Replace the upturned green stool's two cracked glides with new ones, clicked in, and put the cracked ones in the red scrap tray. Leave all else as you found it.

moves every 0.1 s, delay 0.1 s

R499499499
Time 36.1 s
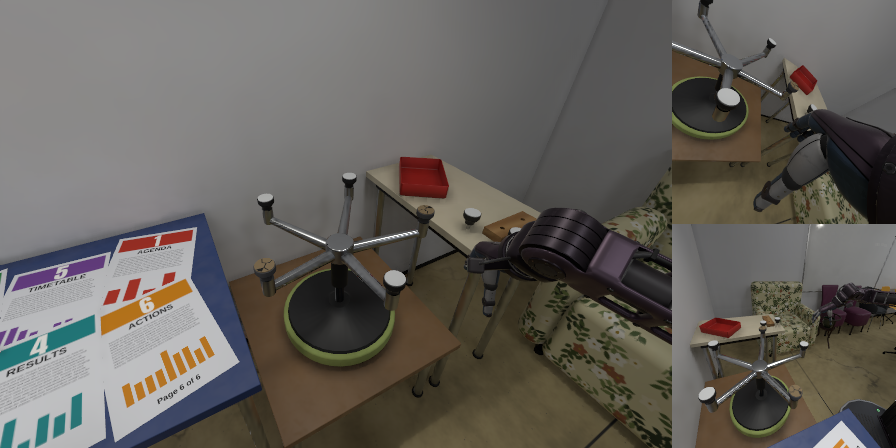C536 R562594337500600499508501600081t513490603i518589604m503589605r489590602l476588586e609563269 E505537

B501498502
B502494506
B505487512
B508480519
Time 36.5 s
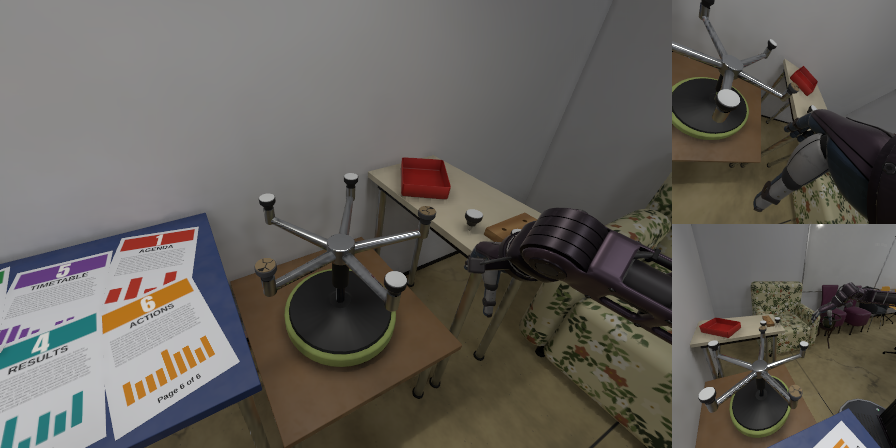C536 R562593337500600499508501600081t513490603i518589604m503589605r489590602l476588586e610563269 E505537

R501501501 B510474525
B512468531
B514464536
B517458541
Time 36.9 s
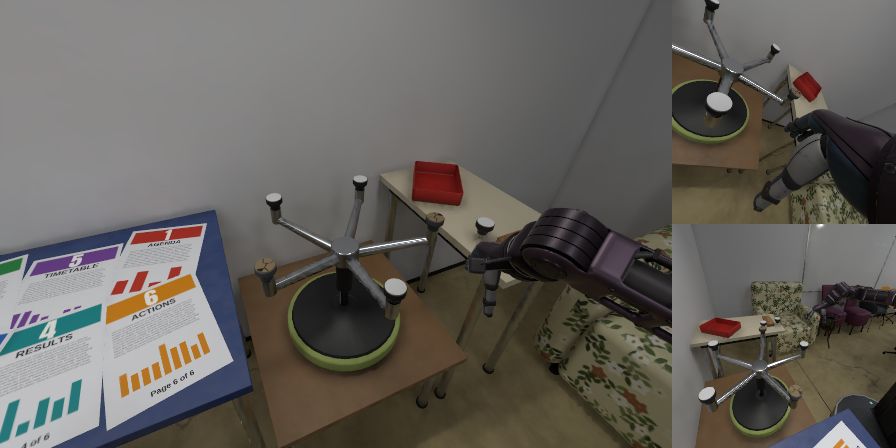C536 R562594337500600499508501600081t513490603i518589604m503589605r489590602l476588586e610563269 E505537

B520453546
B521450549
B522447553
B524444556
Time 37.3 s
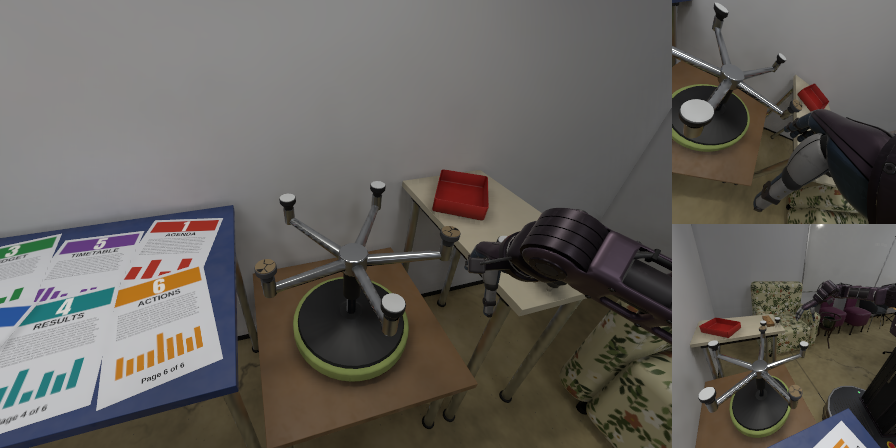C536 R562594337500600499508501600081t513490603i518589604m503589605r489590602l476588586e609563269 E505537

B525441558
B526439560
B527438562
B527438562
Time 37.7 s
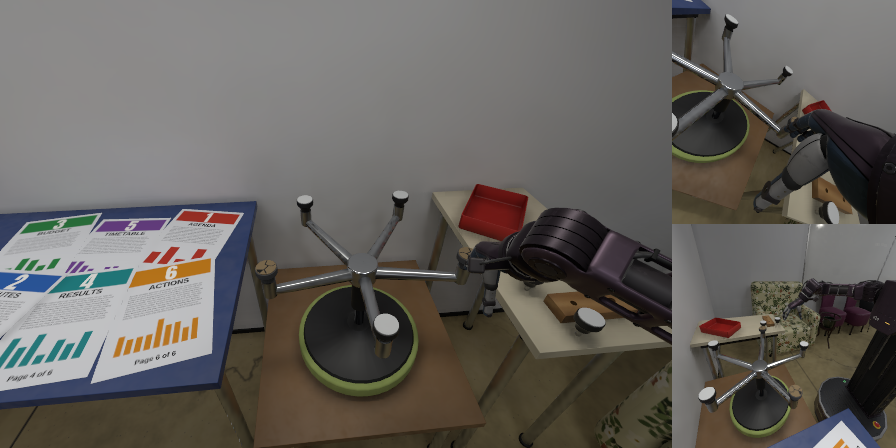C536 R562594337500600499508501600081t513490603i518589604m503589605r489590602l476588586e609563269 E505537

B527437563
B526439561
B526440559
B525442557
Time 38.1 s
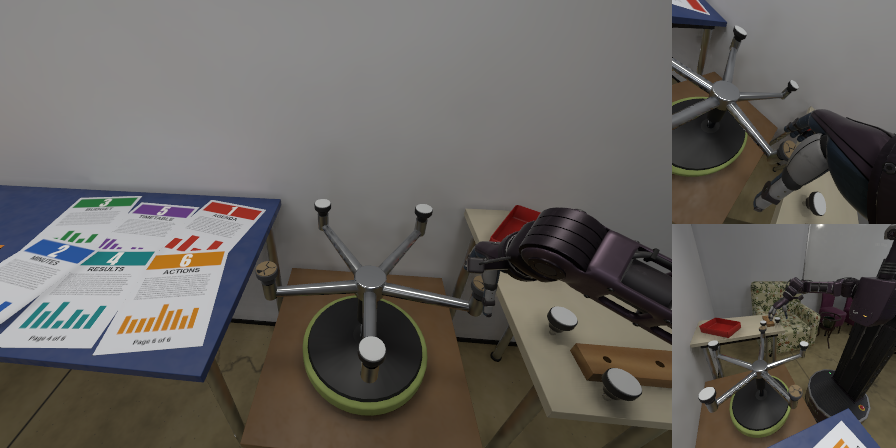C536 R562594337500600499508501600081t513490603i518589604m503589605r489590602l476588586e609563269 E505537

B523445554
B521448552
B520452548
B518456543
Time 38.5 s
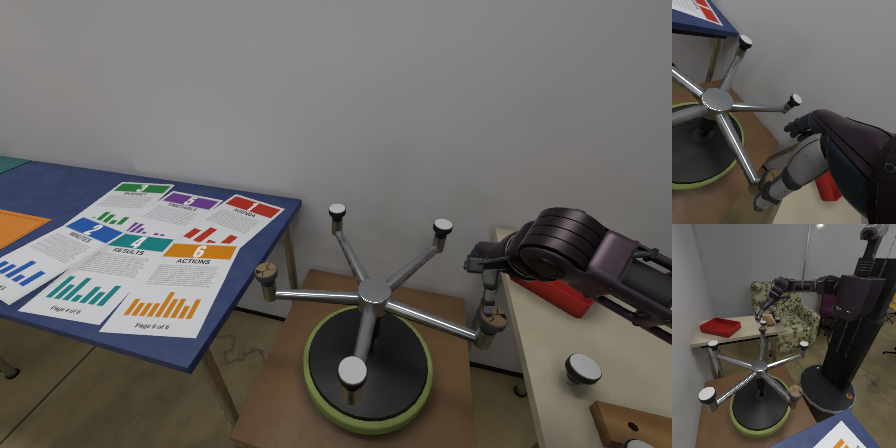C536 R561594337500600499508501600081t513490603i518589604m503589605r489590602l476588586e609563269 E505537

B515461537
B513467533
B511472528
B509479521
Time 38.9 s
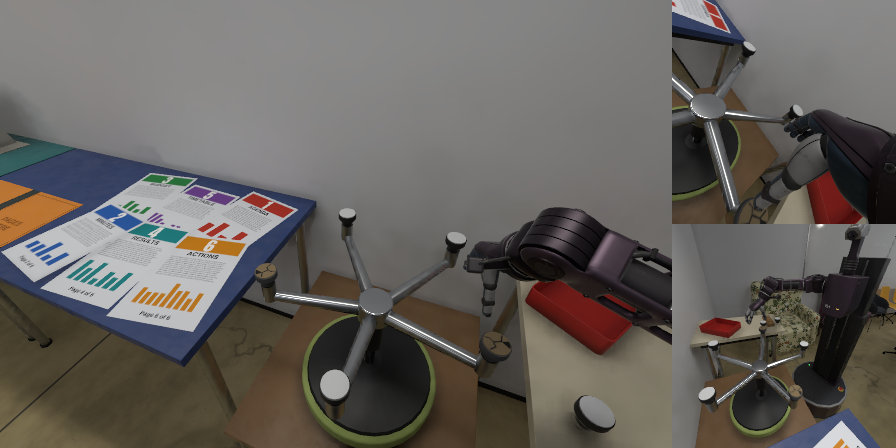C536 R561594337500600499508501600081t513490603i518589604m503589605r489590602l476588586e609563269 E505537

B506484515
B503490509
hold
hold
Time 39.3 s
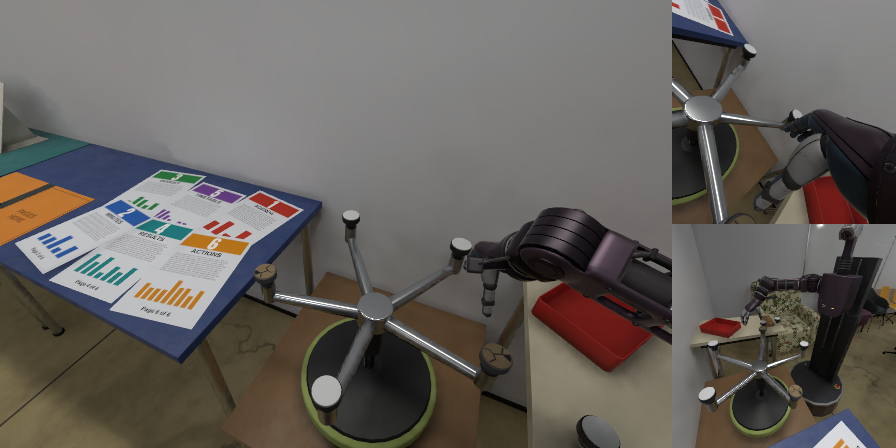C536 R561594337500600499508501600081t513490603i518589604m503589605r489590602l476588586e609563269 E505537

hold
hold
hold
E496501
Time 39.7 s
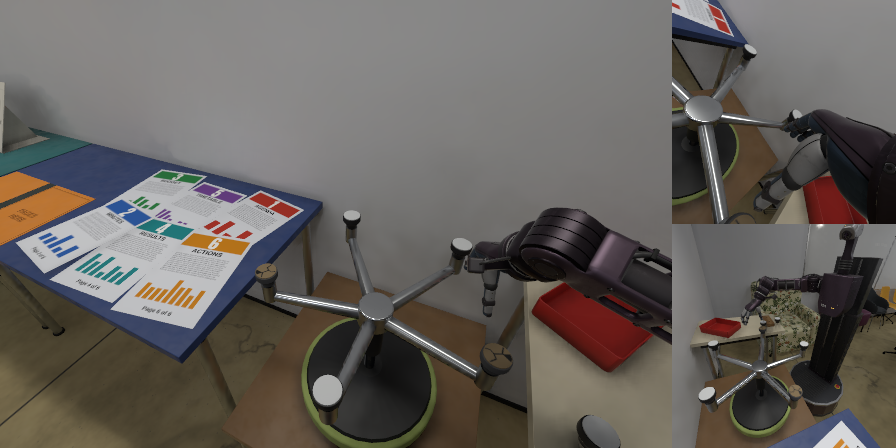C536 R562594337500600499508501600081t513490603i518589604m503589605r489590602l476588586e609563269 E505537

E476504
E445509
E415514
E398516
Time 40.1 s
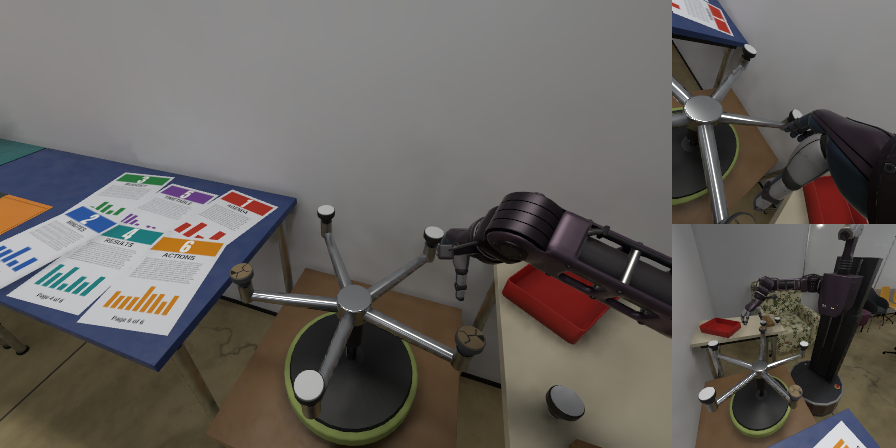C539 R533593349500600499483501599081t513490603i518589604m503589605r489590602l476588586e596562294 E491539

E401516
E424512
hold
hold
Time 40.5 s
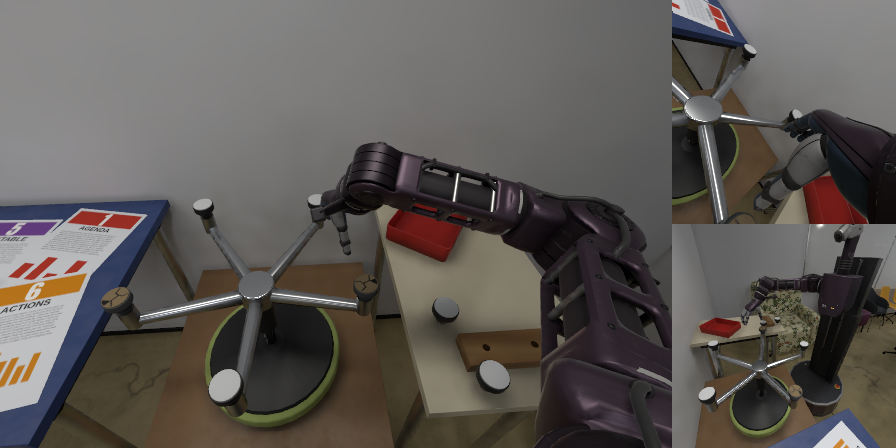C542 R495592353500600499454501589081t513490603i518589604m503589605r489590602l476588586e571561320 E473542

hold
hold
hold
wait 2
R501500498500498500500
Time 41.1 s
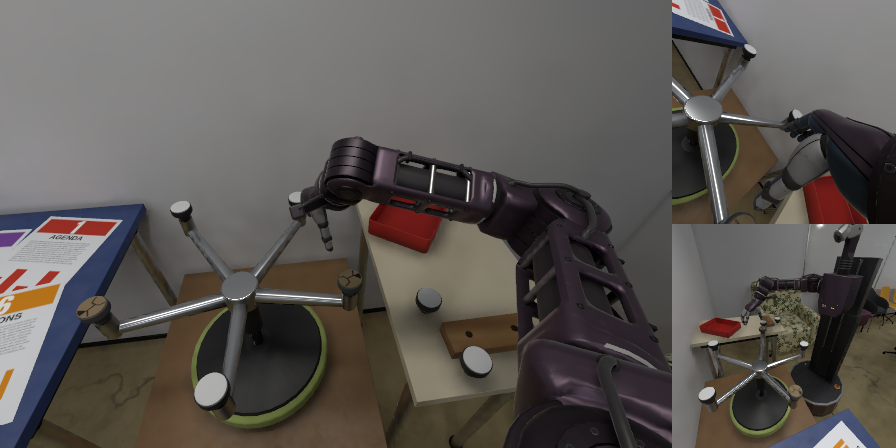C542 R493592353500600499453501588081t513490603i518589604m503589605r489590602l476588586e570561321 E472542

R504500497500496500500e509495496
R509501495500493500500e515491493
R514501493500489500500e523492488
R518501491500486500500
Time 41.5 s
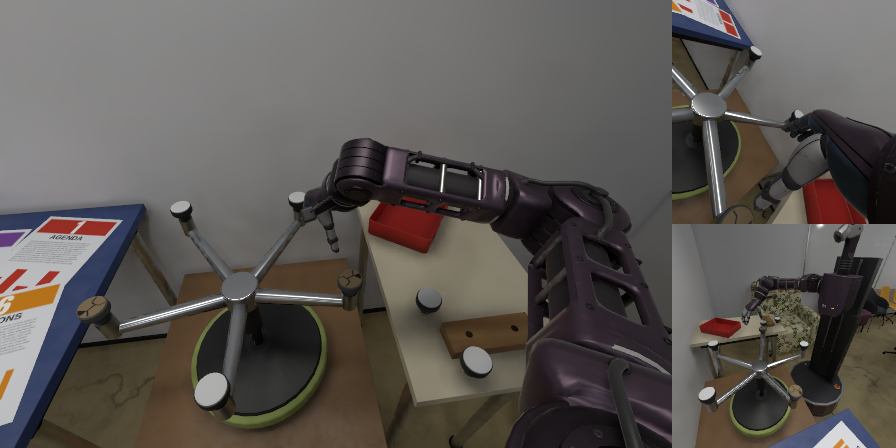C542 R498592351500600499442501581081t513490603i518589604m503589605r489590602l476588586e576558318 E472542

R520501490500484500500
R521503490500483500500
R521504490500483500500
R518504491500485500500
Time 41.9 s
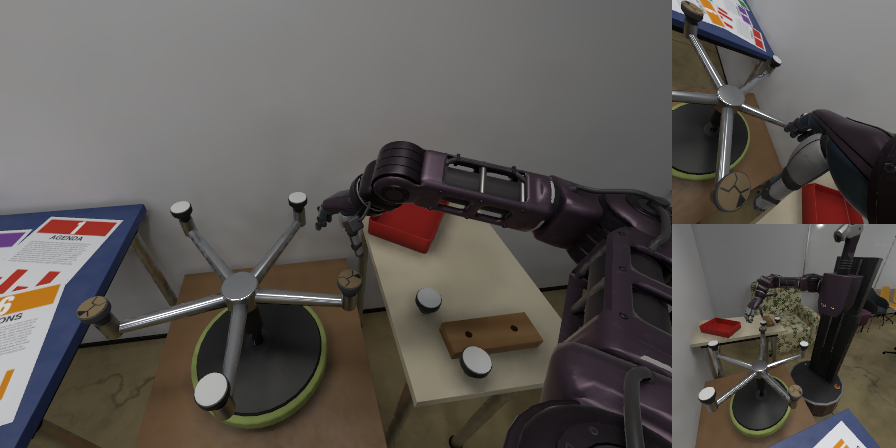C542 R506594348500600499426501567081t513490603i518589604m503589605r489590602l476588586e586556311 E472542

R514504493500487500500
R509506495500492500500
R505508497
R501506498
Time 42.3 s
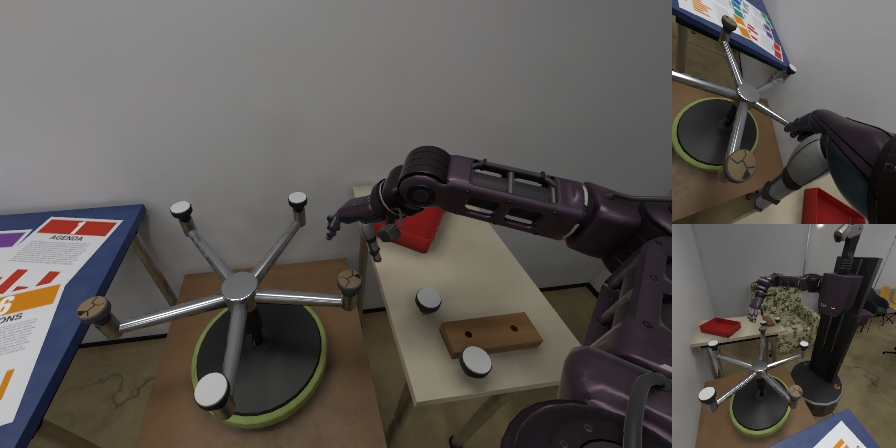C542 R510596346500600500418501557081t513490603i518589604m503589605r489590602l476588586e591555307 E472542

R500502499
hold
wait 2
R499500500500499500500
R499500499
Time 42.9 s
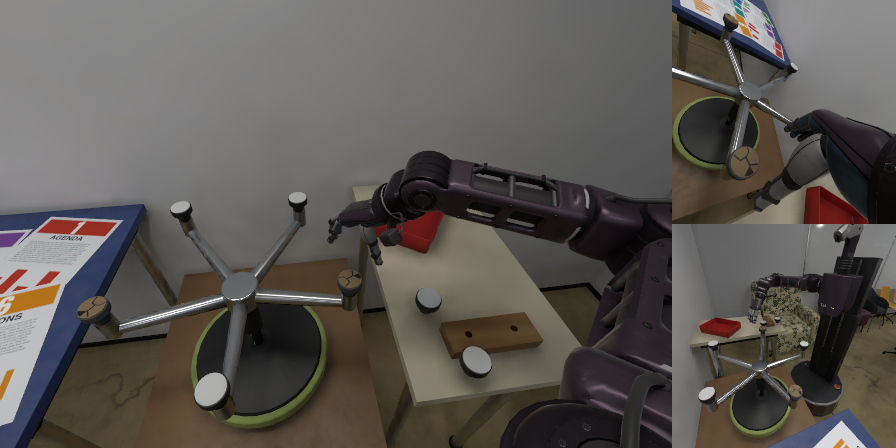C542 R511597346501600500418501557081t513490603i518589604m503589605r489590602l476588586e591556307 E472542

R499504496
R498509493
R497516489
R496521486
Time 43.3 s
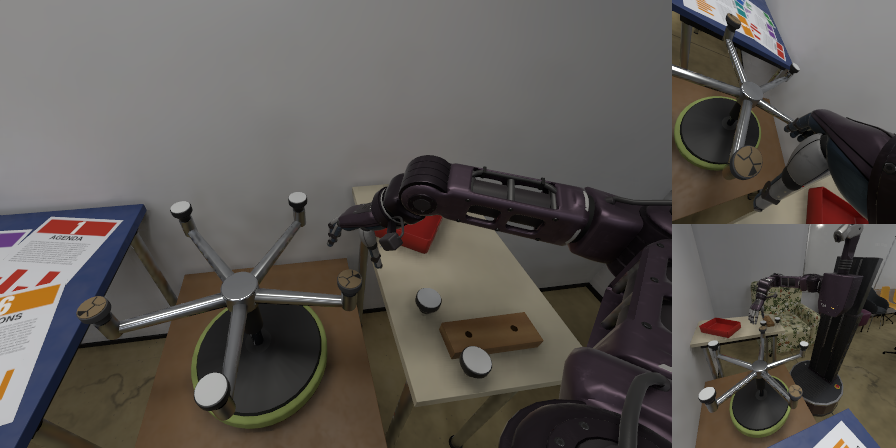C542 R510601343500600499417501556081t513490603i518589604m503589605r489590602l476588586e591556306 E472542

R497523488
R499522493
R499519498
R499515499
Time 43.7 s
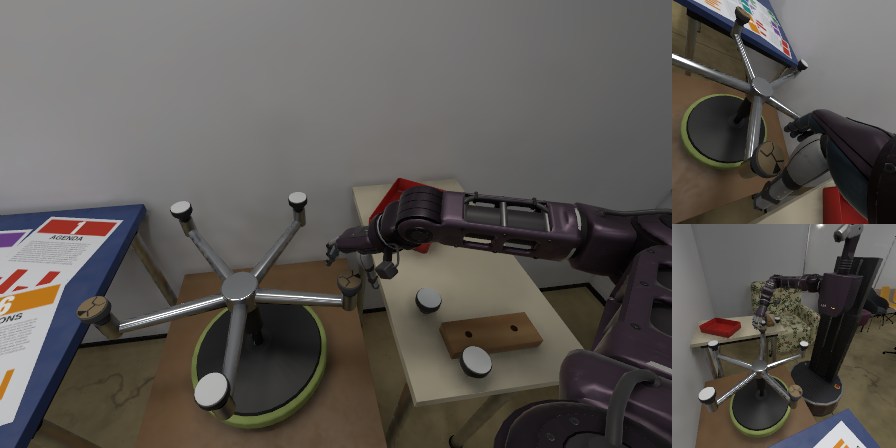C542 R510609340501600499417501556081t513490603i518589604m503589605r489590602l476588586e592559306 E472542

hold
R500502500
hold
hold
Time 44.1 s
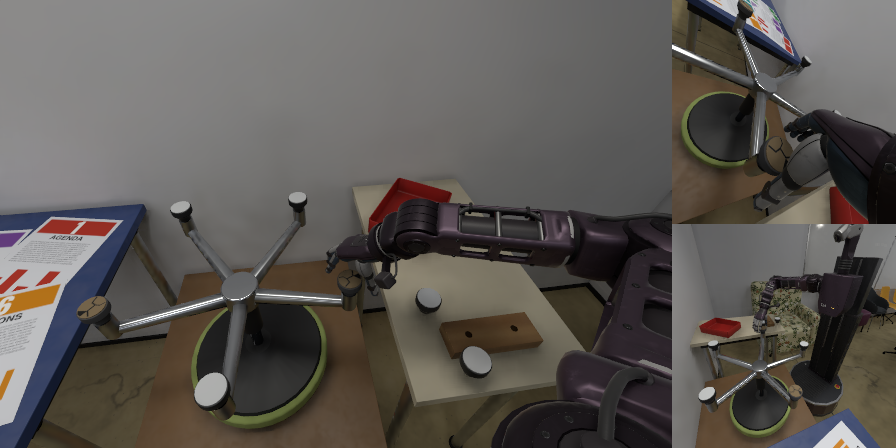C542 R510612340500600499417501556081t513490603i518589604m503589605r489590602l476588586e591559306 E472542

hold
hold
R499499499
R498499499
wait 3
R498500498
R496500497
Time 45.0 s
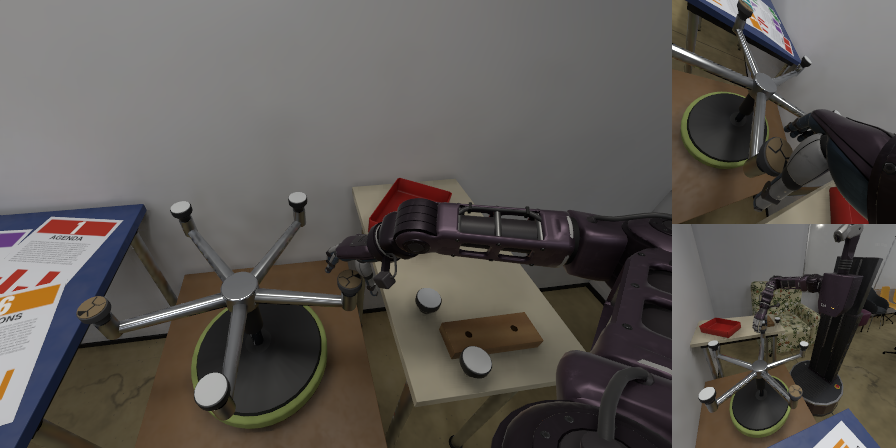C542 R509612340500600500417501556081t513490603i518589604m503589605r489590602l476588586e591559306 E472542

hold
R498500499
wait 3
Rt500511501i500489501m500488500r500488500l500491504
Ri500488501
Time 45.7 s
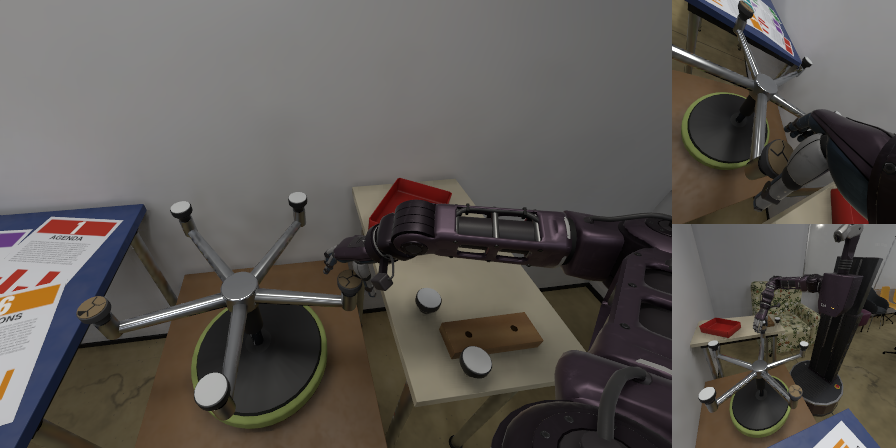C542 R509612339500600500417501556081t513493604i518585605m503586605r490586602l476585587e591560306 E472542

Rt500513500i500488500m500488500r500489500l500493503
Rt500511500i500489500m500488500r500489500l500492503
Rt500513500i500488500m500488500r500488500l500482502
Rt500514500i500488500m500488500r500488500
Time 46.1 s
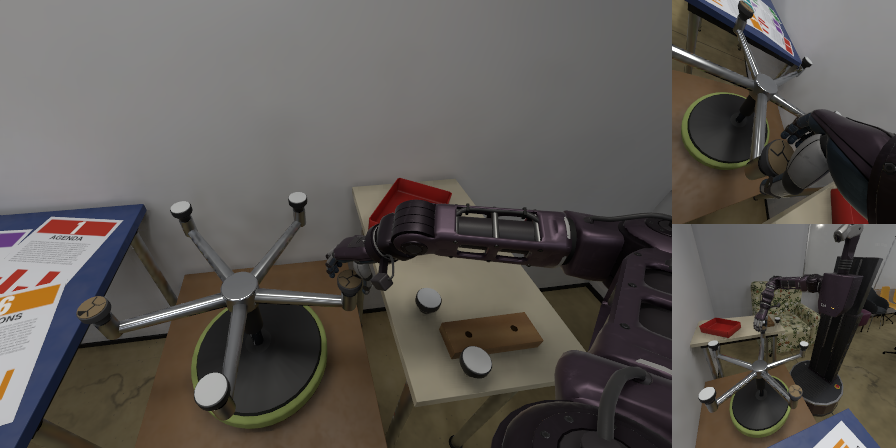C542 R509612339500600500417501556047t513509605i518569606m503569605r490570602l476571592e591560306 E472542

Rt500512500i500488500m500488500r500488500l501489500
Rt500507499i500496499m500498499r500495500l501500500
Rt502525494i499488497m500494497l500502500
Rt504540485i499480494m501490496
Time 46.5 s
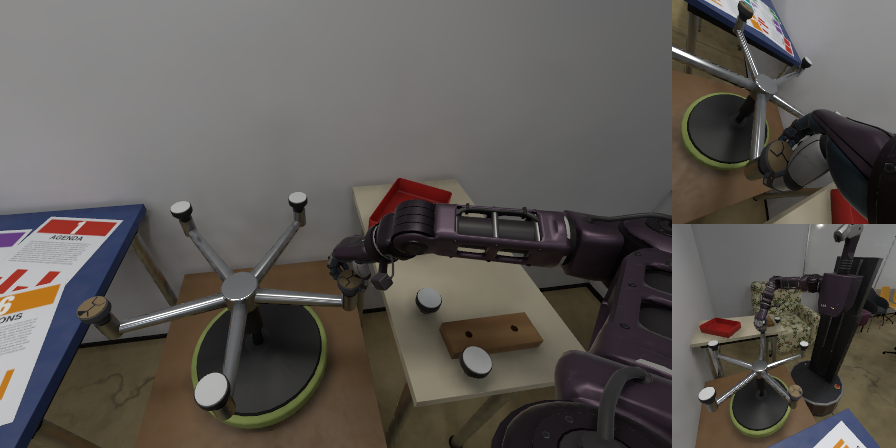C542 R509612340500600500417501556042t513511605i518565606m503566606r490561602l477562592e591560306 E472542

Rt505543482i499476493m501487496
Rt505543481i499473492m501484496r500498500l500498500
Rr500497500l500497500
hold
Rr500493498
hold
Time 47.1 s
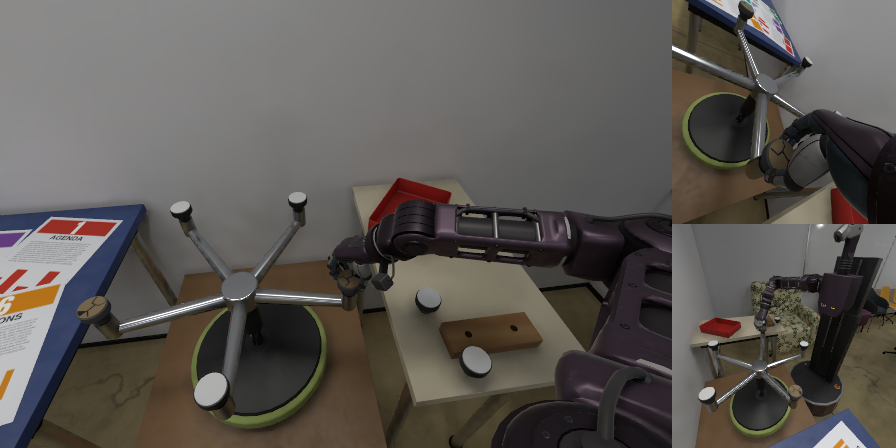C542 R509612339500600499417501556039t513514604i518566605m503567605r489559602l477561592e591560306 E472542

R498495499
R498490499500501500500
R498484499
R499478498500503500500
R499473499500507500500t503543481m501484495r501498500
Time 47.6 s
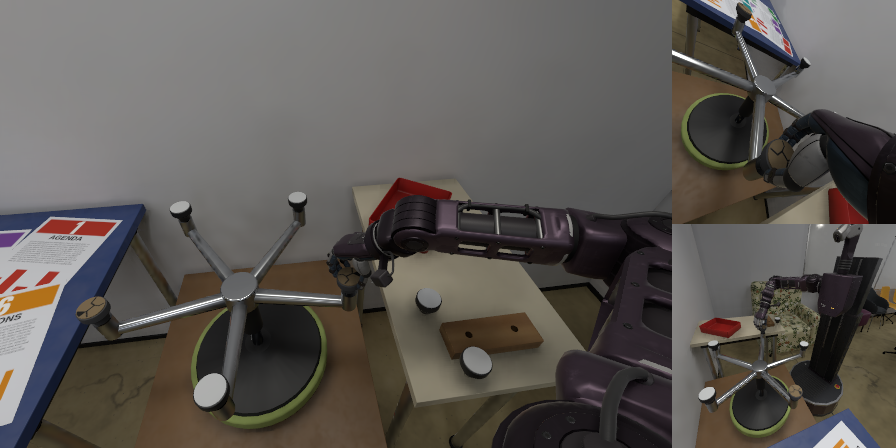C542 R508608339500600499418501557039t514514604i517566605m503566605r489558602l477561592e591558306 E472542

R500466501500510500500
R506463508500514500500
R513467517500517500500
R522479530500518499500
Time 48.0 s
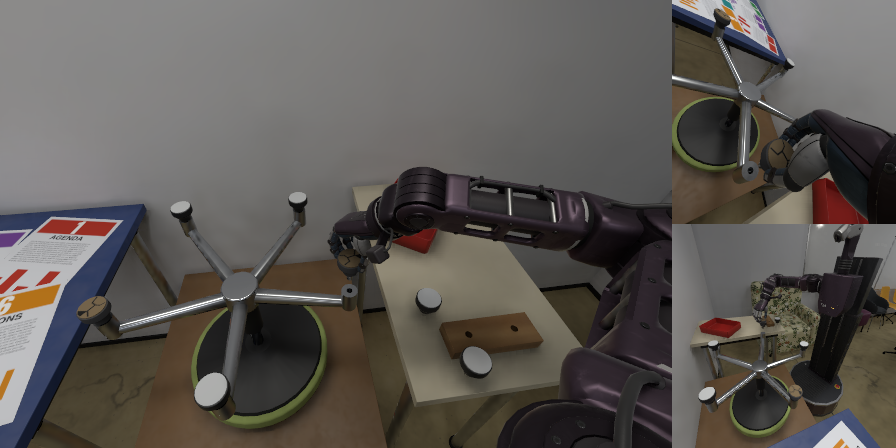C542 R511593343500600499431500573039t514514604i517566605m503567605r489558602l477561592e591555306 E472542

R528492539500517499500
R531498543500516500500
R531500542500516500500
R532500543501516500500
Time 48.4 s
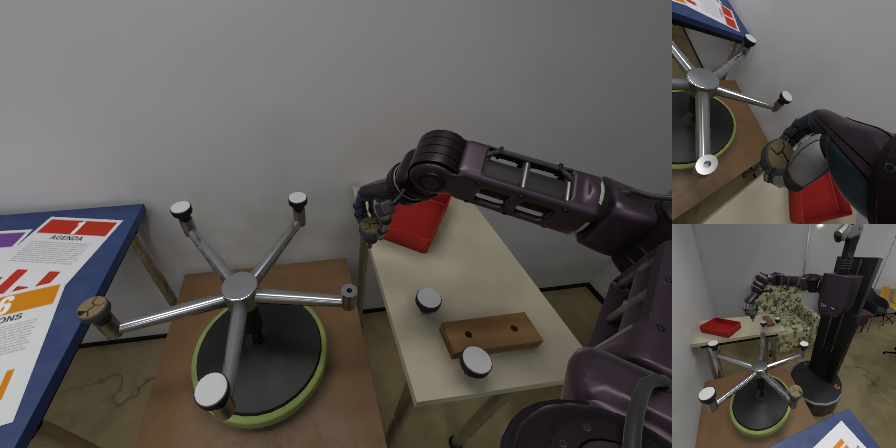C542 R522590358500600498449501586039t514514604i517566605m503567605r489558602l477561592e592554305 E472542

R532500542501516499500t502543481
R531499542501516499500
R530499543501517499500
R530499543501517499500
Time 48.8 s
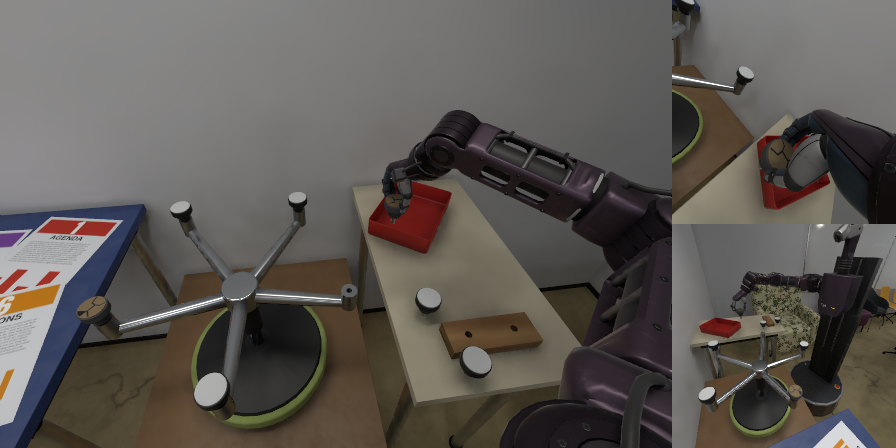C542 R535590376500600499470501595039t513514604i517566605m503567605r489558602l477561592e589555308 E472542

R531499543501516500500e486500513
R531500543501516500500
R531501543501517499500
R529507541501517499500
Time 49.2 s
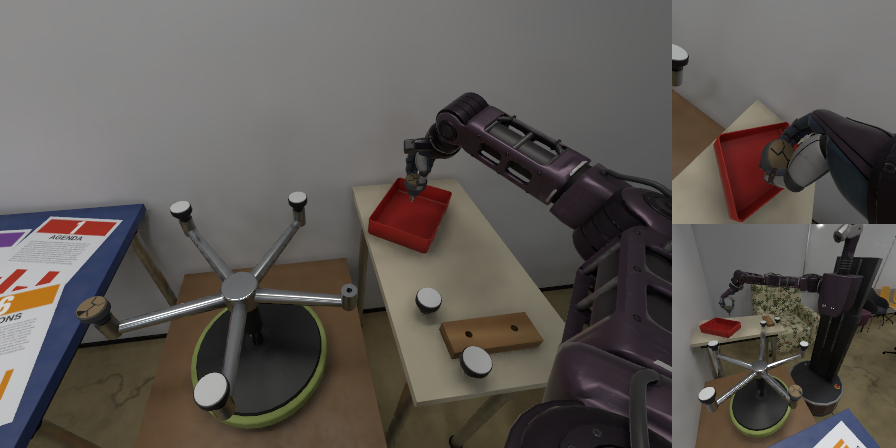C542 R548590395499600498494502600039t513514604i518566605m503567605r489558602l477561592e581556315 E472542

R525515536501515499500
R517531524501509499500
R509544513
R504546505
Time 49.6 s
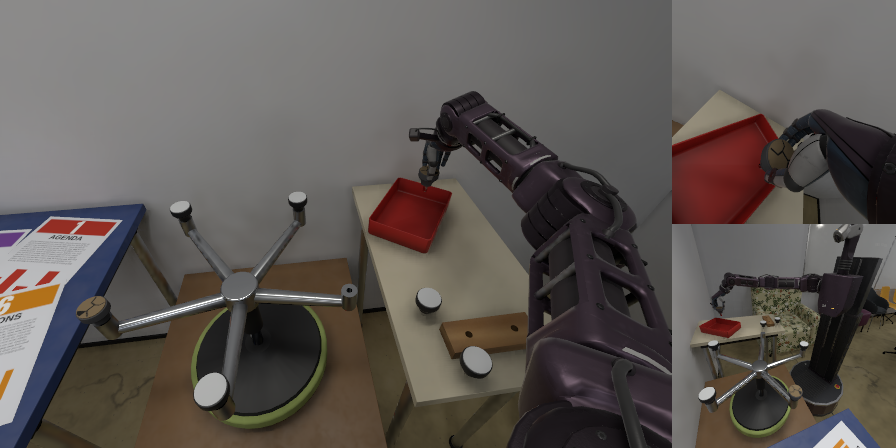C542 R557600408499600498511502599039t513514604i518566605m503567605r489558602l477561592e572560320 E472542

R500539500
R499527499501500499500
R499517499
R499508499
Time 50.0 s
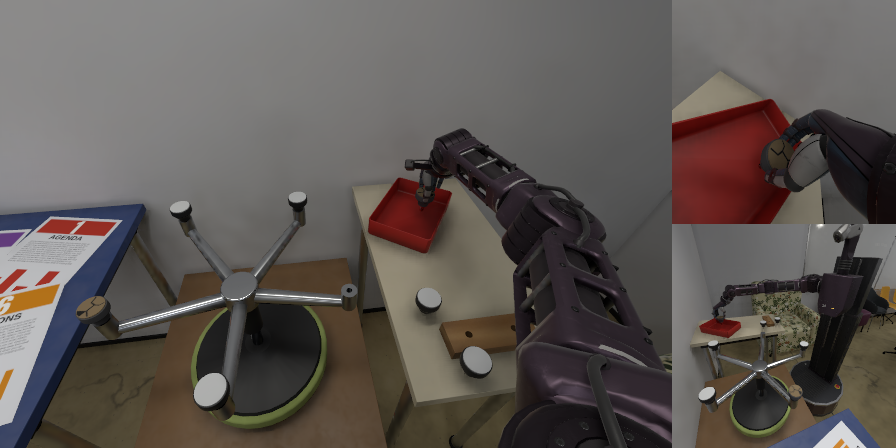C542 R558614409499600499511501599039t513514604i518566605m503567605r489558602l477561592e569565320 E472542

hold
hold
Rt502543481
hold
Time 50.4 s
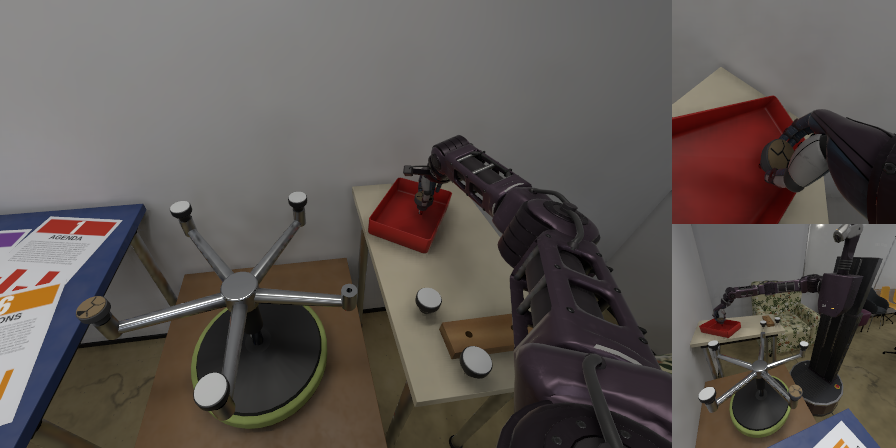C542 R557616409500600499511501599039t512514604i518566605m503567605r489559602l477561592e569565320 E472542

hold
hold
Rr501495499
hold
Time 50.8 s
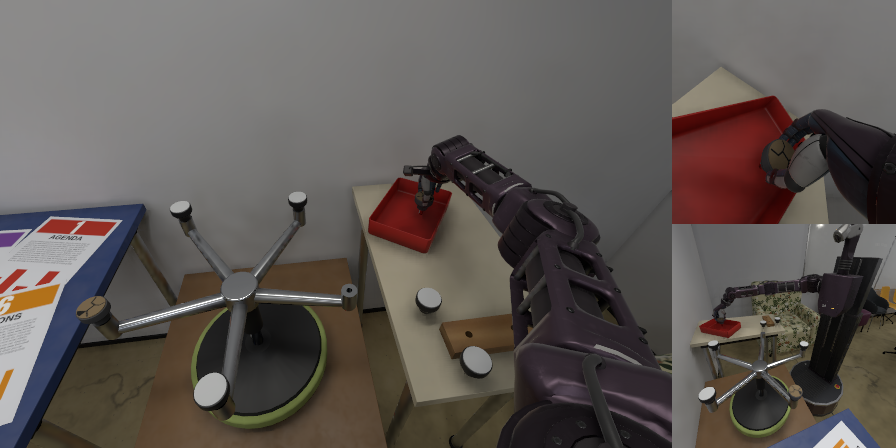C542 R557616409500600499511501599039t511514604i518566605m503567605r489559602l477561592e569565320 E472542

hold
R500500498
R500503498
R500505499
R499506499
R499505498
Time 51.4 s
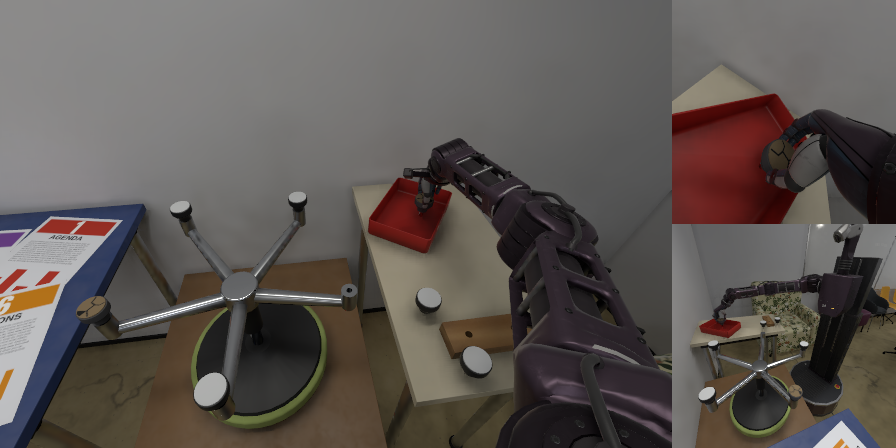C542 R558618409500600499511501599039t511514604i518566605m503567605r489559602l477561592e569566320 E472542

R500505498
R500504498
R500505498t505543481
R500499499
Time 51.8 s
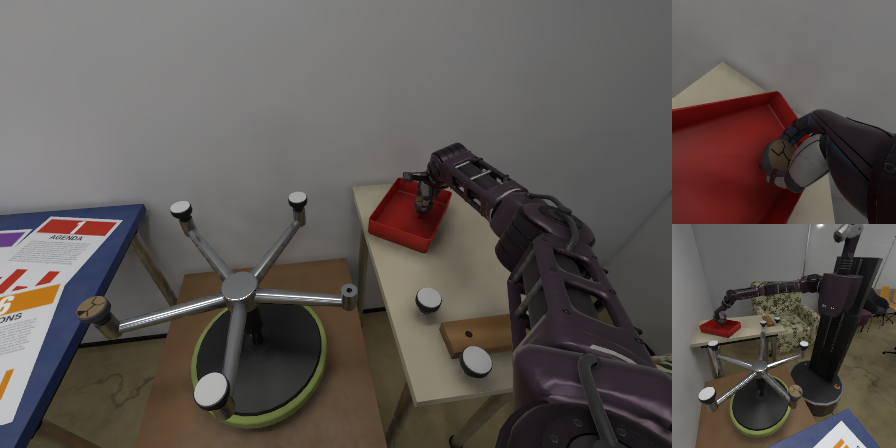C542 R558619409499600500511500599039t511514604i518566605m503567605r489559602l477561592e569567320 E472542

hold
hold
hold
hold
hold
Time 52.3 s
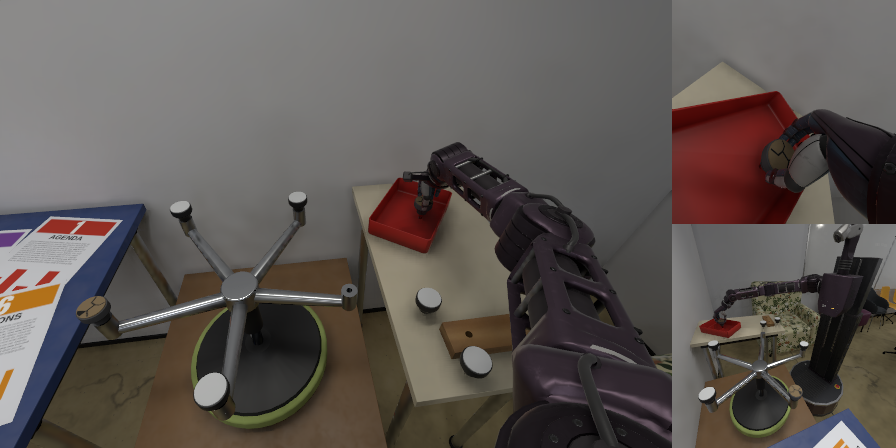C542 R558619409500600499511501599039t512514604i518566605m503567605r489559602l477561592e569567320 E472542

Rt502526493i499484497m500490498r501498499
R500500498t500502500i500498500m500499500r500499500
Rt500498500i500502500m500502500r500502500l500502500
R499500499t500497499i500504500m500504500r500504500l500505500
R499499499t500489499i500509500m500509500r500511500l500512500
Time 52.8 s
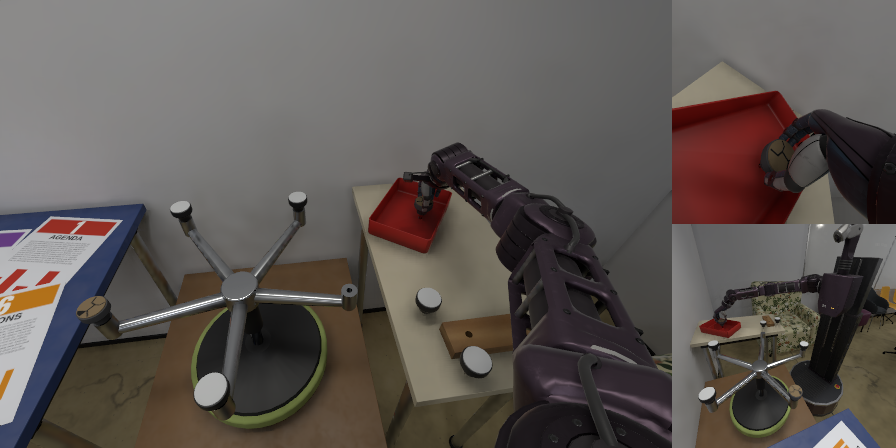C542 R558619409500600499511501599045t512511604i518568605m503569606r489561602l477563592e569567320 E472542

R499497499t501478499i500521499m500520500r501520500l500520497
R499493499500498500500t501481499i500516499r501519500l500518495
R499488498500495500500t500491499i500507499m500508499r500514499
R499479496500490500500t500499500r500508499l500504498
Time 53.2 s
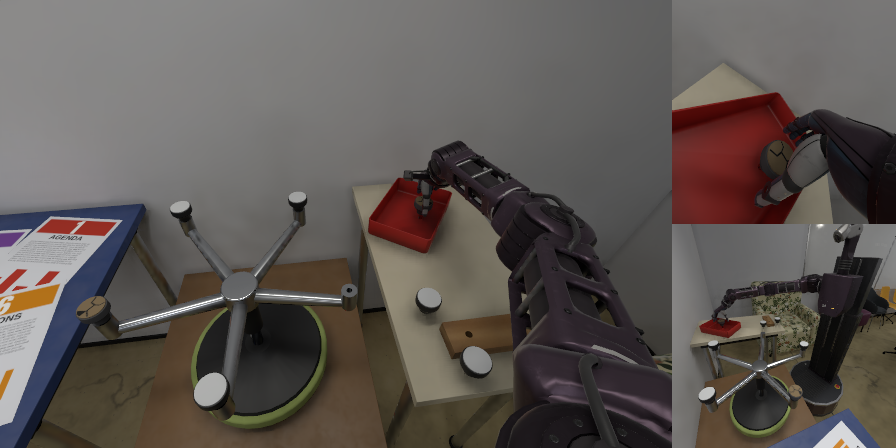C542 R558617409500600499508501600081t513491603i518586605m503588606r490582602l477582589e570566320 E472542

R499472493500486500500t500501501
R499473486500483500500r500502500
R497481477500481500500
R496490467500480500500
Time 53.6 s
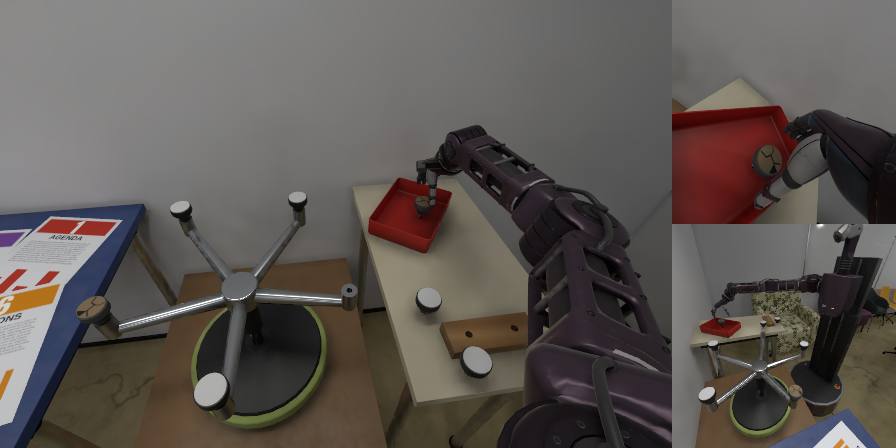C542 R557607402500600499481501598081t513492604i518586605m503587605r489587602l477585587e578563316 E472542

R495495461500481501500
R493496458500481501500
R493496458499480500500
R493498457499480500500
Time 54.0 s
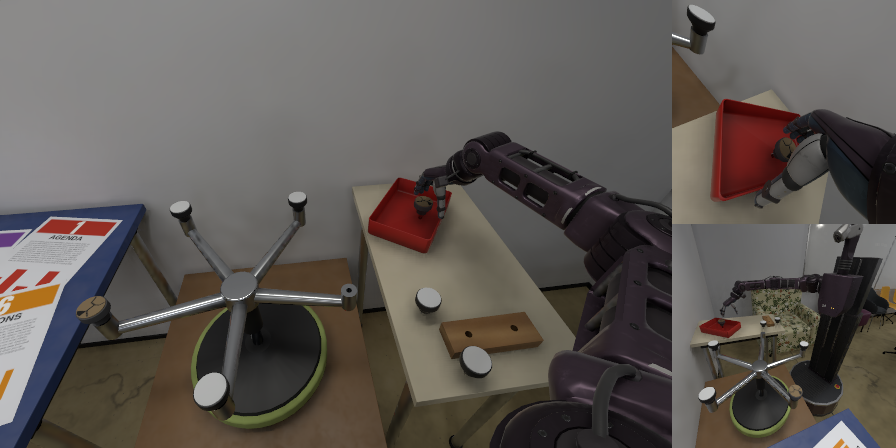C542 R555606387501600500458500591081t513492604i518586605m503587605r489587602l477585587e591559305 E472542

R493499457499481501500
R493499456499480501500
R493499456499480500500
R493499458499481500500
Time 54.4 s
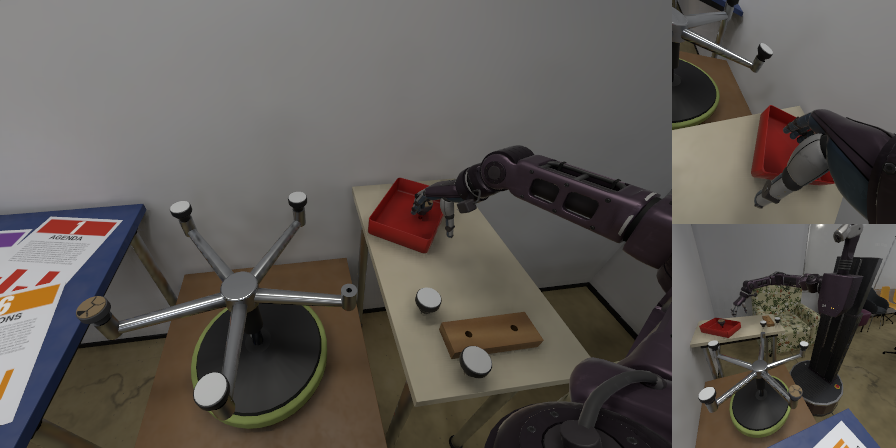C542 R553605367501600500431500573081t513492604i518586605m503587605r489587602l477585587e600551296 E472542

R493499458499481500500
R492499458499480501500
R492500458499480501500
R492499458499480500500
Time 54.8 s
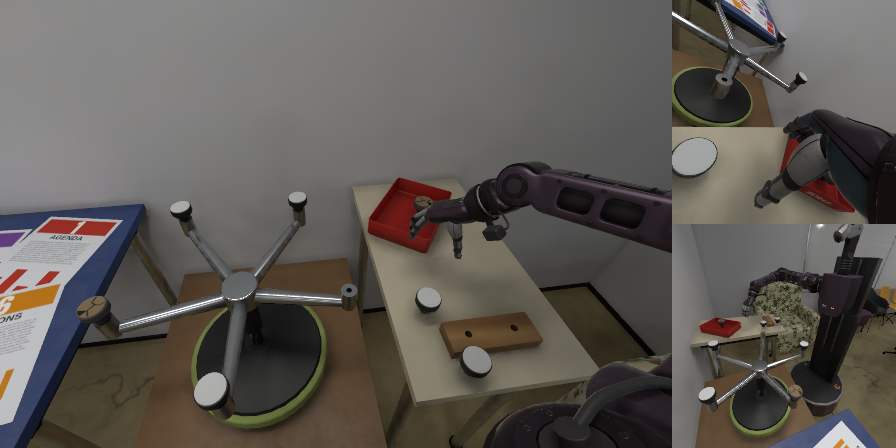C542 R550605352500600500415500553081t513492604i518586605m503587605r489587602l477585587e605544287 E472542

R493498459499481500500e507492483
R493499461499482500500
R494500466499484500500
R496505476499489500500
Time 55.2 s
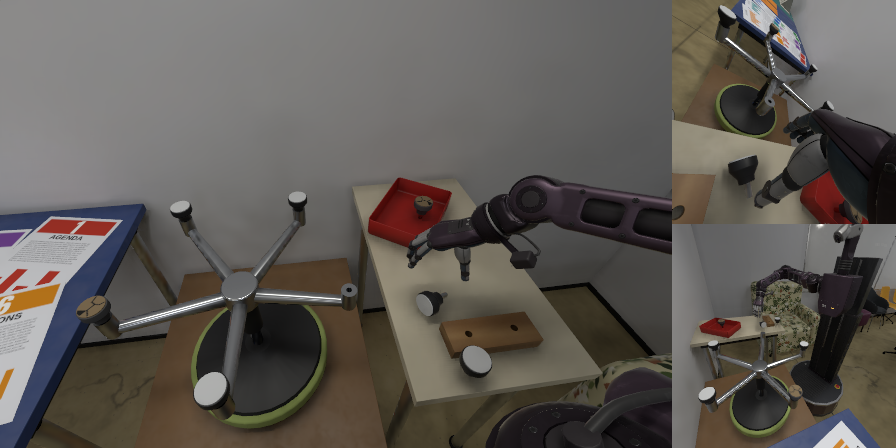C542 R548604337501600500405501530081t513492604i518586605m503587605r489587602l477585587e607540281 E472542

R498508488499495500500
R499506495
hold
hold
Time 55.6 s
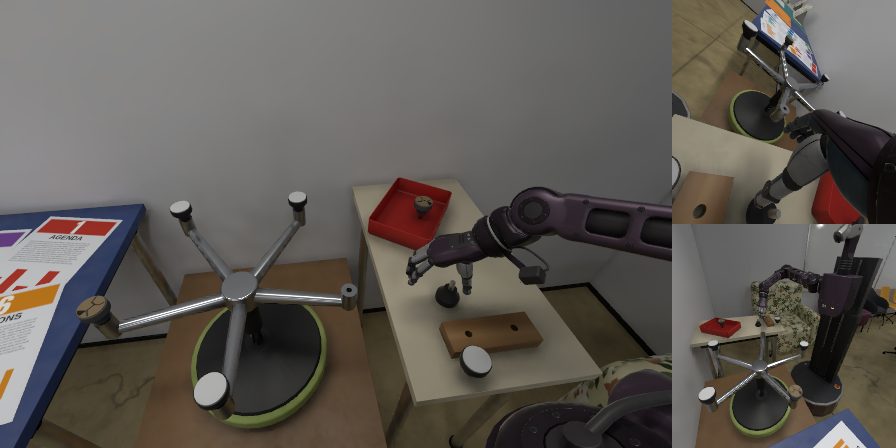C542 R548606333501600500403501526081t513492604i518586605m503587605r489587602l477585587e607540280 E472542

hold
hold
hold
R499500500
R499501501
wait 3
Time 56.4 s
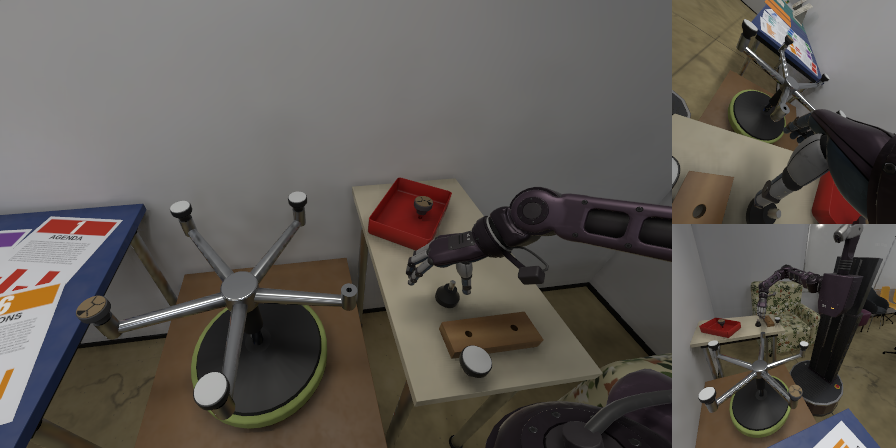C542 R548607333501600500403501526081t513492604i518586605m503587605r489587602l477585587e607540280 E472542

R501500496
R504500490500502500500
R509499479500504500500
R514500469500506500500
R519500461500508500500
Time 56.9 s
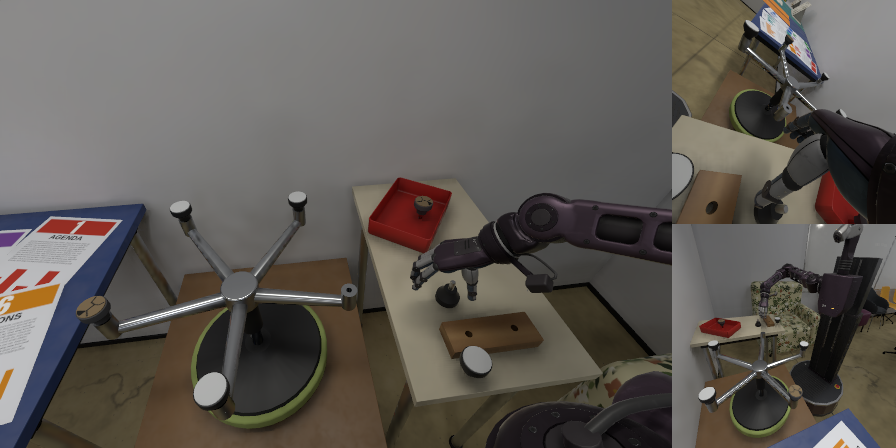C542 R551607327501600500404501529081t513492604i518586605m503587605r489587602l477585587e609535272 E472542

R522501457500509500500
R520501460500509500500
R516500466499507500500
R511500476499505500500
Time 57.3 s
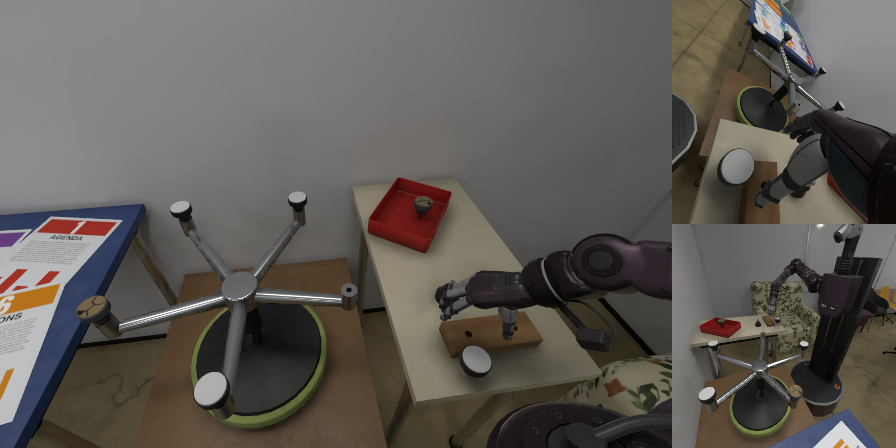C542 R560607311500600500409500541081t513492604i518586605m503587605r489587602l477585587e610527254 E472542

R506500485499503500500
R503500494
hold
R499500500
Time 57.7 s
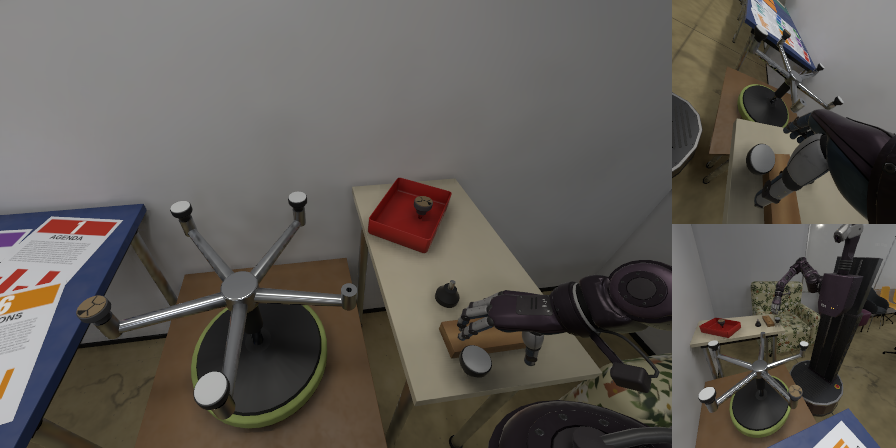C542 R563607305500600500411500545081t513492604i518586605m503587605r489587602l477585587e609526249 E472542

hold
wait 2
R497503501
R495508501
R493514501
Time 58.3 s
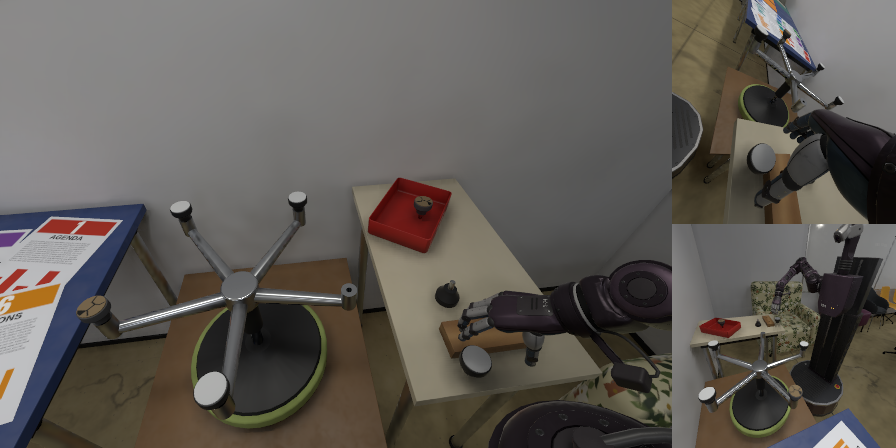C542 R563608305500600499410501545081t513492604i518586605m503587605r489587602l477585587e609526251 E472542

R491519501
R493521501
R496520501
R498516500
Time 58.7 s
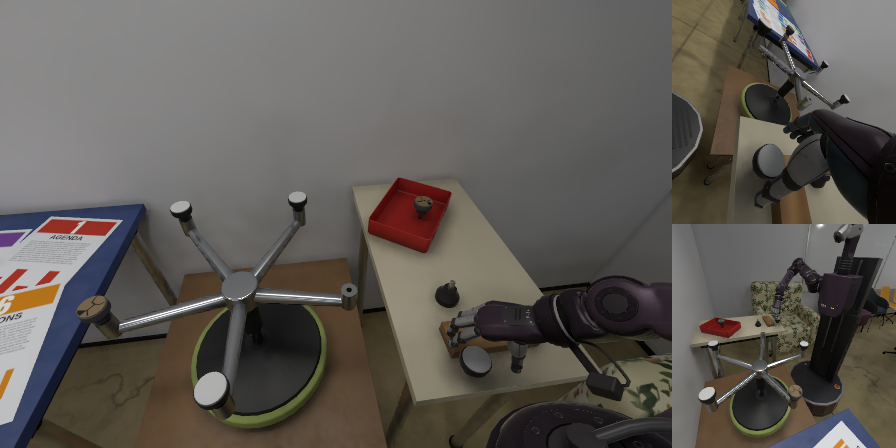C542 R560616306500600499410501545081t513492604i518586605m503587605r489587602l477585587e610529258 E472542

R498511499
R498506500
hold
hold
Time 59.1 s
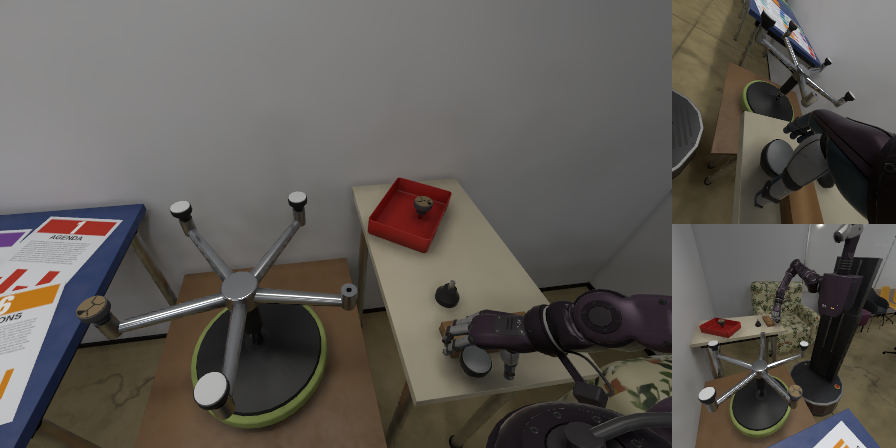C542 R560620306500600499410501545081t513492604i518586605m503587605r489587602l477585587e610530260 E472542

R499499500
hold
hold
hold
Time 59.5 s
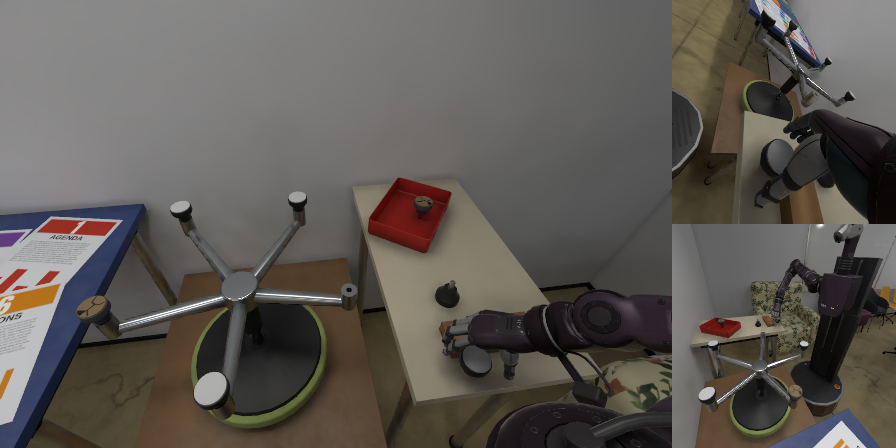C542 R560620306500600499410501545081t513492604i518586605m503587605r489587602l477585587e610530260 E472542

Rt500514500i500486500m500488500r500488500l500490504
hold
Rt500511500i500489500m500488500r500488500l500489503
Rt500511500i500488500m500488500r500488500l500488500
Rt500513500i500487500m500488500r500488500
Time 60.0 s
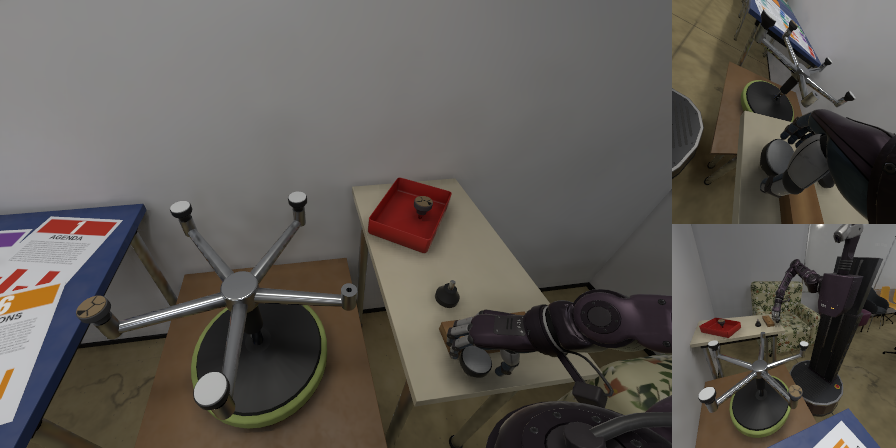C542 R560620306500600499410501545053t513506605i518571605m503573605r489573602l477570593e610530260 E472542

Rt500512500i500489500m500488500r500488500
Rt501508499i500497499m500500499r500497500l499501499
Rt502526494i499489498m501497499
Rt504541485i499480495m501492497l500501500
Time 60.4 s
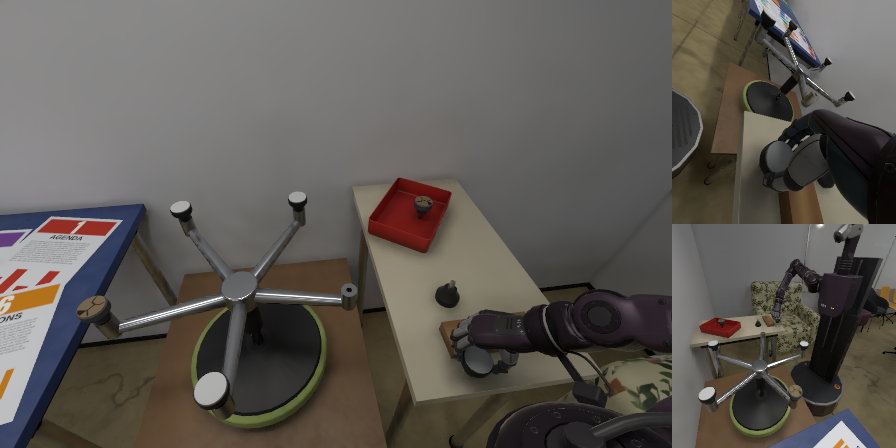C542 R560620306500600499410501545041t513513605i518566605m503567605r489562602l477564591e610530260 E472542

Rt504542483i499476494m501488497
Rt505542482i499471492m501483496r500496500l500496500
Ri498470491
Ri498471491
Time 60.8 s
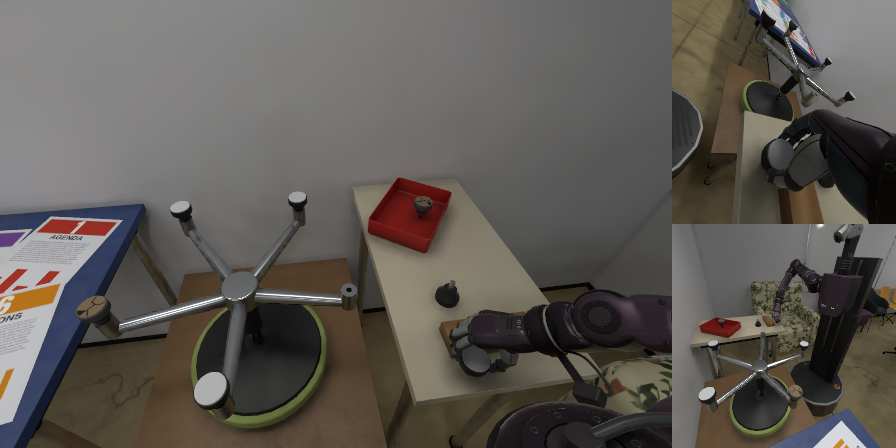C542 R560620306500600499410501545039t513515604i519567606m503568605r489562602l477562592e610530260 E472542

Rt505542481m500483495r501494498
hold
hold
R499496500t503540483i499473492m501485496r500497500
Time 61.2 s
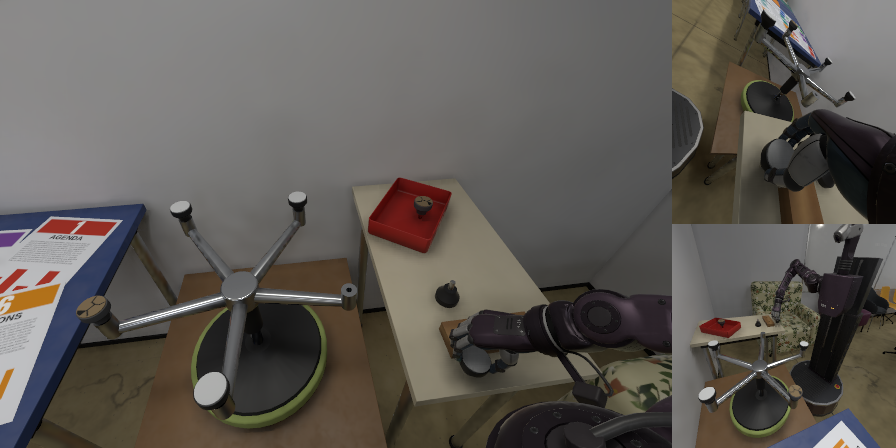C542 R560620306500600499410501545039t514515605i518566605m502567605r490559602l477561592e610530260 E472542

R499490500t501532489i499477494m501488497r500498500
R498481500t501531490i499478495
R499475500
R499479499
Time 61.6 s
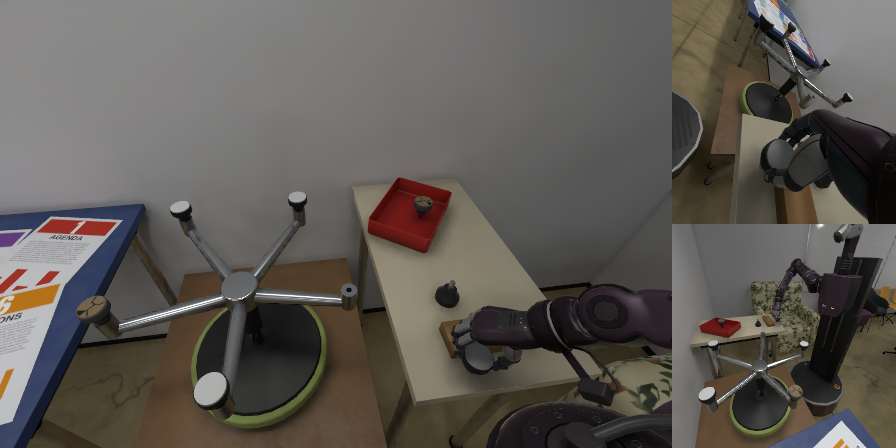C542 R560614305501600499410501545040t513514605i518566605m502567605r489559602l477561592e610527255 E472542

R499485500
hold
R498497501
hold
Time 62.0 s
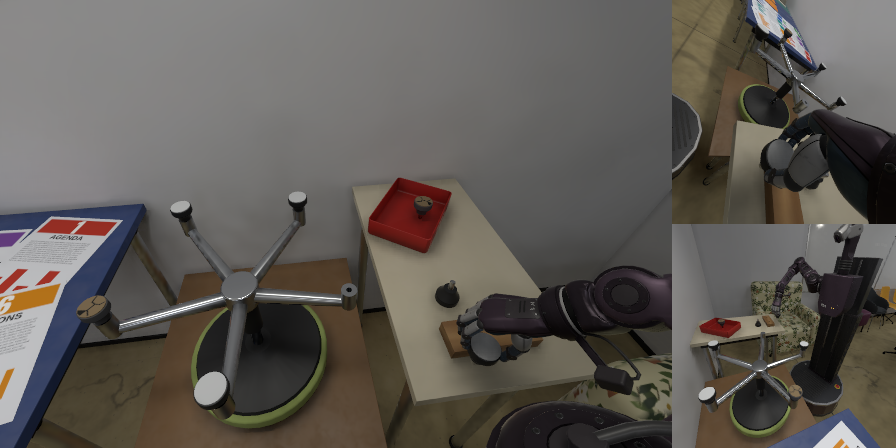C542 R560609306500600499411501545040t513514605i519566606m503567605r489559602l477561592e609526253 E472542

hold
R499500500
hold
R499500500
R499496500
R499490501500501500500
R501480507
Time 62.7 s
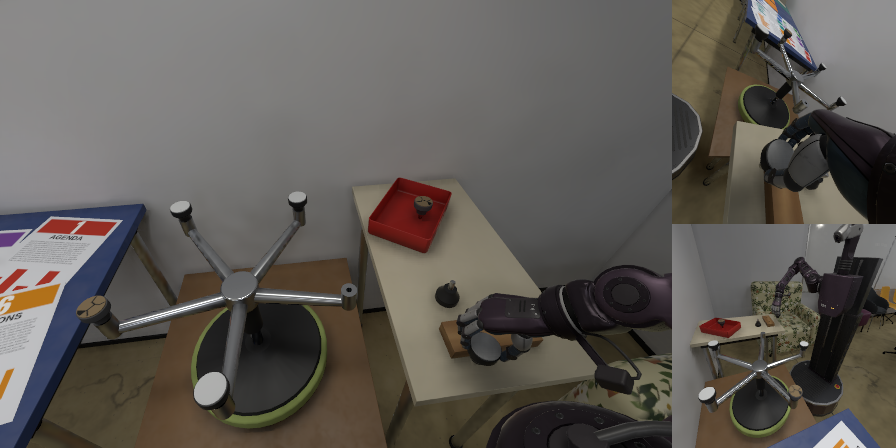C542 R560608305500600499411501545040t513514605i519566606m503567605r489559602l477561592e609525252 E472542

R503470515500502500500e497493496
R495466523500503500500
R479468528499503500500t501534488i498477494m501487497r500497499
R465477532499503499500t502538485i498475493m502486496
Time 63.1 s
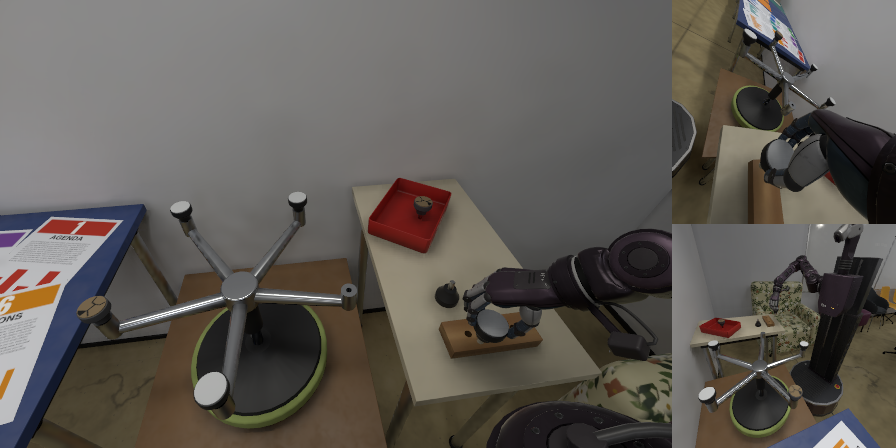C542 R559596313500600499412501548040t513514605i518566605m503567605r489559602l477561592e607521255 E472542

R457487534500503499500t503541483i499473492m502485496r501496499
R453495534500503500500t504543481i499472492m501484496
R451500532500503501500e484500557
R449501530500503501500
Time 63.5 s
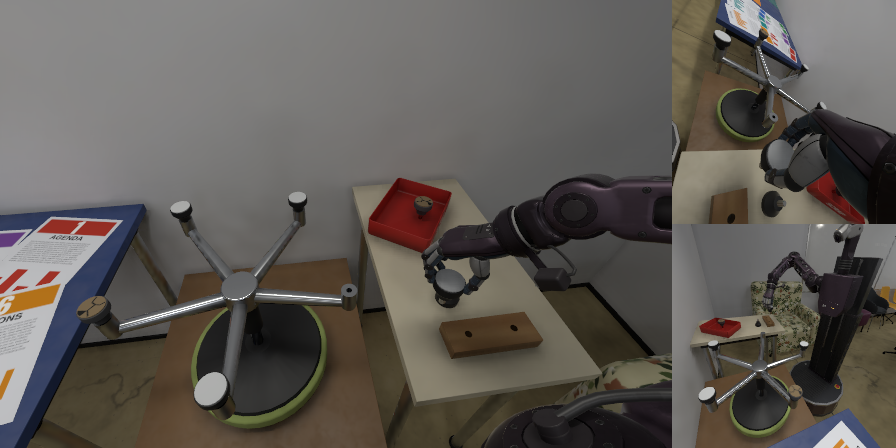C542 R539591328502600497414503552039t513514604i517566605m503567605r490559602l477561592e602518277 E472542

R448501528501503501500
R450500525501503501500e479515548
R454499521501503501500e470501542
R456501517501503501500
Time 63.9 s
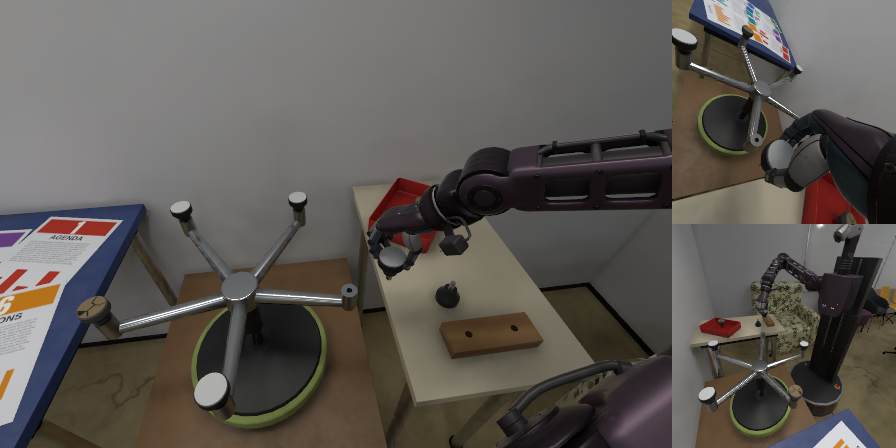C542 R521591337501600497416503555039t513514605i517566605m503567605r490559602l477561592e592521298 E472542

R465516509
R476530500500501501500
R489530497
R498521498
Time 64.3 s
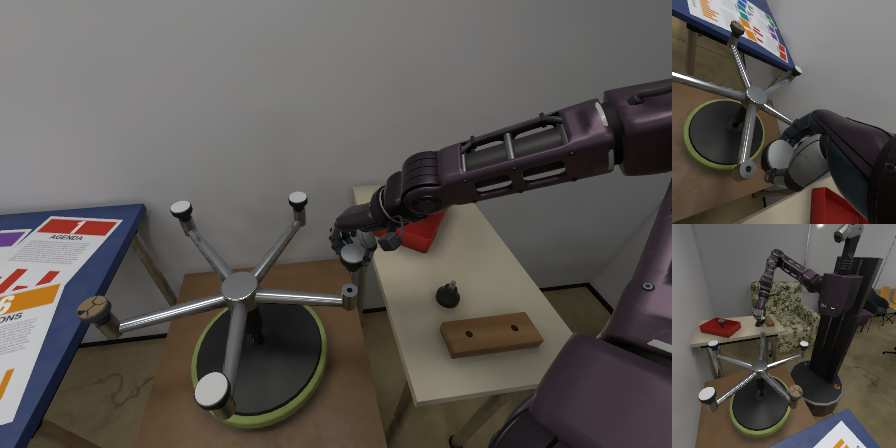C542 R508599340501600496418503557039t513514605i517566605m503567605r490559602l477561592e581521309 E472542

R501514499
R500510499t502536487i500476494m502486496r500497500
Rt501531490i500479495m502488497r500498500
Rm501488497
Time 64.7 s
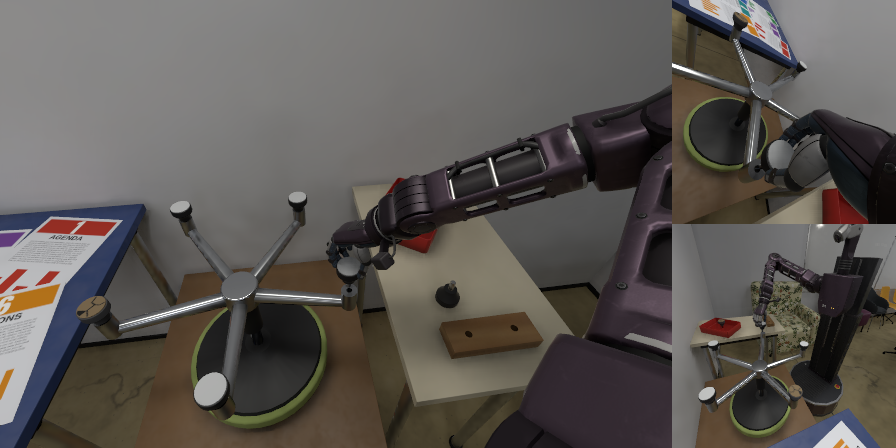C542 R508605340500600497418502557040t512514605i519566605m504567605r489560602l477561592e581525310 E472542

R500500499r500497499
hold
hold
hold
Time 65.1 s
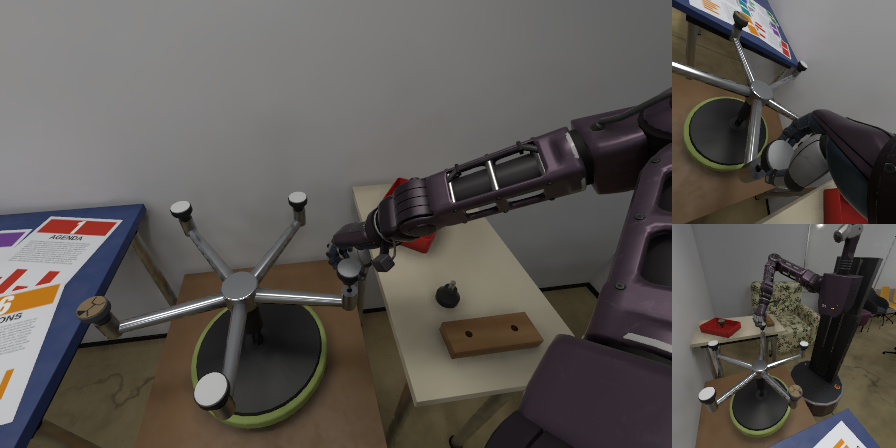C542 R508605340500600497418502557040t512514604i519566605m503567605r489560602l477561592e581525310 E472542

Rt503532490
hold
R500499498
hold
hold
R499500499
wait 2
R499500499
R499502499
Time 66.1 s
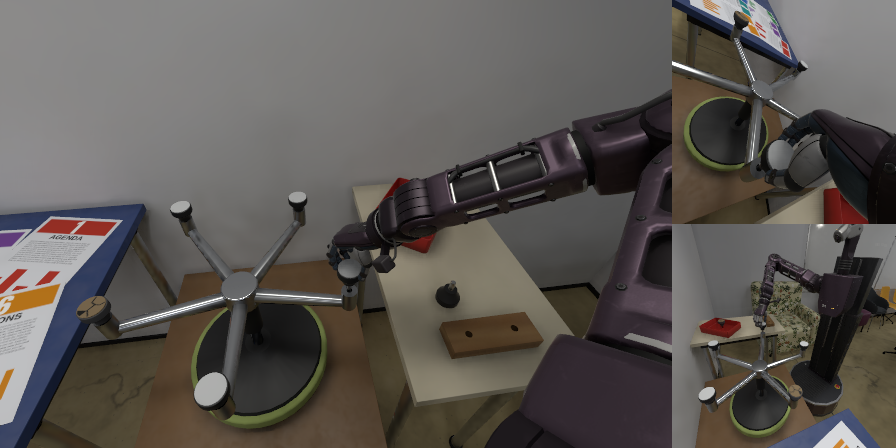C542 R508605340500600497418502557040t512514604i519566605m503567605r489560602l477561592e581525310 E472542

R500503500
R500503500
R499503499
R499504499
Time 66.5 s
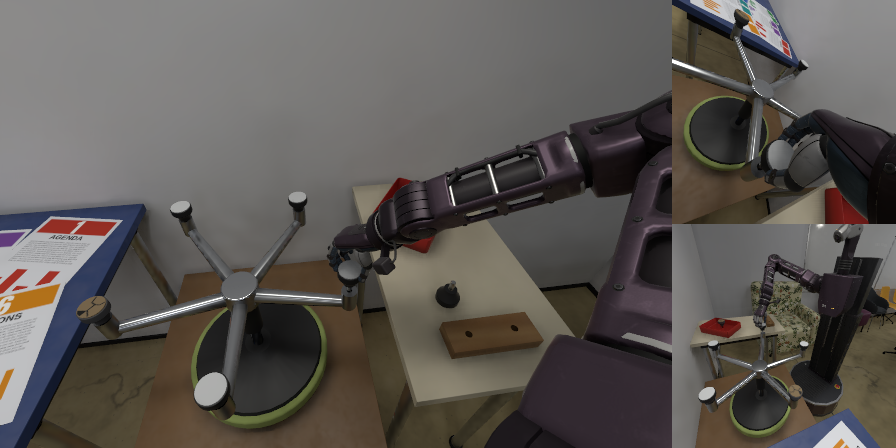C542 R509606340500600497418502557040t512514604i519566605m503567605r489560602l477561592e581526310 E472542

R499505499
R499506499
R499506500t504536487i498477494m501487496r501497500
R499504500t504532490i498479495m501488497
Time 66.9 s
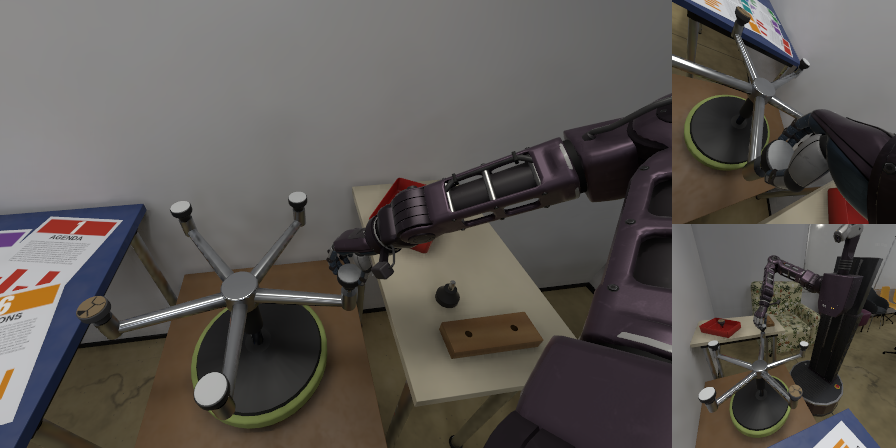C542 R509609340500600497418502557040t512514605i518565605m503567605r489559602l477561592e581528311 E472542

R499504500
R500504500r501498500
R500505500t501533489r501500500
R499506500
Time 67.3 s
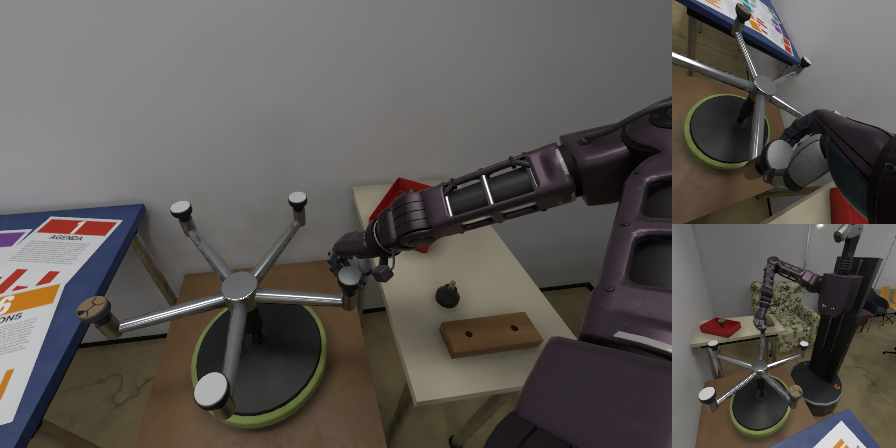C542 R509610340500600497418502557040t514514605i518566605m503566605r490559603l477561592e581529312 E472542

R499506499
R499505499r500498499
R499499500t502539485i499476493m501487496r500497499
Rt503541484i499475493m501486496r500496499
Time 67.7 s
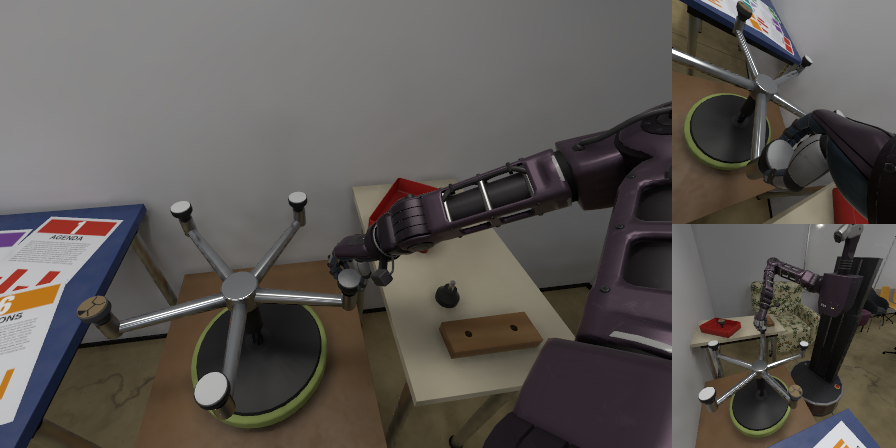C542 R509612340500600497418502557040t514514605i518566605m503566605r490559602l477561592e581530312 E472542

hold
Rt502541484
hold
hold
R499498500t502542482i499474492r500498500
R499497500t503544481i499473492m501485496
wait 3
R499498501t500524494i500486497m500492498r500499500
R499499501t500499500i500499500m500499500r500499500
R499499500t500498500i500502500m500502500r500502500l500502500
Rt500497500i499504500m500504500r500505500l500505500
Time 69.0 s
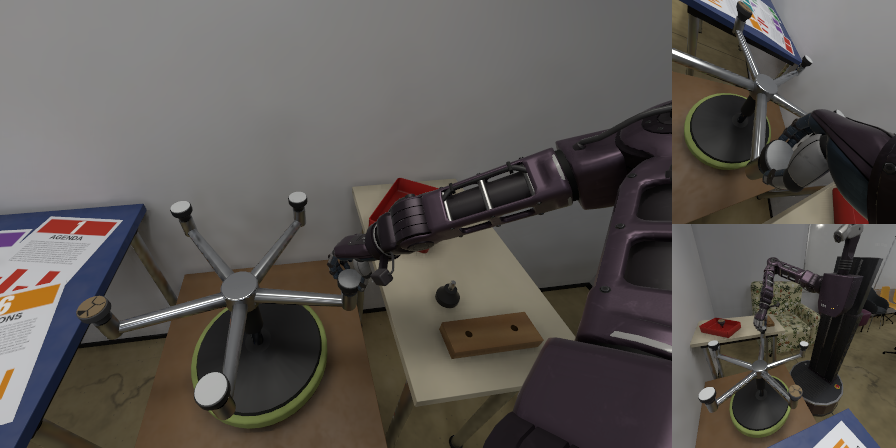C542 R509612340500600497418502557043t514511605i518567605m503567605r489559602l477561592e581530312 E472542

Rt499489499i499510500m500511500r500515500l500512500
R499499499t499478498i500521499m500521500r500519501l499521496
R499495499t499482499i500516500m500516500r500520500l500518495
R500488499t499492499m500507499r500514499
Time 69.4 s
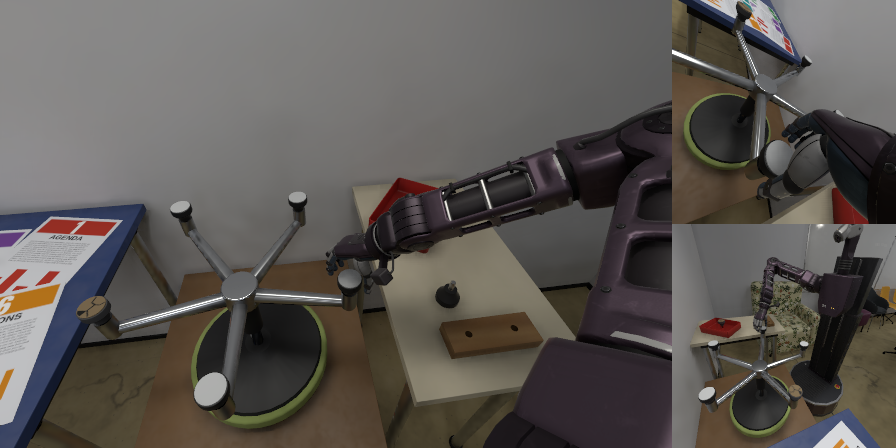C542 R509610340500600497418502557081t513491603i517586605m503587606r489582603l476583588e581530312 E472542

R499479499
R498471500t500502501
R498466500
R498466499
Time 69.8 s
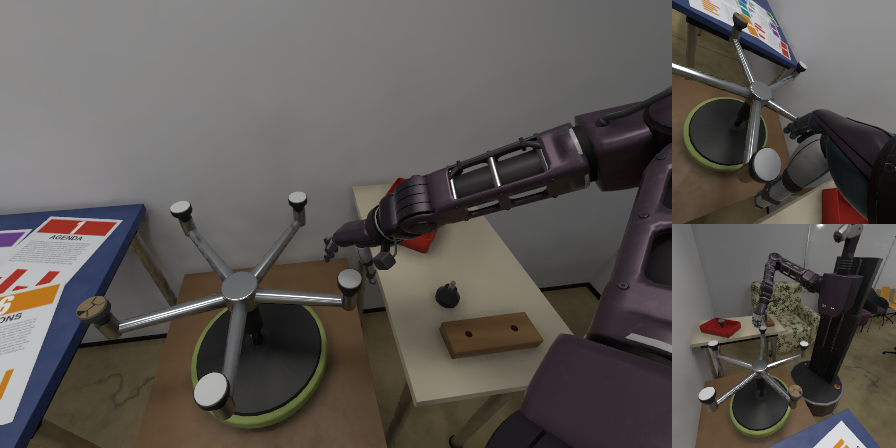C542 R508600340500600497418502557081t513492604i517587605m503586605r489587602l477585587e581520308 E472542

R498474499
R499484499
R500492499
hold
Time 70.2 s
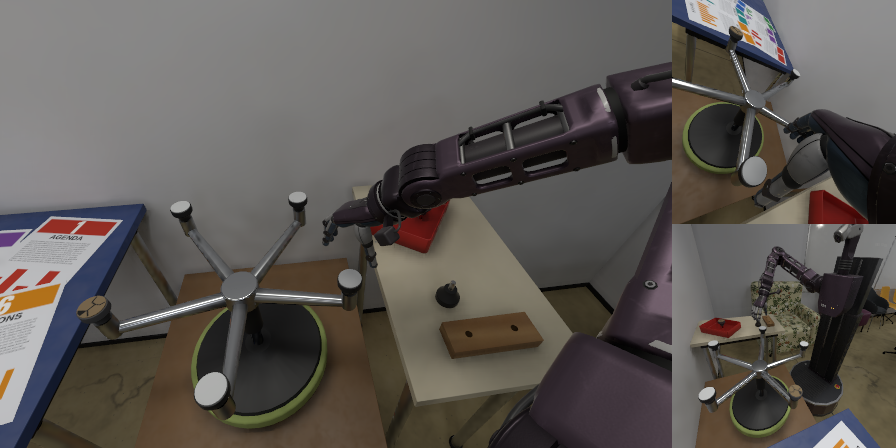C542 R508592340500600497418502557081t513493604i517587605m503586605r489587602l477585587e581515305 E472542

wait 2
R499499500
R503499501
R509498501501502499500
R515496502502504499500e517509490
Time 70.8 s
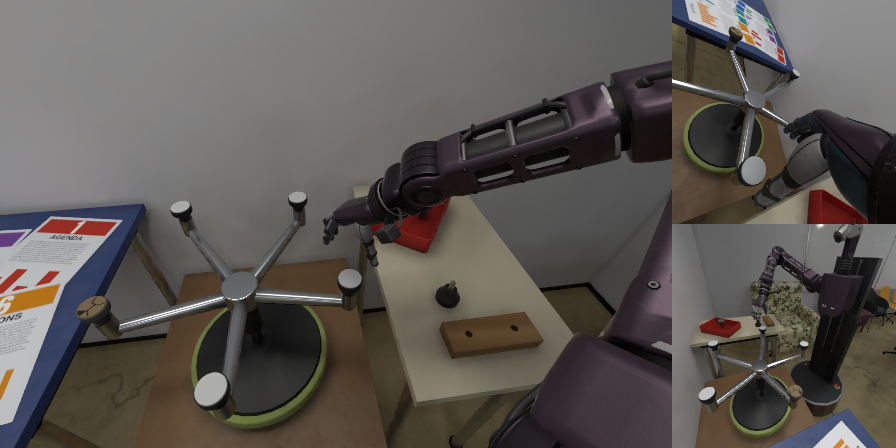C542 R510592340500600497418502557081t513493604i517587605m503586605r489587602l477585587e582515304 E472542

R520496501502505499500e524515486
R523497500501505500500e527521484
R523499498500505500500e528525483
R519502495499504501500e526533485
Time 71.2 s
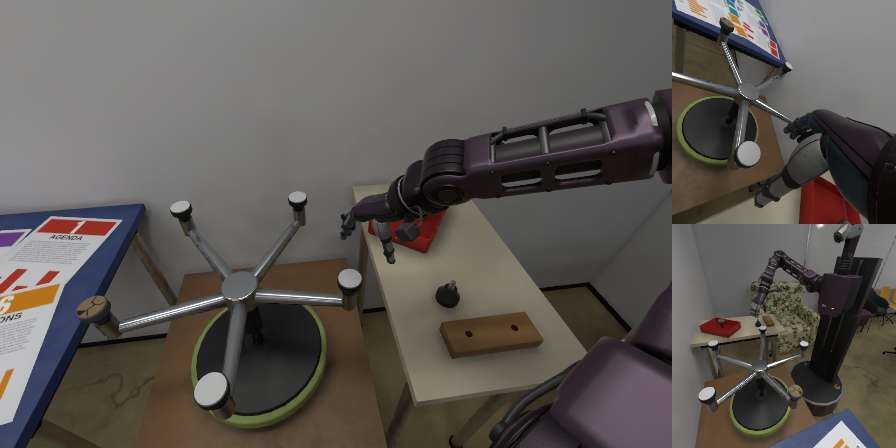C542 R518590341500600499422501563081t513493604i517587605m503586605r489587602l477585587e593523298 E472542

R512505491498502501500e525541487
R504507488497499501500e517545493
R495508486497495502500e510548498
R486508485497492502500e504549504
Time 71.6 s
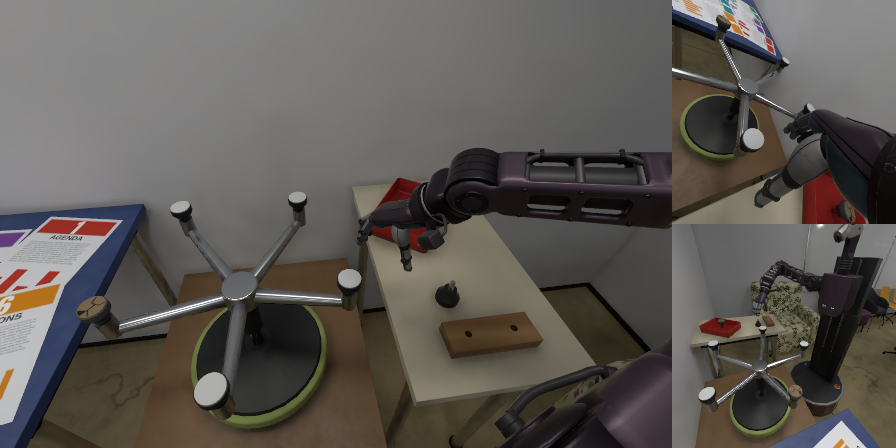C542 R523592337498600496423501564081t513493604i517587605m503586605r489587602l477585587e600542294 E472542

R478506484498489502500e495548511
R472504483499487501500e488545515
R469499483501485500500e482538519
R469497484502484499500e479529521
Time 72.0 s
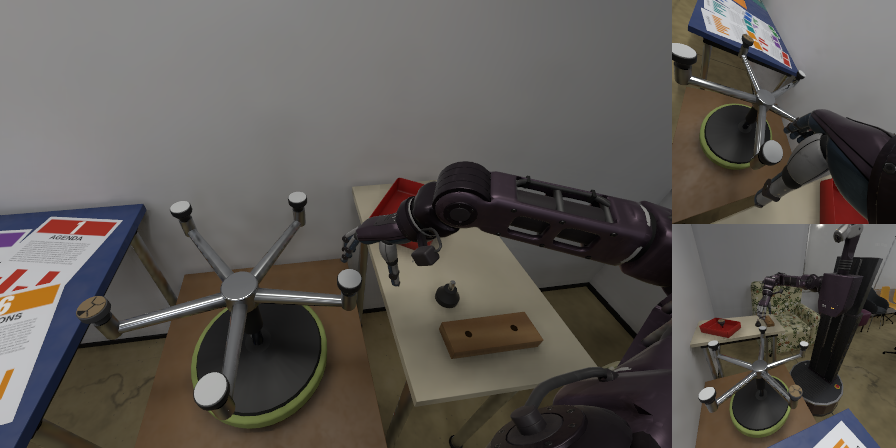C542 R513595330496600493413500550081t513493604i517587605m503586605r489587602l477585587e596561300 E472542

R472495486503485498500e478519521
R476495487503487498500e479514518
R480495489503489499500e483510514
R486496492503492499500e487506510
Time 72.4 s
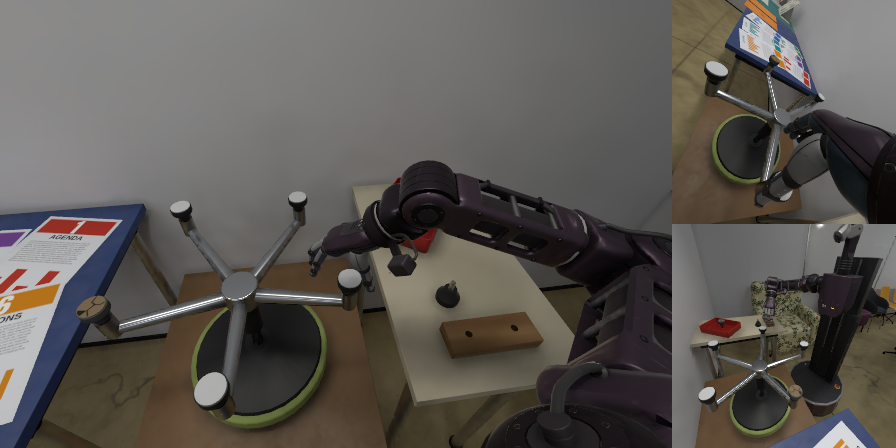C542 R503593325500600497405501531081t513493604i517587605m503586605r489587602l477585587e587568308 E472542

R492496496502495499500
R497498498
hold
hold
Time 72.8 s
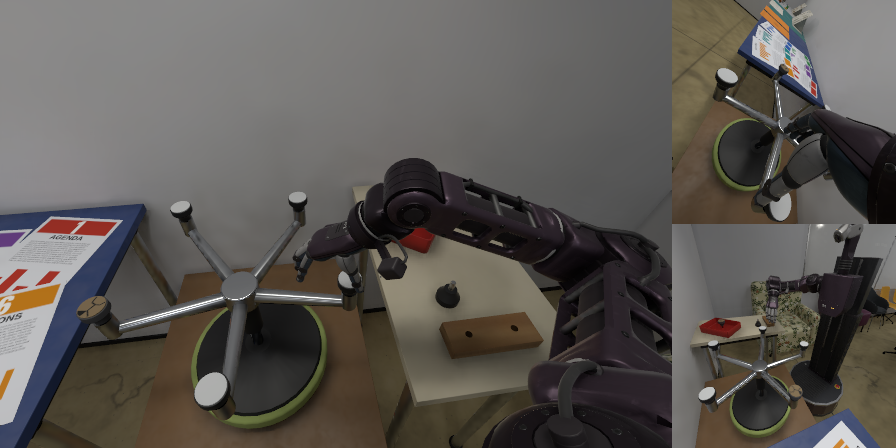C542 R500592323501600499403501525081t513493604i517587605m503586605r489587602l477585587e585569310 E472542

hold
R493500499
R485501499e488503509
R473502500500499500500e479504516
R463502500e467501522
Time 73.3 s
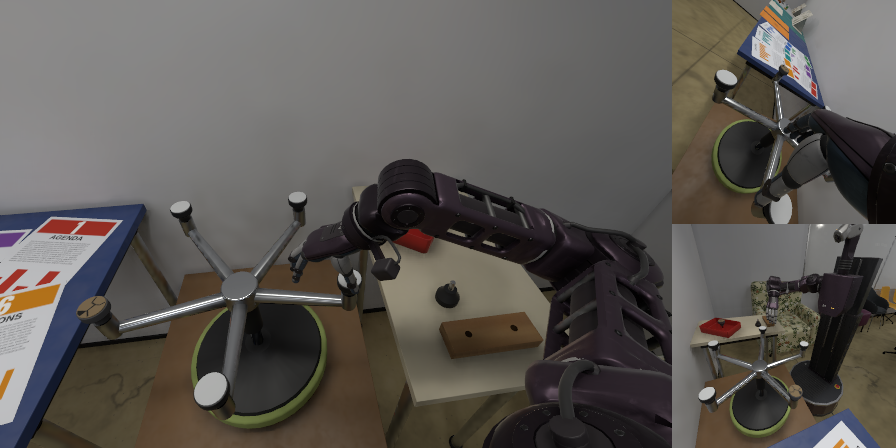C542 R496592323501600499403501525081t513493604i517587605m503586605r489587602l477585587e579570313 E472542

R453503500500499500500e460500525
R449503499501499500500e456493525
R447503499501499500500e454489523
R447503499501498501500e454485519
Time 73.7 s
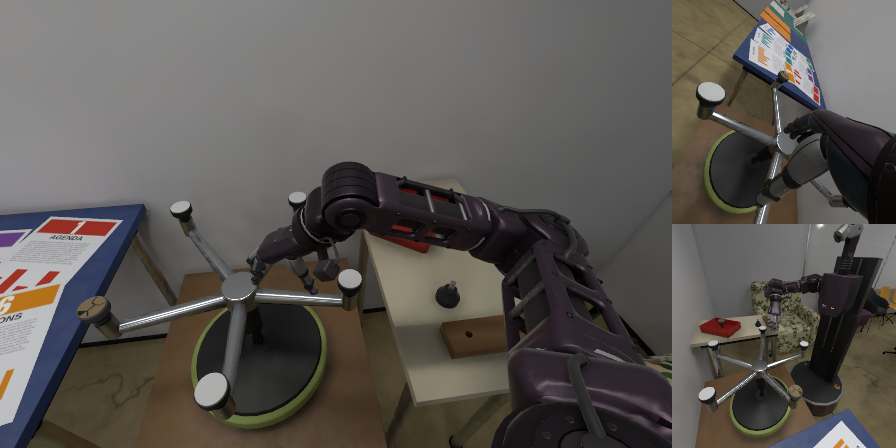C542 R477593323501600499403502523081t513493604i517587605m503586605r489587602l477585587e561568324 E472542

R447503499e454484515
R448502498500499501500e453489511
R447502498
R446502498500499501500
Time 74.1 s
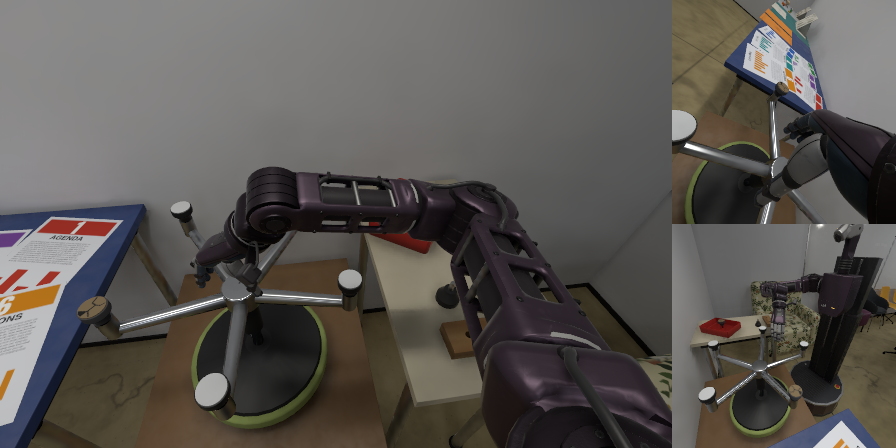C542 R452595323501600499402502521081t513493604i517587605m503586605r489587602l477585587e540563329 E472542

R446502499
R446503499501498501500
R447503499
R448503499500499501500
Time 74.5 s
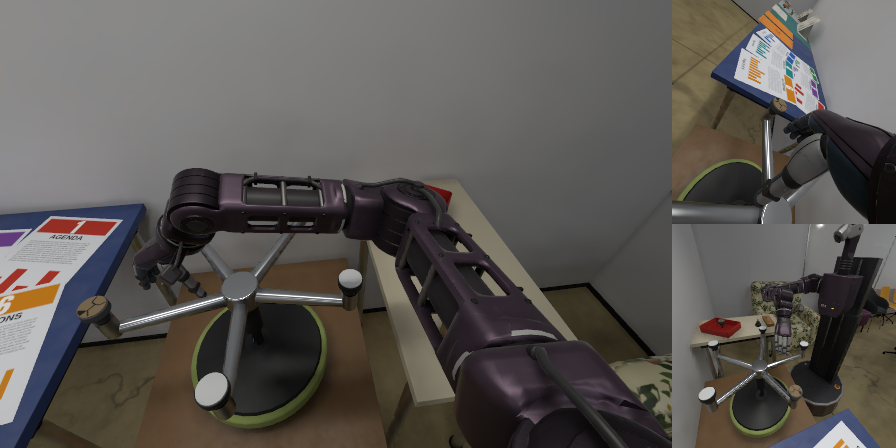C542 R430596323501600500402501519081t513493604i517587605m503586605r489587602l477585587e518564326 E472542

R447502499500499501500
R447501499
R451501499501499501500
R457501499e458488478
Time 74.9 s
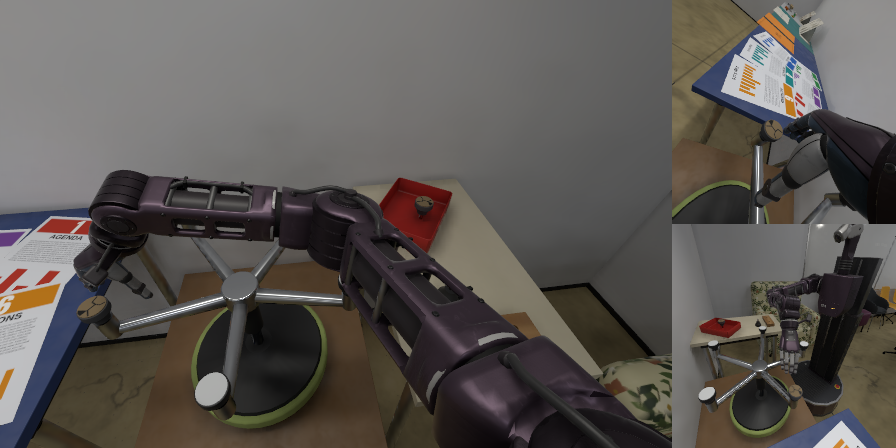C542 R411597323501600499402502518081t513493604i517587605m503586605r489587602l477585587e497562318 E472542

R469500499500499501500e470488482
R482500499e482490489
R492500499e492495495
Re496500498
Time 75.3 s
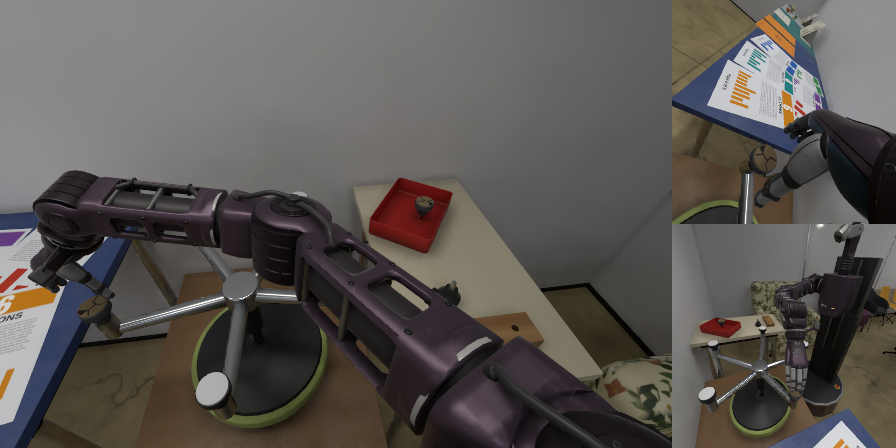C542 R400597322501600499401501516081t513493604i517587605m503586605r489587602l477585587e488557313 E472542

hold
hold
hold
hold
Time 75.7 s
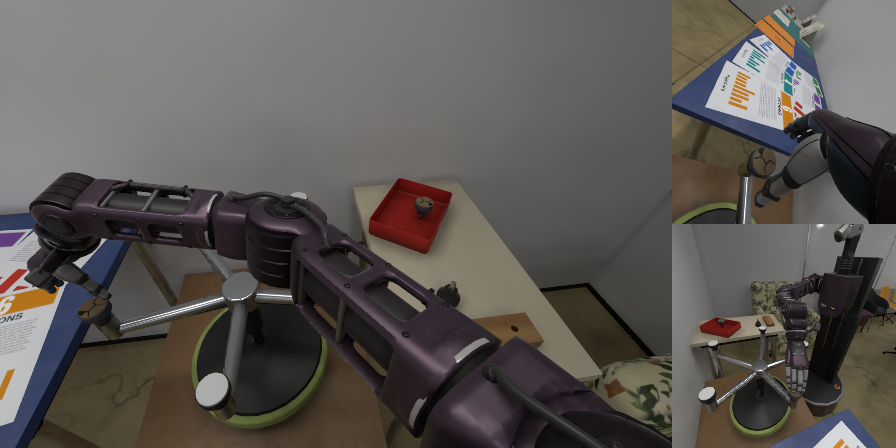C542 R400598322501600499401501517081t513493604i517587605m503586605r489587602l477585587e488558312 E472542

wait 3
R501500499
hold
hold
R500499499
hold
R499501499
R498506500
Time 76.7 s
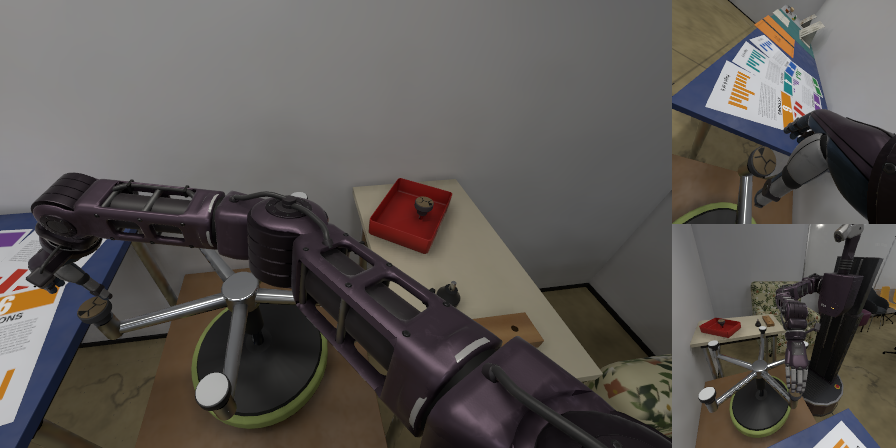C542 R400598322501600499401501517081t513493604i517587605m503586605r489587602l477585587e488559313 E472542

R496513501e496499497
R494520502
R494522502
R496523501
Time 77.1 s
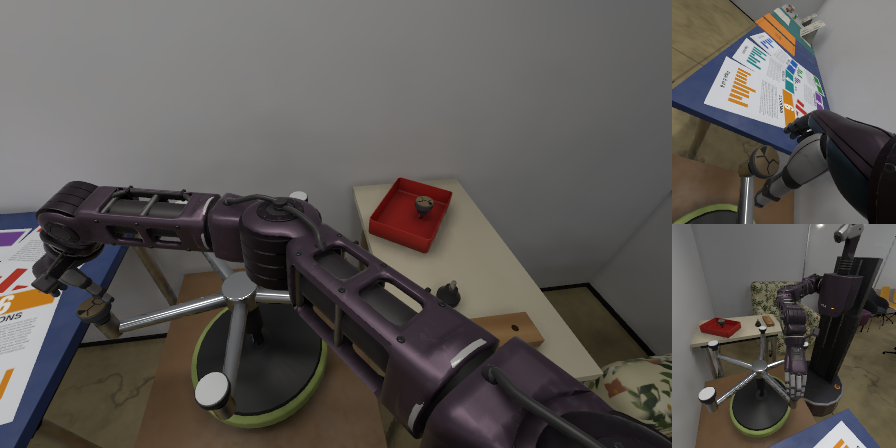C542 R398605324501600499401501516081t513493604i517587605m503586605r489587602l477585587e486560310 E472542

R498520500
R500516499
R501509499
R501504499
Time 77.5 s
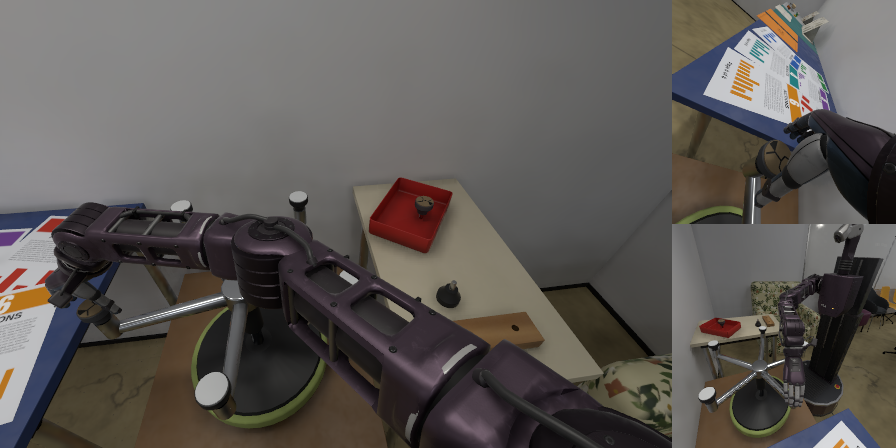C542 R397612324501600499401501516081t513493604i517587605m503586605r489587602l477585587e485564309 E472542

hold
hold
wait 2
Rt500512500i500487500m500488500r500488500l500476505
Rm500487500
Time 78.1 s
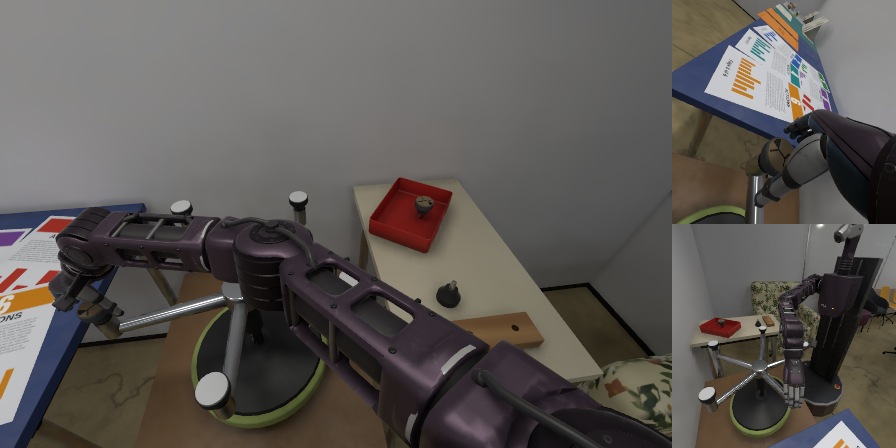C542 R397612324501600499401501517074t513496605i517582606m503583605r489584602l476579589e485564309 E472542

Rt500510499i500489499m500488500r500489500l501481502
Rt500510500i500489500m500488500r500488500l501495500
Rt500513500i500487500m500488500r500488500l500495500
Rt500513500i501488500m500488500r500488500l500496500
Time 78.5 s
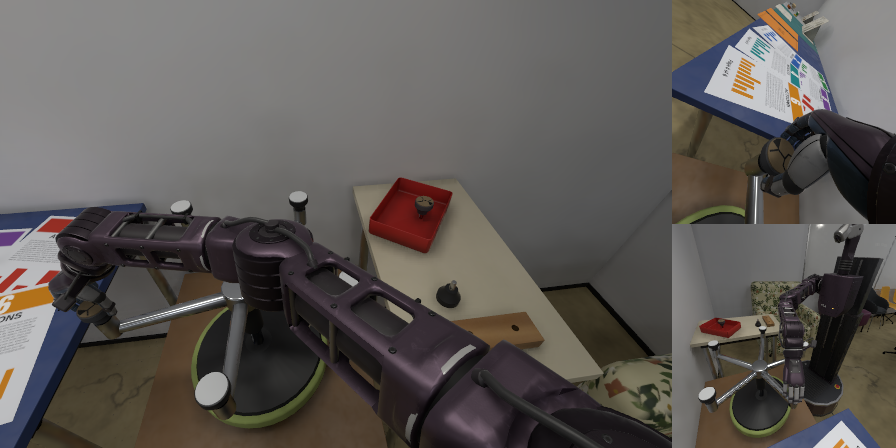C542 R397612324500600499401501517044t513511605i517568605m503567605r489567602l477560592e485564309 E472542

Rt500507500i500501500m500501500r500488500
Rt501516498i500492499m501496499r500499500l500506500
Rt502532490i499483496m501491497
Rt504543482i499474494m501485496
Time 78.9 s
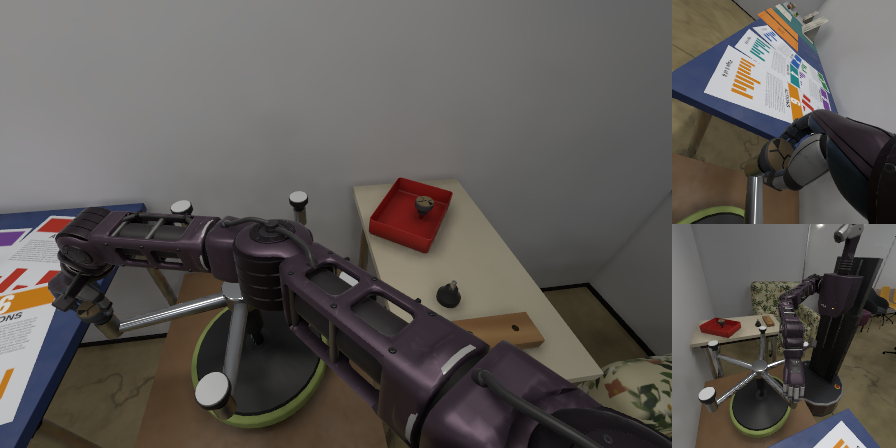C542 R397612324501600499401501517042t513513605i518568606m503568606r489560603l477561592e485564309 E472542

Rt504541482i499474493
Rt504542481i499472492m501482495r500497500l500497500
hold
Ri500471492
hold
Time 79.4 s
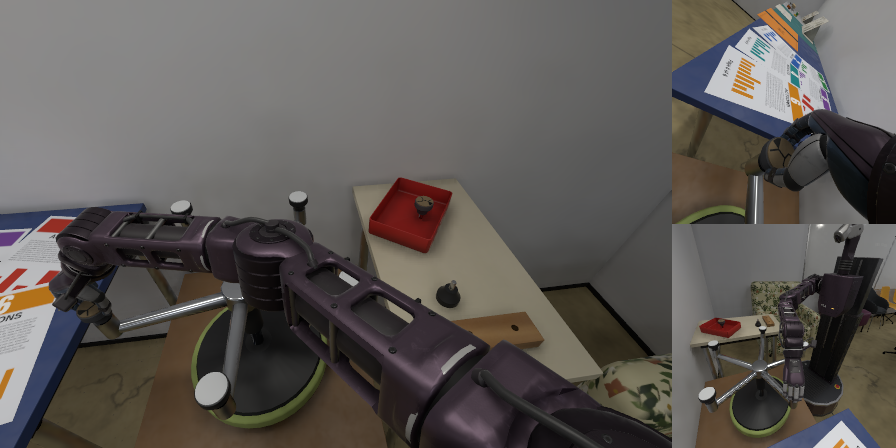C542 R397612324501600499401501517040t514515605i518567605m503567605r489559603l477560592e485564309 E472542

R500499499
R500495499
R500489499
R500482498500501500500
R501474498501502500500
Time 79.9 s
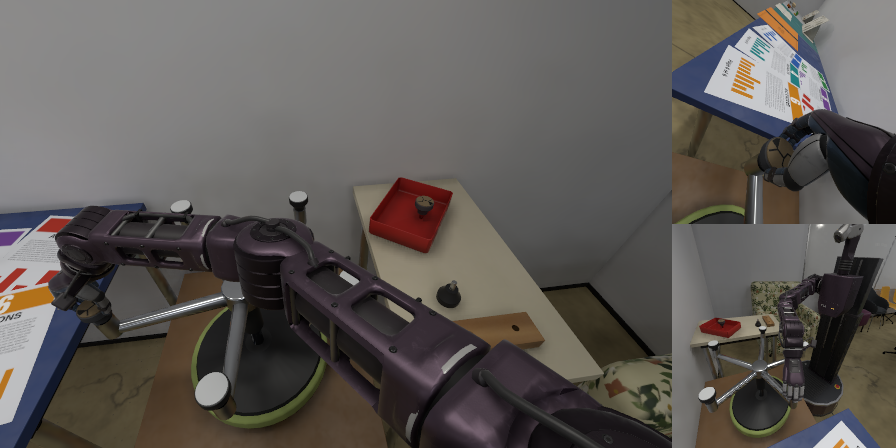C542 R397610324501600499401501517040t514515605i519567605m503567606r489559602l477560592e486562309 E472542

R501468498501504500500
R504460500500507500500e506474508
R518461507499510500500
R534470515500511500500
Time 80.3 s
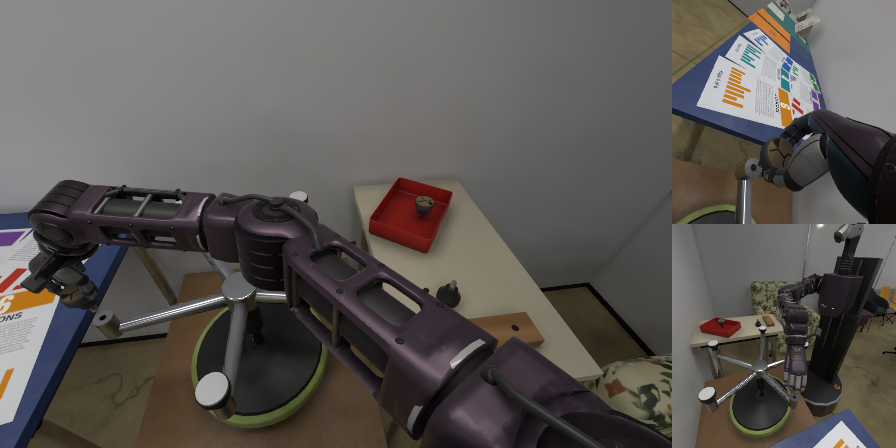C542 R399596324500600500403500525039t514515605i519567605m503567606r489559602l477560592e490553314 E472542

R545485521500511500500
R550496525500511499500
R551501526499510499500
R550501527499510500500e547498518
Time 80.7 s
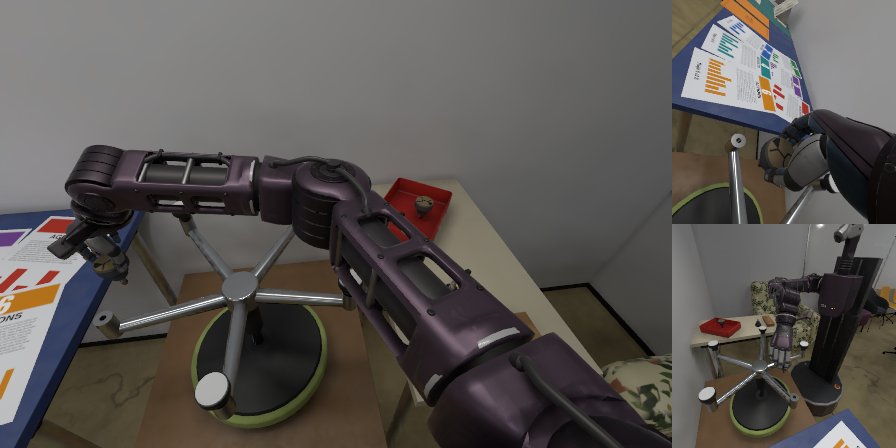C542 R417590333500600500408500540039t514515605i519567605m503567606r489559602l477560592e508552324 E472542

R552501527500510499500
R553501527500510499500
R552499525500509499500
R551500524499509500500
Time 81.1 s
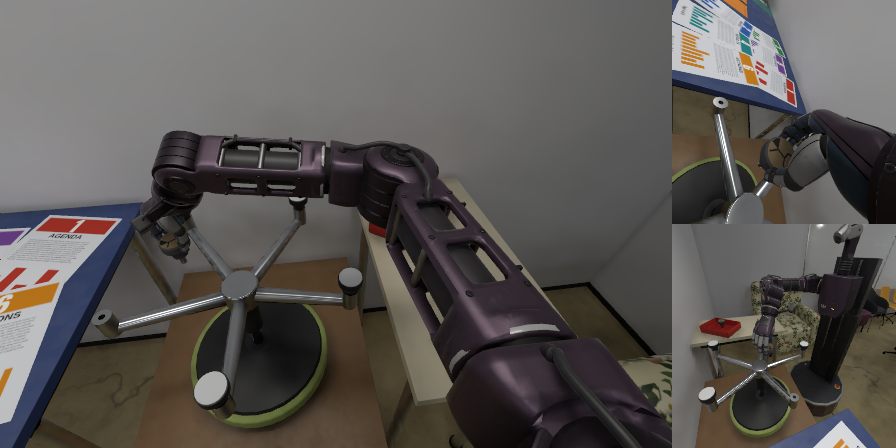C542 R438590345500600500415500553039t514515605i519567605m503567606r489559602l477560592e528551329 E472542

R551500523500510500500
R551500523500510499500
R552500523500510499500e542498496
R553499523500510499500e541495494
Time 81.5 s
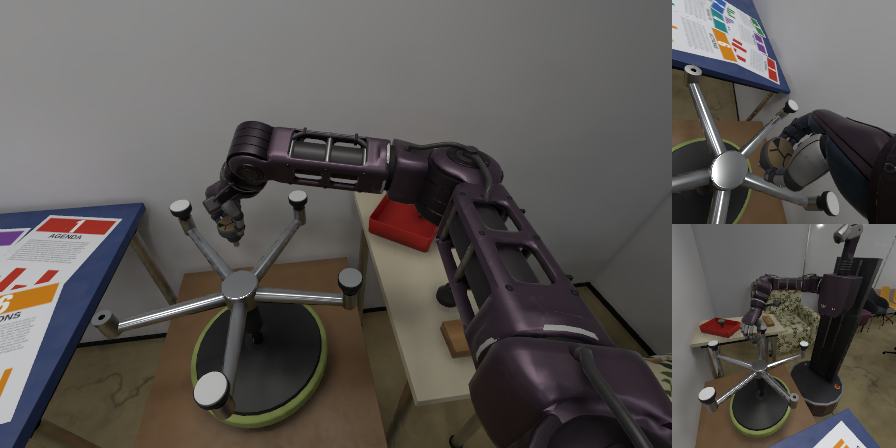C542 R460590356500600499423500564039t514515605i519567605m503567606r489559602l477560592e547551329 E472542

R553498524500510499500
R553497526500510500500
R553498526500510500500
R553499525500510500500
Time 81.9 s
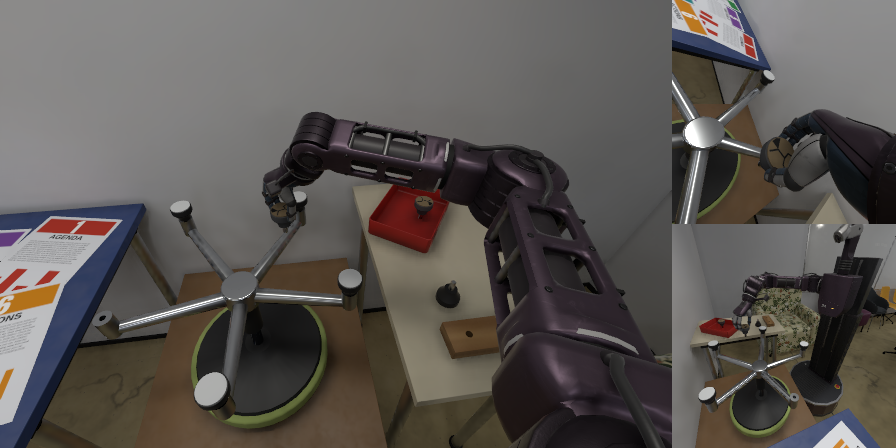C542 R482590367500600499434500575039t513515605i519567605m503567606r489559602l477560592e562552325 E472542

R551500525500510499500
R549500525500510499500
R548501524500510500500e522496489
R549501524500510500500e519498489
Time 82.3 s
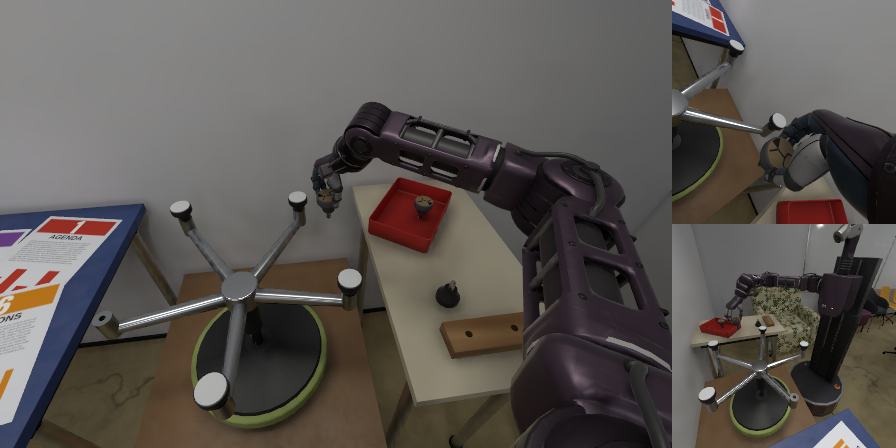C542 R503590378500600499445501583039t513515605i519567605m503567606r489559602l477560592e573551320 E472542

R548500524500510500500e516498491
R548500525500510499500e510501493
R548499525501510499500e509499495
R549500524501510499500
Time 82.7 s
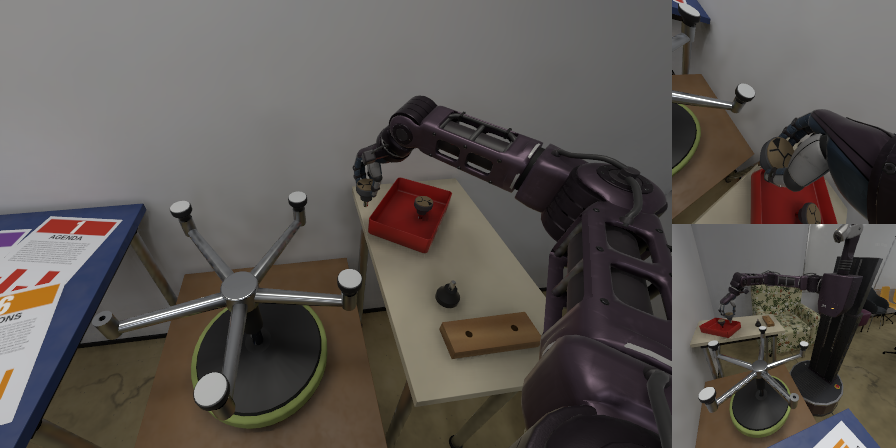C542 R524591389500600498458501591039t513515605i519567605m503567606r489559602l477560592e578551317 E472542

R548506524501510500500
R545515522500510500500
R530532514
R516545506501503499500
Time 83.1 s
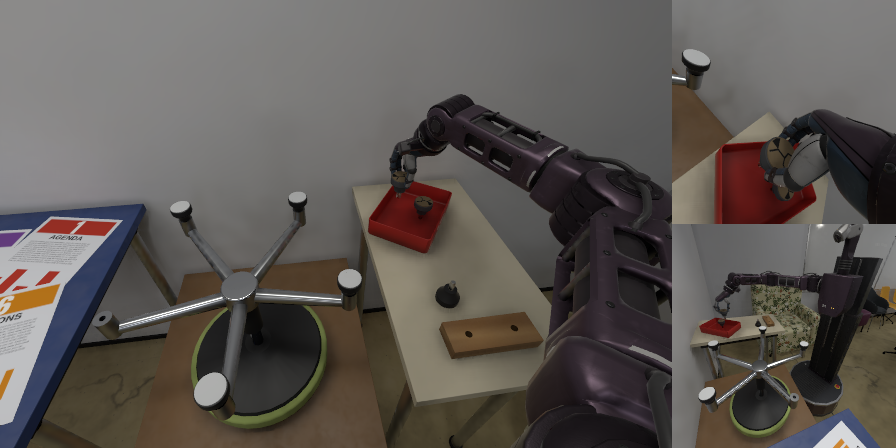C542 R544598399500600498471501596039t513515605i519567605m503567606r489559602l477560592e578554317 E472542

R505548502
R501542500
R499530499
R500519499
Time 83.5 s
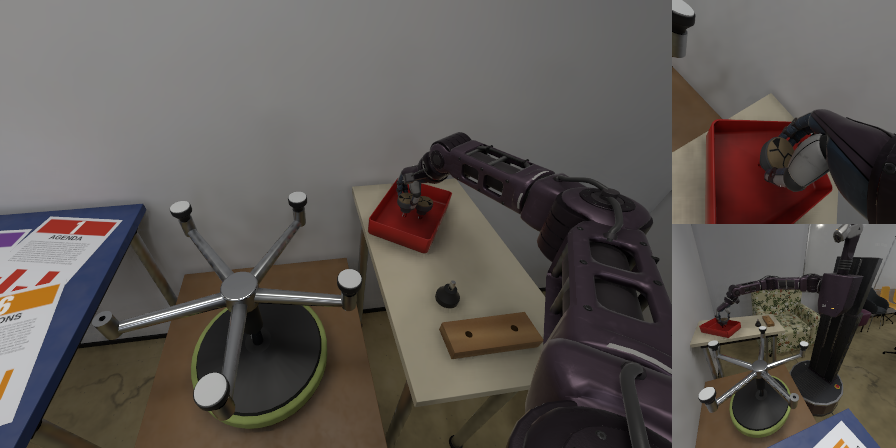C542 R546615400500600499472501596039t513515605i519567605m503567606r489559602l477560592e577560317 E472542

R499509499
R499502499t505542481i497471492
R499500498
hold
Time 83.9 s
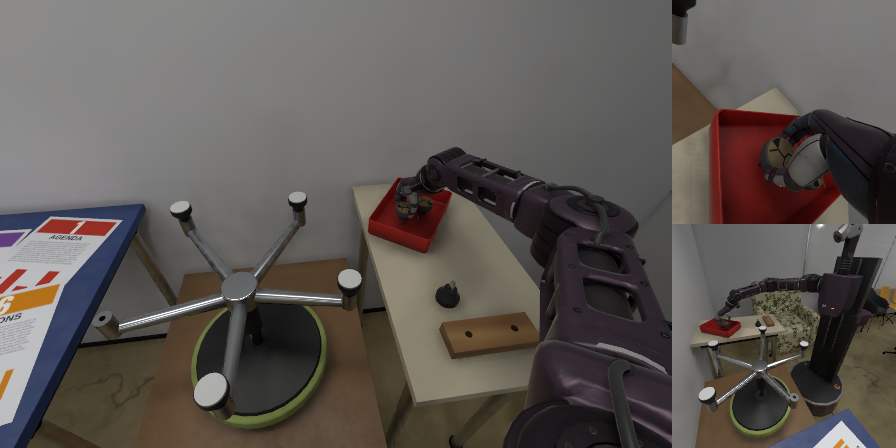C542 R546618400500600499472501596039t514515605i517567605m503567606r489559602l477560592e576561317 E472542

hold
hold
hold
hold
R499498499
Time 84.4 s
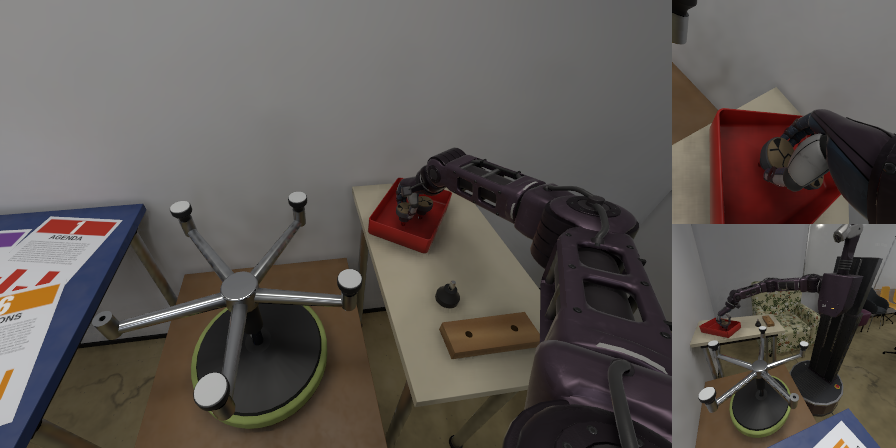C542 R546619400500600499472501596039t515515605i517568605m502567606r489559602l477560592e576561317 E472542

hold
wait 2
R499500499
R499502499
R499504499t502542481i500471492
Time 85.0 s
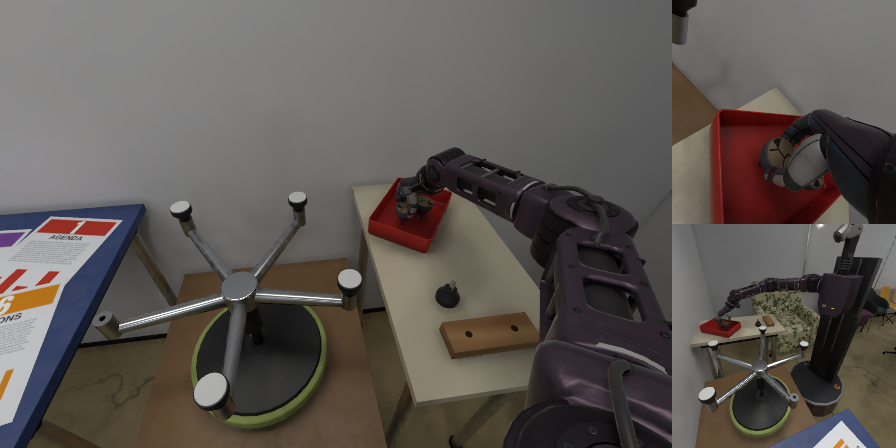C542 R545619400500600499472501596039t515515605i517568605m502567606r489559602l477560592e576561317 E472542

R500505499
R500505499
R500499499m502482494r501496499
hold
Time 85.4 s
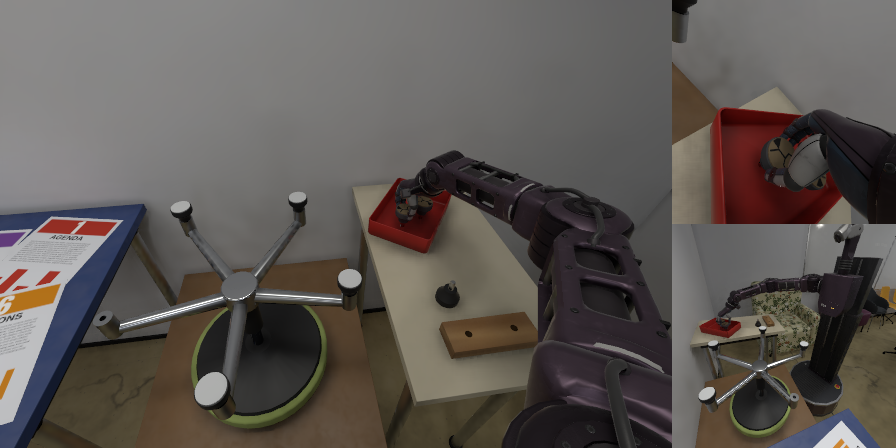C542 R546620401500600499472501596039t513515604i518567605m503567606r489559602l477560592e576562318 E472542

hold
R499499499
Rr500498499
hold
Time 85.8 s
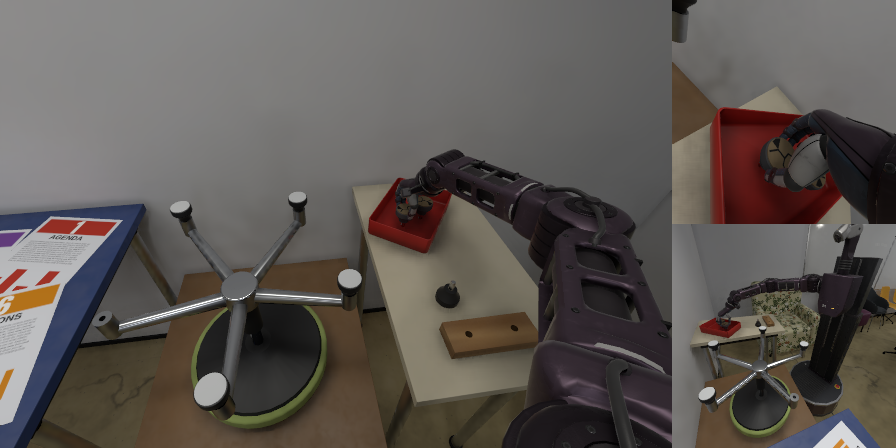C542 R545620400500600499472501596039t513515604i518567605m503567605r490558602l477560592e576562318 E472542

Rt501524494i498485498m501491498r500499500
R500500499t501500500i500499500m500499500r500500501
Rt500498500i500502500m500502500r500502500l500502500
Rt500497500i500504500m500504500r500504500l500505500
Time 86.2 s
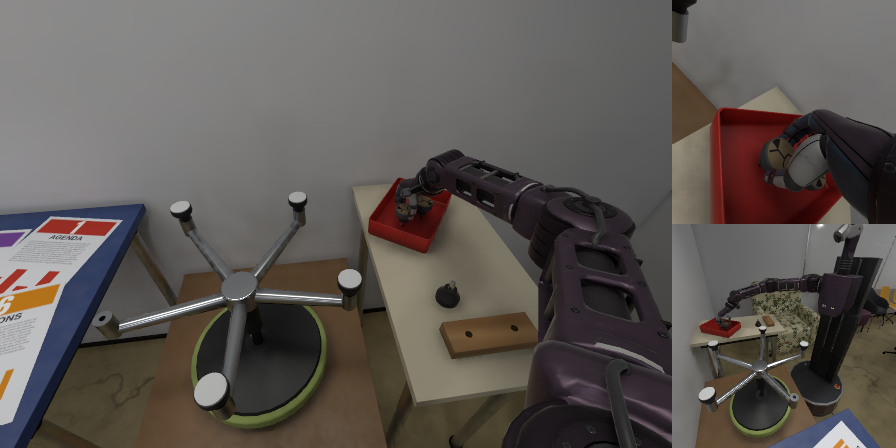C542 R546620400500600499472501596044t513512605i518569606m503568606r489559603l477561592e576562318 E472542

Rt500488499i500510500m500510500r500514500l500513500
Rt500477498i500518499m500522499r500525500l500518498
R499495499500499500500t500481499m500517499r500522500l500516496
R499491498501497499500t499491499i499506499m500507499r500513499l500510496
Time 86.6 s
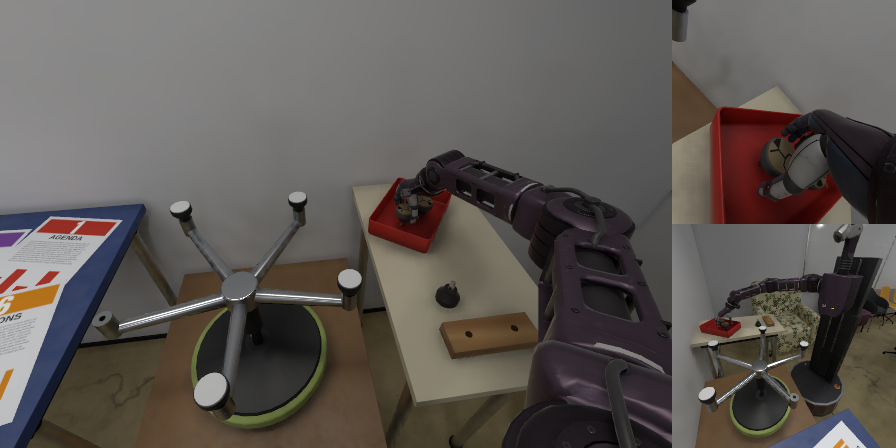C542 R546619400500600499471501596081t513491604i518587605m503588605r489584603l477581589e576562317 E472542

R499483497503493498500t499500500m500499500l500506497
R499474496505489496500
R501471489506486495500
R504476479506485494500
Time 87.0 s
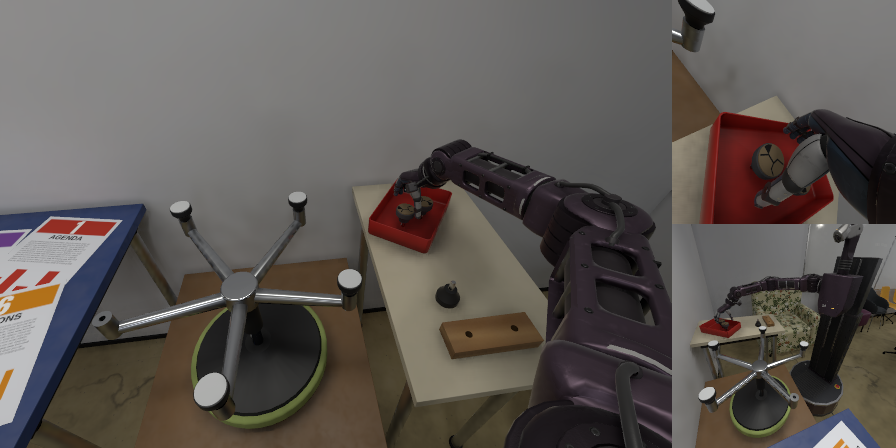C542 R546609398506600507455496589081t513492604i517586605m503586605r489586602l477585587e581558315 E472542

R507485468507484494500
R508493460507483494500
R509498455506482494500
R509501454506483494500
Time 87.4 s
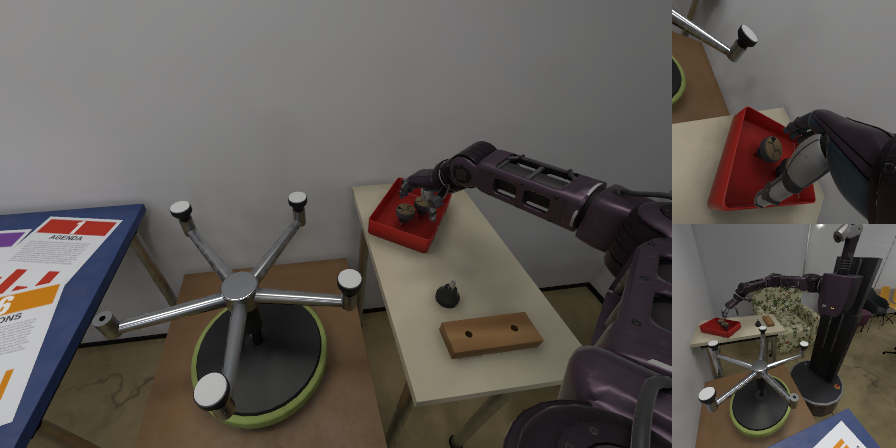C542 R550606384511598518437493577081t512492604i517586605m503586605r489586602l477585587e594554303 E472542

R509502453506483494500
R509502454506483494500
R509501455506483494500
R508502456507483494500
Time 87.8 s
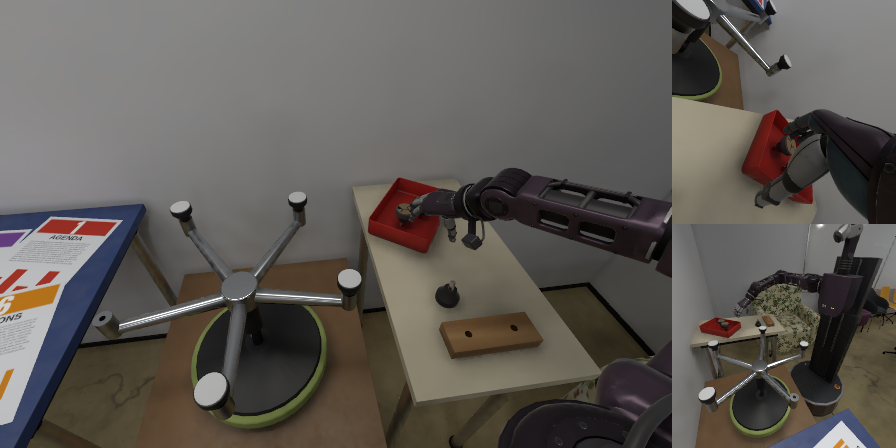C542 R554607366514594531419492559081t512492604i517586605m503586605r489586602l477585587e604548288 E472542

R509502456507483494500e515487464
R509502456506483493500e513488463
R509502456506483494500
R508503454506483494500
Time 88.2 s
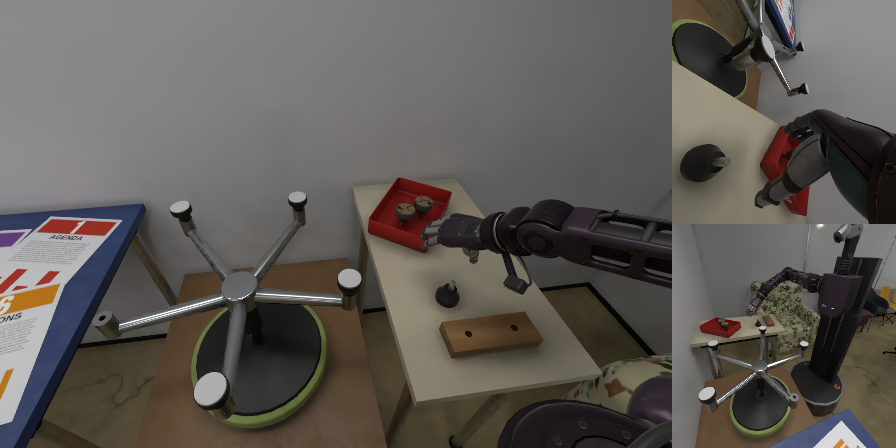C542 R559607349513589544407495537081t512492604i517586605m503586605r489586602l477585587e610542273 E472542

R507507458506484494500
R506513467505487495500
R505517479503491497500
R502517489
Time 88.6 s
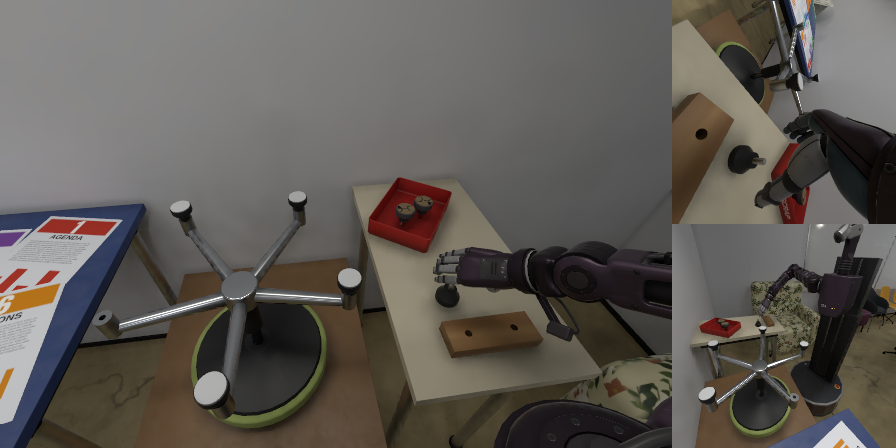C542 R562611335510584554402500518081t512492604i517586605m503586605r489586602l477585587e612539263 E472542

R500513496500499499500
hold
hold
hold
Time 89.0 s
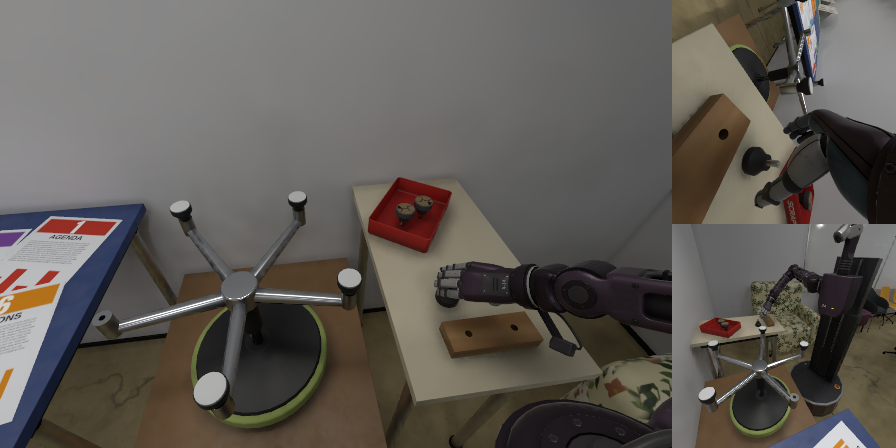C542 R563614334510584554401500517081t512492604i517586605m503586605r489586602l477585587e612539263 E472542

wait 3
R498500500
R497501501
hold
hold
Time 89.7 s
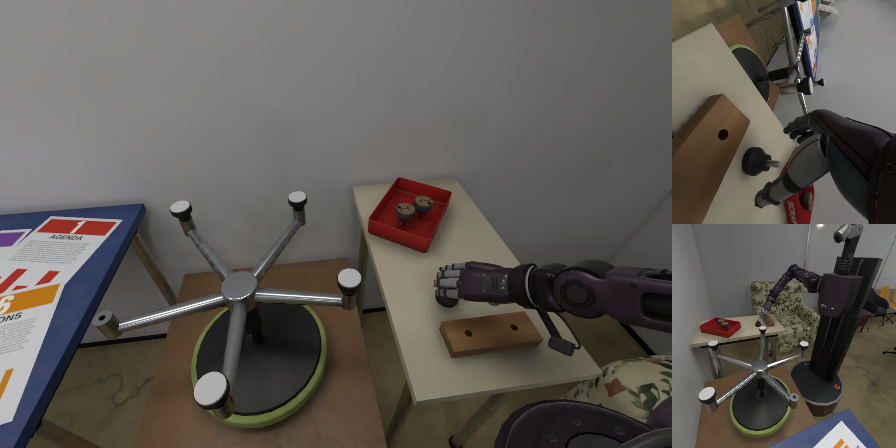C542 R562615334510584554401500517081t512492604i517586605m503586605r489586602l477585587e612539264 E472542

hold
R497505503
R495512506
R494522510
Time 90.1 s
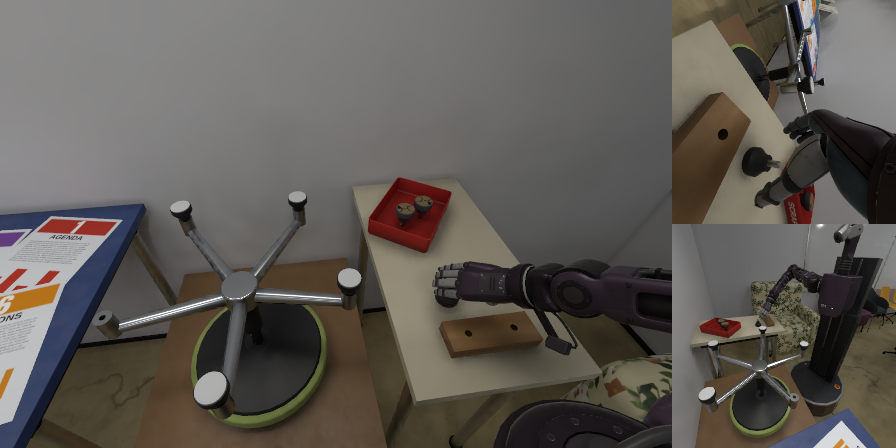C542 R562617336510584554401500517081t512492604i517586605m503586605r489586602l477585587e611539267 E472542

R495527513
R497525514
R499520513
R499516510
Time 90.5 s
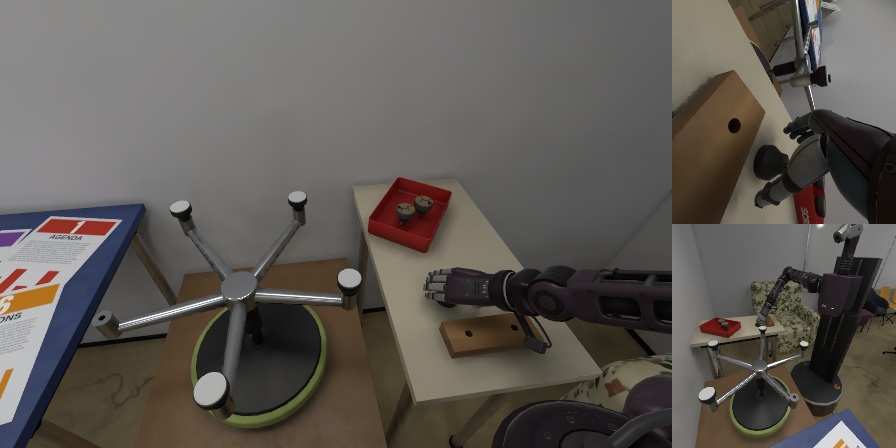C542 R561627341510584554401500517081t512492604i517586605m503586605r489586602l477585587e609545277 E472542

R499512507
R499507504
hold
hold
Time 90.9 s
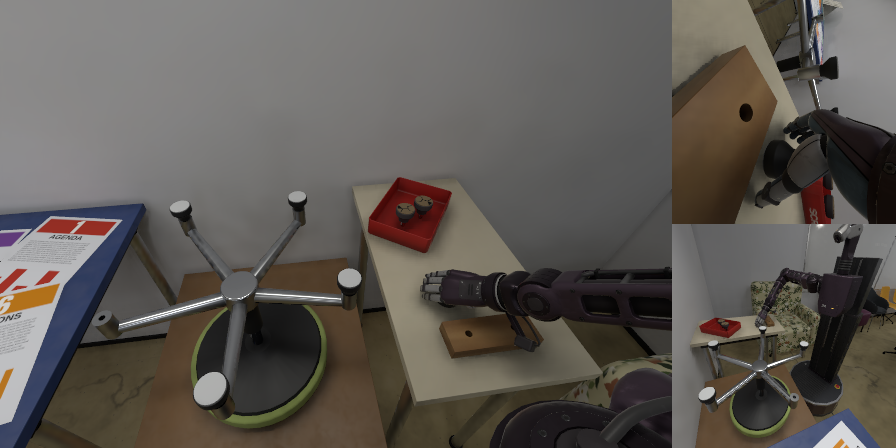C542 R561631343510584554402500518081t512492604i517586605m503586605r489586602l477585587e608546280 E472542

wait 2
R499498499
R500497498
Re498493503
R499499499500500500500
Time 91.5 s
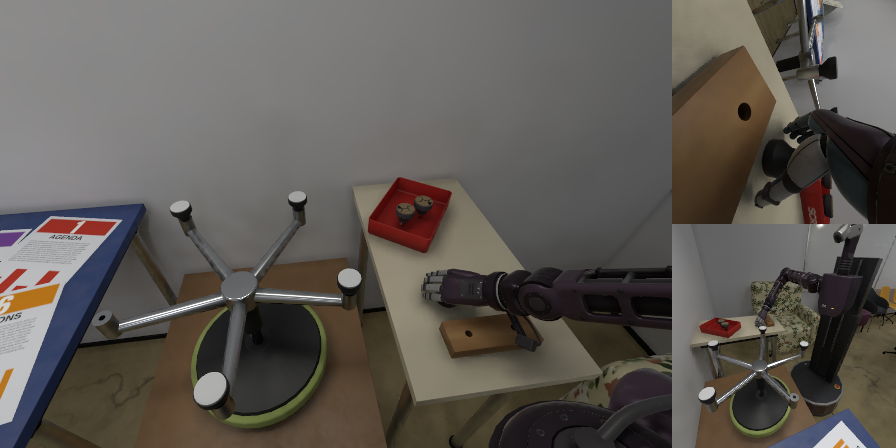C542 R561630343510584554402501518081t512492604i517586605m503586605r489586602l477585587e608544280 E472542

hold
hold
hold
hold
Rt500507501i500494501m500494500r500494500l500495502
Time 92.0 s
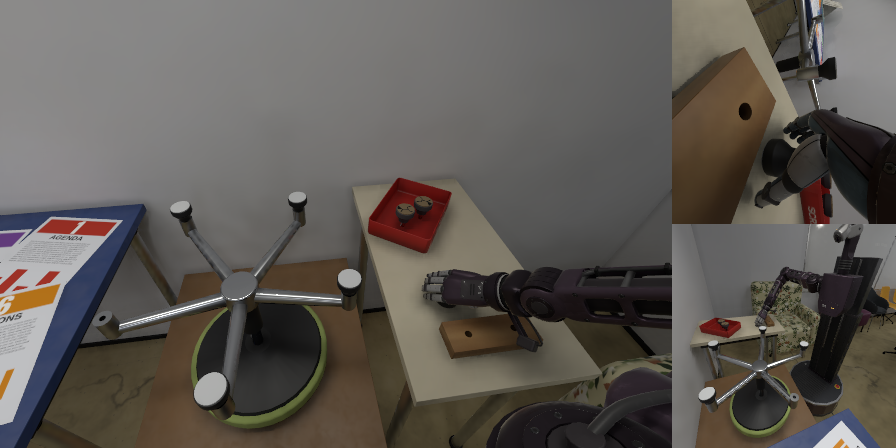C542 R561630343510584554402500517081t512493604i517586605m503586605r489586602l477585587e608545281 E472542

Rt500515501i500486501m500488500r500488500l500490504
Rm500488500r500488500l500489504
Rt500511500i500490500m500488500r500488500l500487501
Rt500511500i500491500m500488500r500488500l500490500
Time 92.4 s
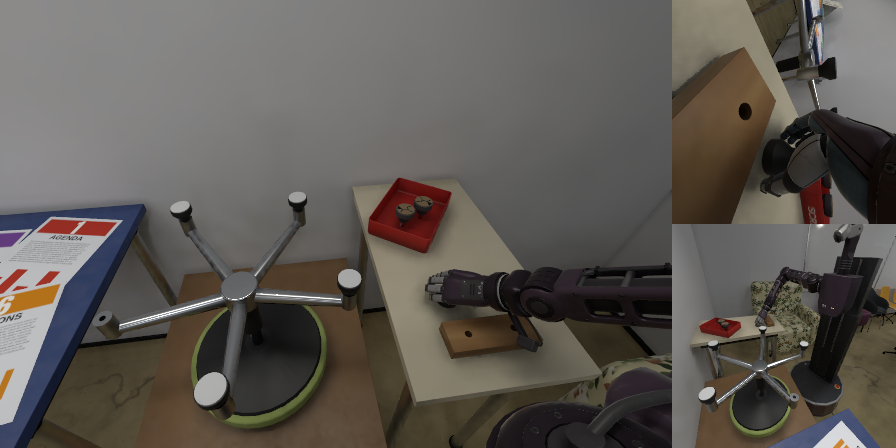C542 R561630343510584554402500517049t513508605i517570606m503570605r489570602l478567593e608545281 E472542

Rt500512500i500491500m500488500r500488500
Rt500510500i500490500m500493500r500495500
Rt501515497i500494499m500498499l499501500
Rt503532490i500486497m501494498
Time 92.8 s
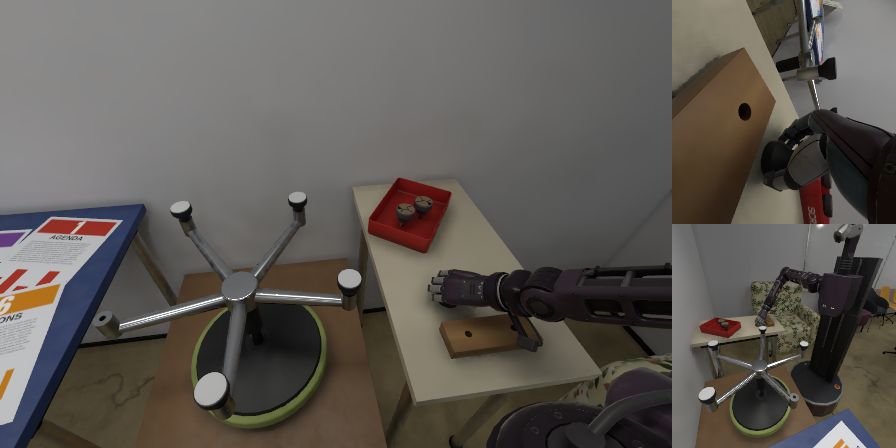C542 R561630343510584554402500517041t512512605i518566606m503565606r489563602l477564592e608545281 E472542

Rt505544481i499478494m501489496
Rt504540483i499476494m501487496
Rt504540482i499471492m501481495r500496500l500496500
Rt503533487i499474493m501483495
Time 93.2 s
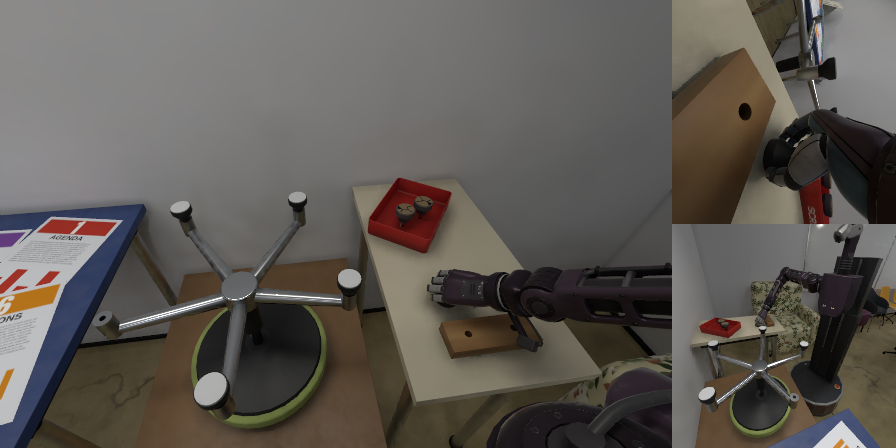C542 R561630343510584554402500517038t513517604i519568606m503568606r489561602l477563592e608545281 E472542

Rt502528491i499478495m501485497
Rt503529490m500485496
Rt504534487i498477494m500485496
R498499500t505538484i498474493m501484495
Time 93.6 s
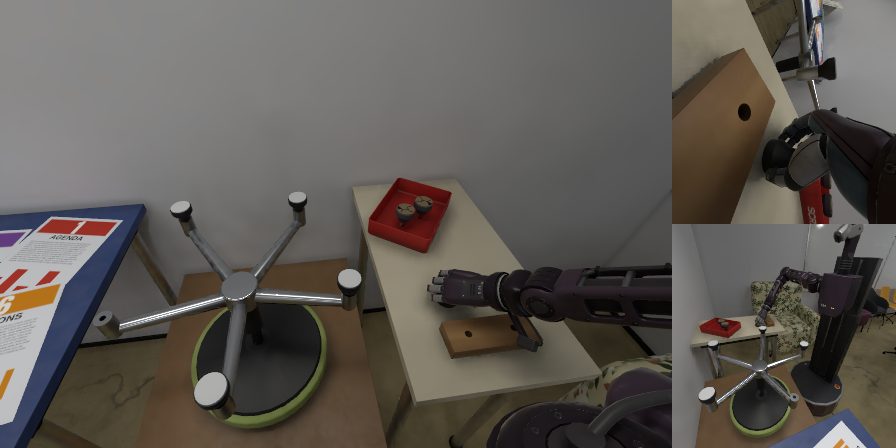C542 R561630343510584554402501517038t512516604i518567606m503567606r489559602l477561592e608545281 E472542

R498496499t505540482i499473492m501483495
R498490499t505541481i499472492m501483495e499489500
R498484499e497481502
R497484498
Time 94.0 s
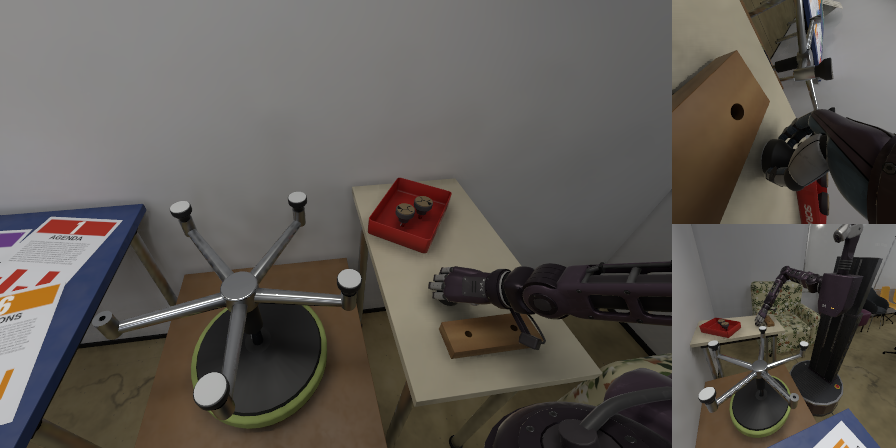C542 R561626343510584554402501518037t512517604i518567605m502566606r489559602l477561592e607540280 E472542

R497488499
R497493500t505540482i499473493
R498497500t505539483i499474493
Rt505538484
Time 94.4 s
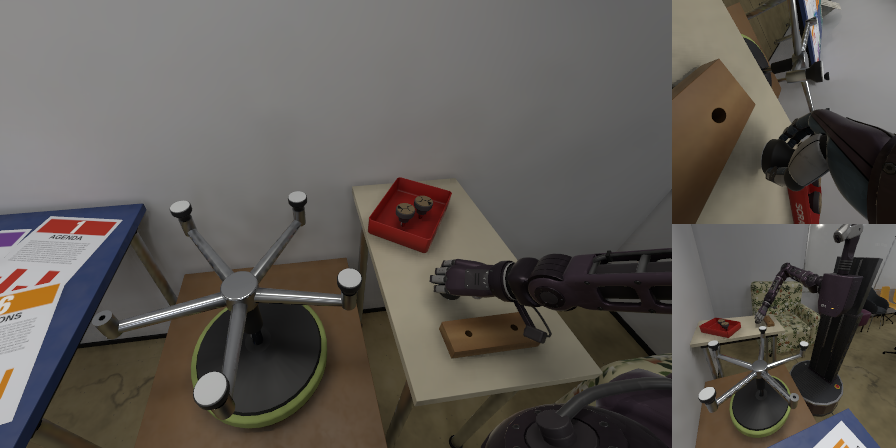C542 R561623343510584554402501518037t513517604i518567605m502566605r489559602l477561592e607537280 E472542

hold
Rt504537485i499475494m502484496
Rt503536485
Ri499476494
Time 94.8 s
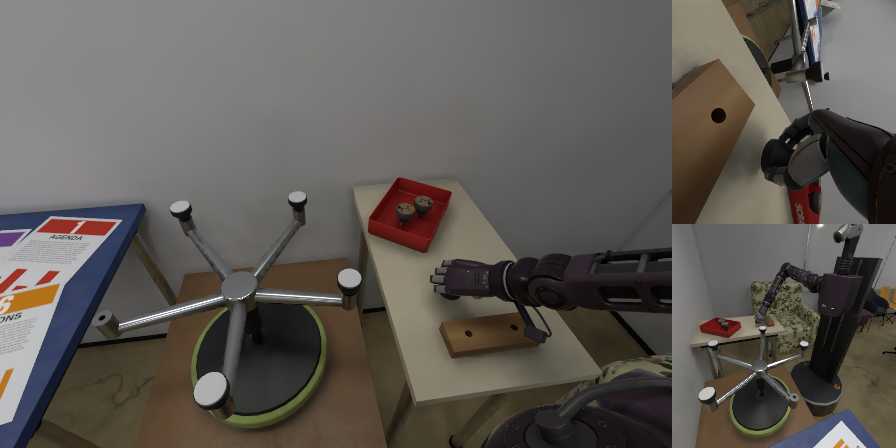C542 R561623343510584554402501517037t514517604i518567605m503566606r489559602l477561592e607537280 E472542

Rt502535486m501485495
hold
Re502505496
Rt502534487i499477494
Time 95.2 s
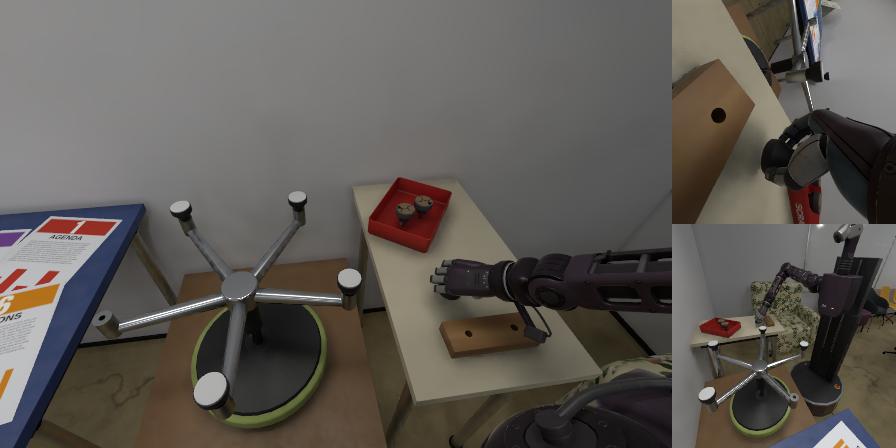C542 R561623343510584554402501517037t513516604i518567605m503566606r489559602l477561592e607538279 E472542

hold
R499500499
Re500501499
hold
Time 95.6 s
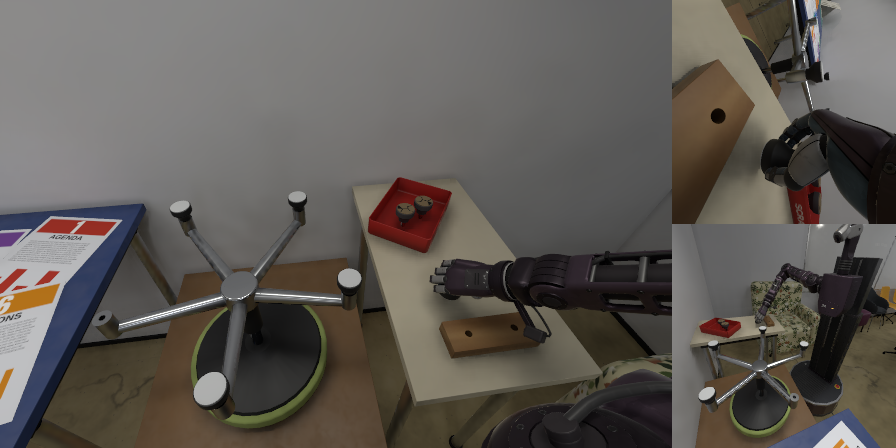C542 R561622343510584554402501517037t513516604i518567605m503566606r489559602l477561592e608538279 E472542

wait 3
Re501502499
Re501502499
R499499500499501501500e500501500
R499499502497502502500e500500502
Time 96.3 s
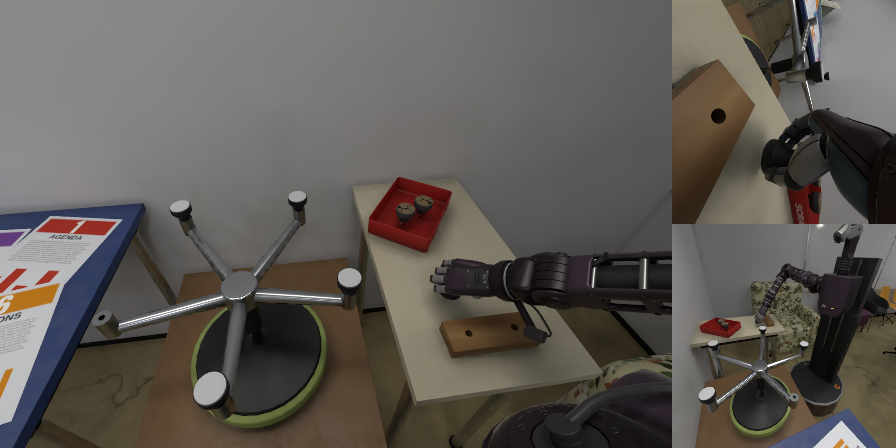C542 R561622343510584553402500518037t513516604i518567605m503566606r489559602l477561592e608538279 E472542

R500499504494504504500
R502500506490506506500e495494510
R502499507488507508500e494495512
R502498508487508509500e494495512
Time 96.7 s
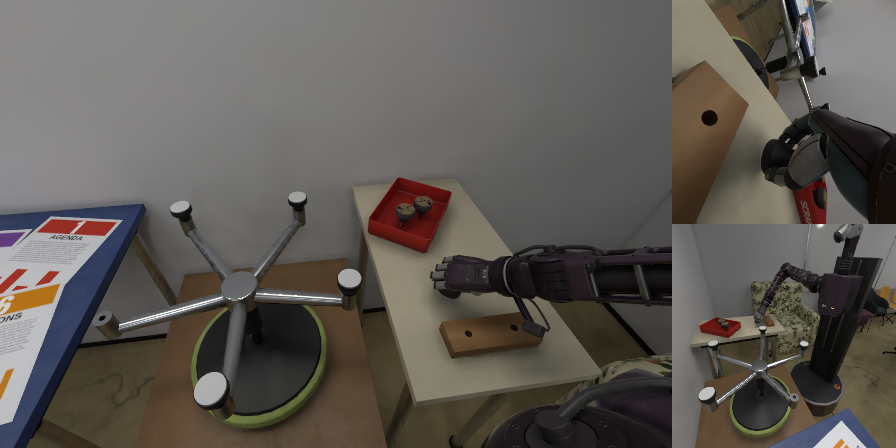C542 R562622344507589544403496524037t513516604i518567605m503566606r489559602l477561592e606536282 E472542

R502498508487509509500
R502499508487509509500
R502498508487509509500t502534487i499478495
R503498509487509509500
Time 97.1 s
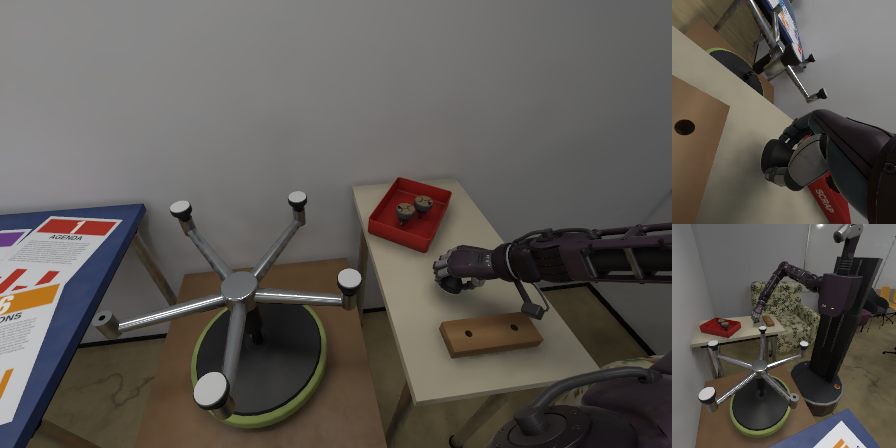C542 R562622347499597526408489537037t513516604i518567605m503566606r489559602l477561592e603535287 E472542

R503499509487509510500
R503499508488509509500
R503499508487509509500
R503500508487509509500
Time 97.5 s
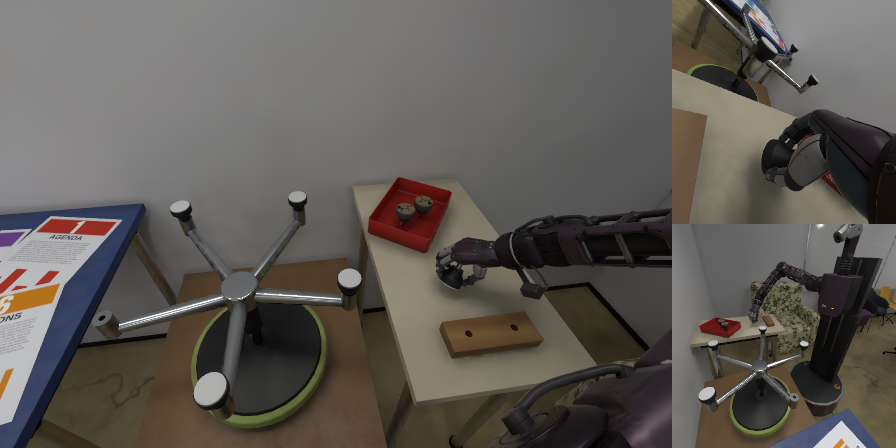C542 R564622350488599508416486552037t512516604i518567605m503566606r489559602l477561592e601537291 E472542

R503500508487509509500
R503499509488509509500
R503499509488508509500
R503500508487508509500
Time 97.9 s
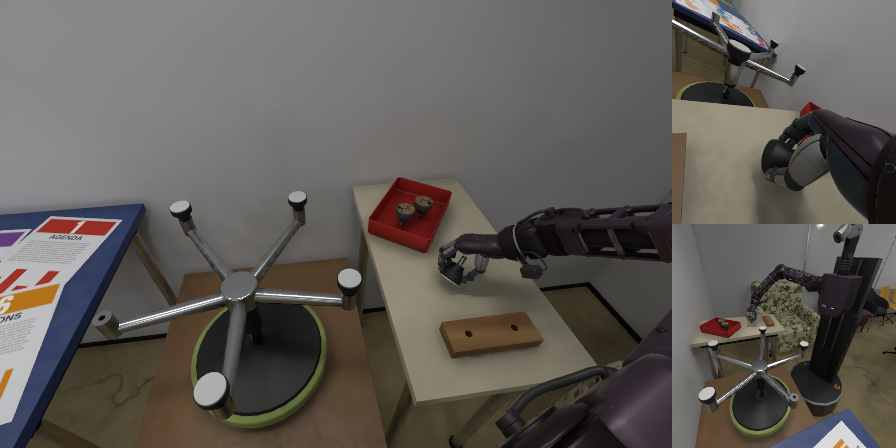C542 R565622353475596491425486565037t512516604i518567605m503566606r489559602l477561592e601543294 E472542

R503500508487509509500
R503500507487509509500
R503500507487509509500
R504500507487509509500
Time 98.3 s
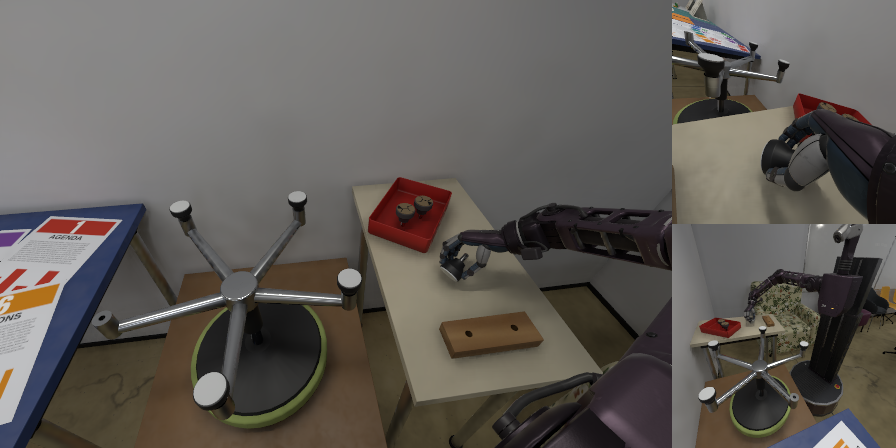C542 R566622356461589477435491575037t512517604i518567605m503566606r489559602l477561592e601553294 E472542

R503501506487509509500t504533488
R502502506488509509500
R501503505490507507500
R500503503492505506500
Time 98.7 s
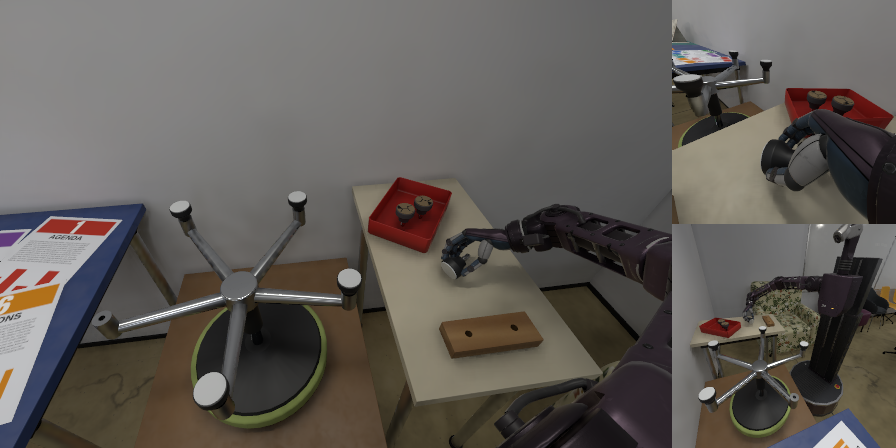C542 R567622359446578468446498584037t512517604i518567605m503566606r489559602l477561592e599564295 E472542

R500505502
R500508502499501501500
R499506502t504534487i499477495m501484495
hold
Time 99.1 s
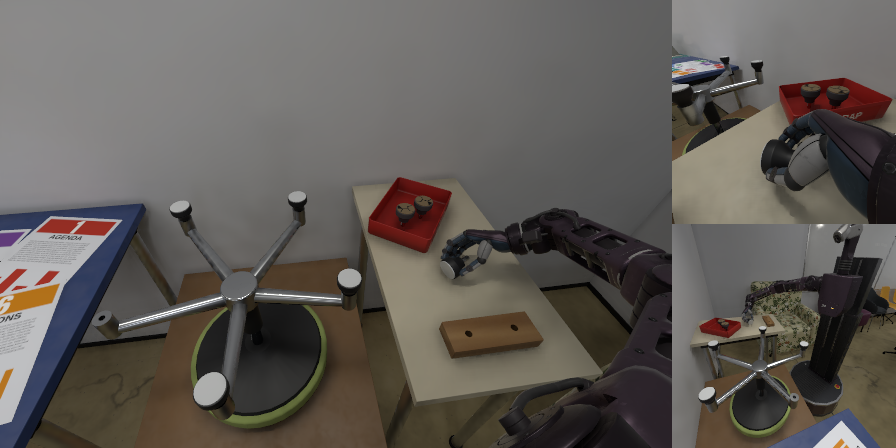C542 R567625360442573465449501586037t512517604i518566605m503566606r489559602l477561592e597569296 E472542

hold
hold
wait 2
R500499498
hold
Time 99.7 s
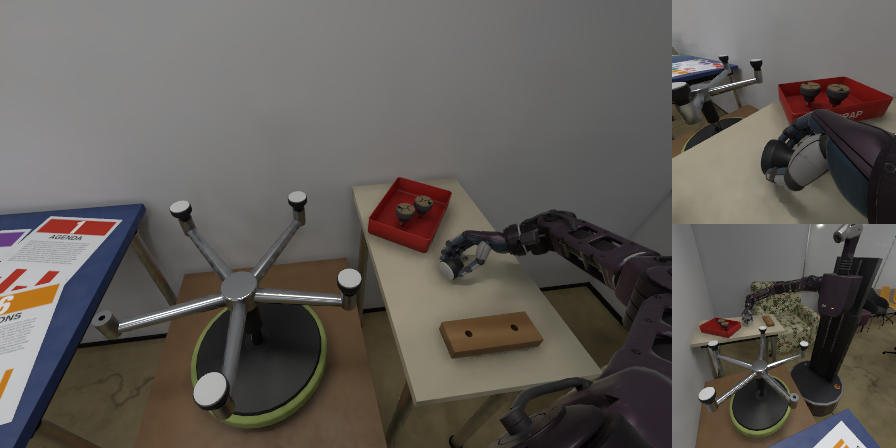C542 R567625360442573465449500586037t512517604i518566606m503566606r489559602l477561592e597569296 E472542

hold
hold
Rt504533488i498478495m502484494
R499501499
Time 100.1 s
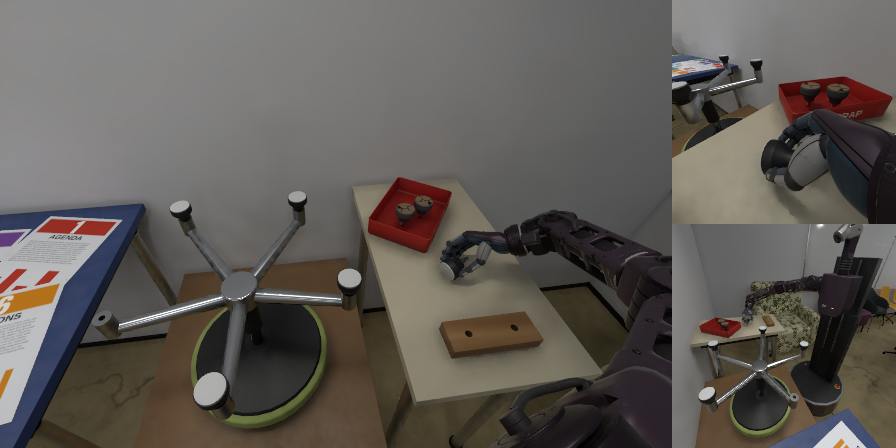C542 R567625360442574465449500586037t512516604i518566606m503566606r489559602l477561592e597569296 E472542

R500503499
R500504499t504534487
R500504499
R499499499t503536485i499477494
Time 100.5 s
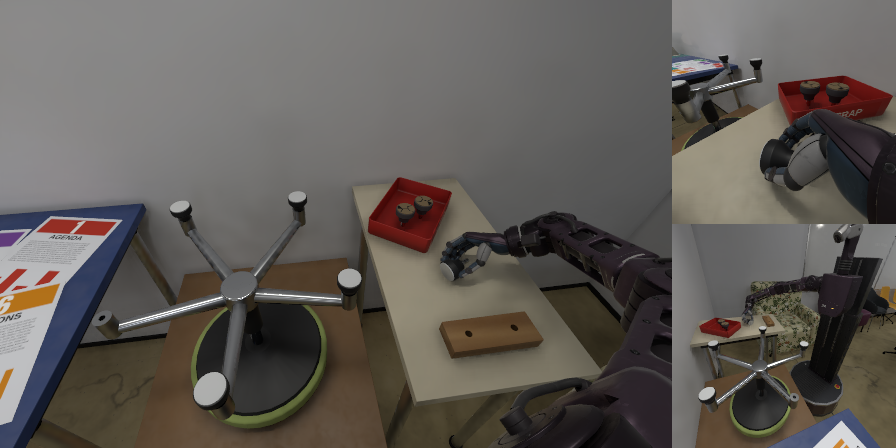C542 R567626360441573466449500586037t514516604i517566606m504565605r489559602l477561592e596570296 E472542

hold
hold
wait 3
Rt501523494i499486498m500490497
Rt500504500i500498500m500498500
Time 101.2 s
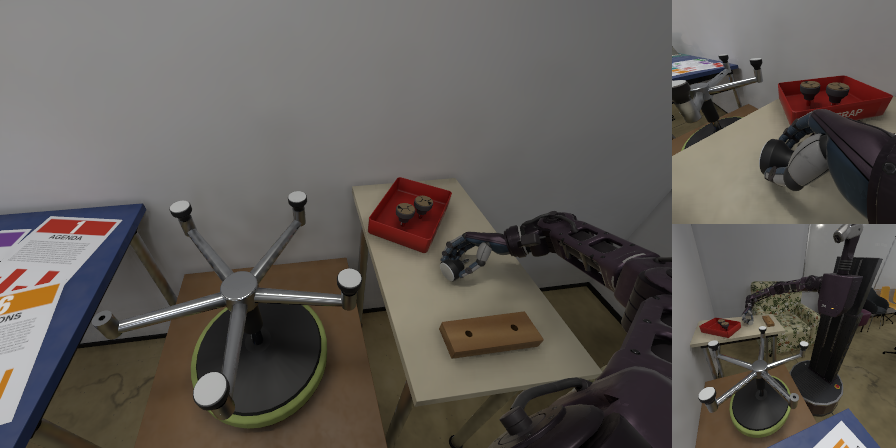C542 R567626360442573465449500586037t514516604i517566605m504565605r489559602l477561592e597570296 E472542

Rt500498500i500502500m500502500r500502500l500502500
Rt500497500i500504500m501504500r500504500l500504500
Rt500491499i500507500m501508500r500511500l500510500
Rt500478498i500519499m500521499r500519500l500517498
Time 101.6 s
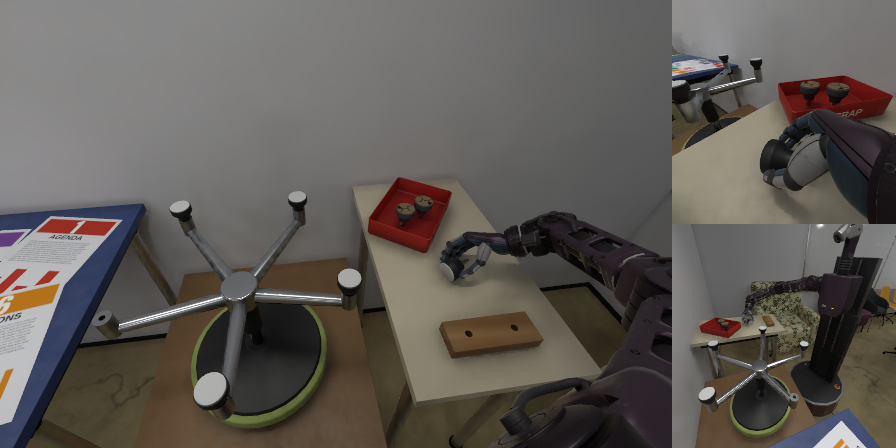C542 R567626360442573465449500586044t514513605i518570606m504569605r489562602l477564592e597570296 E472542

Rt499479499i500518499m500519500r500520500l500518496
Rt499487499i500508499m499510499r500516499
Rt499497500l500506497
Rl500504498
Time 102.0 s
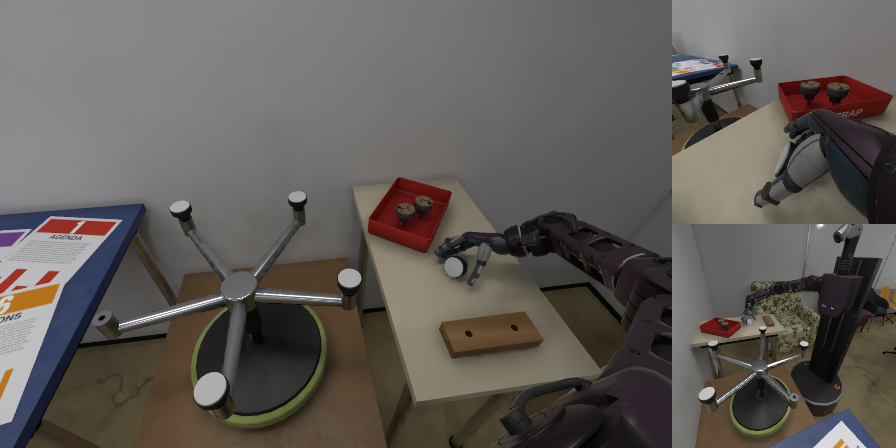C542 R567626360442573465449500586081t513491604i518585605m503587605r489585602l477582589e597570296 E472542

hold
Rt500501500
hold
R499499499
R499498499
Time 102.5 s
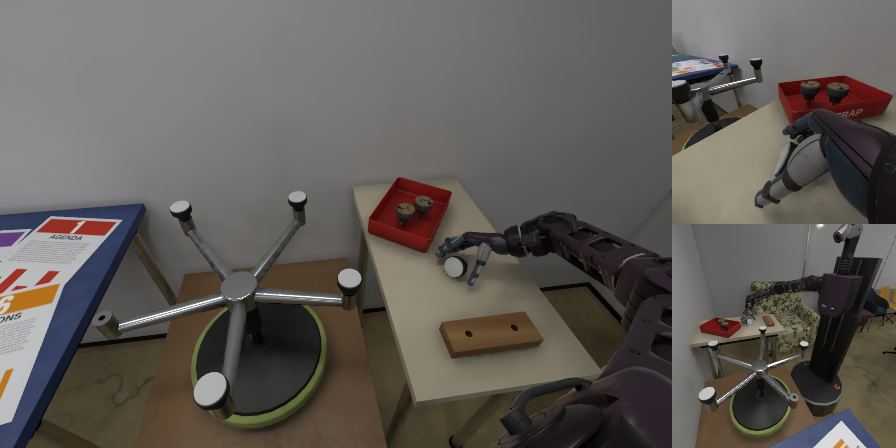C542 R567626360442573465449500586080t512493604i518583606m503587605r489587602l477586587e597570296 E472542

hold
R500496499
R500491499
R499483499
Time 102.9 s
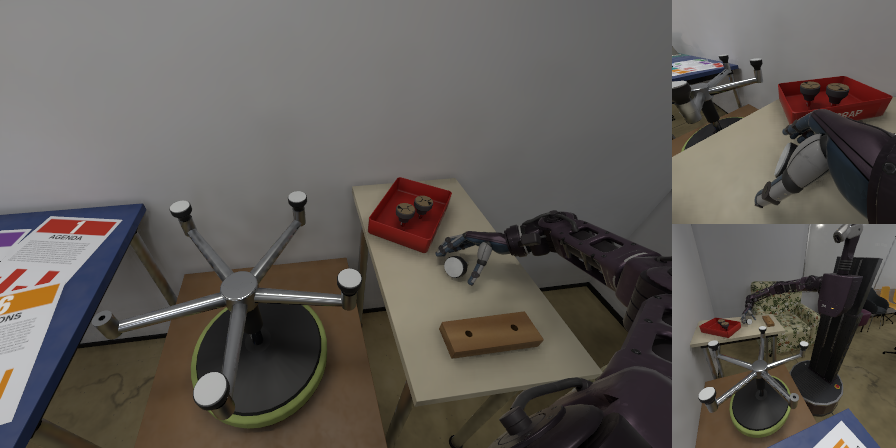C542 R567624360442574465449500586080t512492604i518584606m503587605r489587602l477586587e597568296 E472542

R499473499
R500466499499500500500
R500462500
R499465500
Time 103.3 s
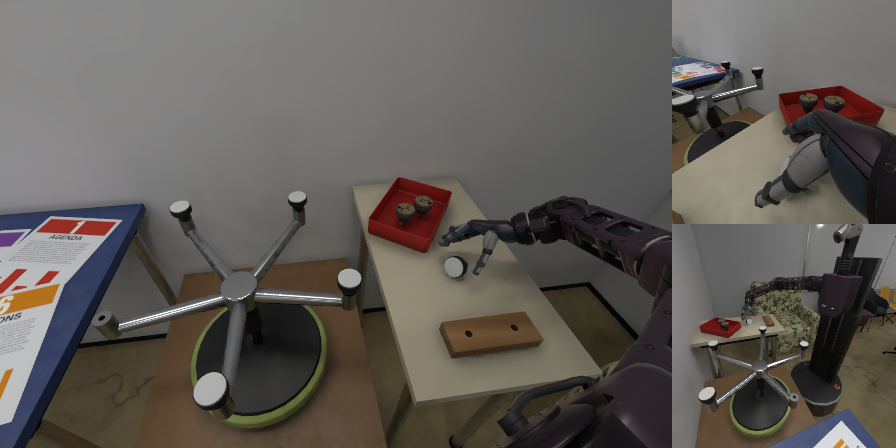C542 R568613360442573465449501586080t512492604i518584606m503587605r489587602l477586587e600557295 E472542

R499474499
R499485498
R499493499
R499498499
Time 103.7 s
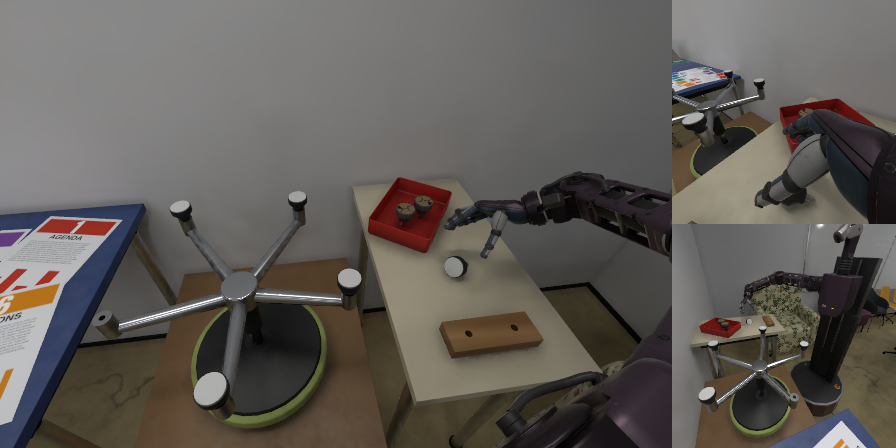C542 R567604360442573465449501586080t512492604i518584606m503587605r489587602l477586587e601550295 E472542

hold
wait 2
R498500499
R496500501503500500500
R490501505507499501500
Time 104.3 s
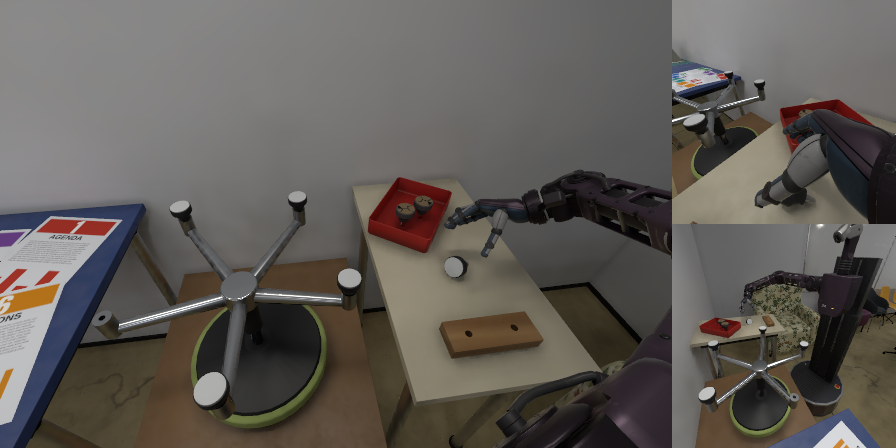C542 R567604360442573465449501586080t512492604i518584606m503587605r489587602l477586587e601550295 E472542

R484503509512499502500
R477504514516500503500
R471503518521501503500
R467502521525502502500
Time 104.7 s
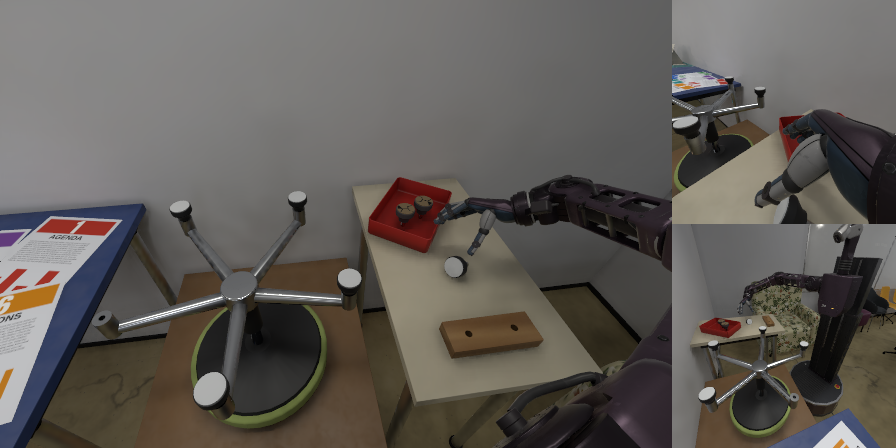C542 R560605365439577479449483584081t512492604i518585606m503587605r489587602l477586587e600554295 E472542

R465500523528504501500e499523497
R465497524530507500500e499528495
R469495523530511498500e498528495
R473492522529514495500e497528494
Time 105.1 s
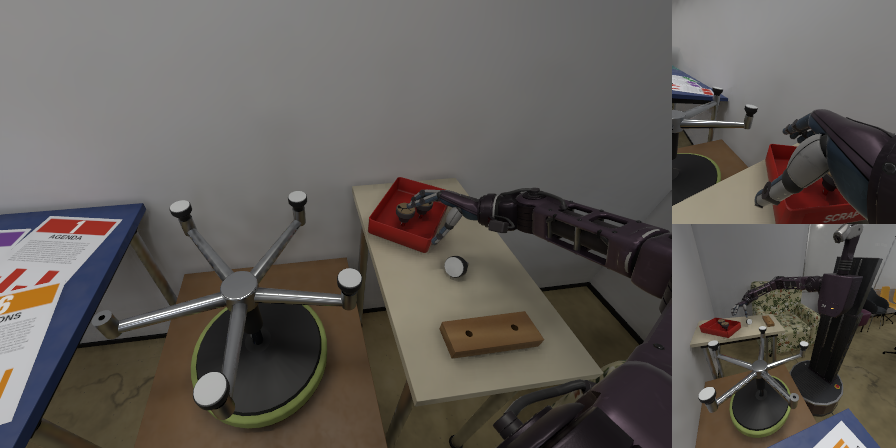C542 R544605378439577521456446572081t512492604i518585606m503587605r489587602l477586587e600564294 E472542

R481491519526517492500e497529492
R489491514522520488500
R498493508517522485500e497531486
R506495500512522482500e496531484
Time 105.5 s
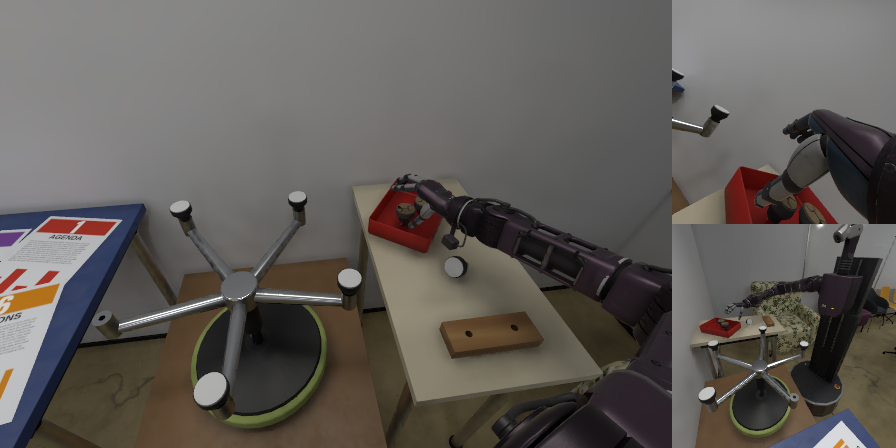C542 R539602385458572555463431563081t512492604i518585606m503587605r489587602l477586587e599575290 E472542

R513500492506521479500e496529483
R518503485500519477500e496527482
R521506478495515476500e496525481
R522508472491512476500e496522481
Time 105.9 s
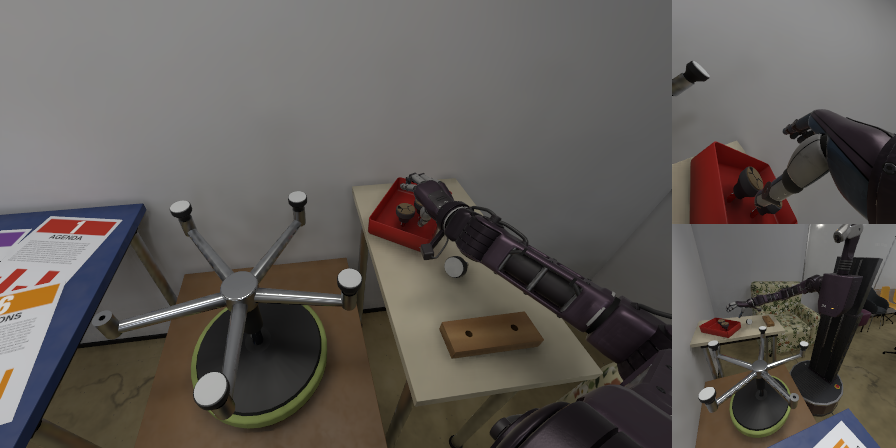C542 R547602382498575566462438569081t512492604i518585606m503587605r489587602l477586587e597587282 E472542

R522509468489509476500e496520481
R521509466487507478500e496517482
R519508465486504480500e496514484
R516507467487502482500e496511486
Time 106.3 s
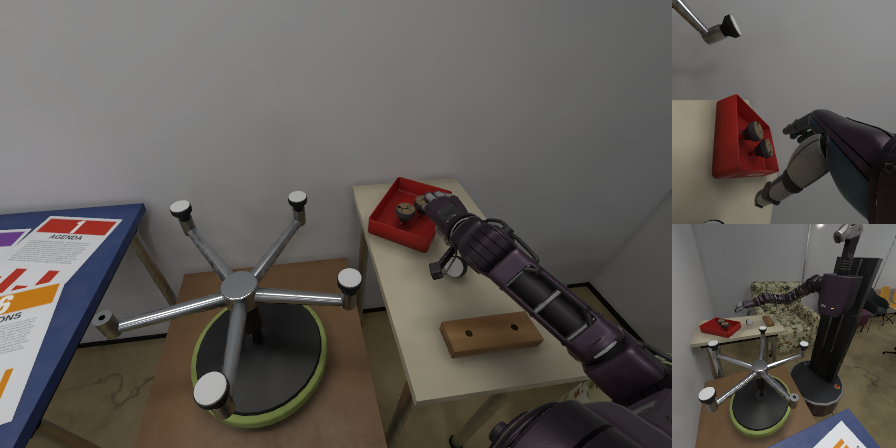C542 R559606366533580550454468583081t512492604i518585606m503587605r489587602l477586587e596594274 E472542

R513506471488500485500e497509488
R510504477490500489500e498506491
R507503483493500492500e498504494
R503502490495500495500e499502497
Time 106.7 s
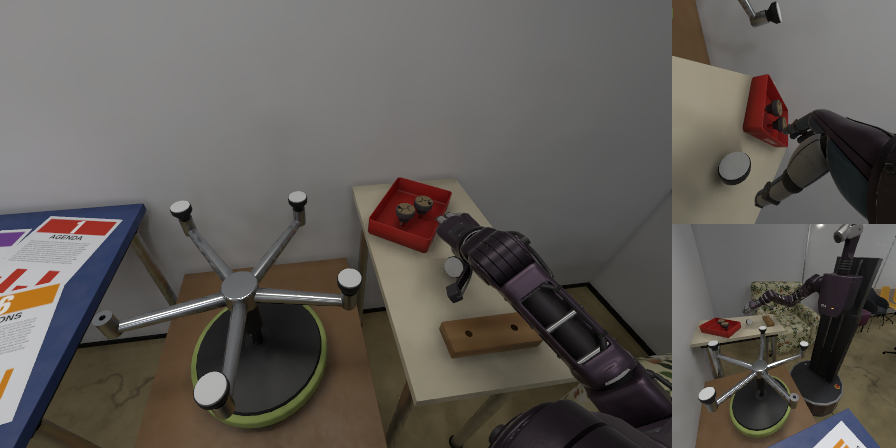C542 R564608356546580539450486586081t512492604i518585606m503587605r489587602l477586587e595598270 E472542

Re500501499
hold
R500499500
hold
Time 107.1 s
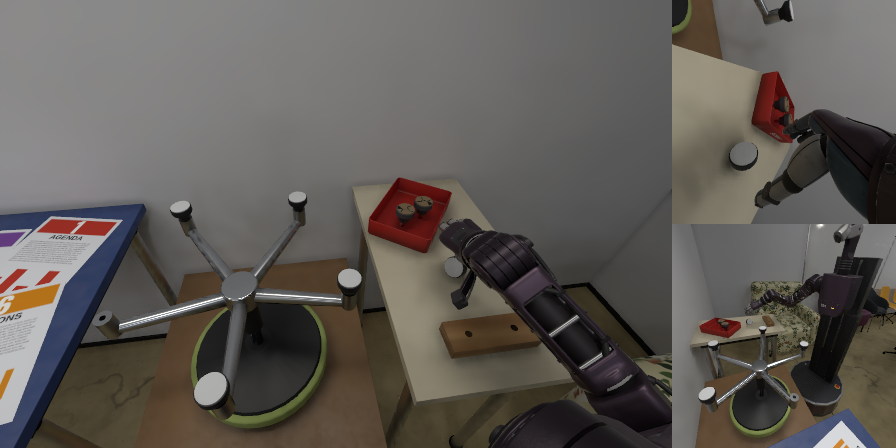C542 R564609354548579537450491586081t512492604i518585606m503587605r489587602l477586587e594598270 E472542

hold
R499504502
R499510503
R499520506
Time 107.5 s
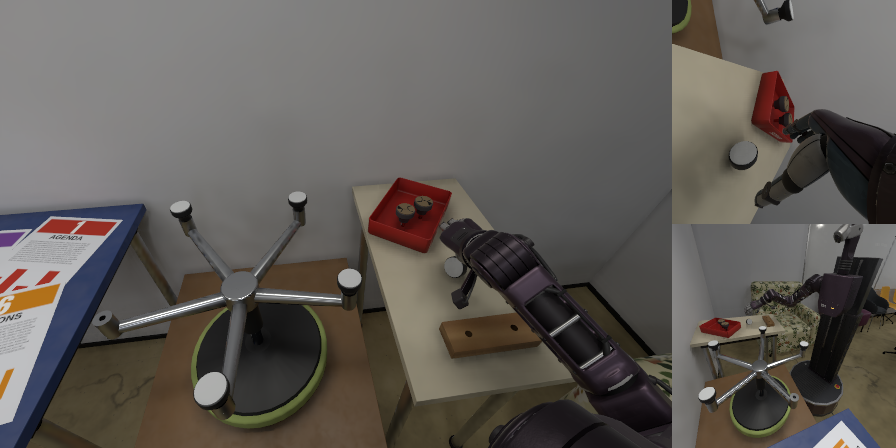C542 R565610355548579537450491586081t512492604i518585606m503587605r489587602l477586587e594598269 E472542

R500528509500501501500
R500529509499501501500
R501524508
R504520507
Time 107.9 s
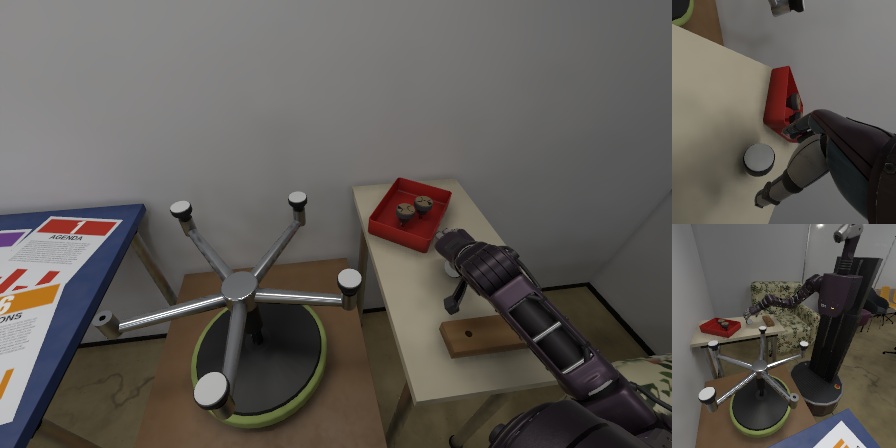C542 R565622358548580535451491587081t512492604i518585606m503587605r489587602l477586587e591602269 E472542

R507517506
R506513505
R505509504
hold
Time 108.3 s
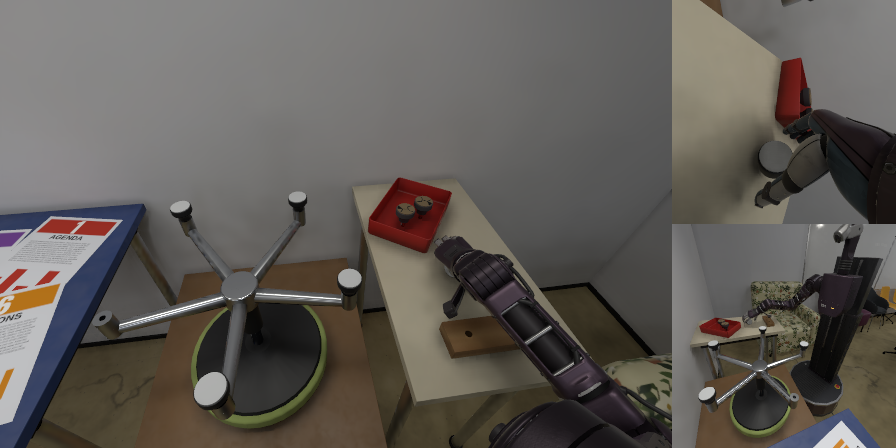C542 R568627361548580535451491587081t512492604i518585606m503587605r489587602l477586587e590603268 E472542

R501501500
hold
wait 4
R498500501
hold
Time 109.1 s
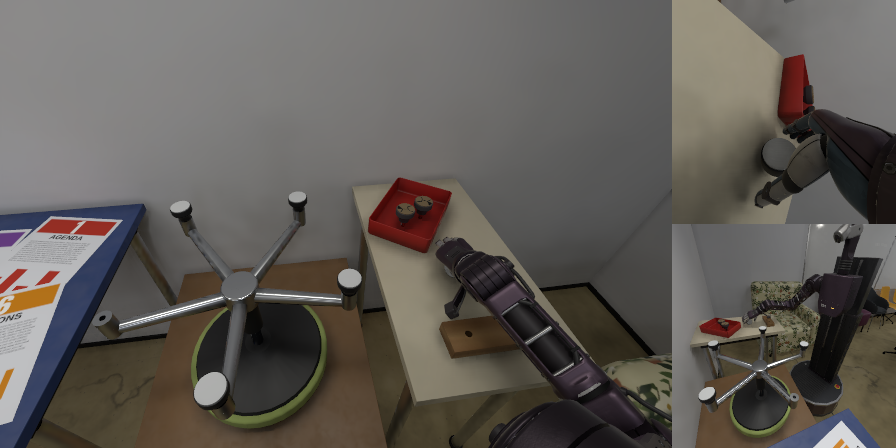C542 R568628361548580536451491587081t512492604i518585606m503587605r489587602l477586587e590603268 E472542

hold
hold
Rt500507501i500498500m500493501r500493500l500496502
Rt500514501i500491500m500487501r500487500l500491504
Rt500513500m500488500r500487500l500491504
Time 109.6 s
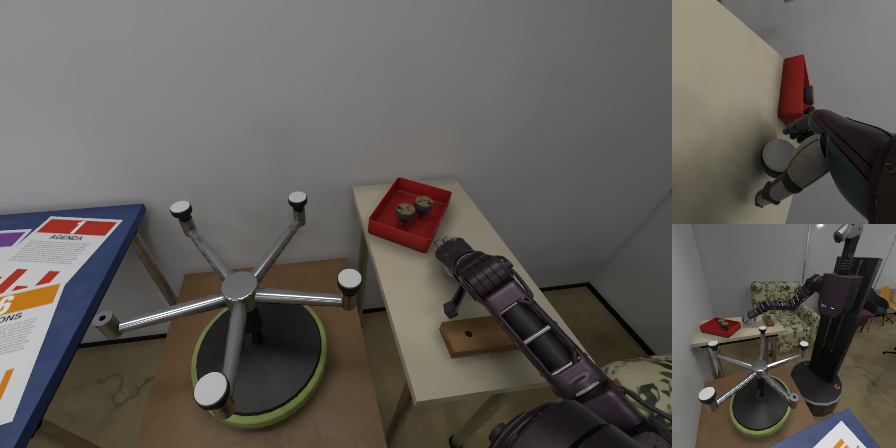C542 R568628361548580536451491587073t513496604i517582606m503582605r489582602l477583588e590603268 E472542

Rt500511500i500495499m500489500r500487500l500492503
Rt500512500i500493499m500488500r500487500l500485501
Rt500513500i500491499m500488500r500488500
Ri500491500m500494500r500495500l500491499
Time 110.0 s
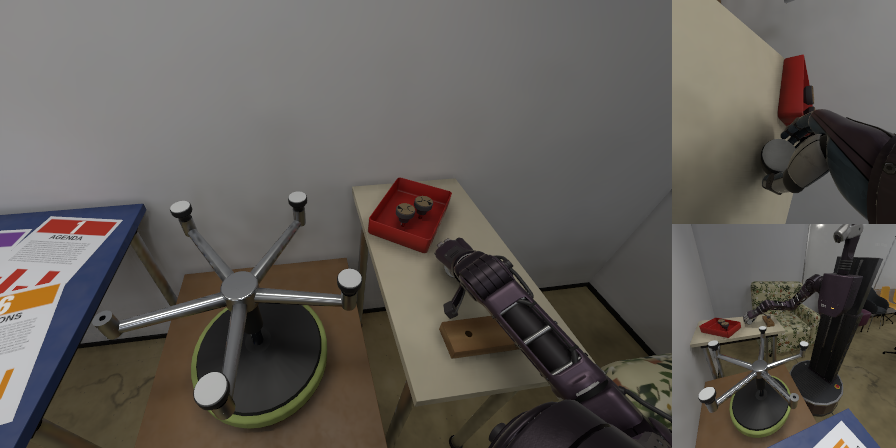C542 R568628361548580536451491587044t513512605i517569605m503567606r489563602l477565592e590603268 E472542

Rt500499499i500492500m500498499l500499500
Rt501516497i500493499m501494498l500501500
Rt503534490i500486498m501489497
Rt505546481i499480495m501487496
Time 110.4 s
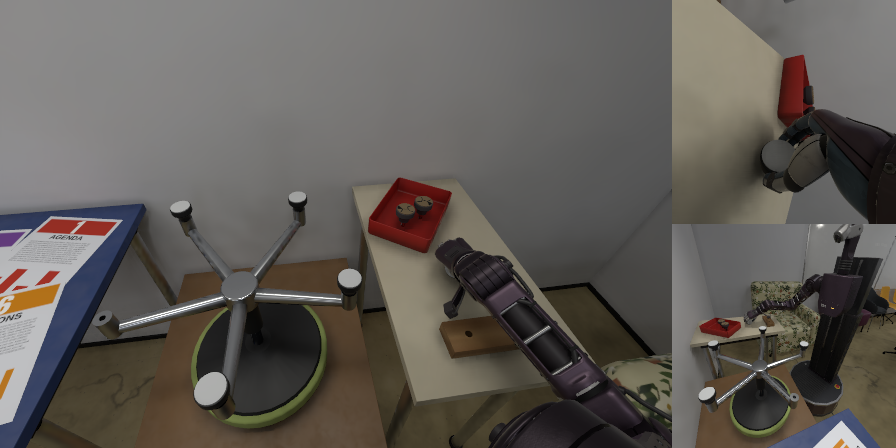C542 R568628361548580536451491587042t513512604i518567605m503566606r489562602l477563592e590603268 E472542

Rt505543482i499478495m500486496
Rt504543481i499474493m500481495r500498500l500497500
Rt504541482
Rl500498500
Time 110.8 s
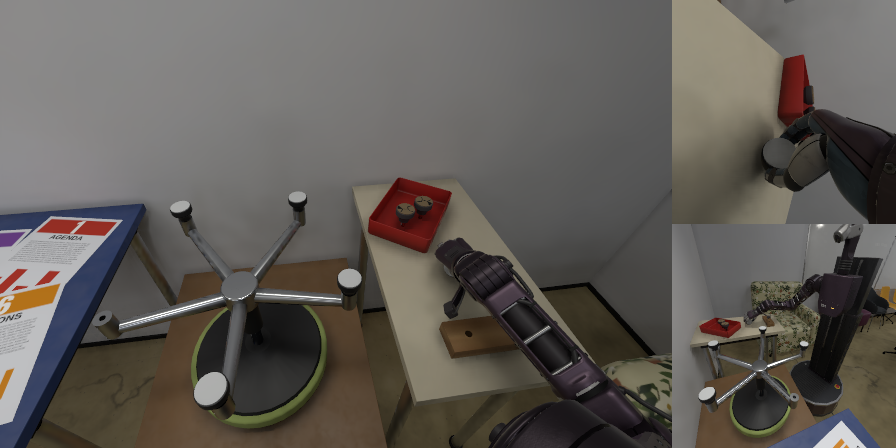C542 R568628361548580536451491587040t513515604i517568605m502568606r489561602l477562592e590603268 E472542

hold
R500497500
R500492500
R499484500
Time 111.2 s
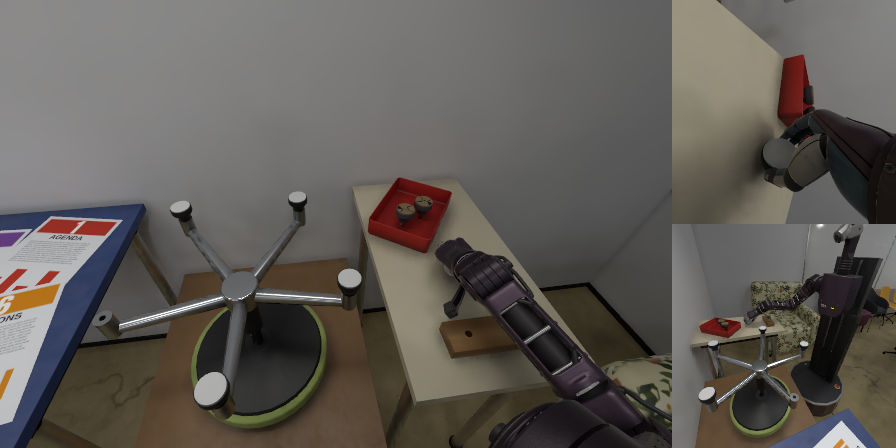C542 R568627361548580536451491587040t513515604i517568605m502567606r489560602l477561592e591603268 E472542

R498476500
R498475500
R498481500
R499489500t503542481
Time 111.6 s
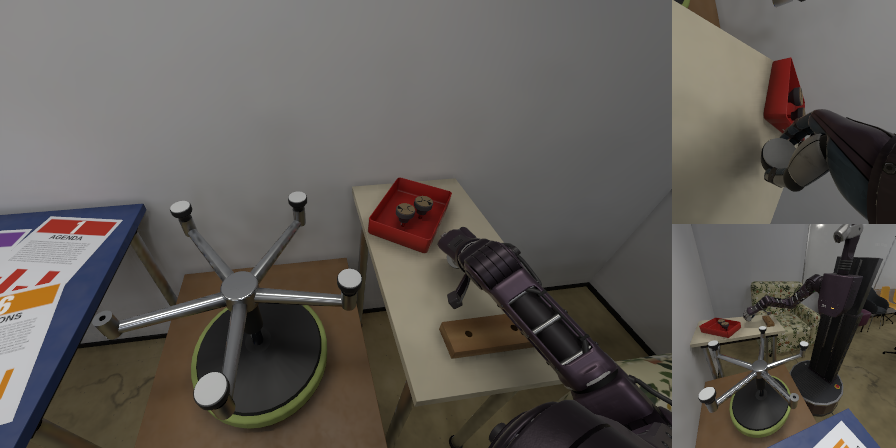C542 R568618361548580536451491586040t514515604i517568605m502567606r489560602l477561592e593599271 E472542

R500495500
hold
hold
R496493500499500501500
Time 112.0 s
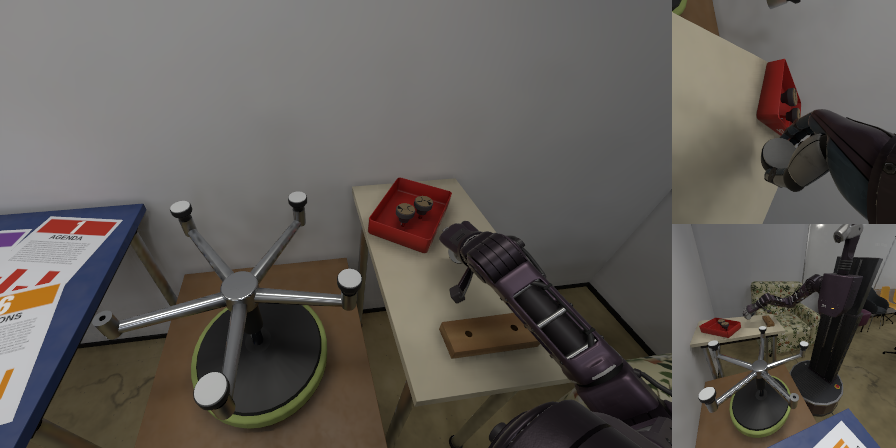C542 R568617361548580536451491587040t513515604i517568605m502567606r489560602l477561592e593599271 E472542

R492485499498500502500
R485473498497499504500e508482517
R477462497496498506500e517463525
R468457496495498508500e520446533
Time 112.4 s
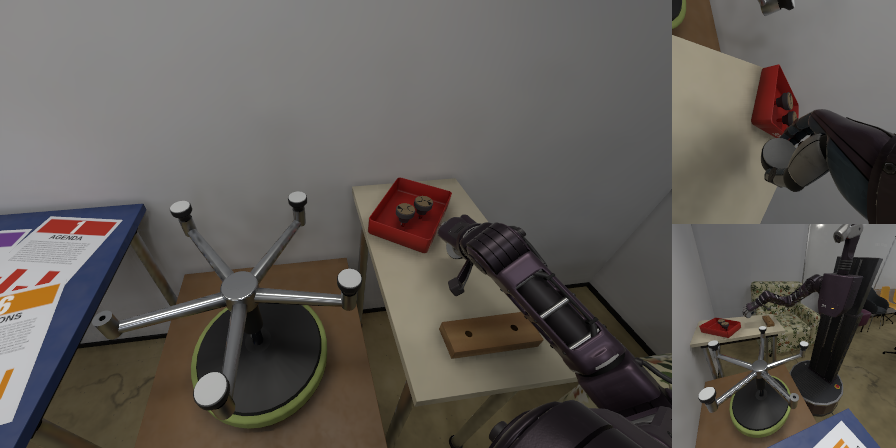C542 R562606361543584533450492586040t513515604i517568605m502567606r489560602l477561592e596591278 E472542

R460459495494498509500e517435536
R458469494493498508500t502542481r500499500e508440534
R458477494494498507500e500447530
R461484494495498507500e496459524
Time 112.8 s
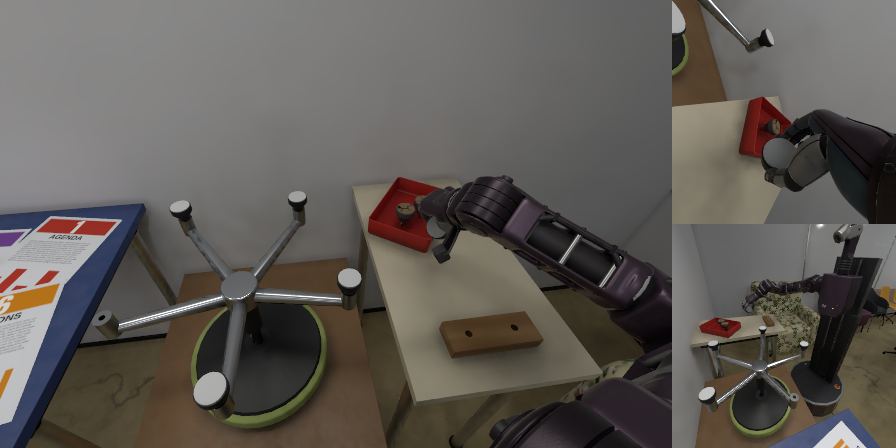C542 R548594358534590527449494586040t512515604i517568605m502567606r489560602l477561592e600565293 E472542

R468491495496499506500m502481494r501494499e492486518
R471495495496499506500e486509517
R471497495496498505500e486506517
R470498494497498504500e487495517
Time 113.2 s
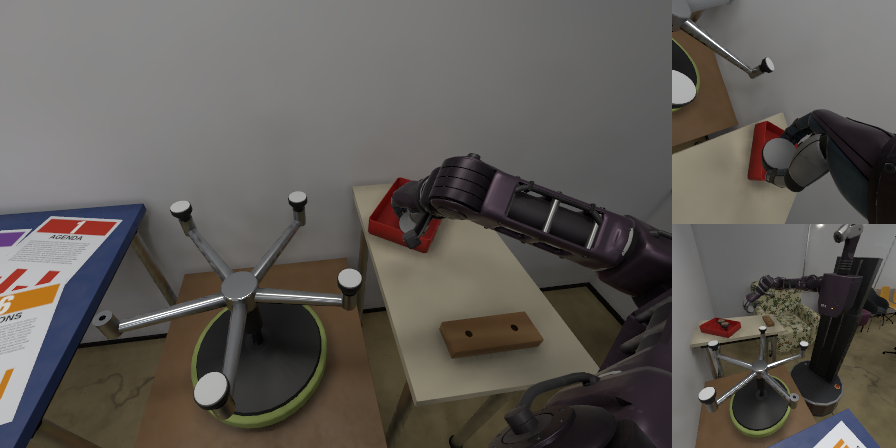C542 R534591356526594522448495585040t512515604i517568605m503567606r489559602l477561592e595564301 E472542

R468498493497499505500r500497499e488488517
R464499492496499506500e485487519
R462499492496499506500e483486520
R456499491495498506500e478489523
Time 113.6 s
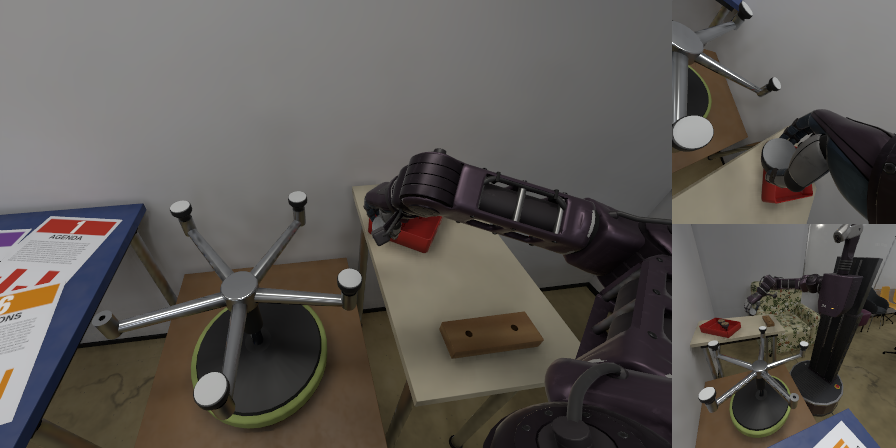C542 R520590353519597517447496585040t512515604i517568605m503567606r489559602l477561592e588559309 E472542

R449499489495498507500e471490526
R445499489494498508500e466493526
R443499489494498509500e464497524
R444499489494497508500e462502521
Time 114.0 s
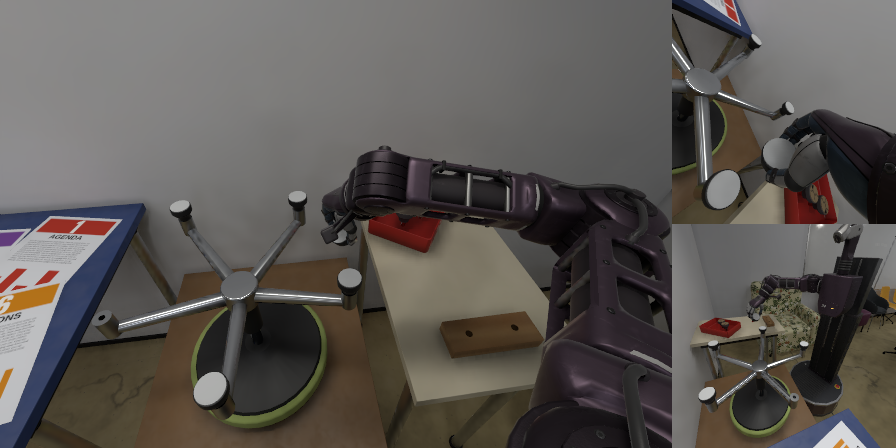C542 R499590348509599509445497583040t512515604i517568605m503567606r489559602l477561592e574556320 E472542

R443498488494497508500e458504520
R443499487494498509500e458506516
R443500487494498509500e457508513
R444500487495498508500e457507510
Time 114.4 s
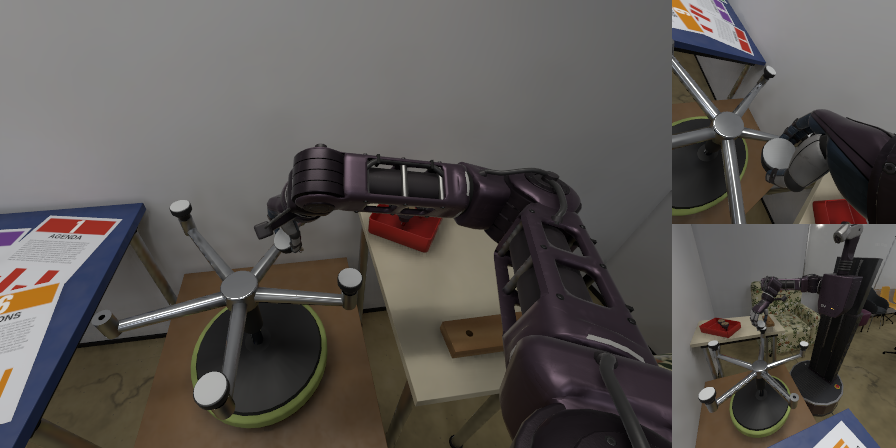C542 R475590343497600500443498582040t512515604i517568605m503567606r489559602l477561592e555559327 E472542

R445501485495498508500e456509507
R446500486494498509500e460504505
R446500488494498509500t505542481r501496499e462494504
R445500489494498509500e460487502
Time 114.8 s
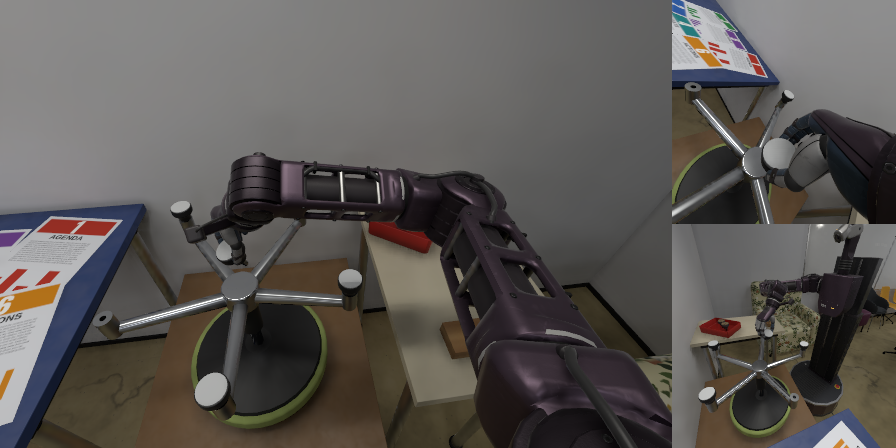C542 R452590337485598491440498580040t512515604i517568605m503567606r489559602l477561592e537559329 E472542

R445499489495498508500e459489499
R444499489495498509500e458497496
R445499488495498509500e458504493
R445500488494498509500e458507490
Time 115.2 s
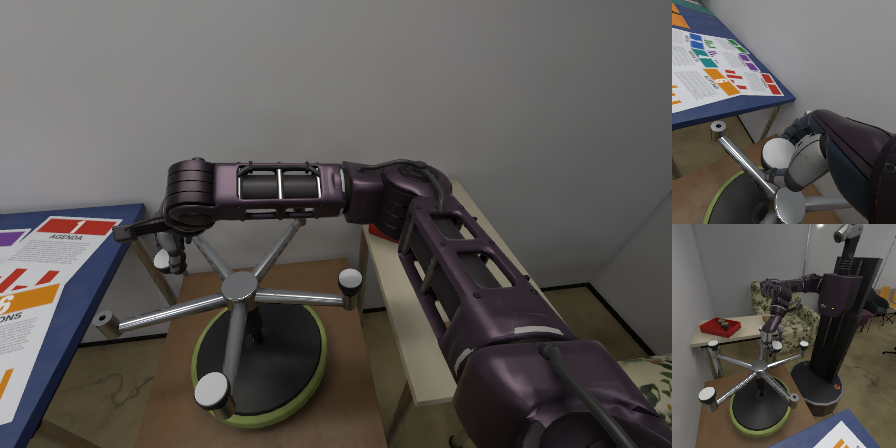C542 R428590332475595482438498579040t513515604i517568605m503567606r490558602l477561592e520557328 E472542

R445501488494498509500m501481495r500498499
R445501488495498509500
R449505489495499508500
R461518492496499506500r500496499
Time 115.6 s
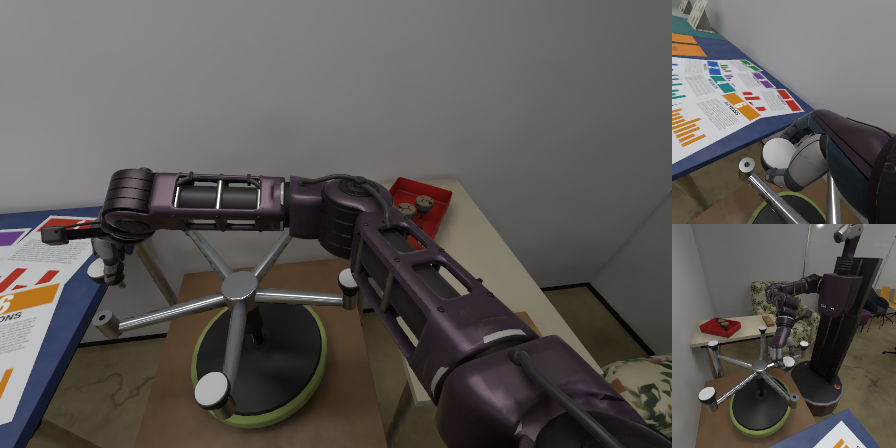C542 R405590327464589472436498577040t513515604i517568605m503567606r489558601l477561592e501561321 E472542

R476530495498500504500
R489529499
R497521500
R500513500r501498500
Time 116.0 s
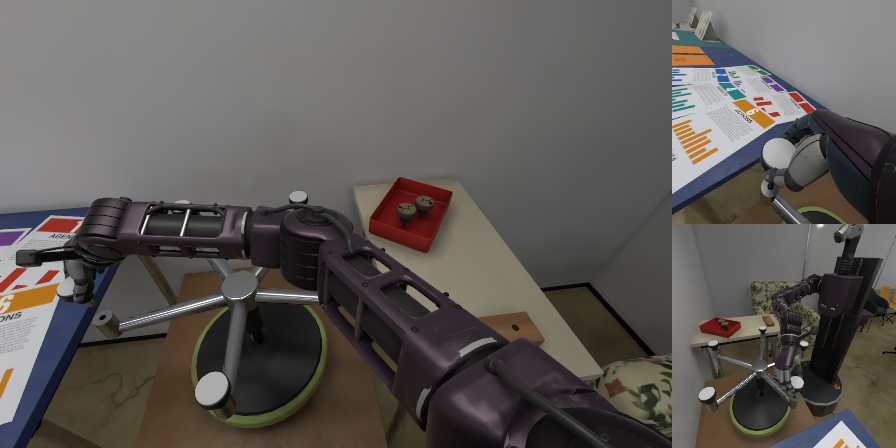C542 R396602325461587469436498577040t513515604i517568605m503567606r489558601l477561592e496567316 E472542

R500508500
hold
R501501499
hold
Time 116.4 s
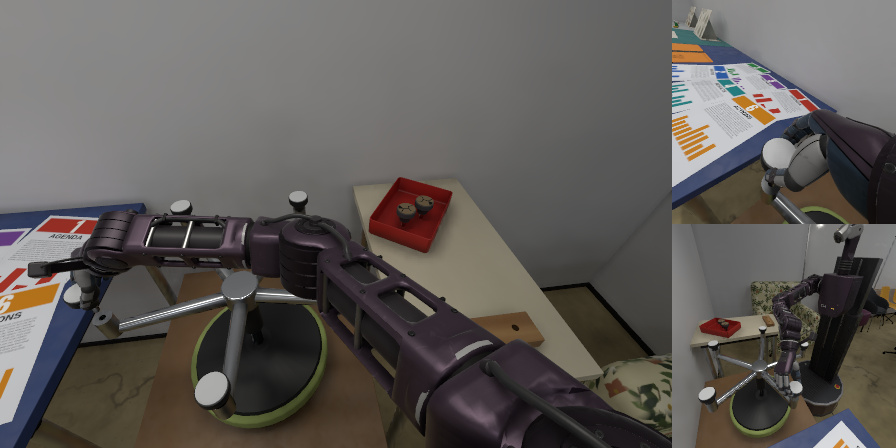C542 R395604325460587470436498577040t513515604i517568605m503567606r489558602l477561592e496569316 E472542

hold
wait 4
R501499498
hold
hold
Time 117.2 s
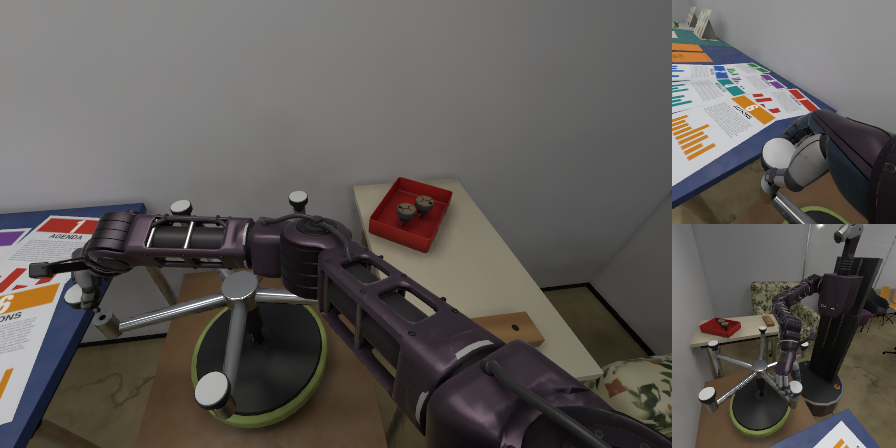C542 R396604325460587470436497577040t513515604i517568605m503567606r489558602l477561592e496569316 E472542

hold
R501501498
R503502496
R504503495
R504503495e504498503
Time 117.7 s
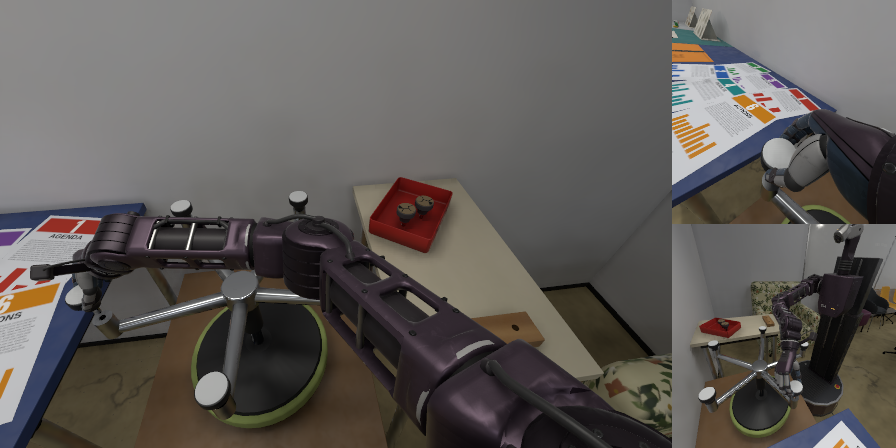C542 R397605324460587470436497577040t513515604i517568605m503567606r489558602l477561592e498570316 E472542

Re502498502
hold
hold
hold
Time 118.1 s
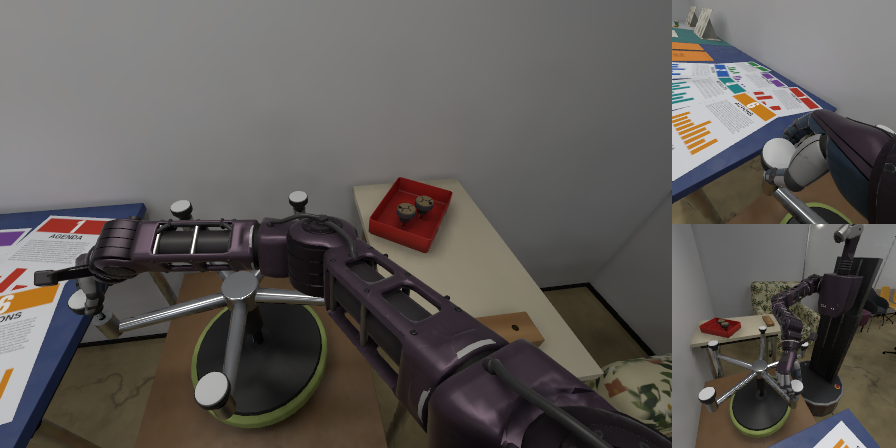C542 R397605324460587470436498577040t513515604i517568605m503567606r489558602l477561592e498569317 E472542

hold
R500500498
R501500498
R502502498
R502503499
R500504499
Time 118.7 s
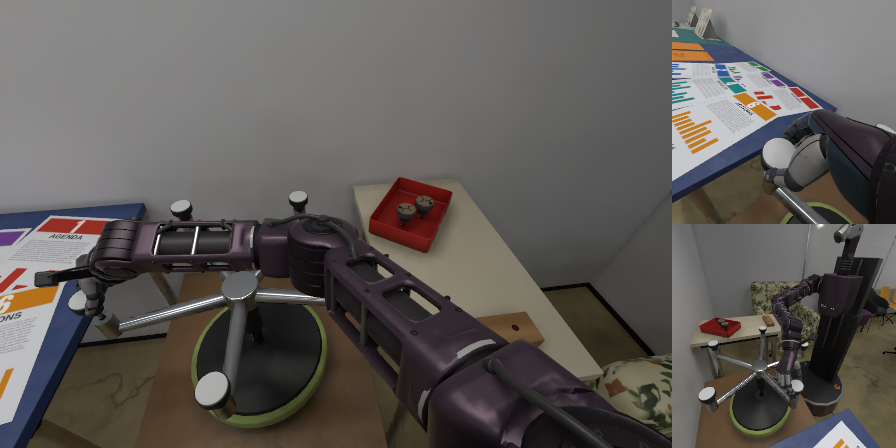C542 R398606323460587470436497577040t513515604i517568605m503567606r489558602l477561592e499570317 E472542

R500505499
R500507499i500474493r500499500
R500499499
R499499499
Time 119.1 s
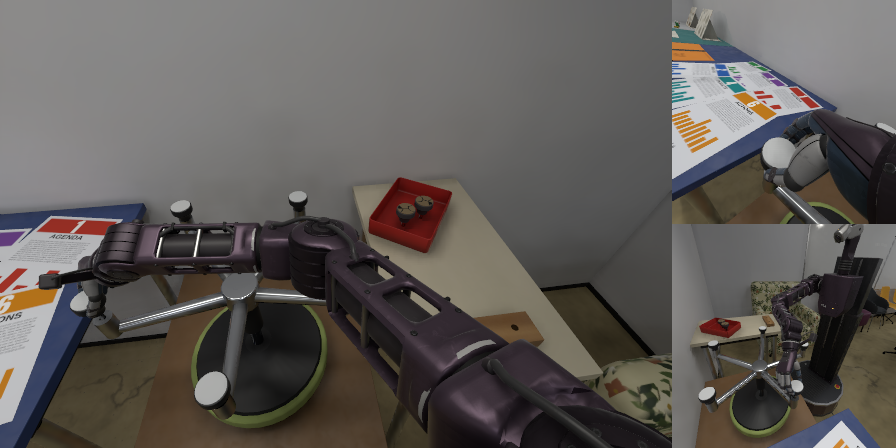C542 R398607324460587470436497577040t514515604i518568605m504567606r489558602l477561592e498570317 E472542

hold
hold
hold
hold
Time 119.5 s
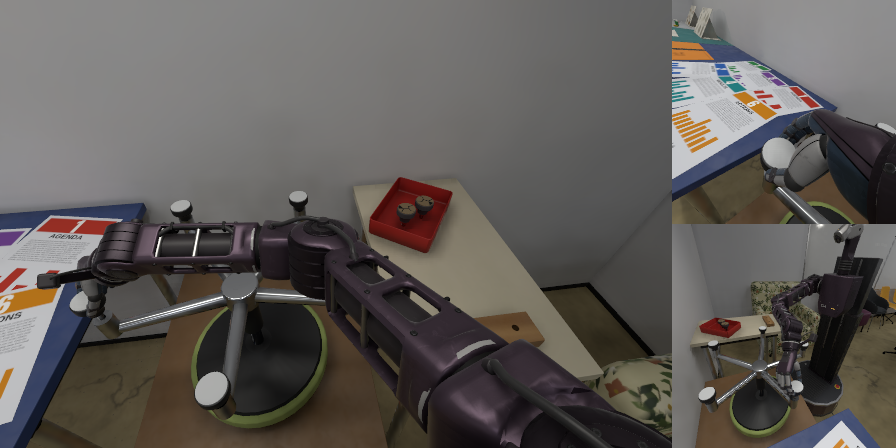C542 R398607323460587470436497577040t513515604i519568605m504568606r489558602l477561592e498570317 E472542

hold
R501499499
hold
R501499500
R500500500
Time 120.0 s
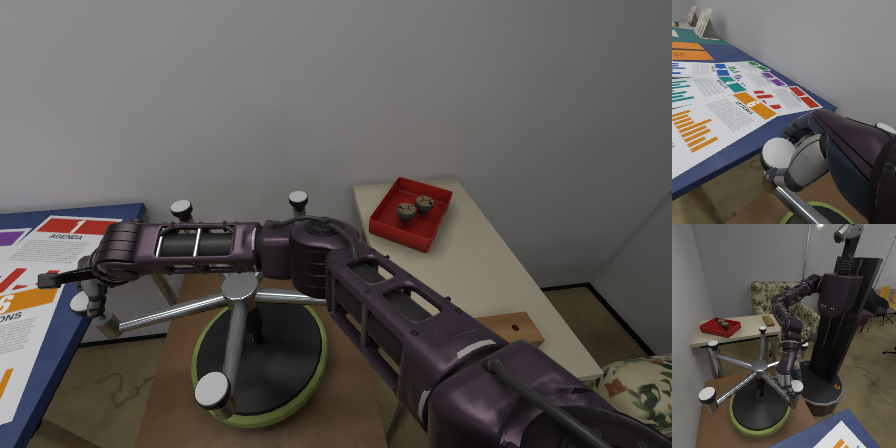C542 R398607324460587470436497577040t513515604i519568605m504568606r489558602l477561592e499570317 E472542

R500502500
R500505499
R500506499
R500505499
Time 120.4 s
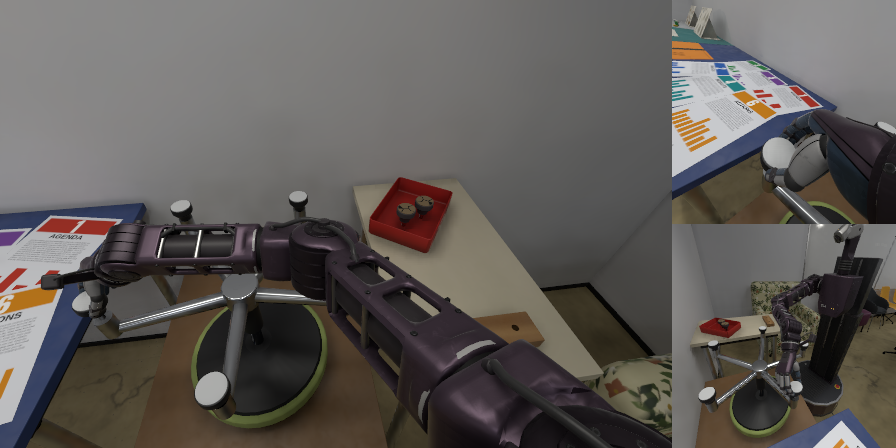C542 R398608324460587470436497577040t513515604i519568605m504568606r489558602l477561592e499571317 E472542

R501505499
R501505499
R501506499
R500506498t505542481r500499499
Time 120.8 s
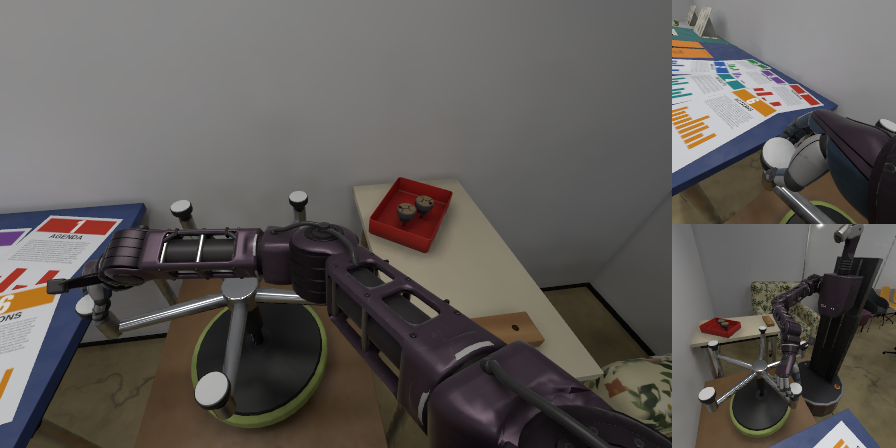C542 R398611324460587470436497577040t513515604i519568605m504568606r489558602l477561592e499572316 E472542

R500506499
R501507499
R501507499t505542482r501496499
R500499499500500500500
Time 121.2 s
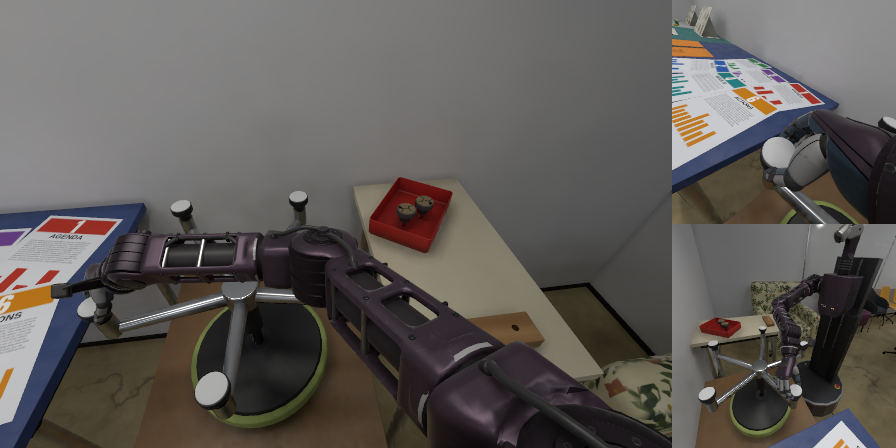C542 R398612324460586470436497577040t514516604i519569605m504568606r489558601l477561592e499574316 E472542

R501499499
R501499499t503541482i498472493m500480494r500501500
hold
Rr500499500
Rr500496499
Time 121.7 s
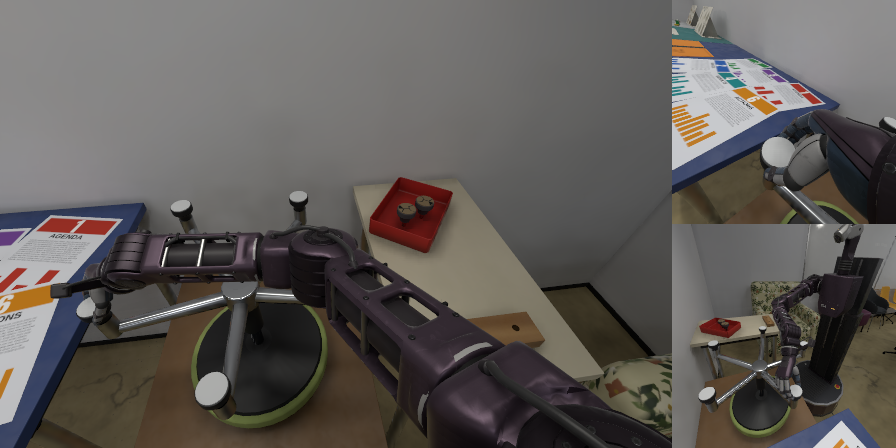C542 R398612324460587470436497576040t514516604i519569605m504568606r489557601l477561592e499573316 E472542

hold
R502498499r501500500
R502496499
hold
R502496499500500500500r500498499
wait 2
R502497499t501529491i498481497m500486497r500499500
Rt500507499i499495500m500497500r501500500
R502498499t500498500i500501500m500501500r500502500l500502500
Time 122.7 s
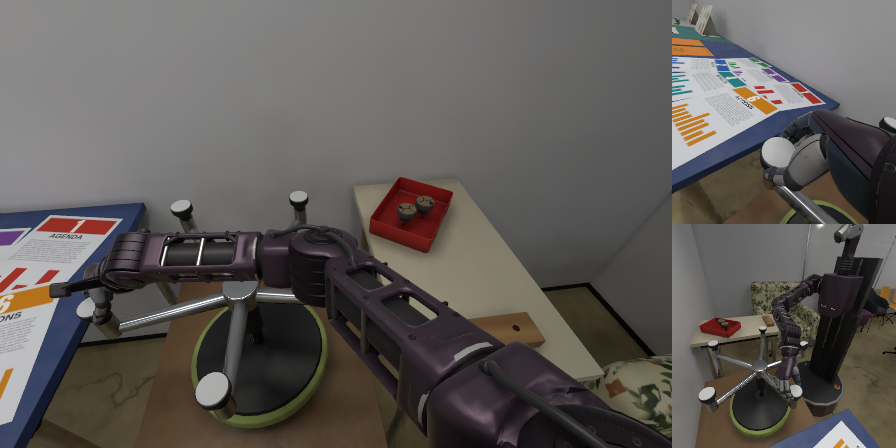C542 R398612323461587469435498576041t514515604i519570606m504569606r490558601l477561592e499573316 E472542

Rt500496500i501503500m500503500r500504500l500504500
Rt500492499i500505499m500505499r500509500l500509500
R501498499t499480499i499517498m500518498r500520501l500518497
R500494499t499476499m500519499r500524501l499522494
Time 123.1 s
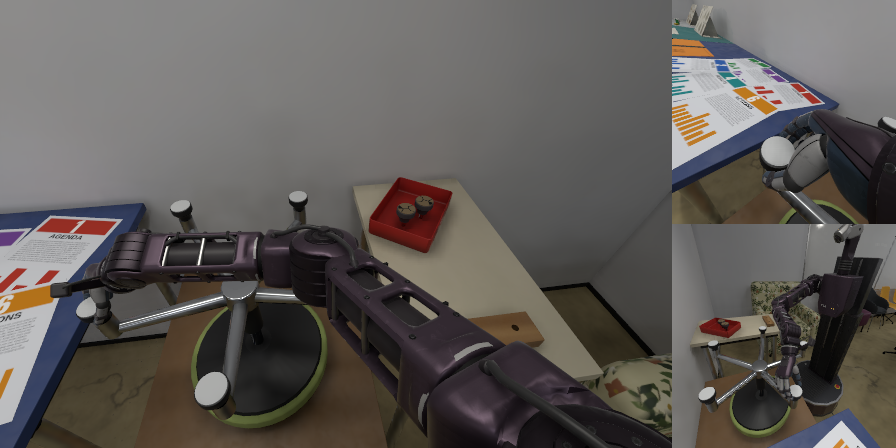C542 R398612324461587469435498576060t514505604i519579605m504578606r490569602l477572591e499573316 E472542

R500488499i499509499m500512499r500518500l500515494
R500478498t499493499i499503500r500510499l500507497
R502469497r500505499
R510463493r500503500
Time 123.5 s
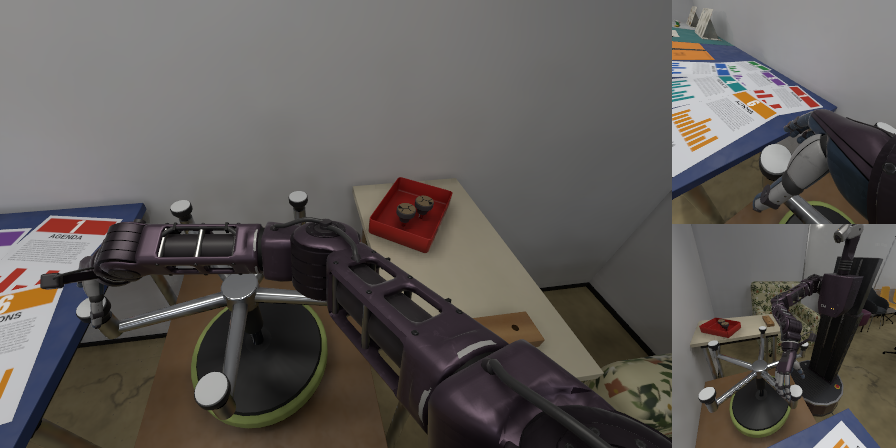C542 R399603323460587470436497576081t513489603i518590604m504590605r489588602l476588586e499569317 E472542

R520464488e519482514
R530471484
R536479481
R536483480
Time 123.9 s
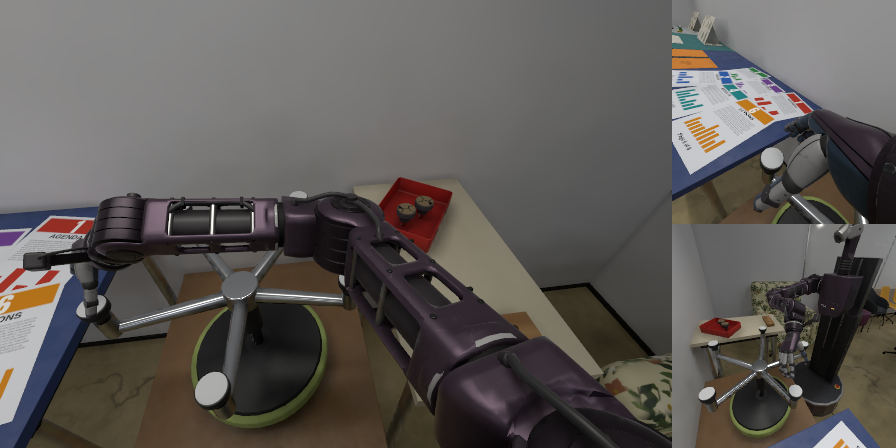C542 R410591318460587470436497577081t512489603i518589604m504590605r489590602l476588586e510564324 E472542

R531486482
R521490487
R513494491
R506497495
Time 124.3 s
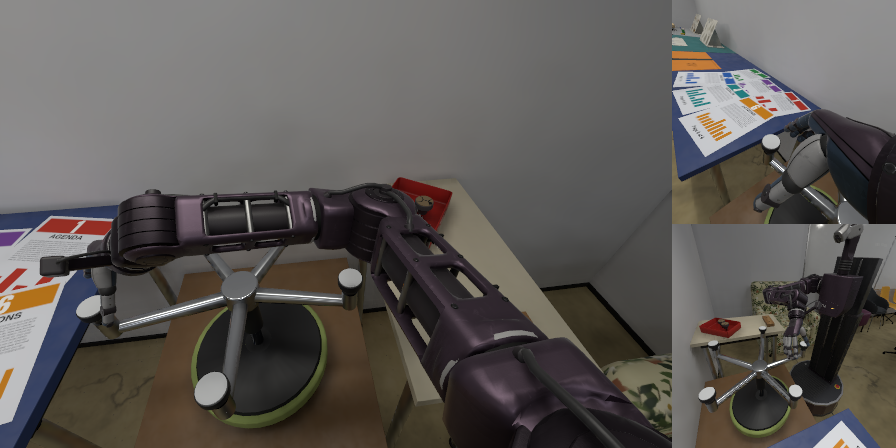C542 R420586312460587470436497577081t512489603i518589604m504590605r489590602l476588586e517563326 E472542

hold
hold
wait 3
R499500498
hold
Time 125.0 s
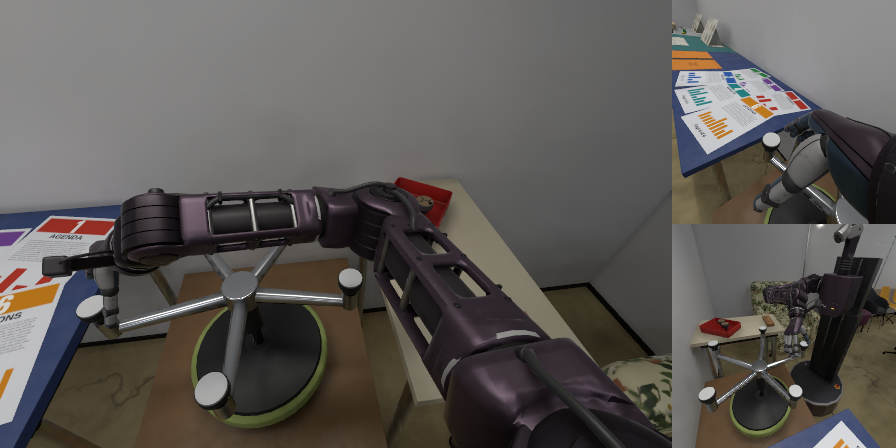C542 R420586312460587469436497576081t512489603i518589604m504590605r489590602l476588586e517563326 E472542

hold
hold
hold
hold
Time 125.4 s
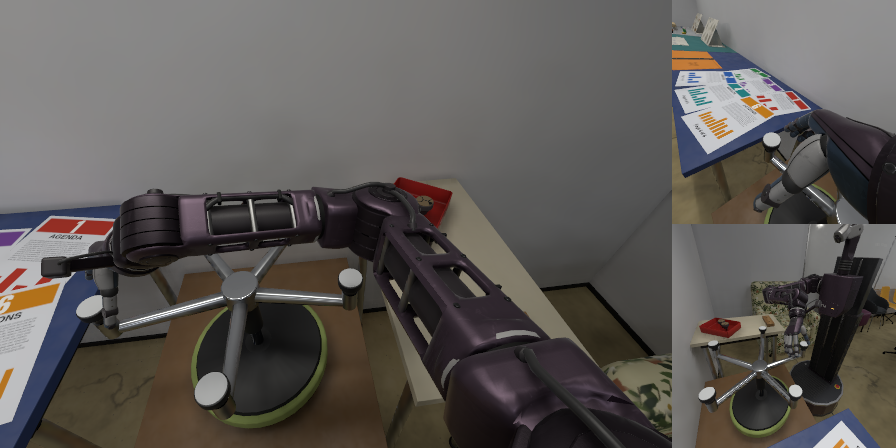C542 R420586312460587469436498576081t512489603i518589604m504590605r489590602l476588586e517563326 E472542

hold
hold
hold
hold
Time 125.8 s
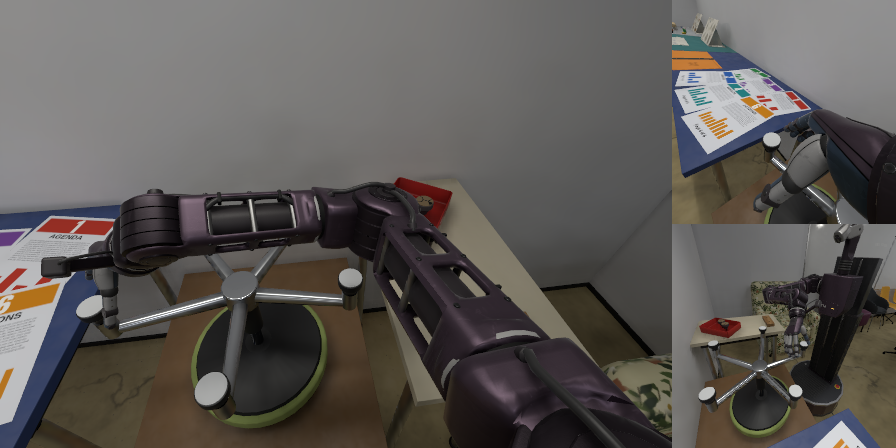C542 R420586312460587469436498576081t512489603i518589604m504590605r489590602l476588586e517563326 E472542

done
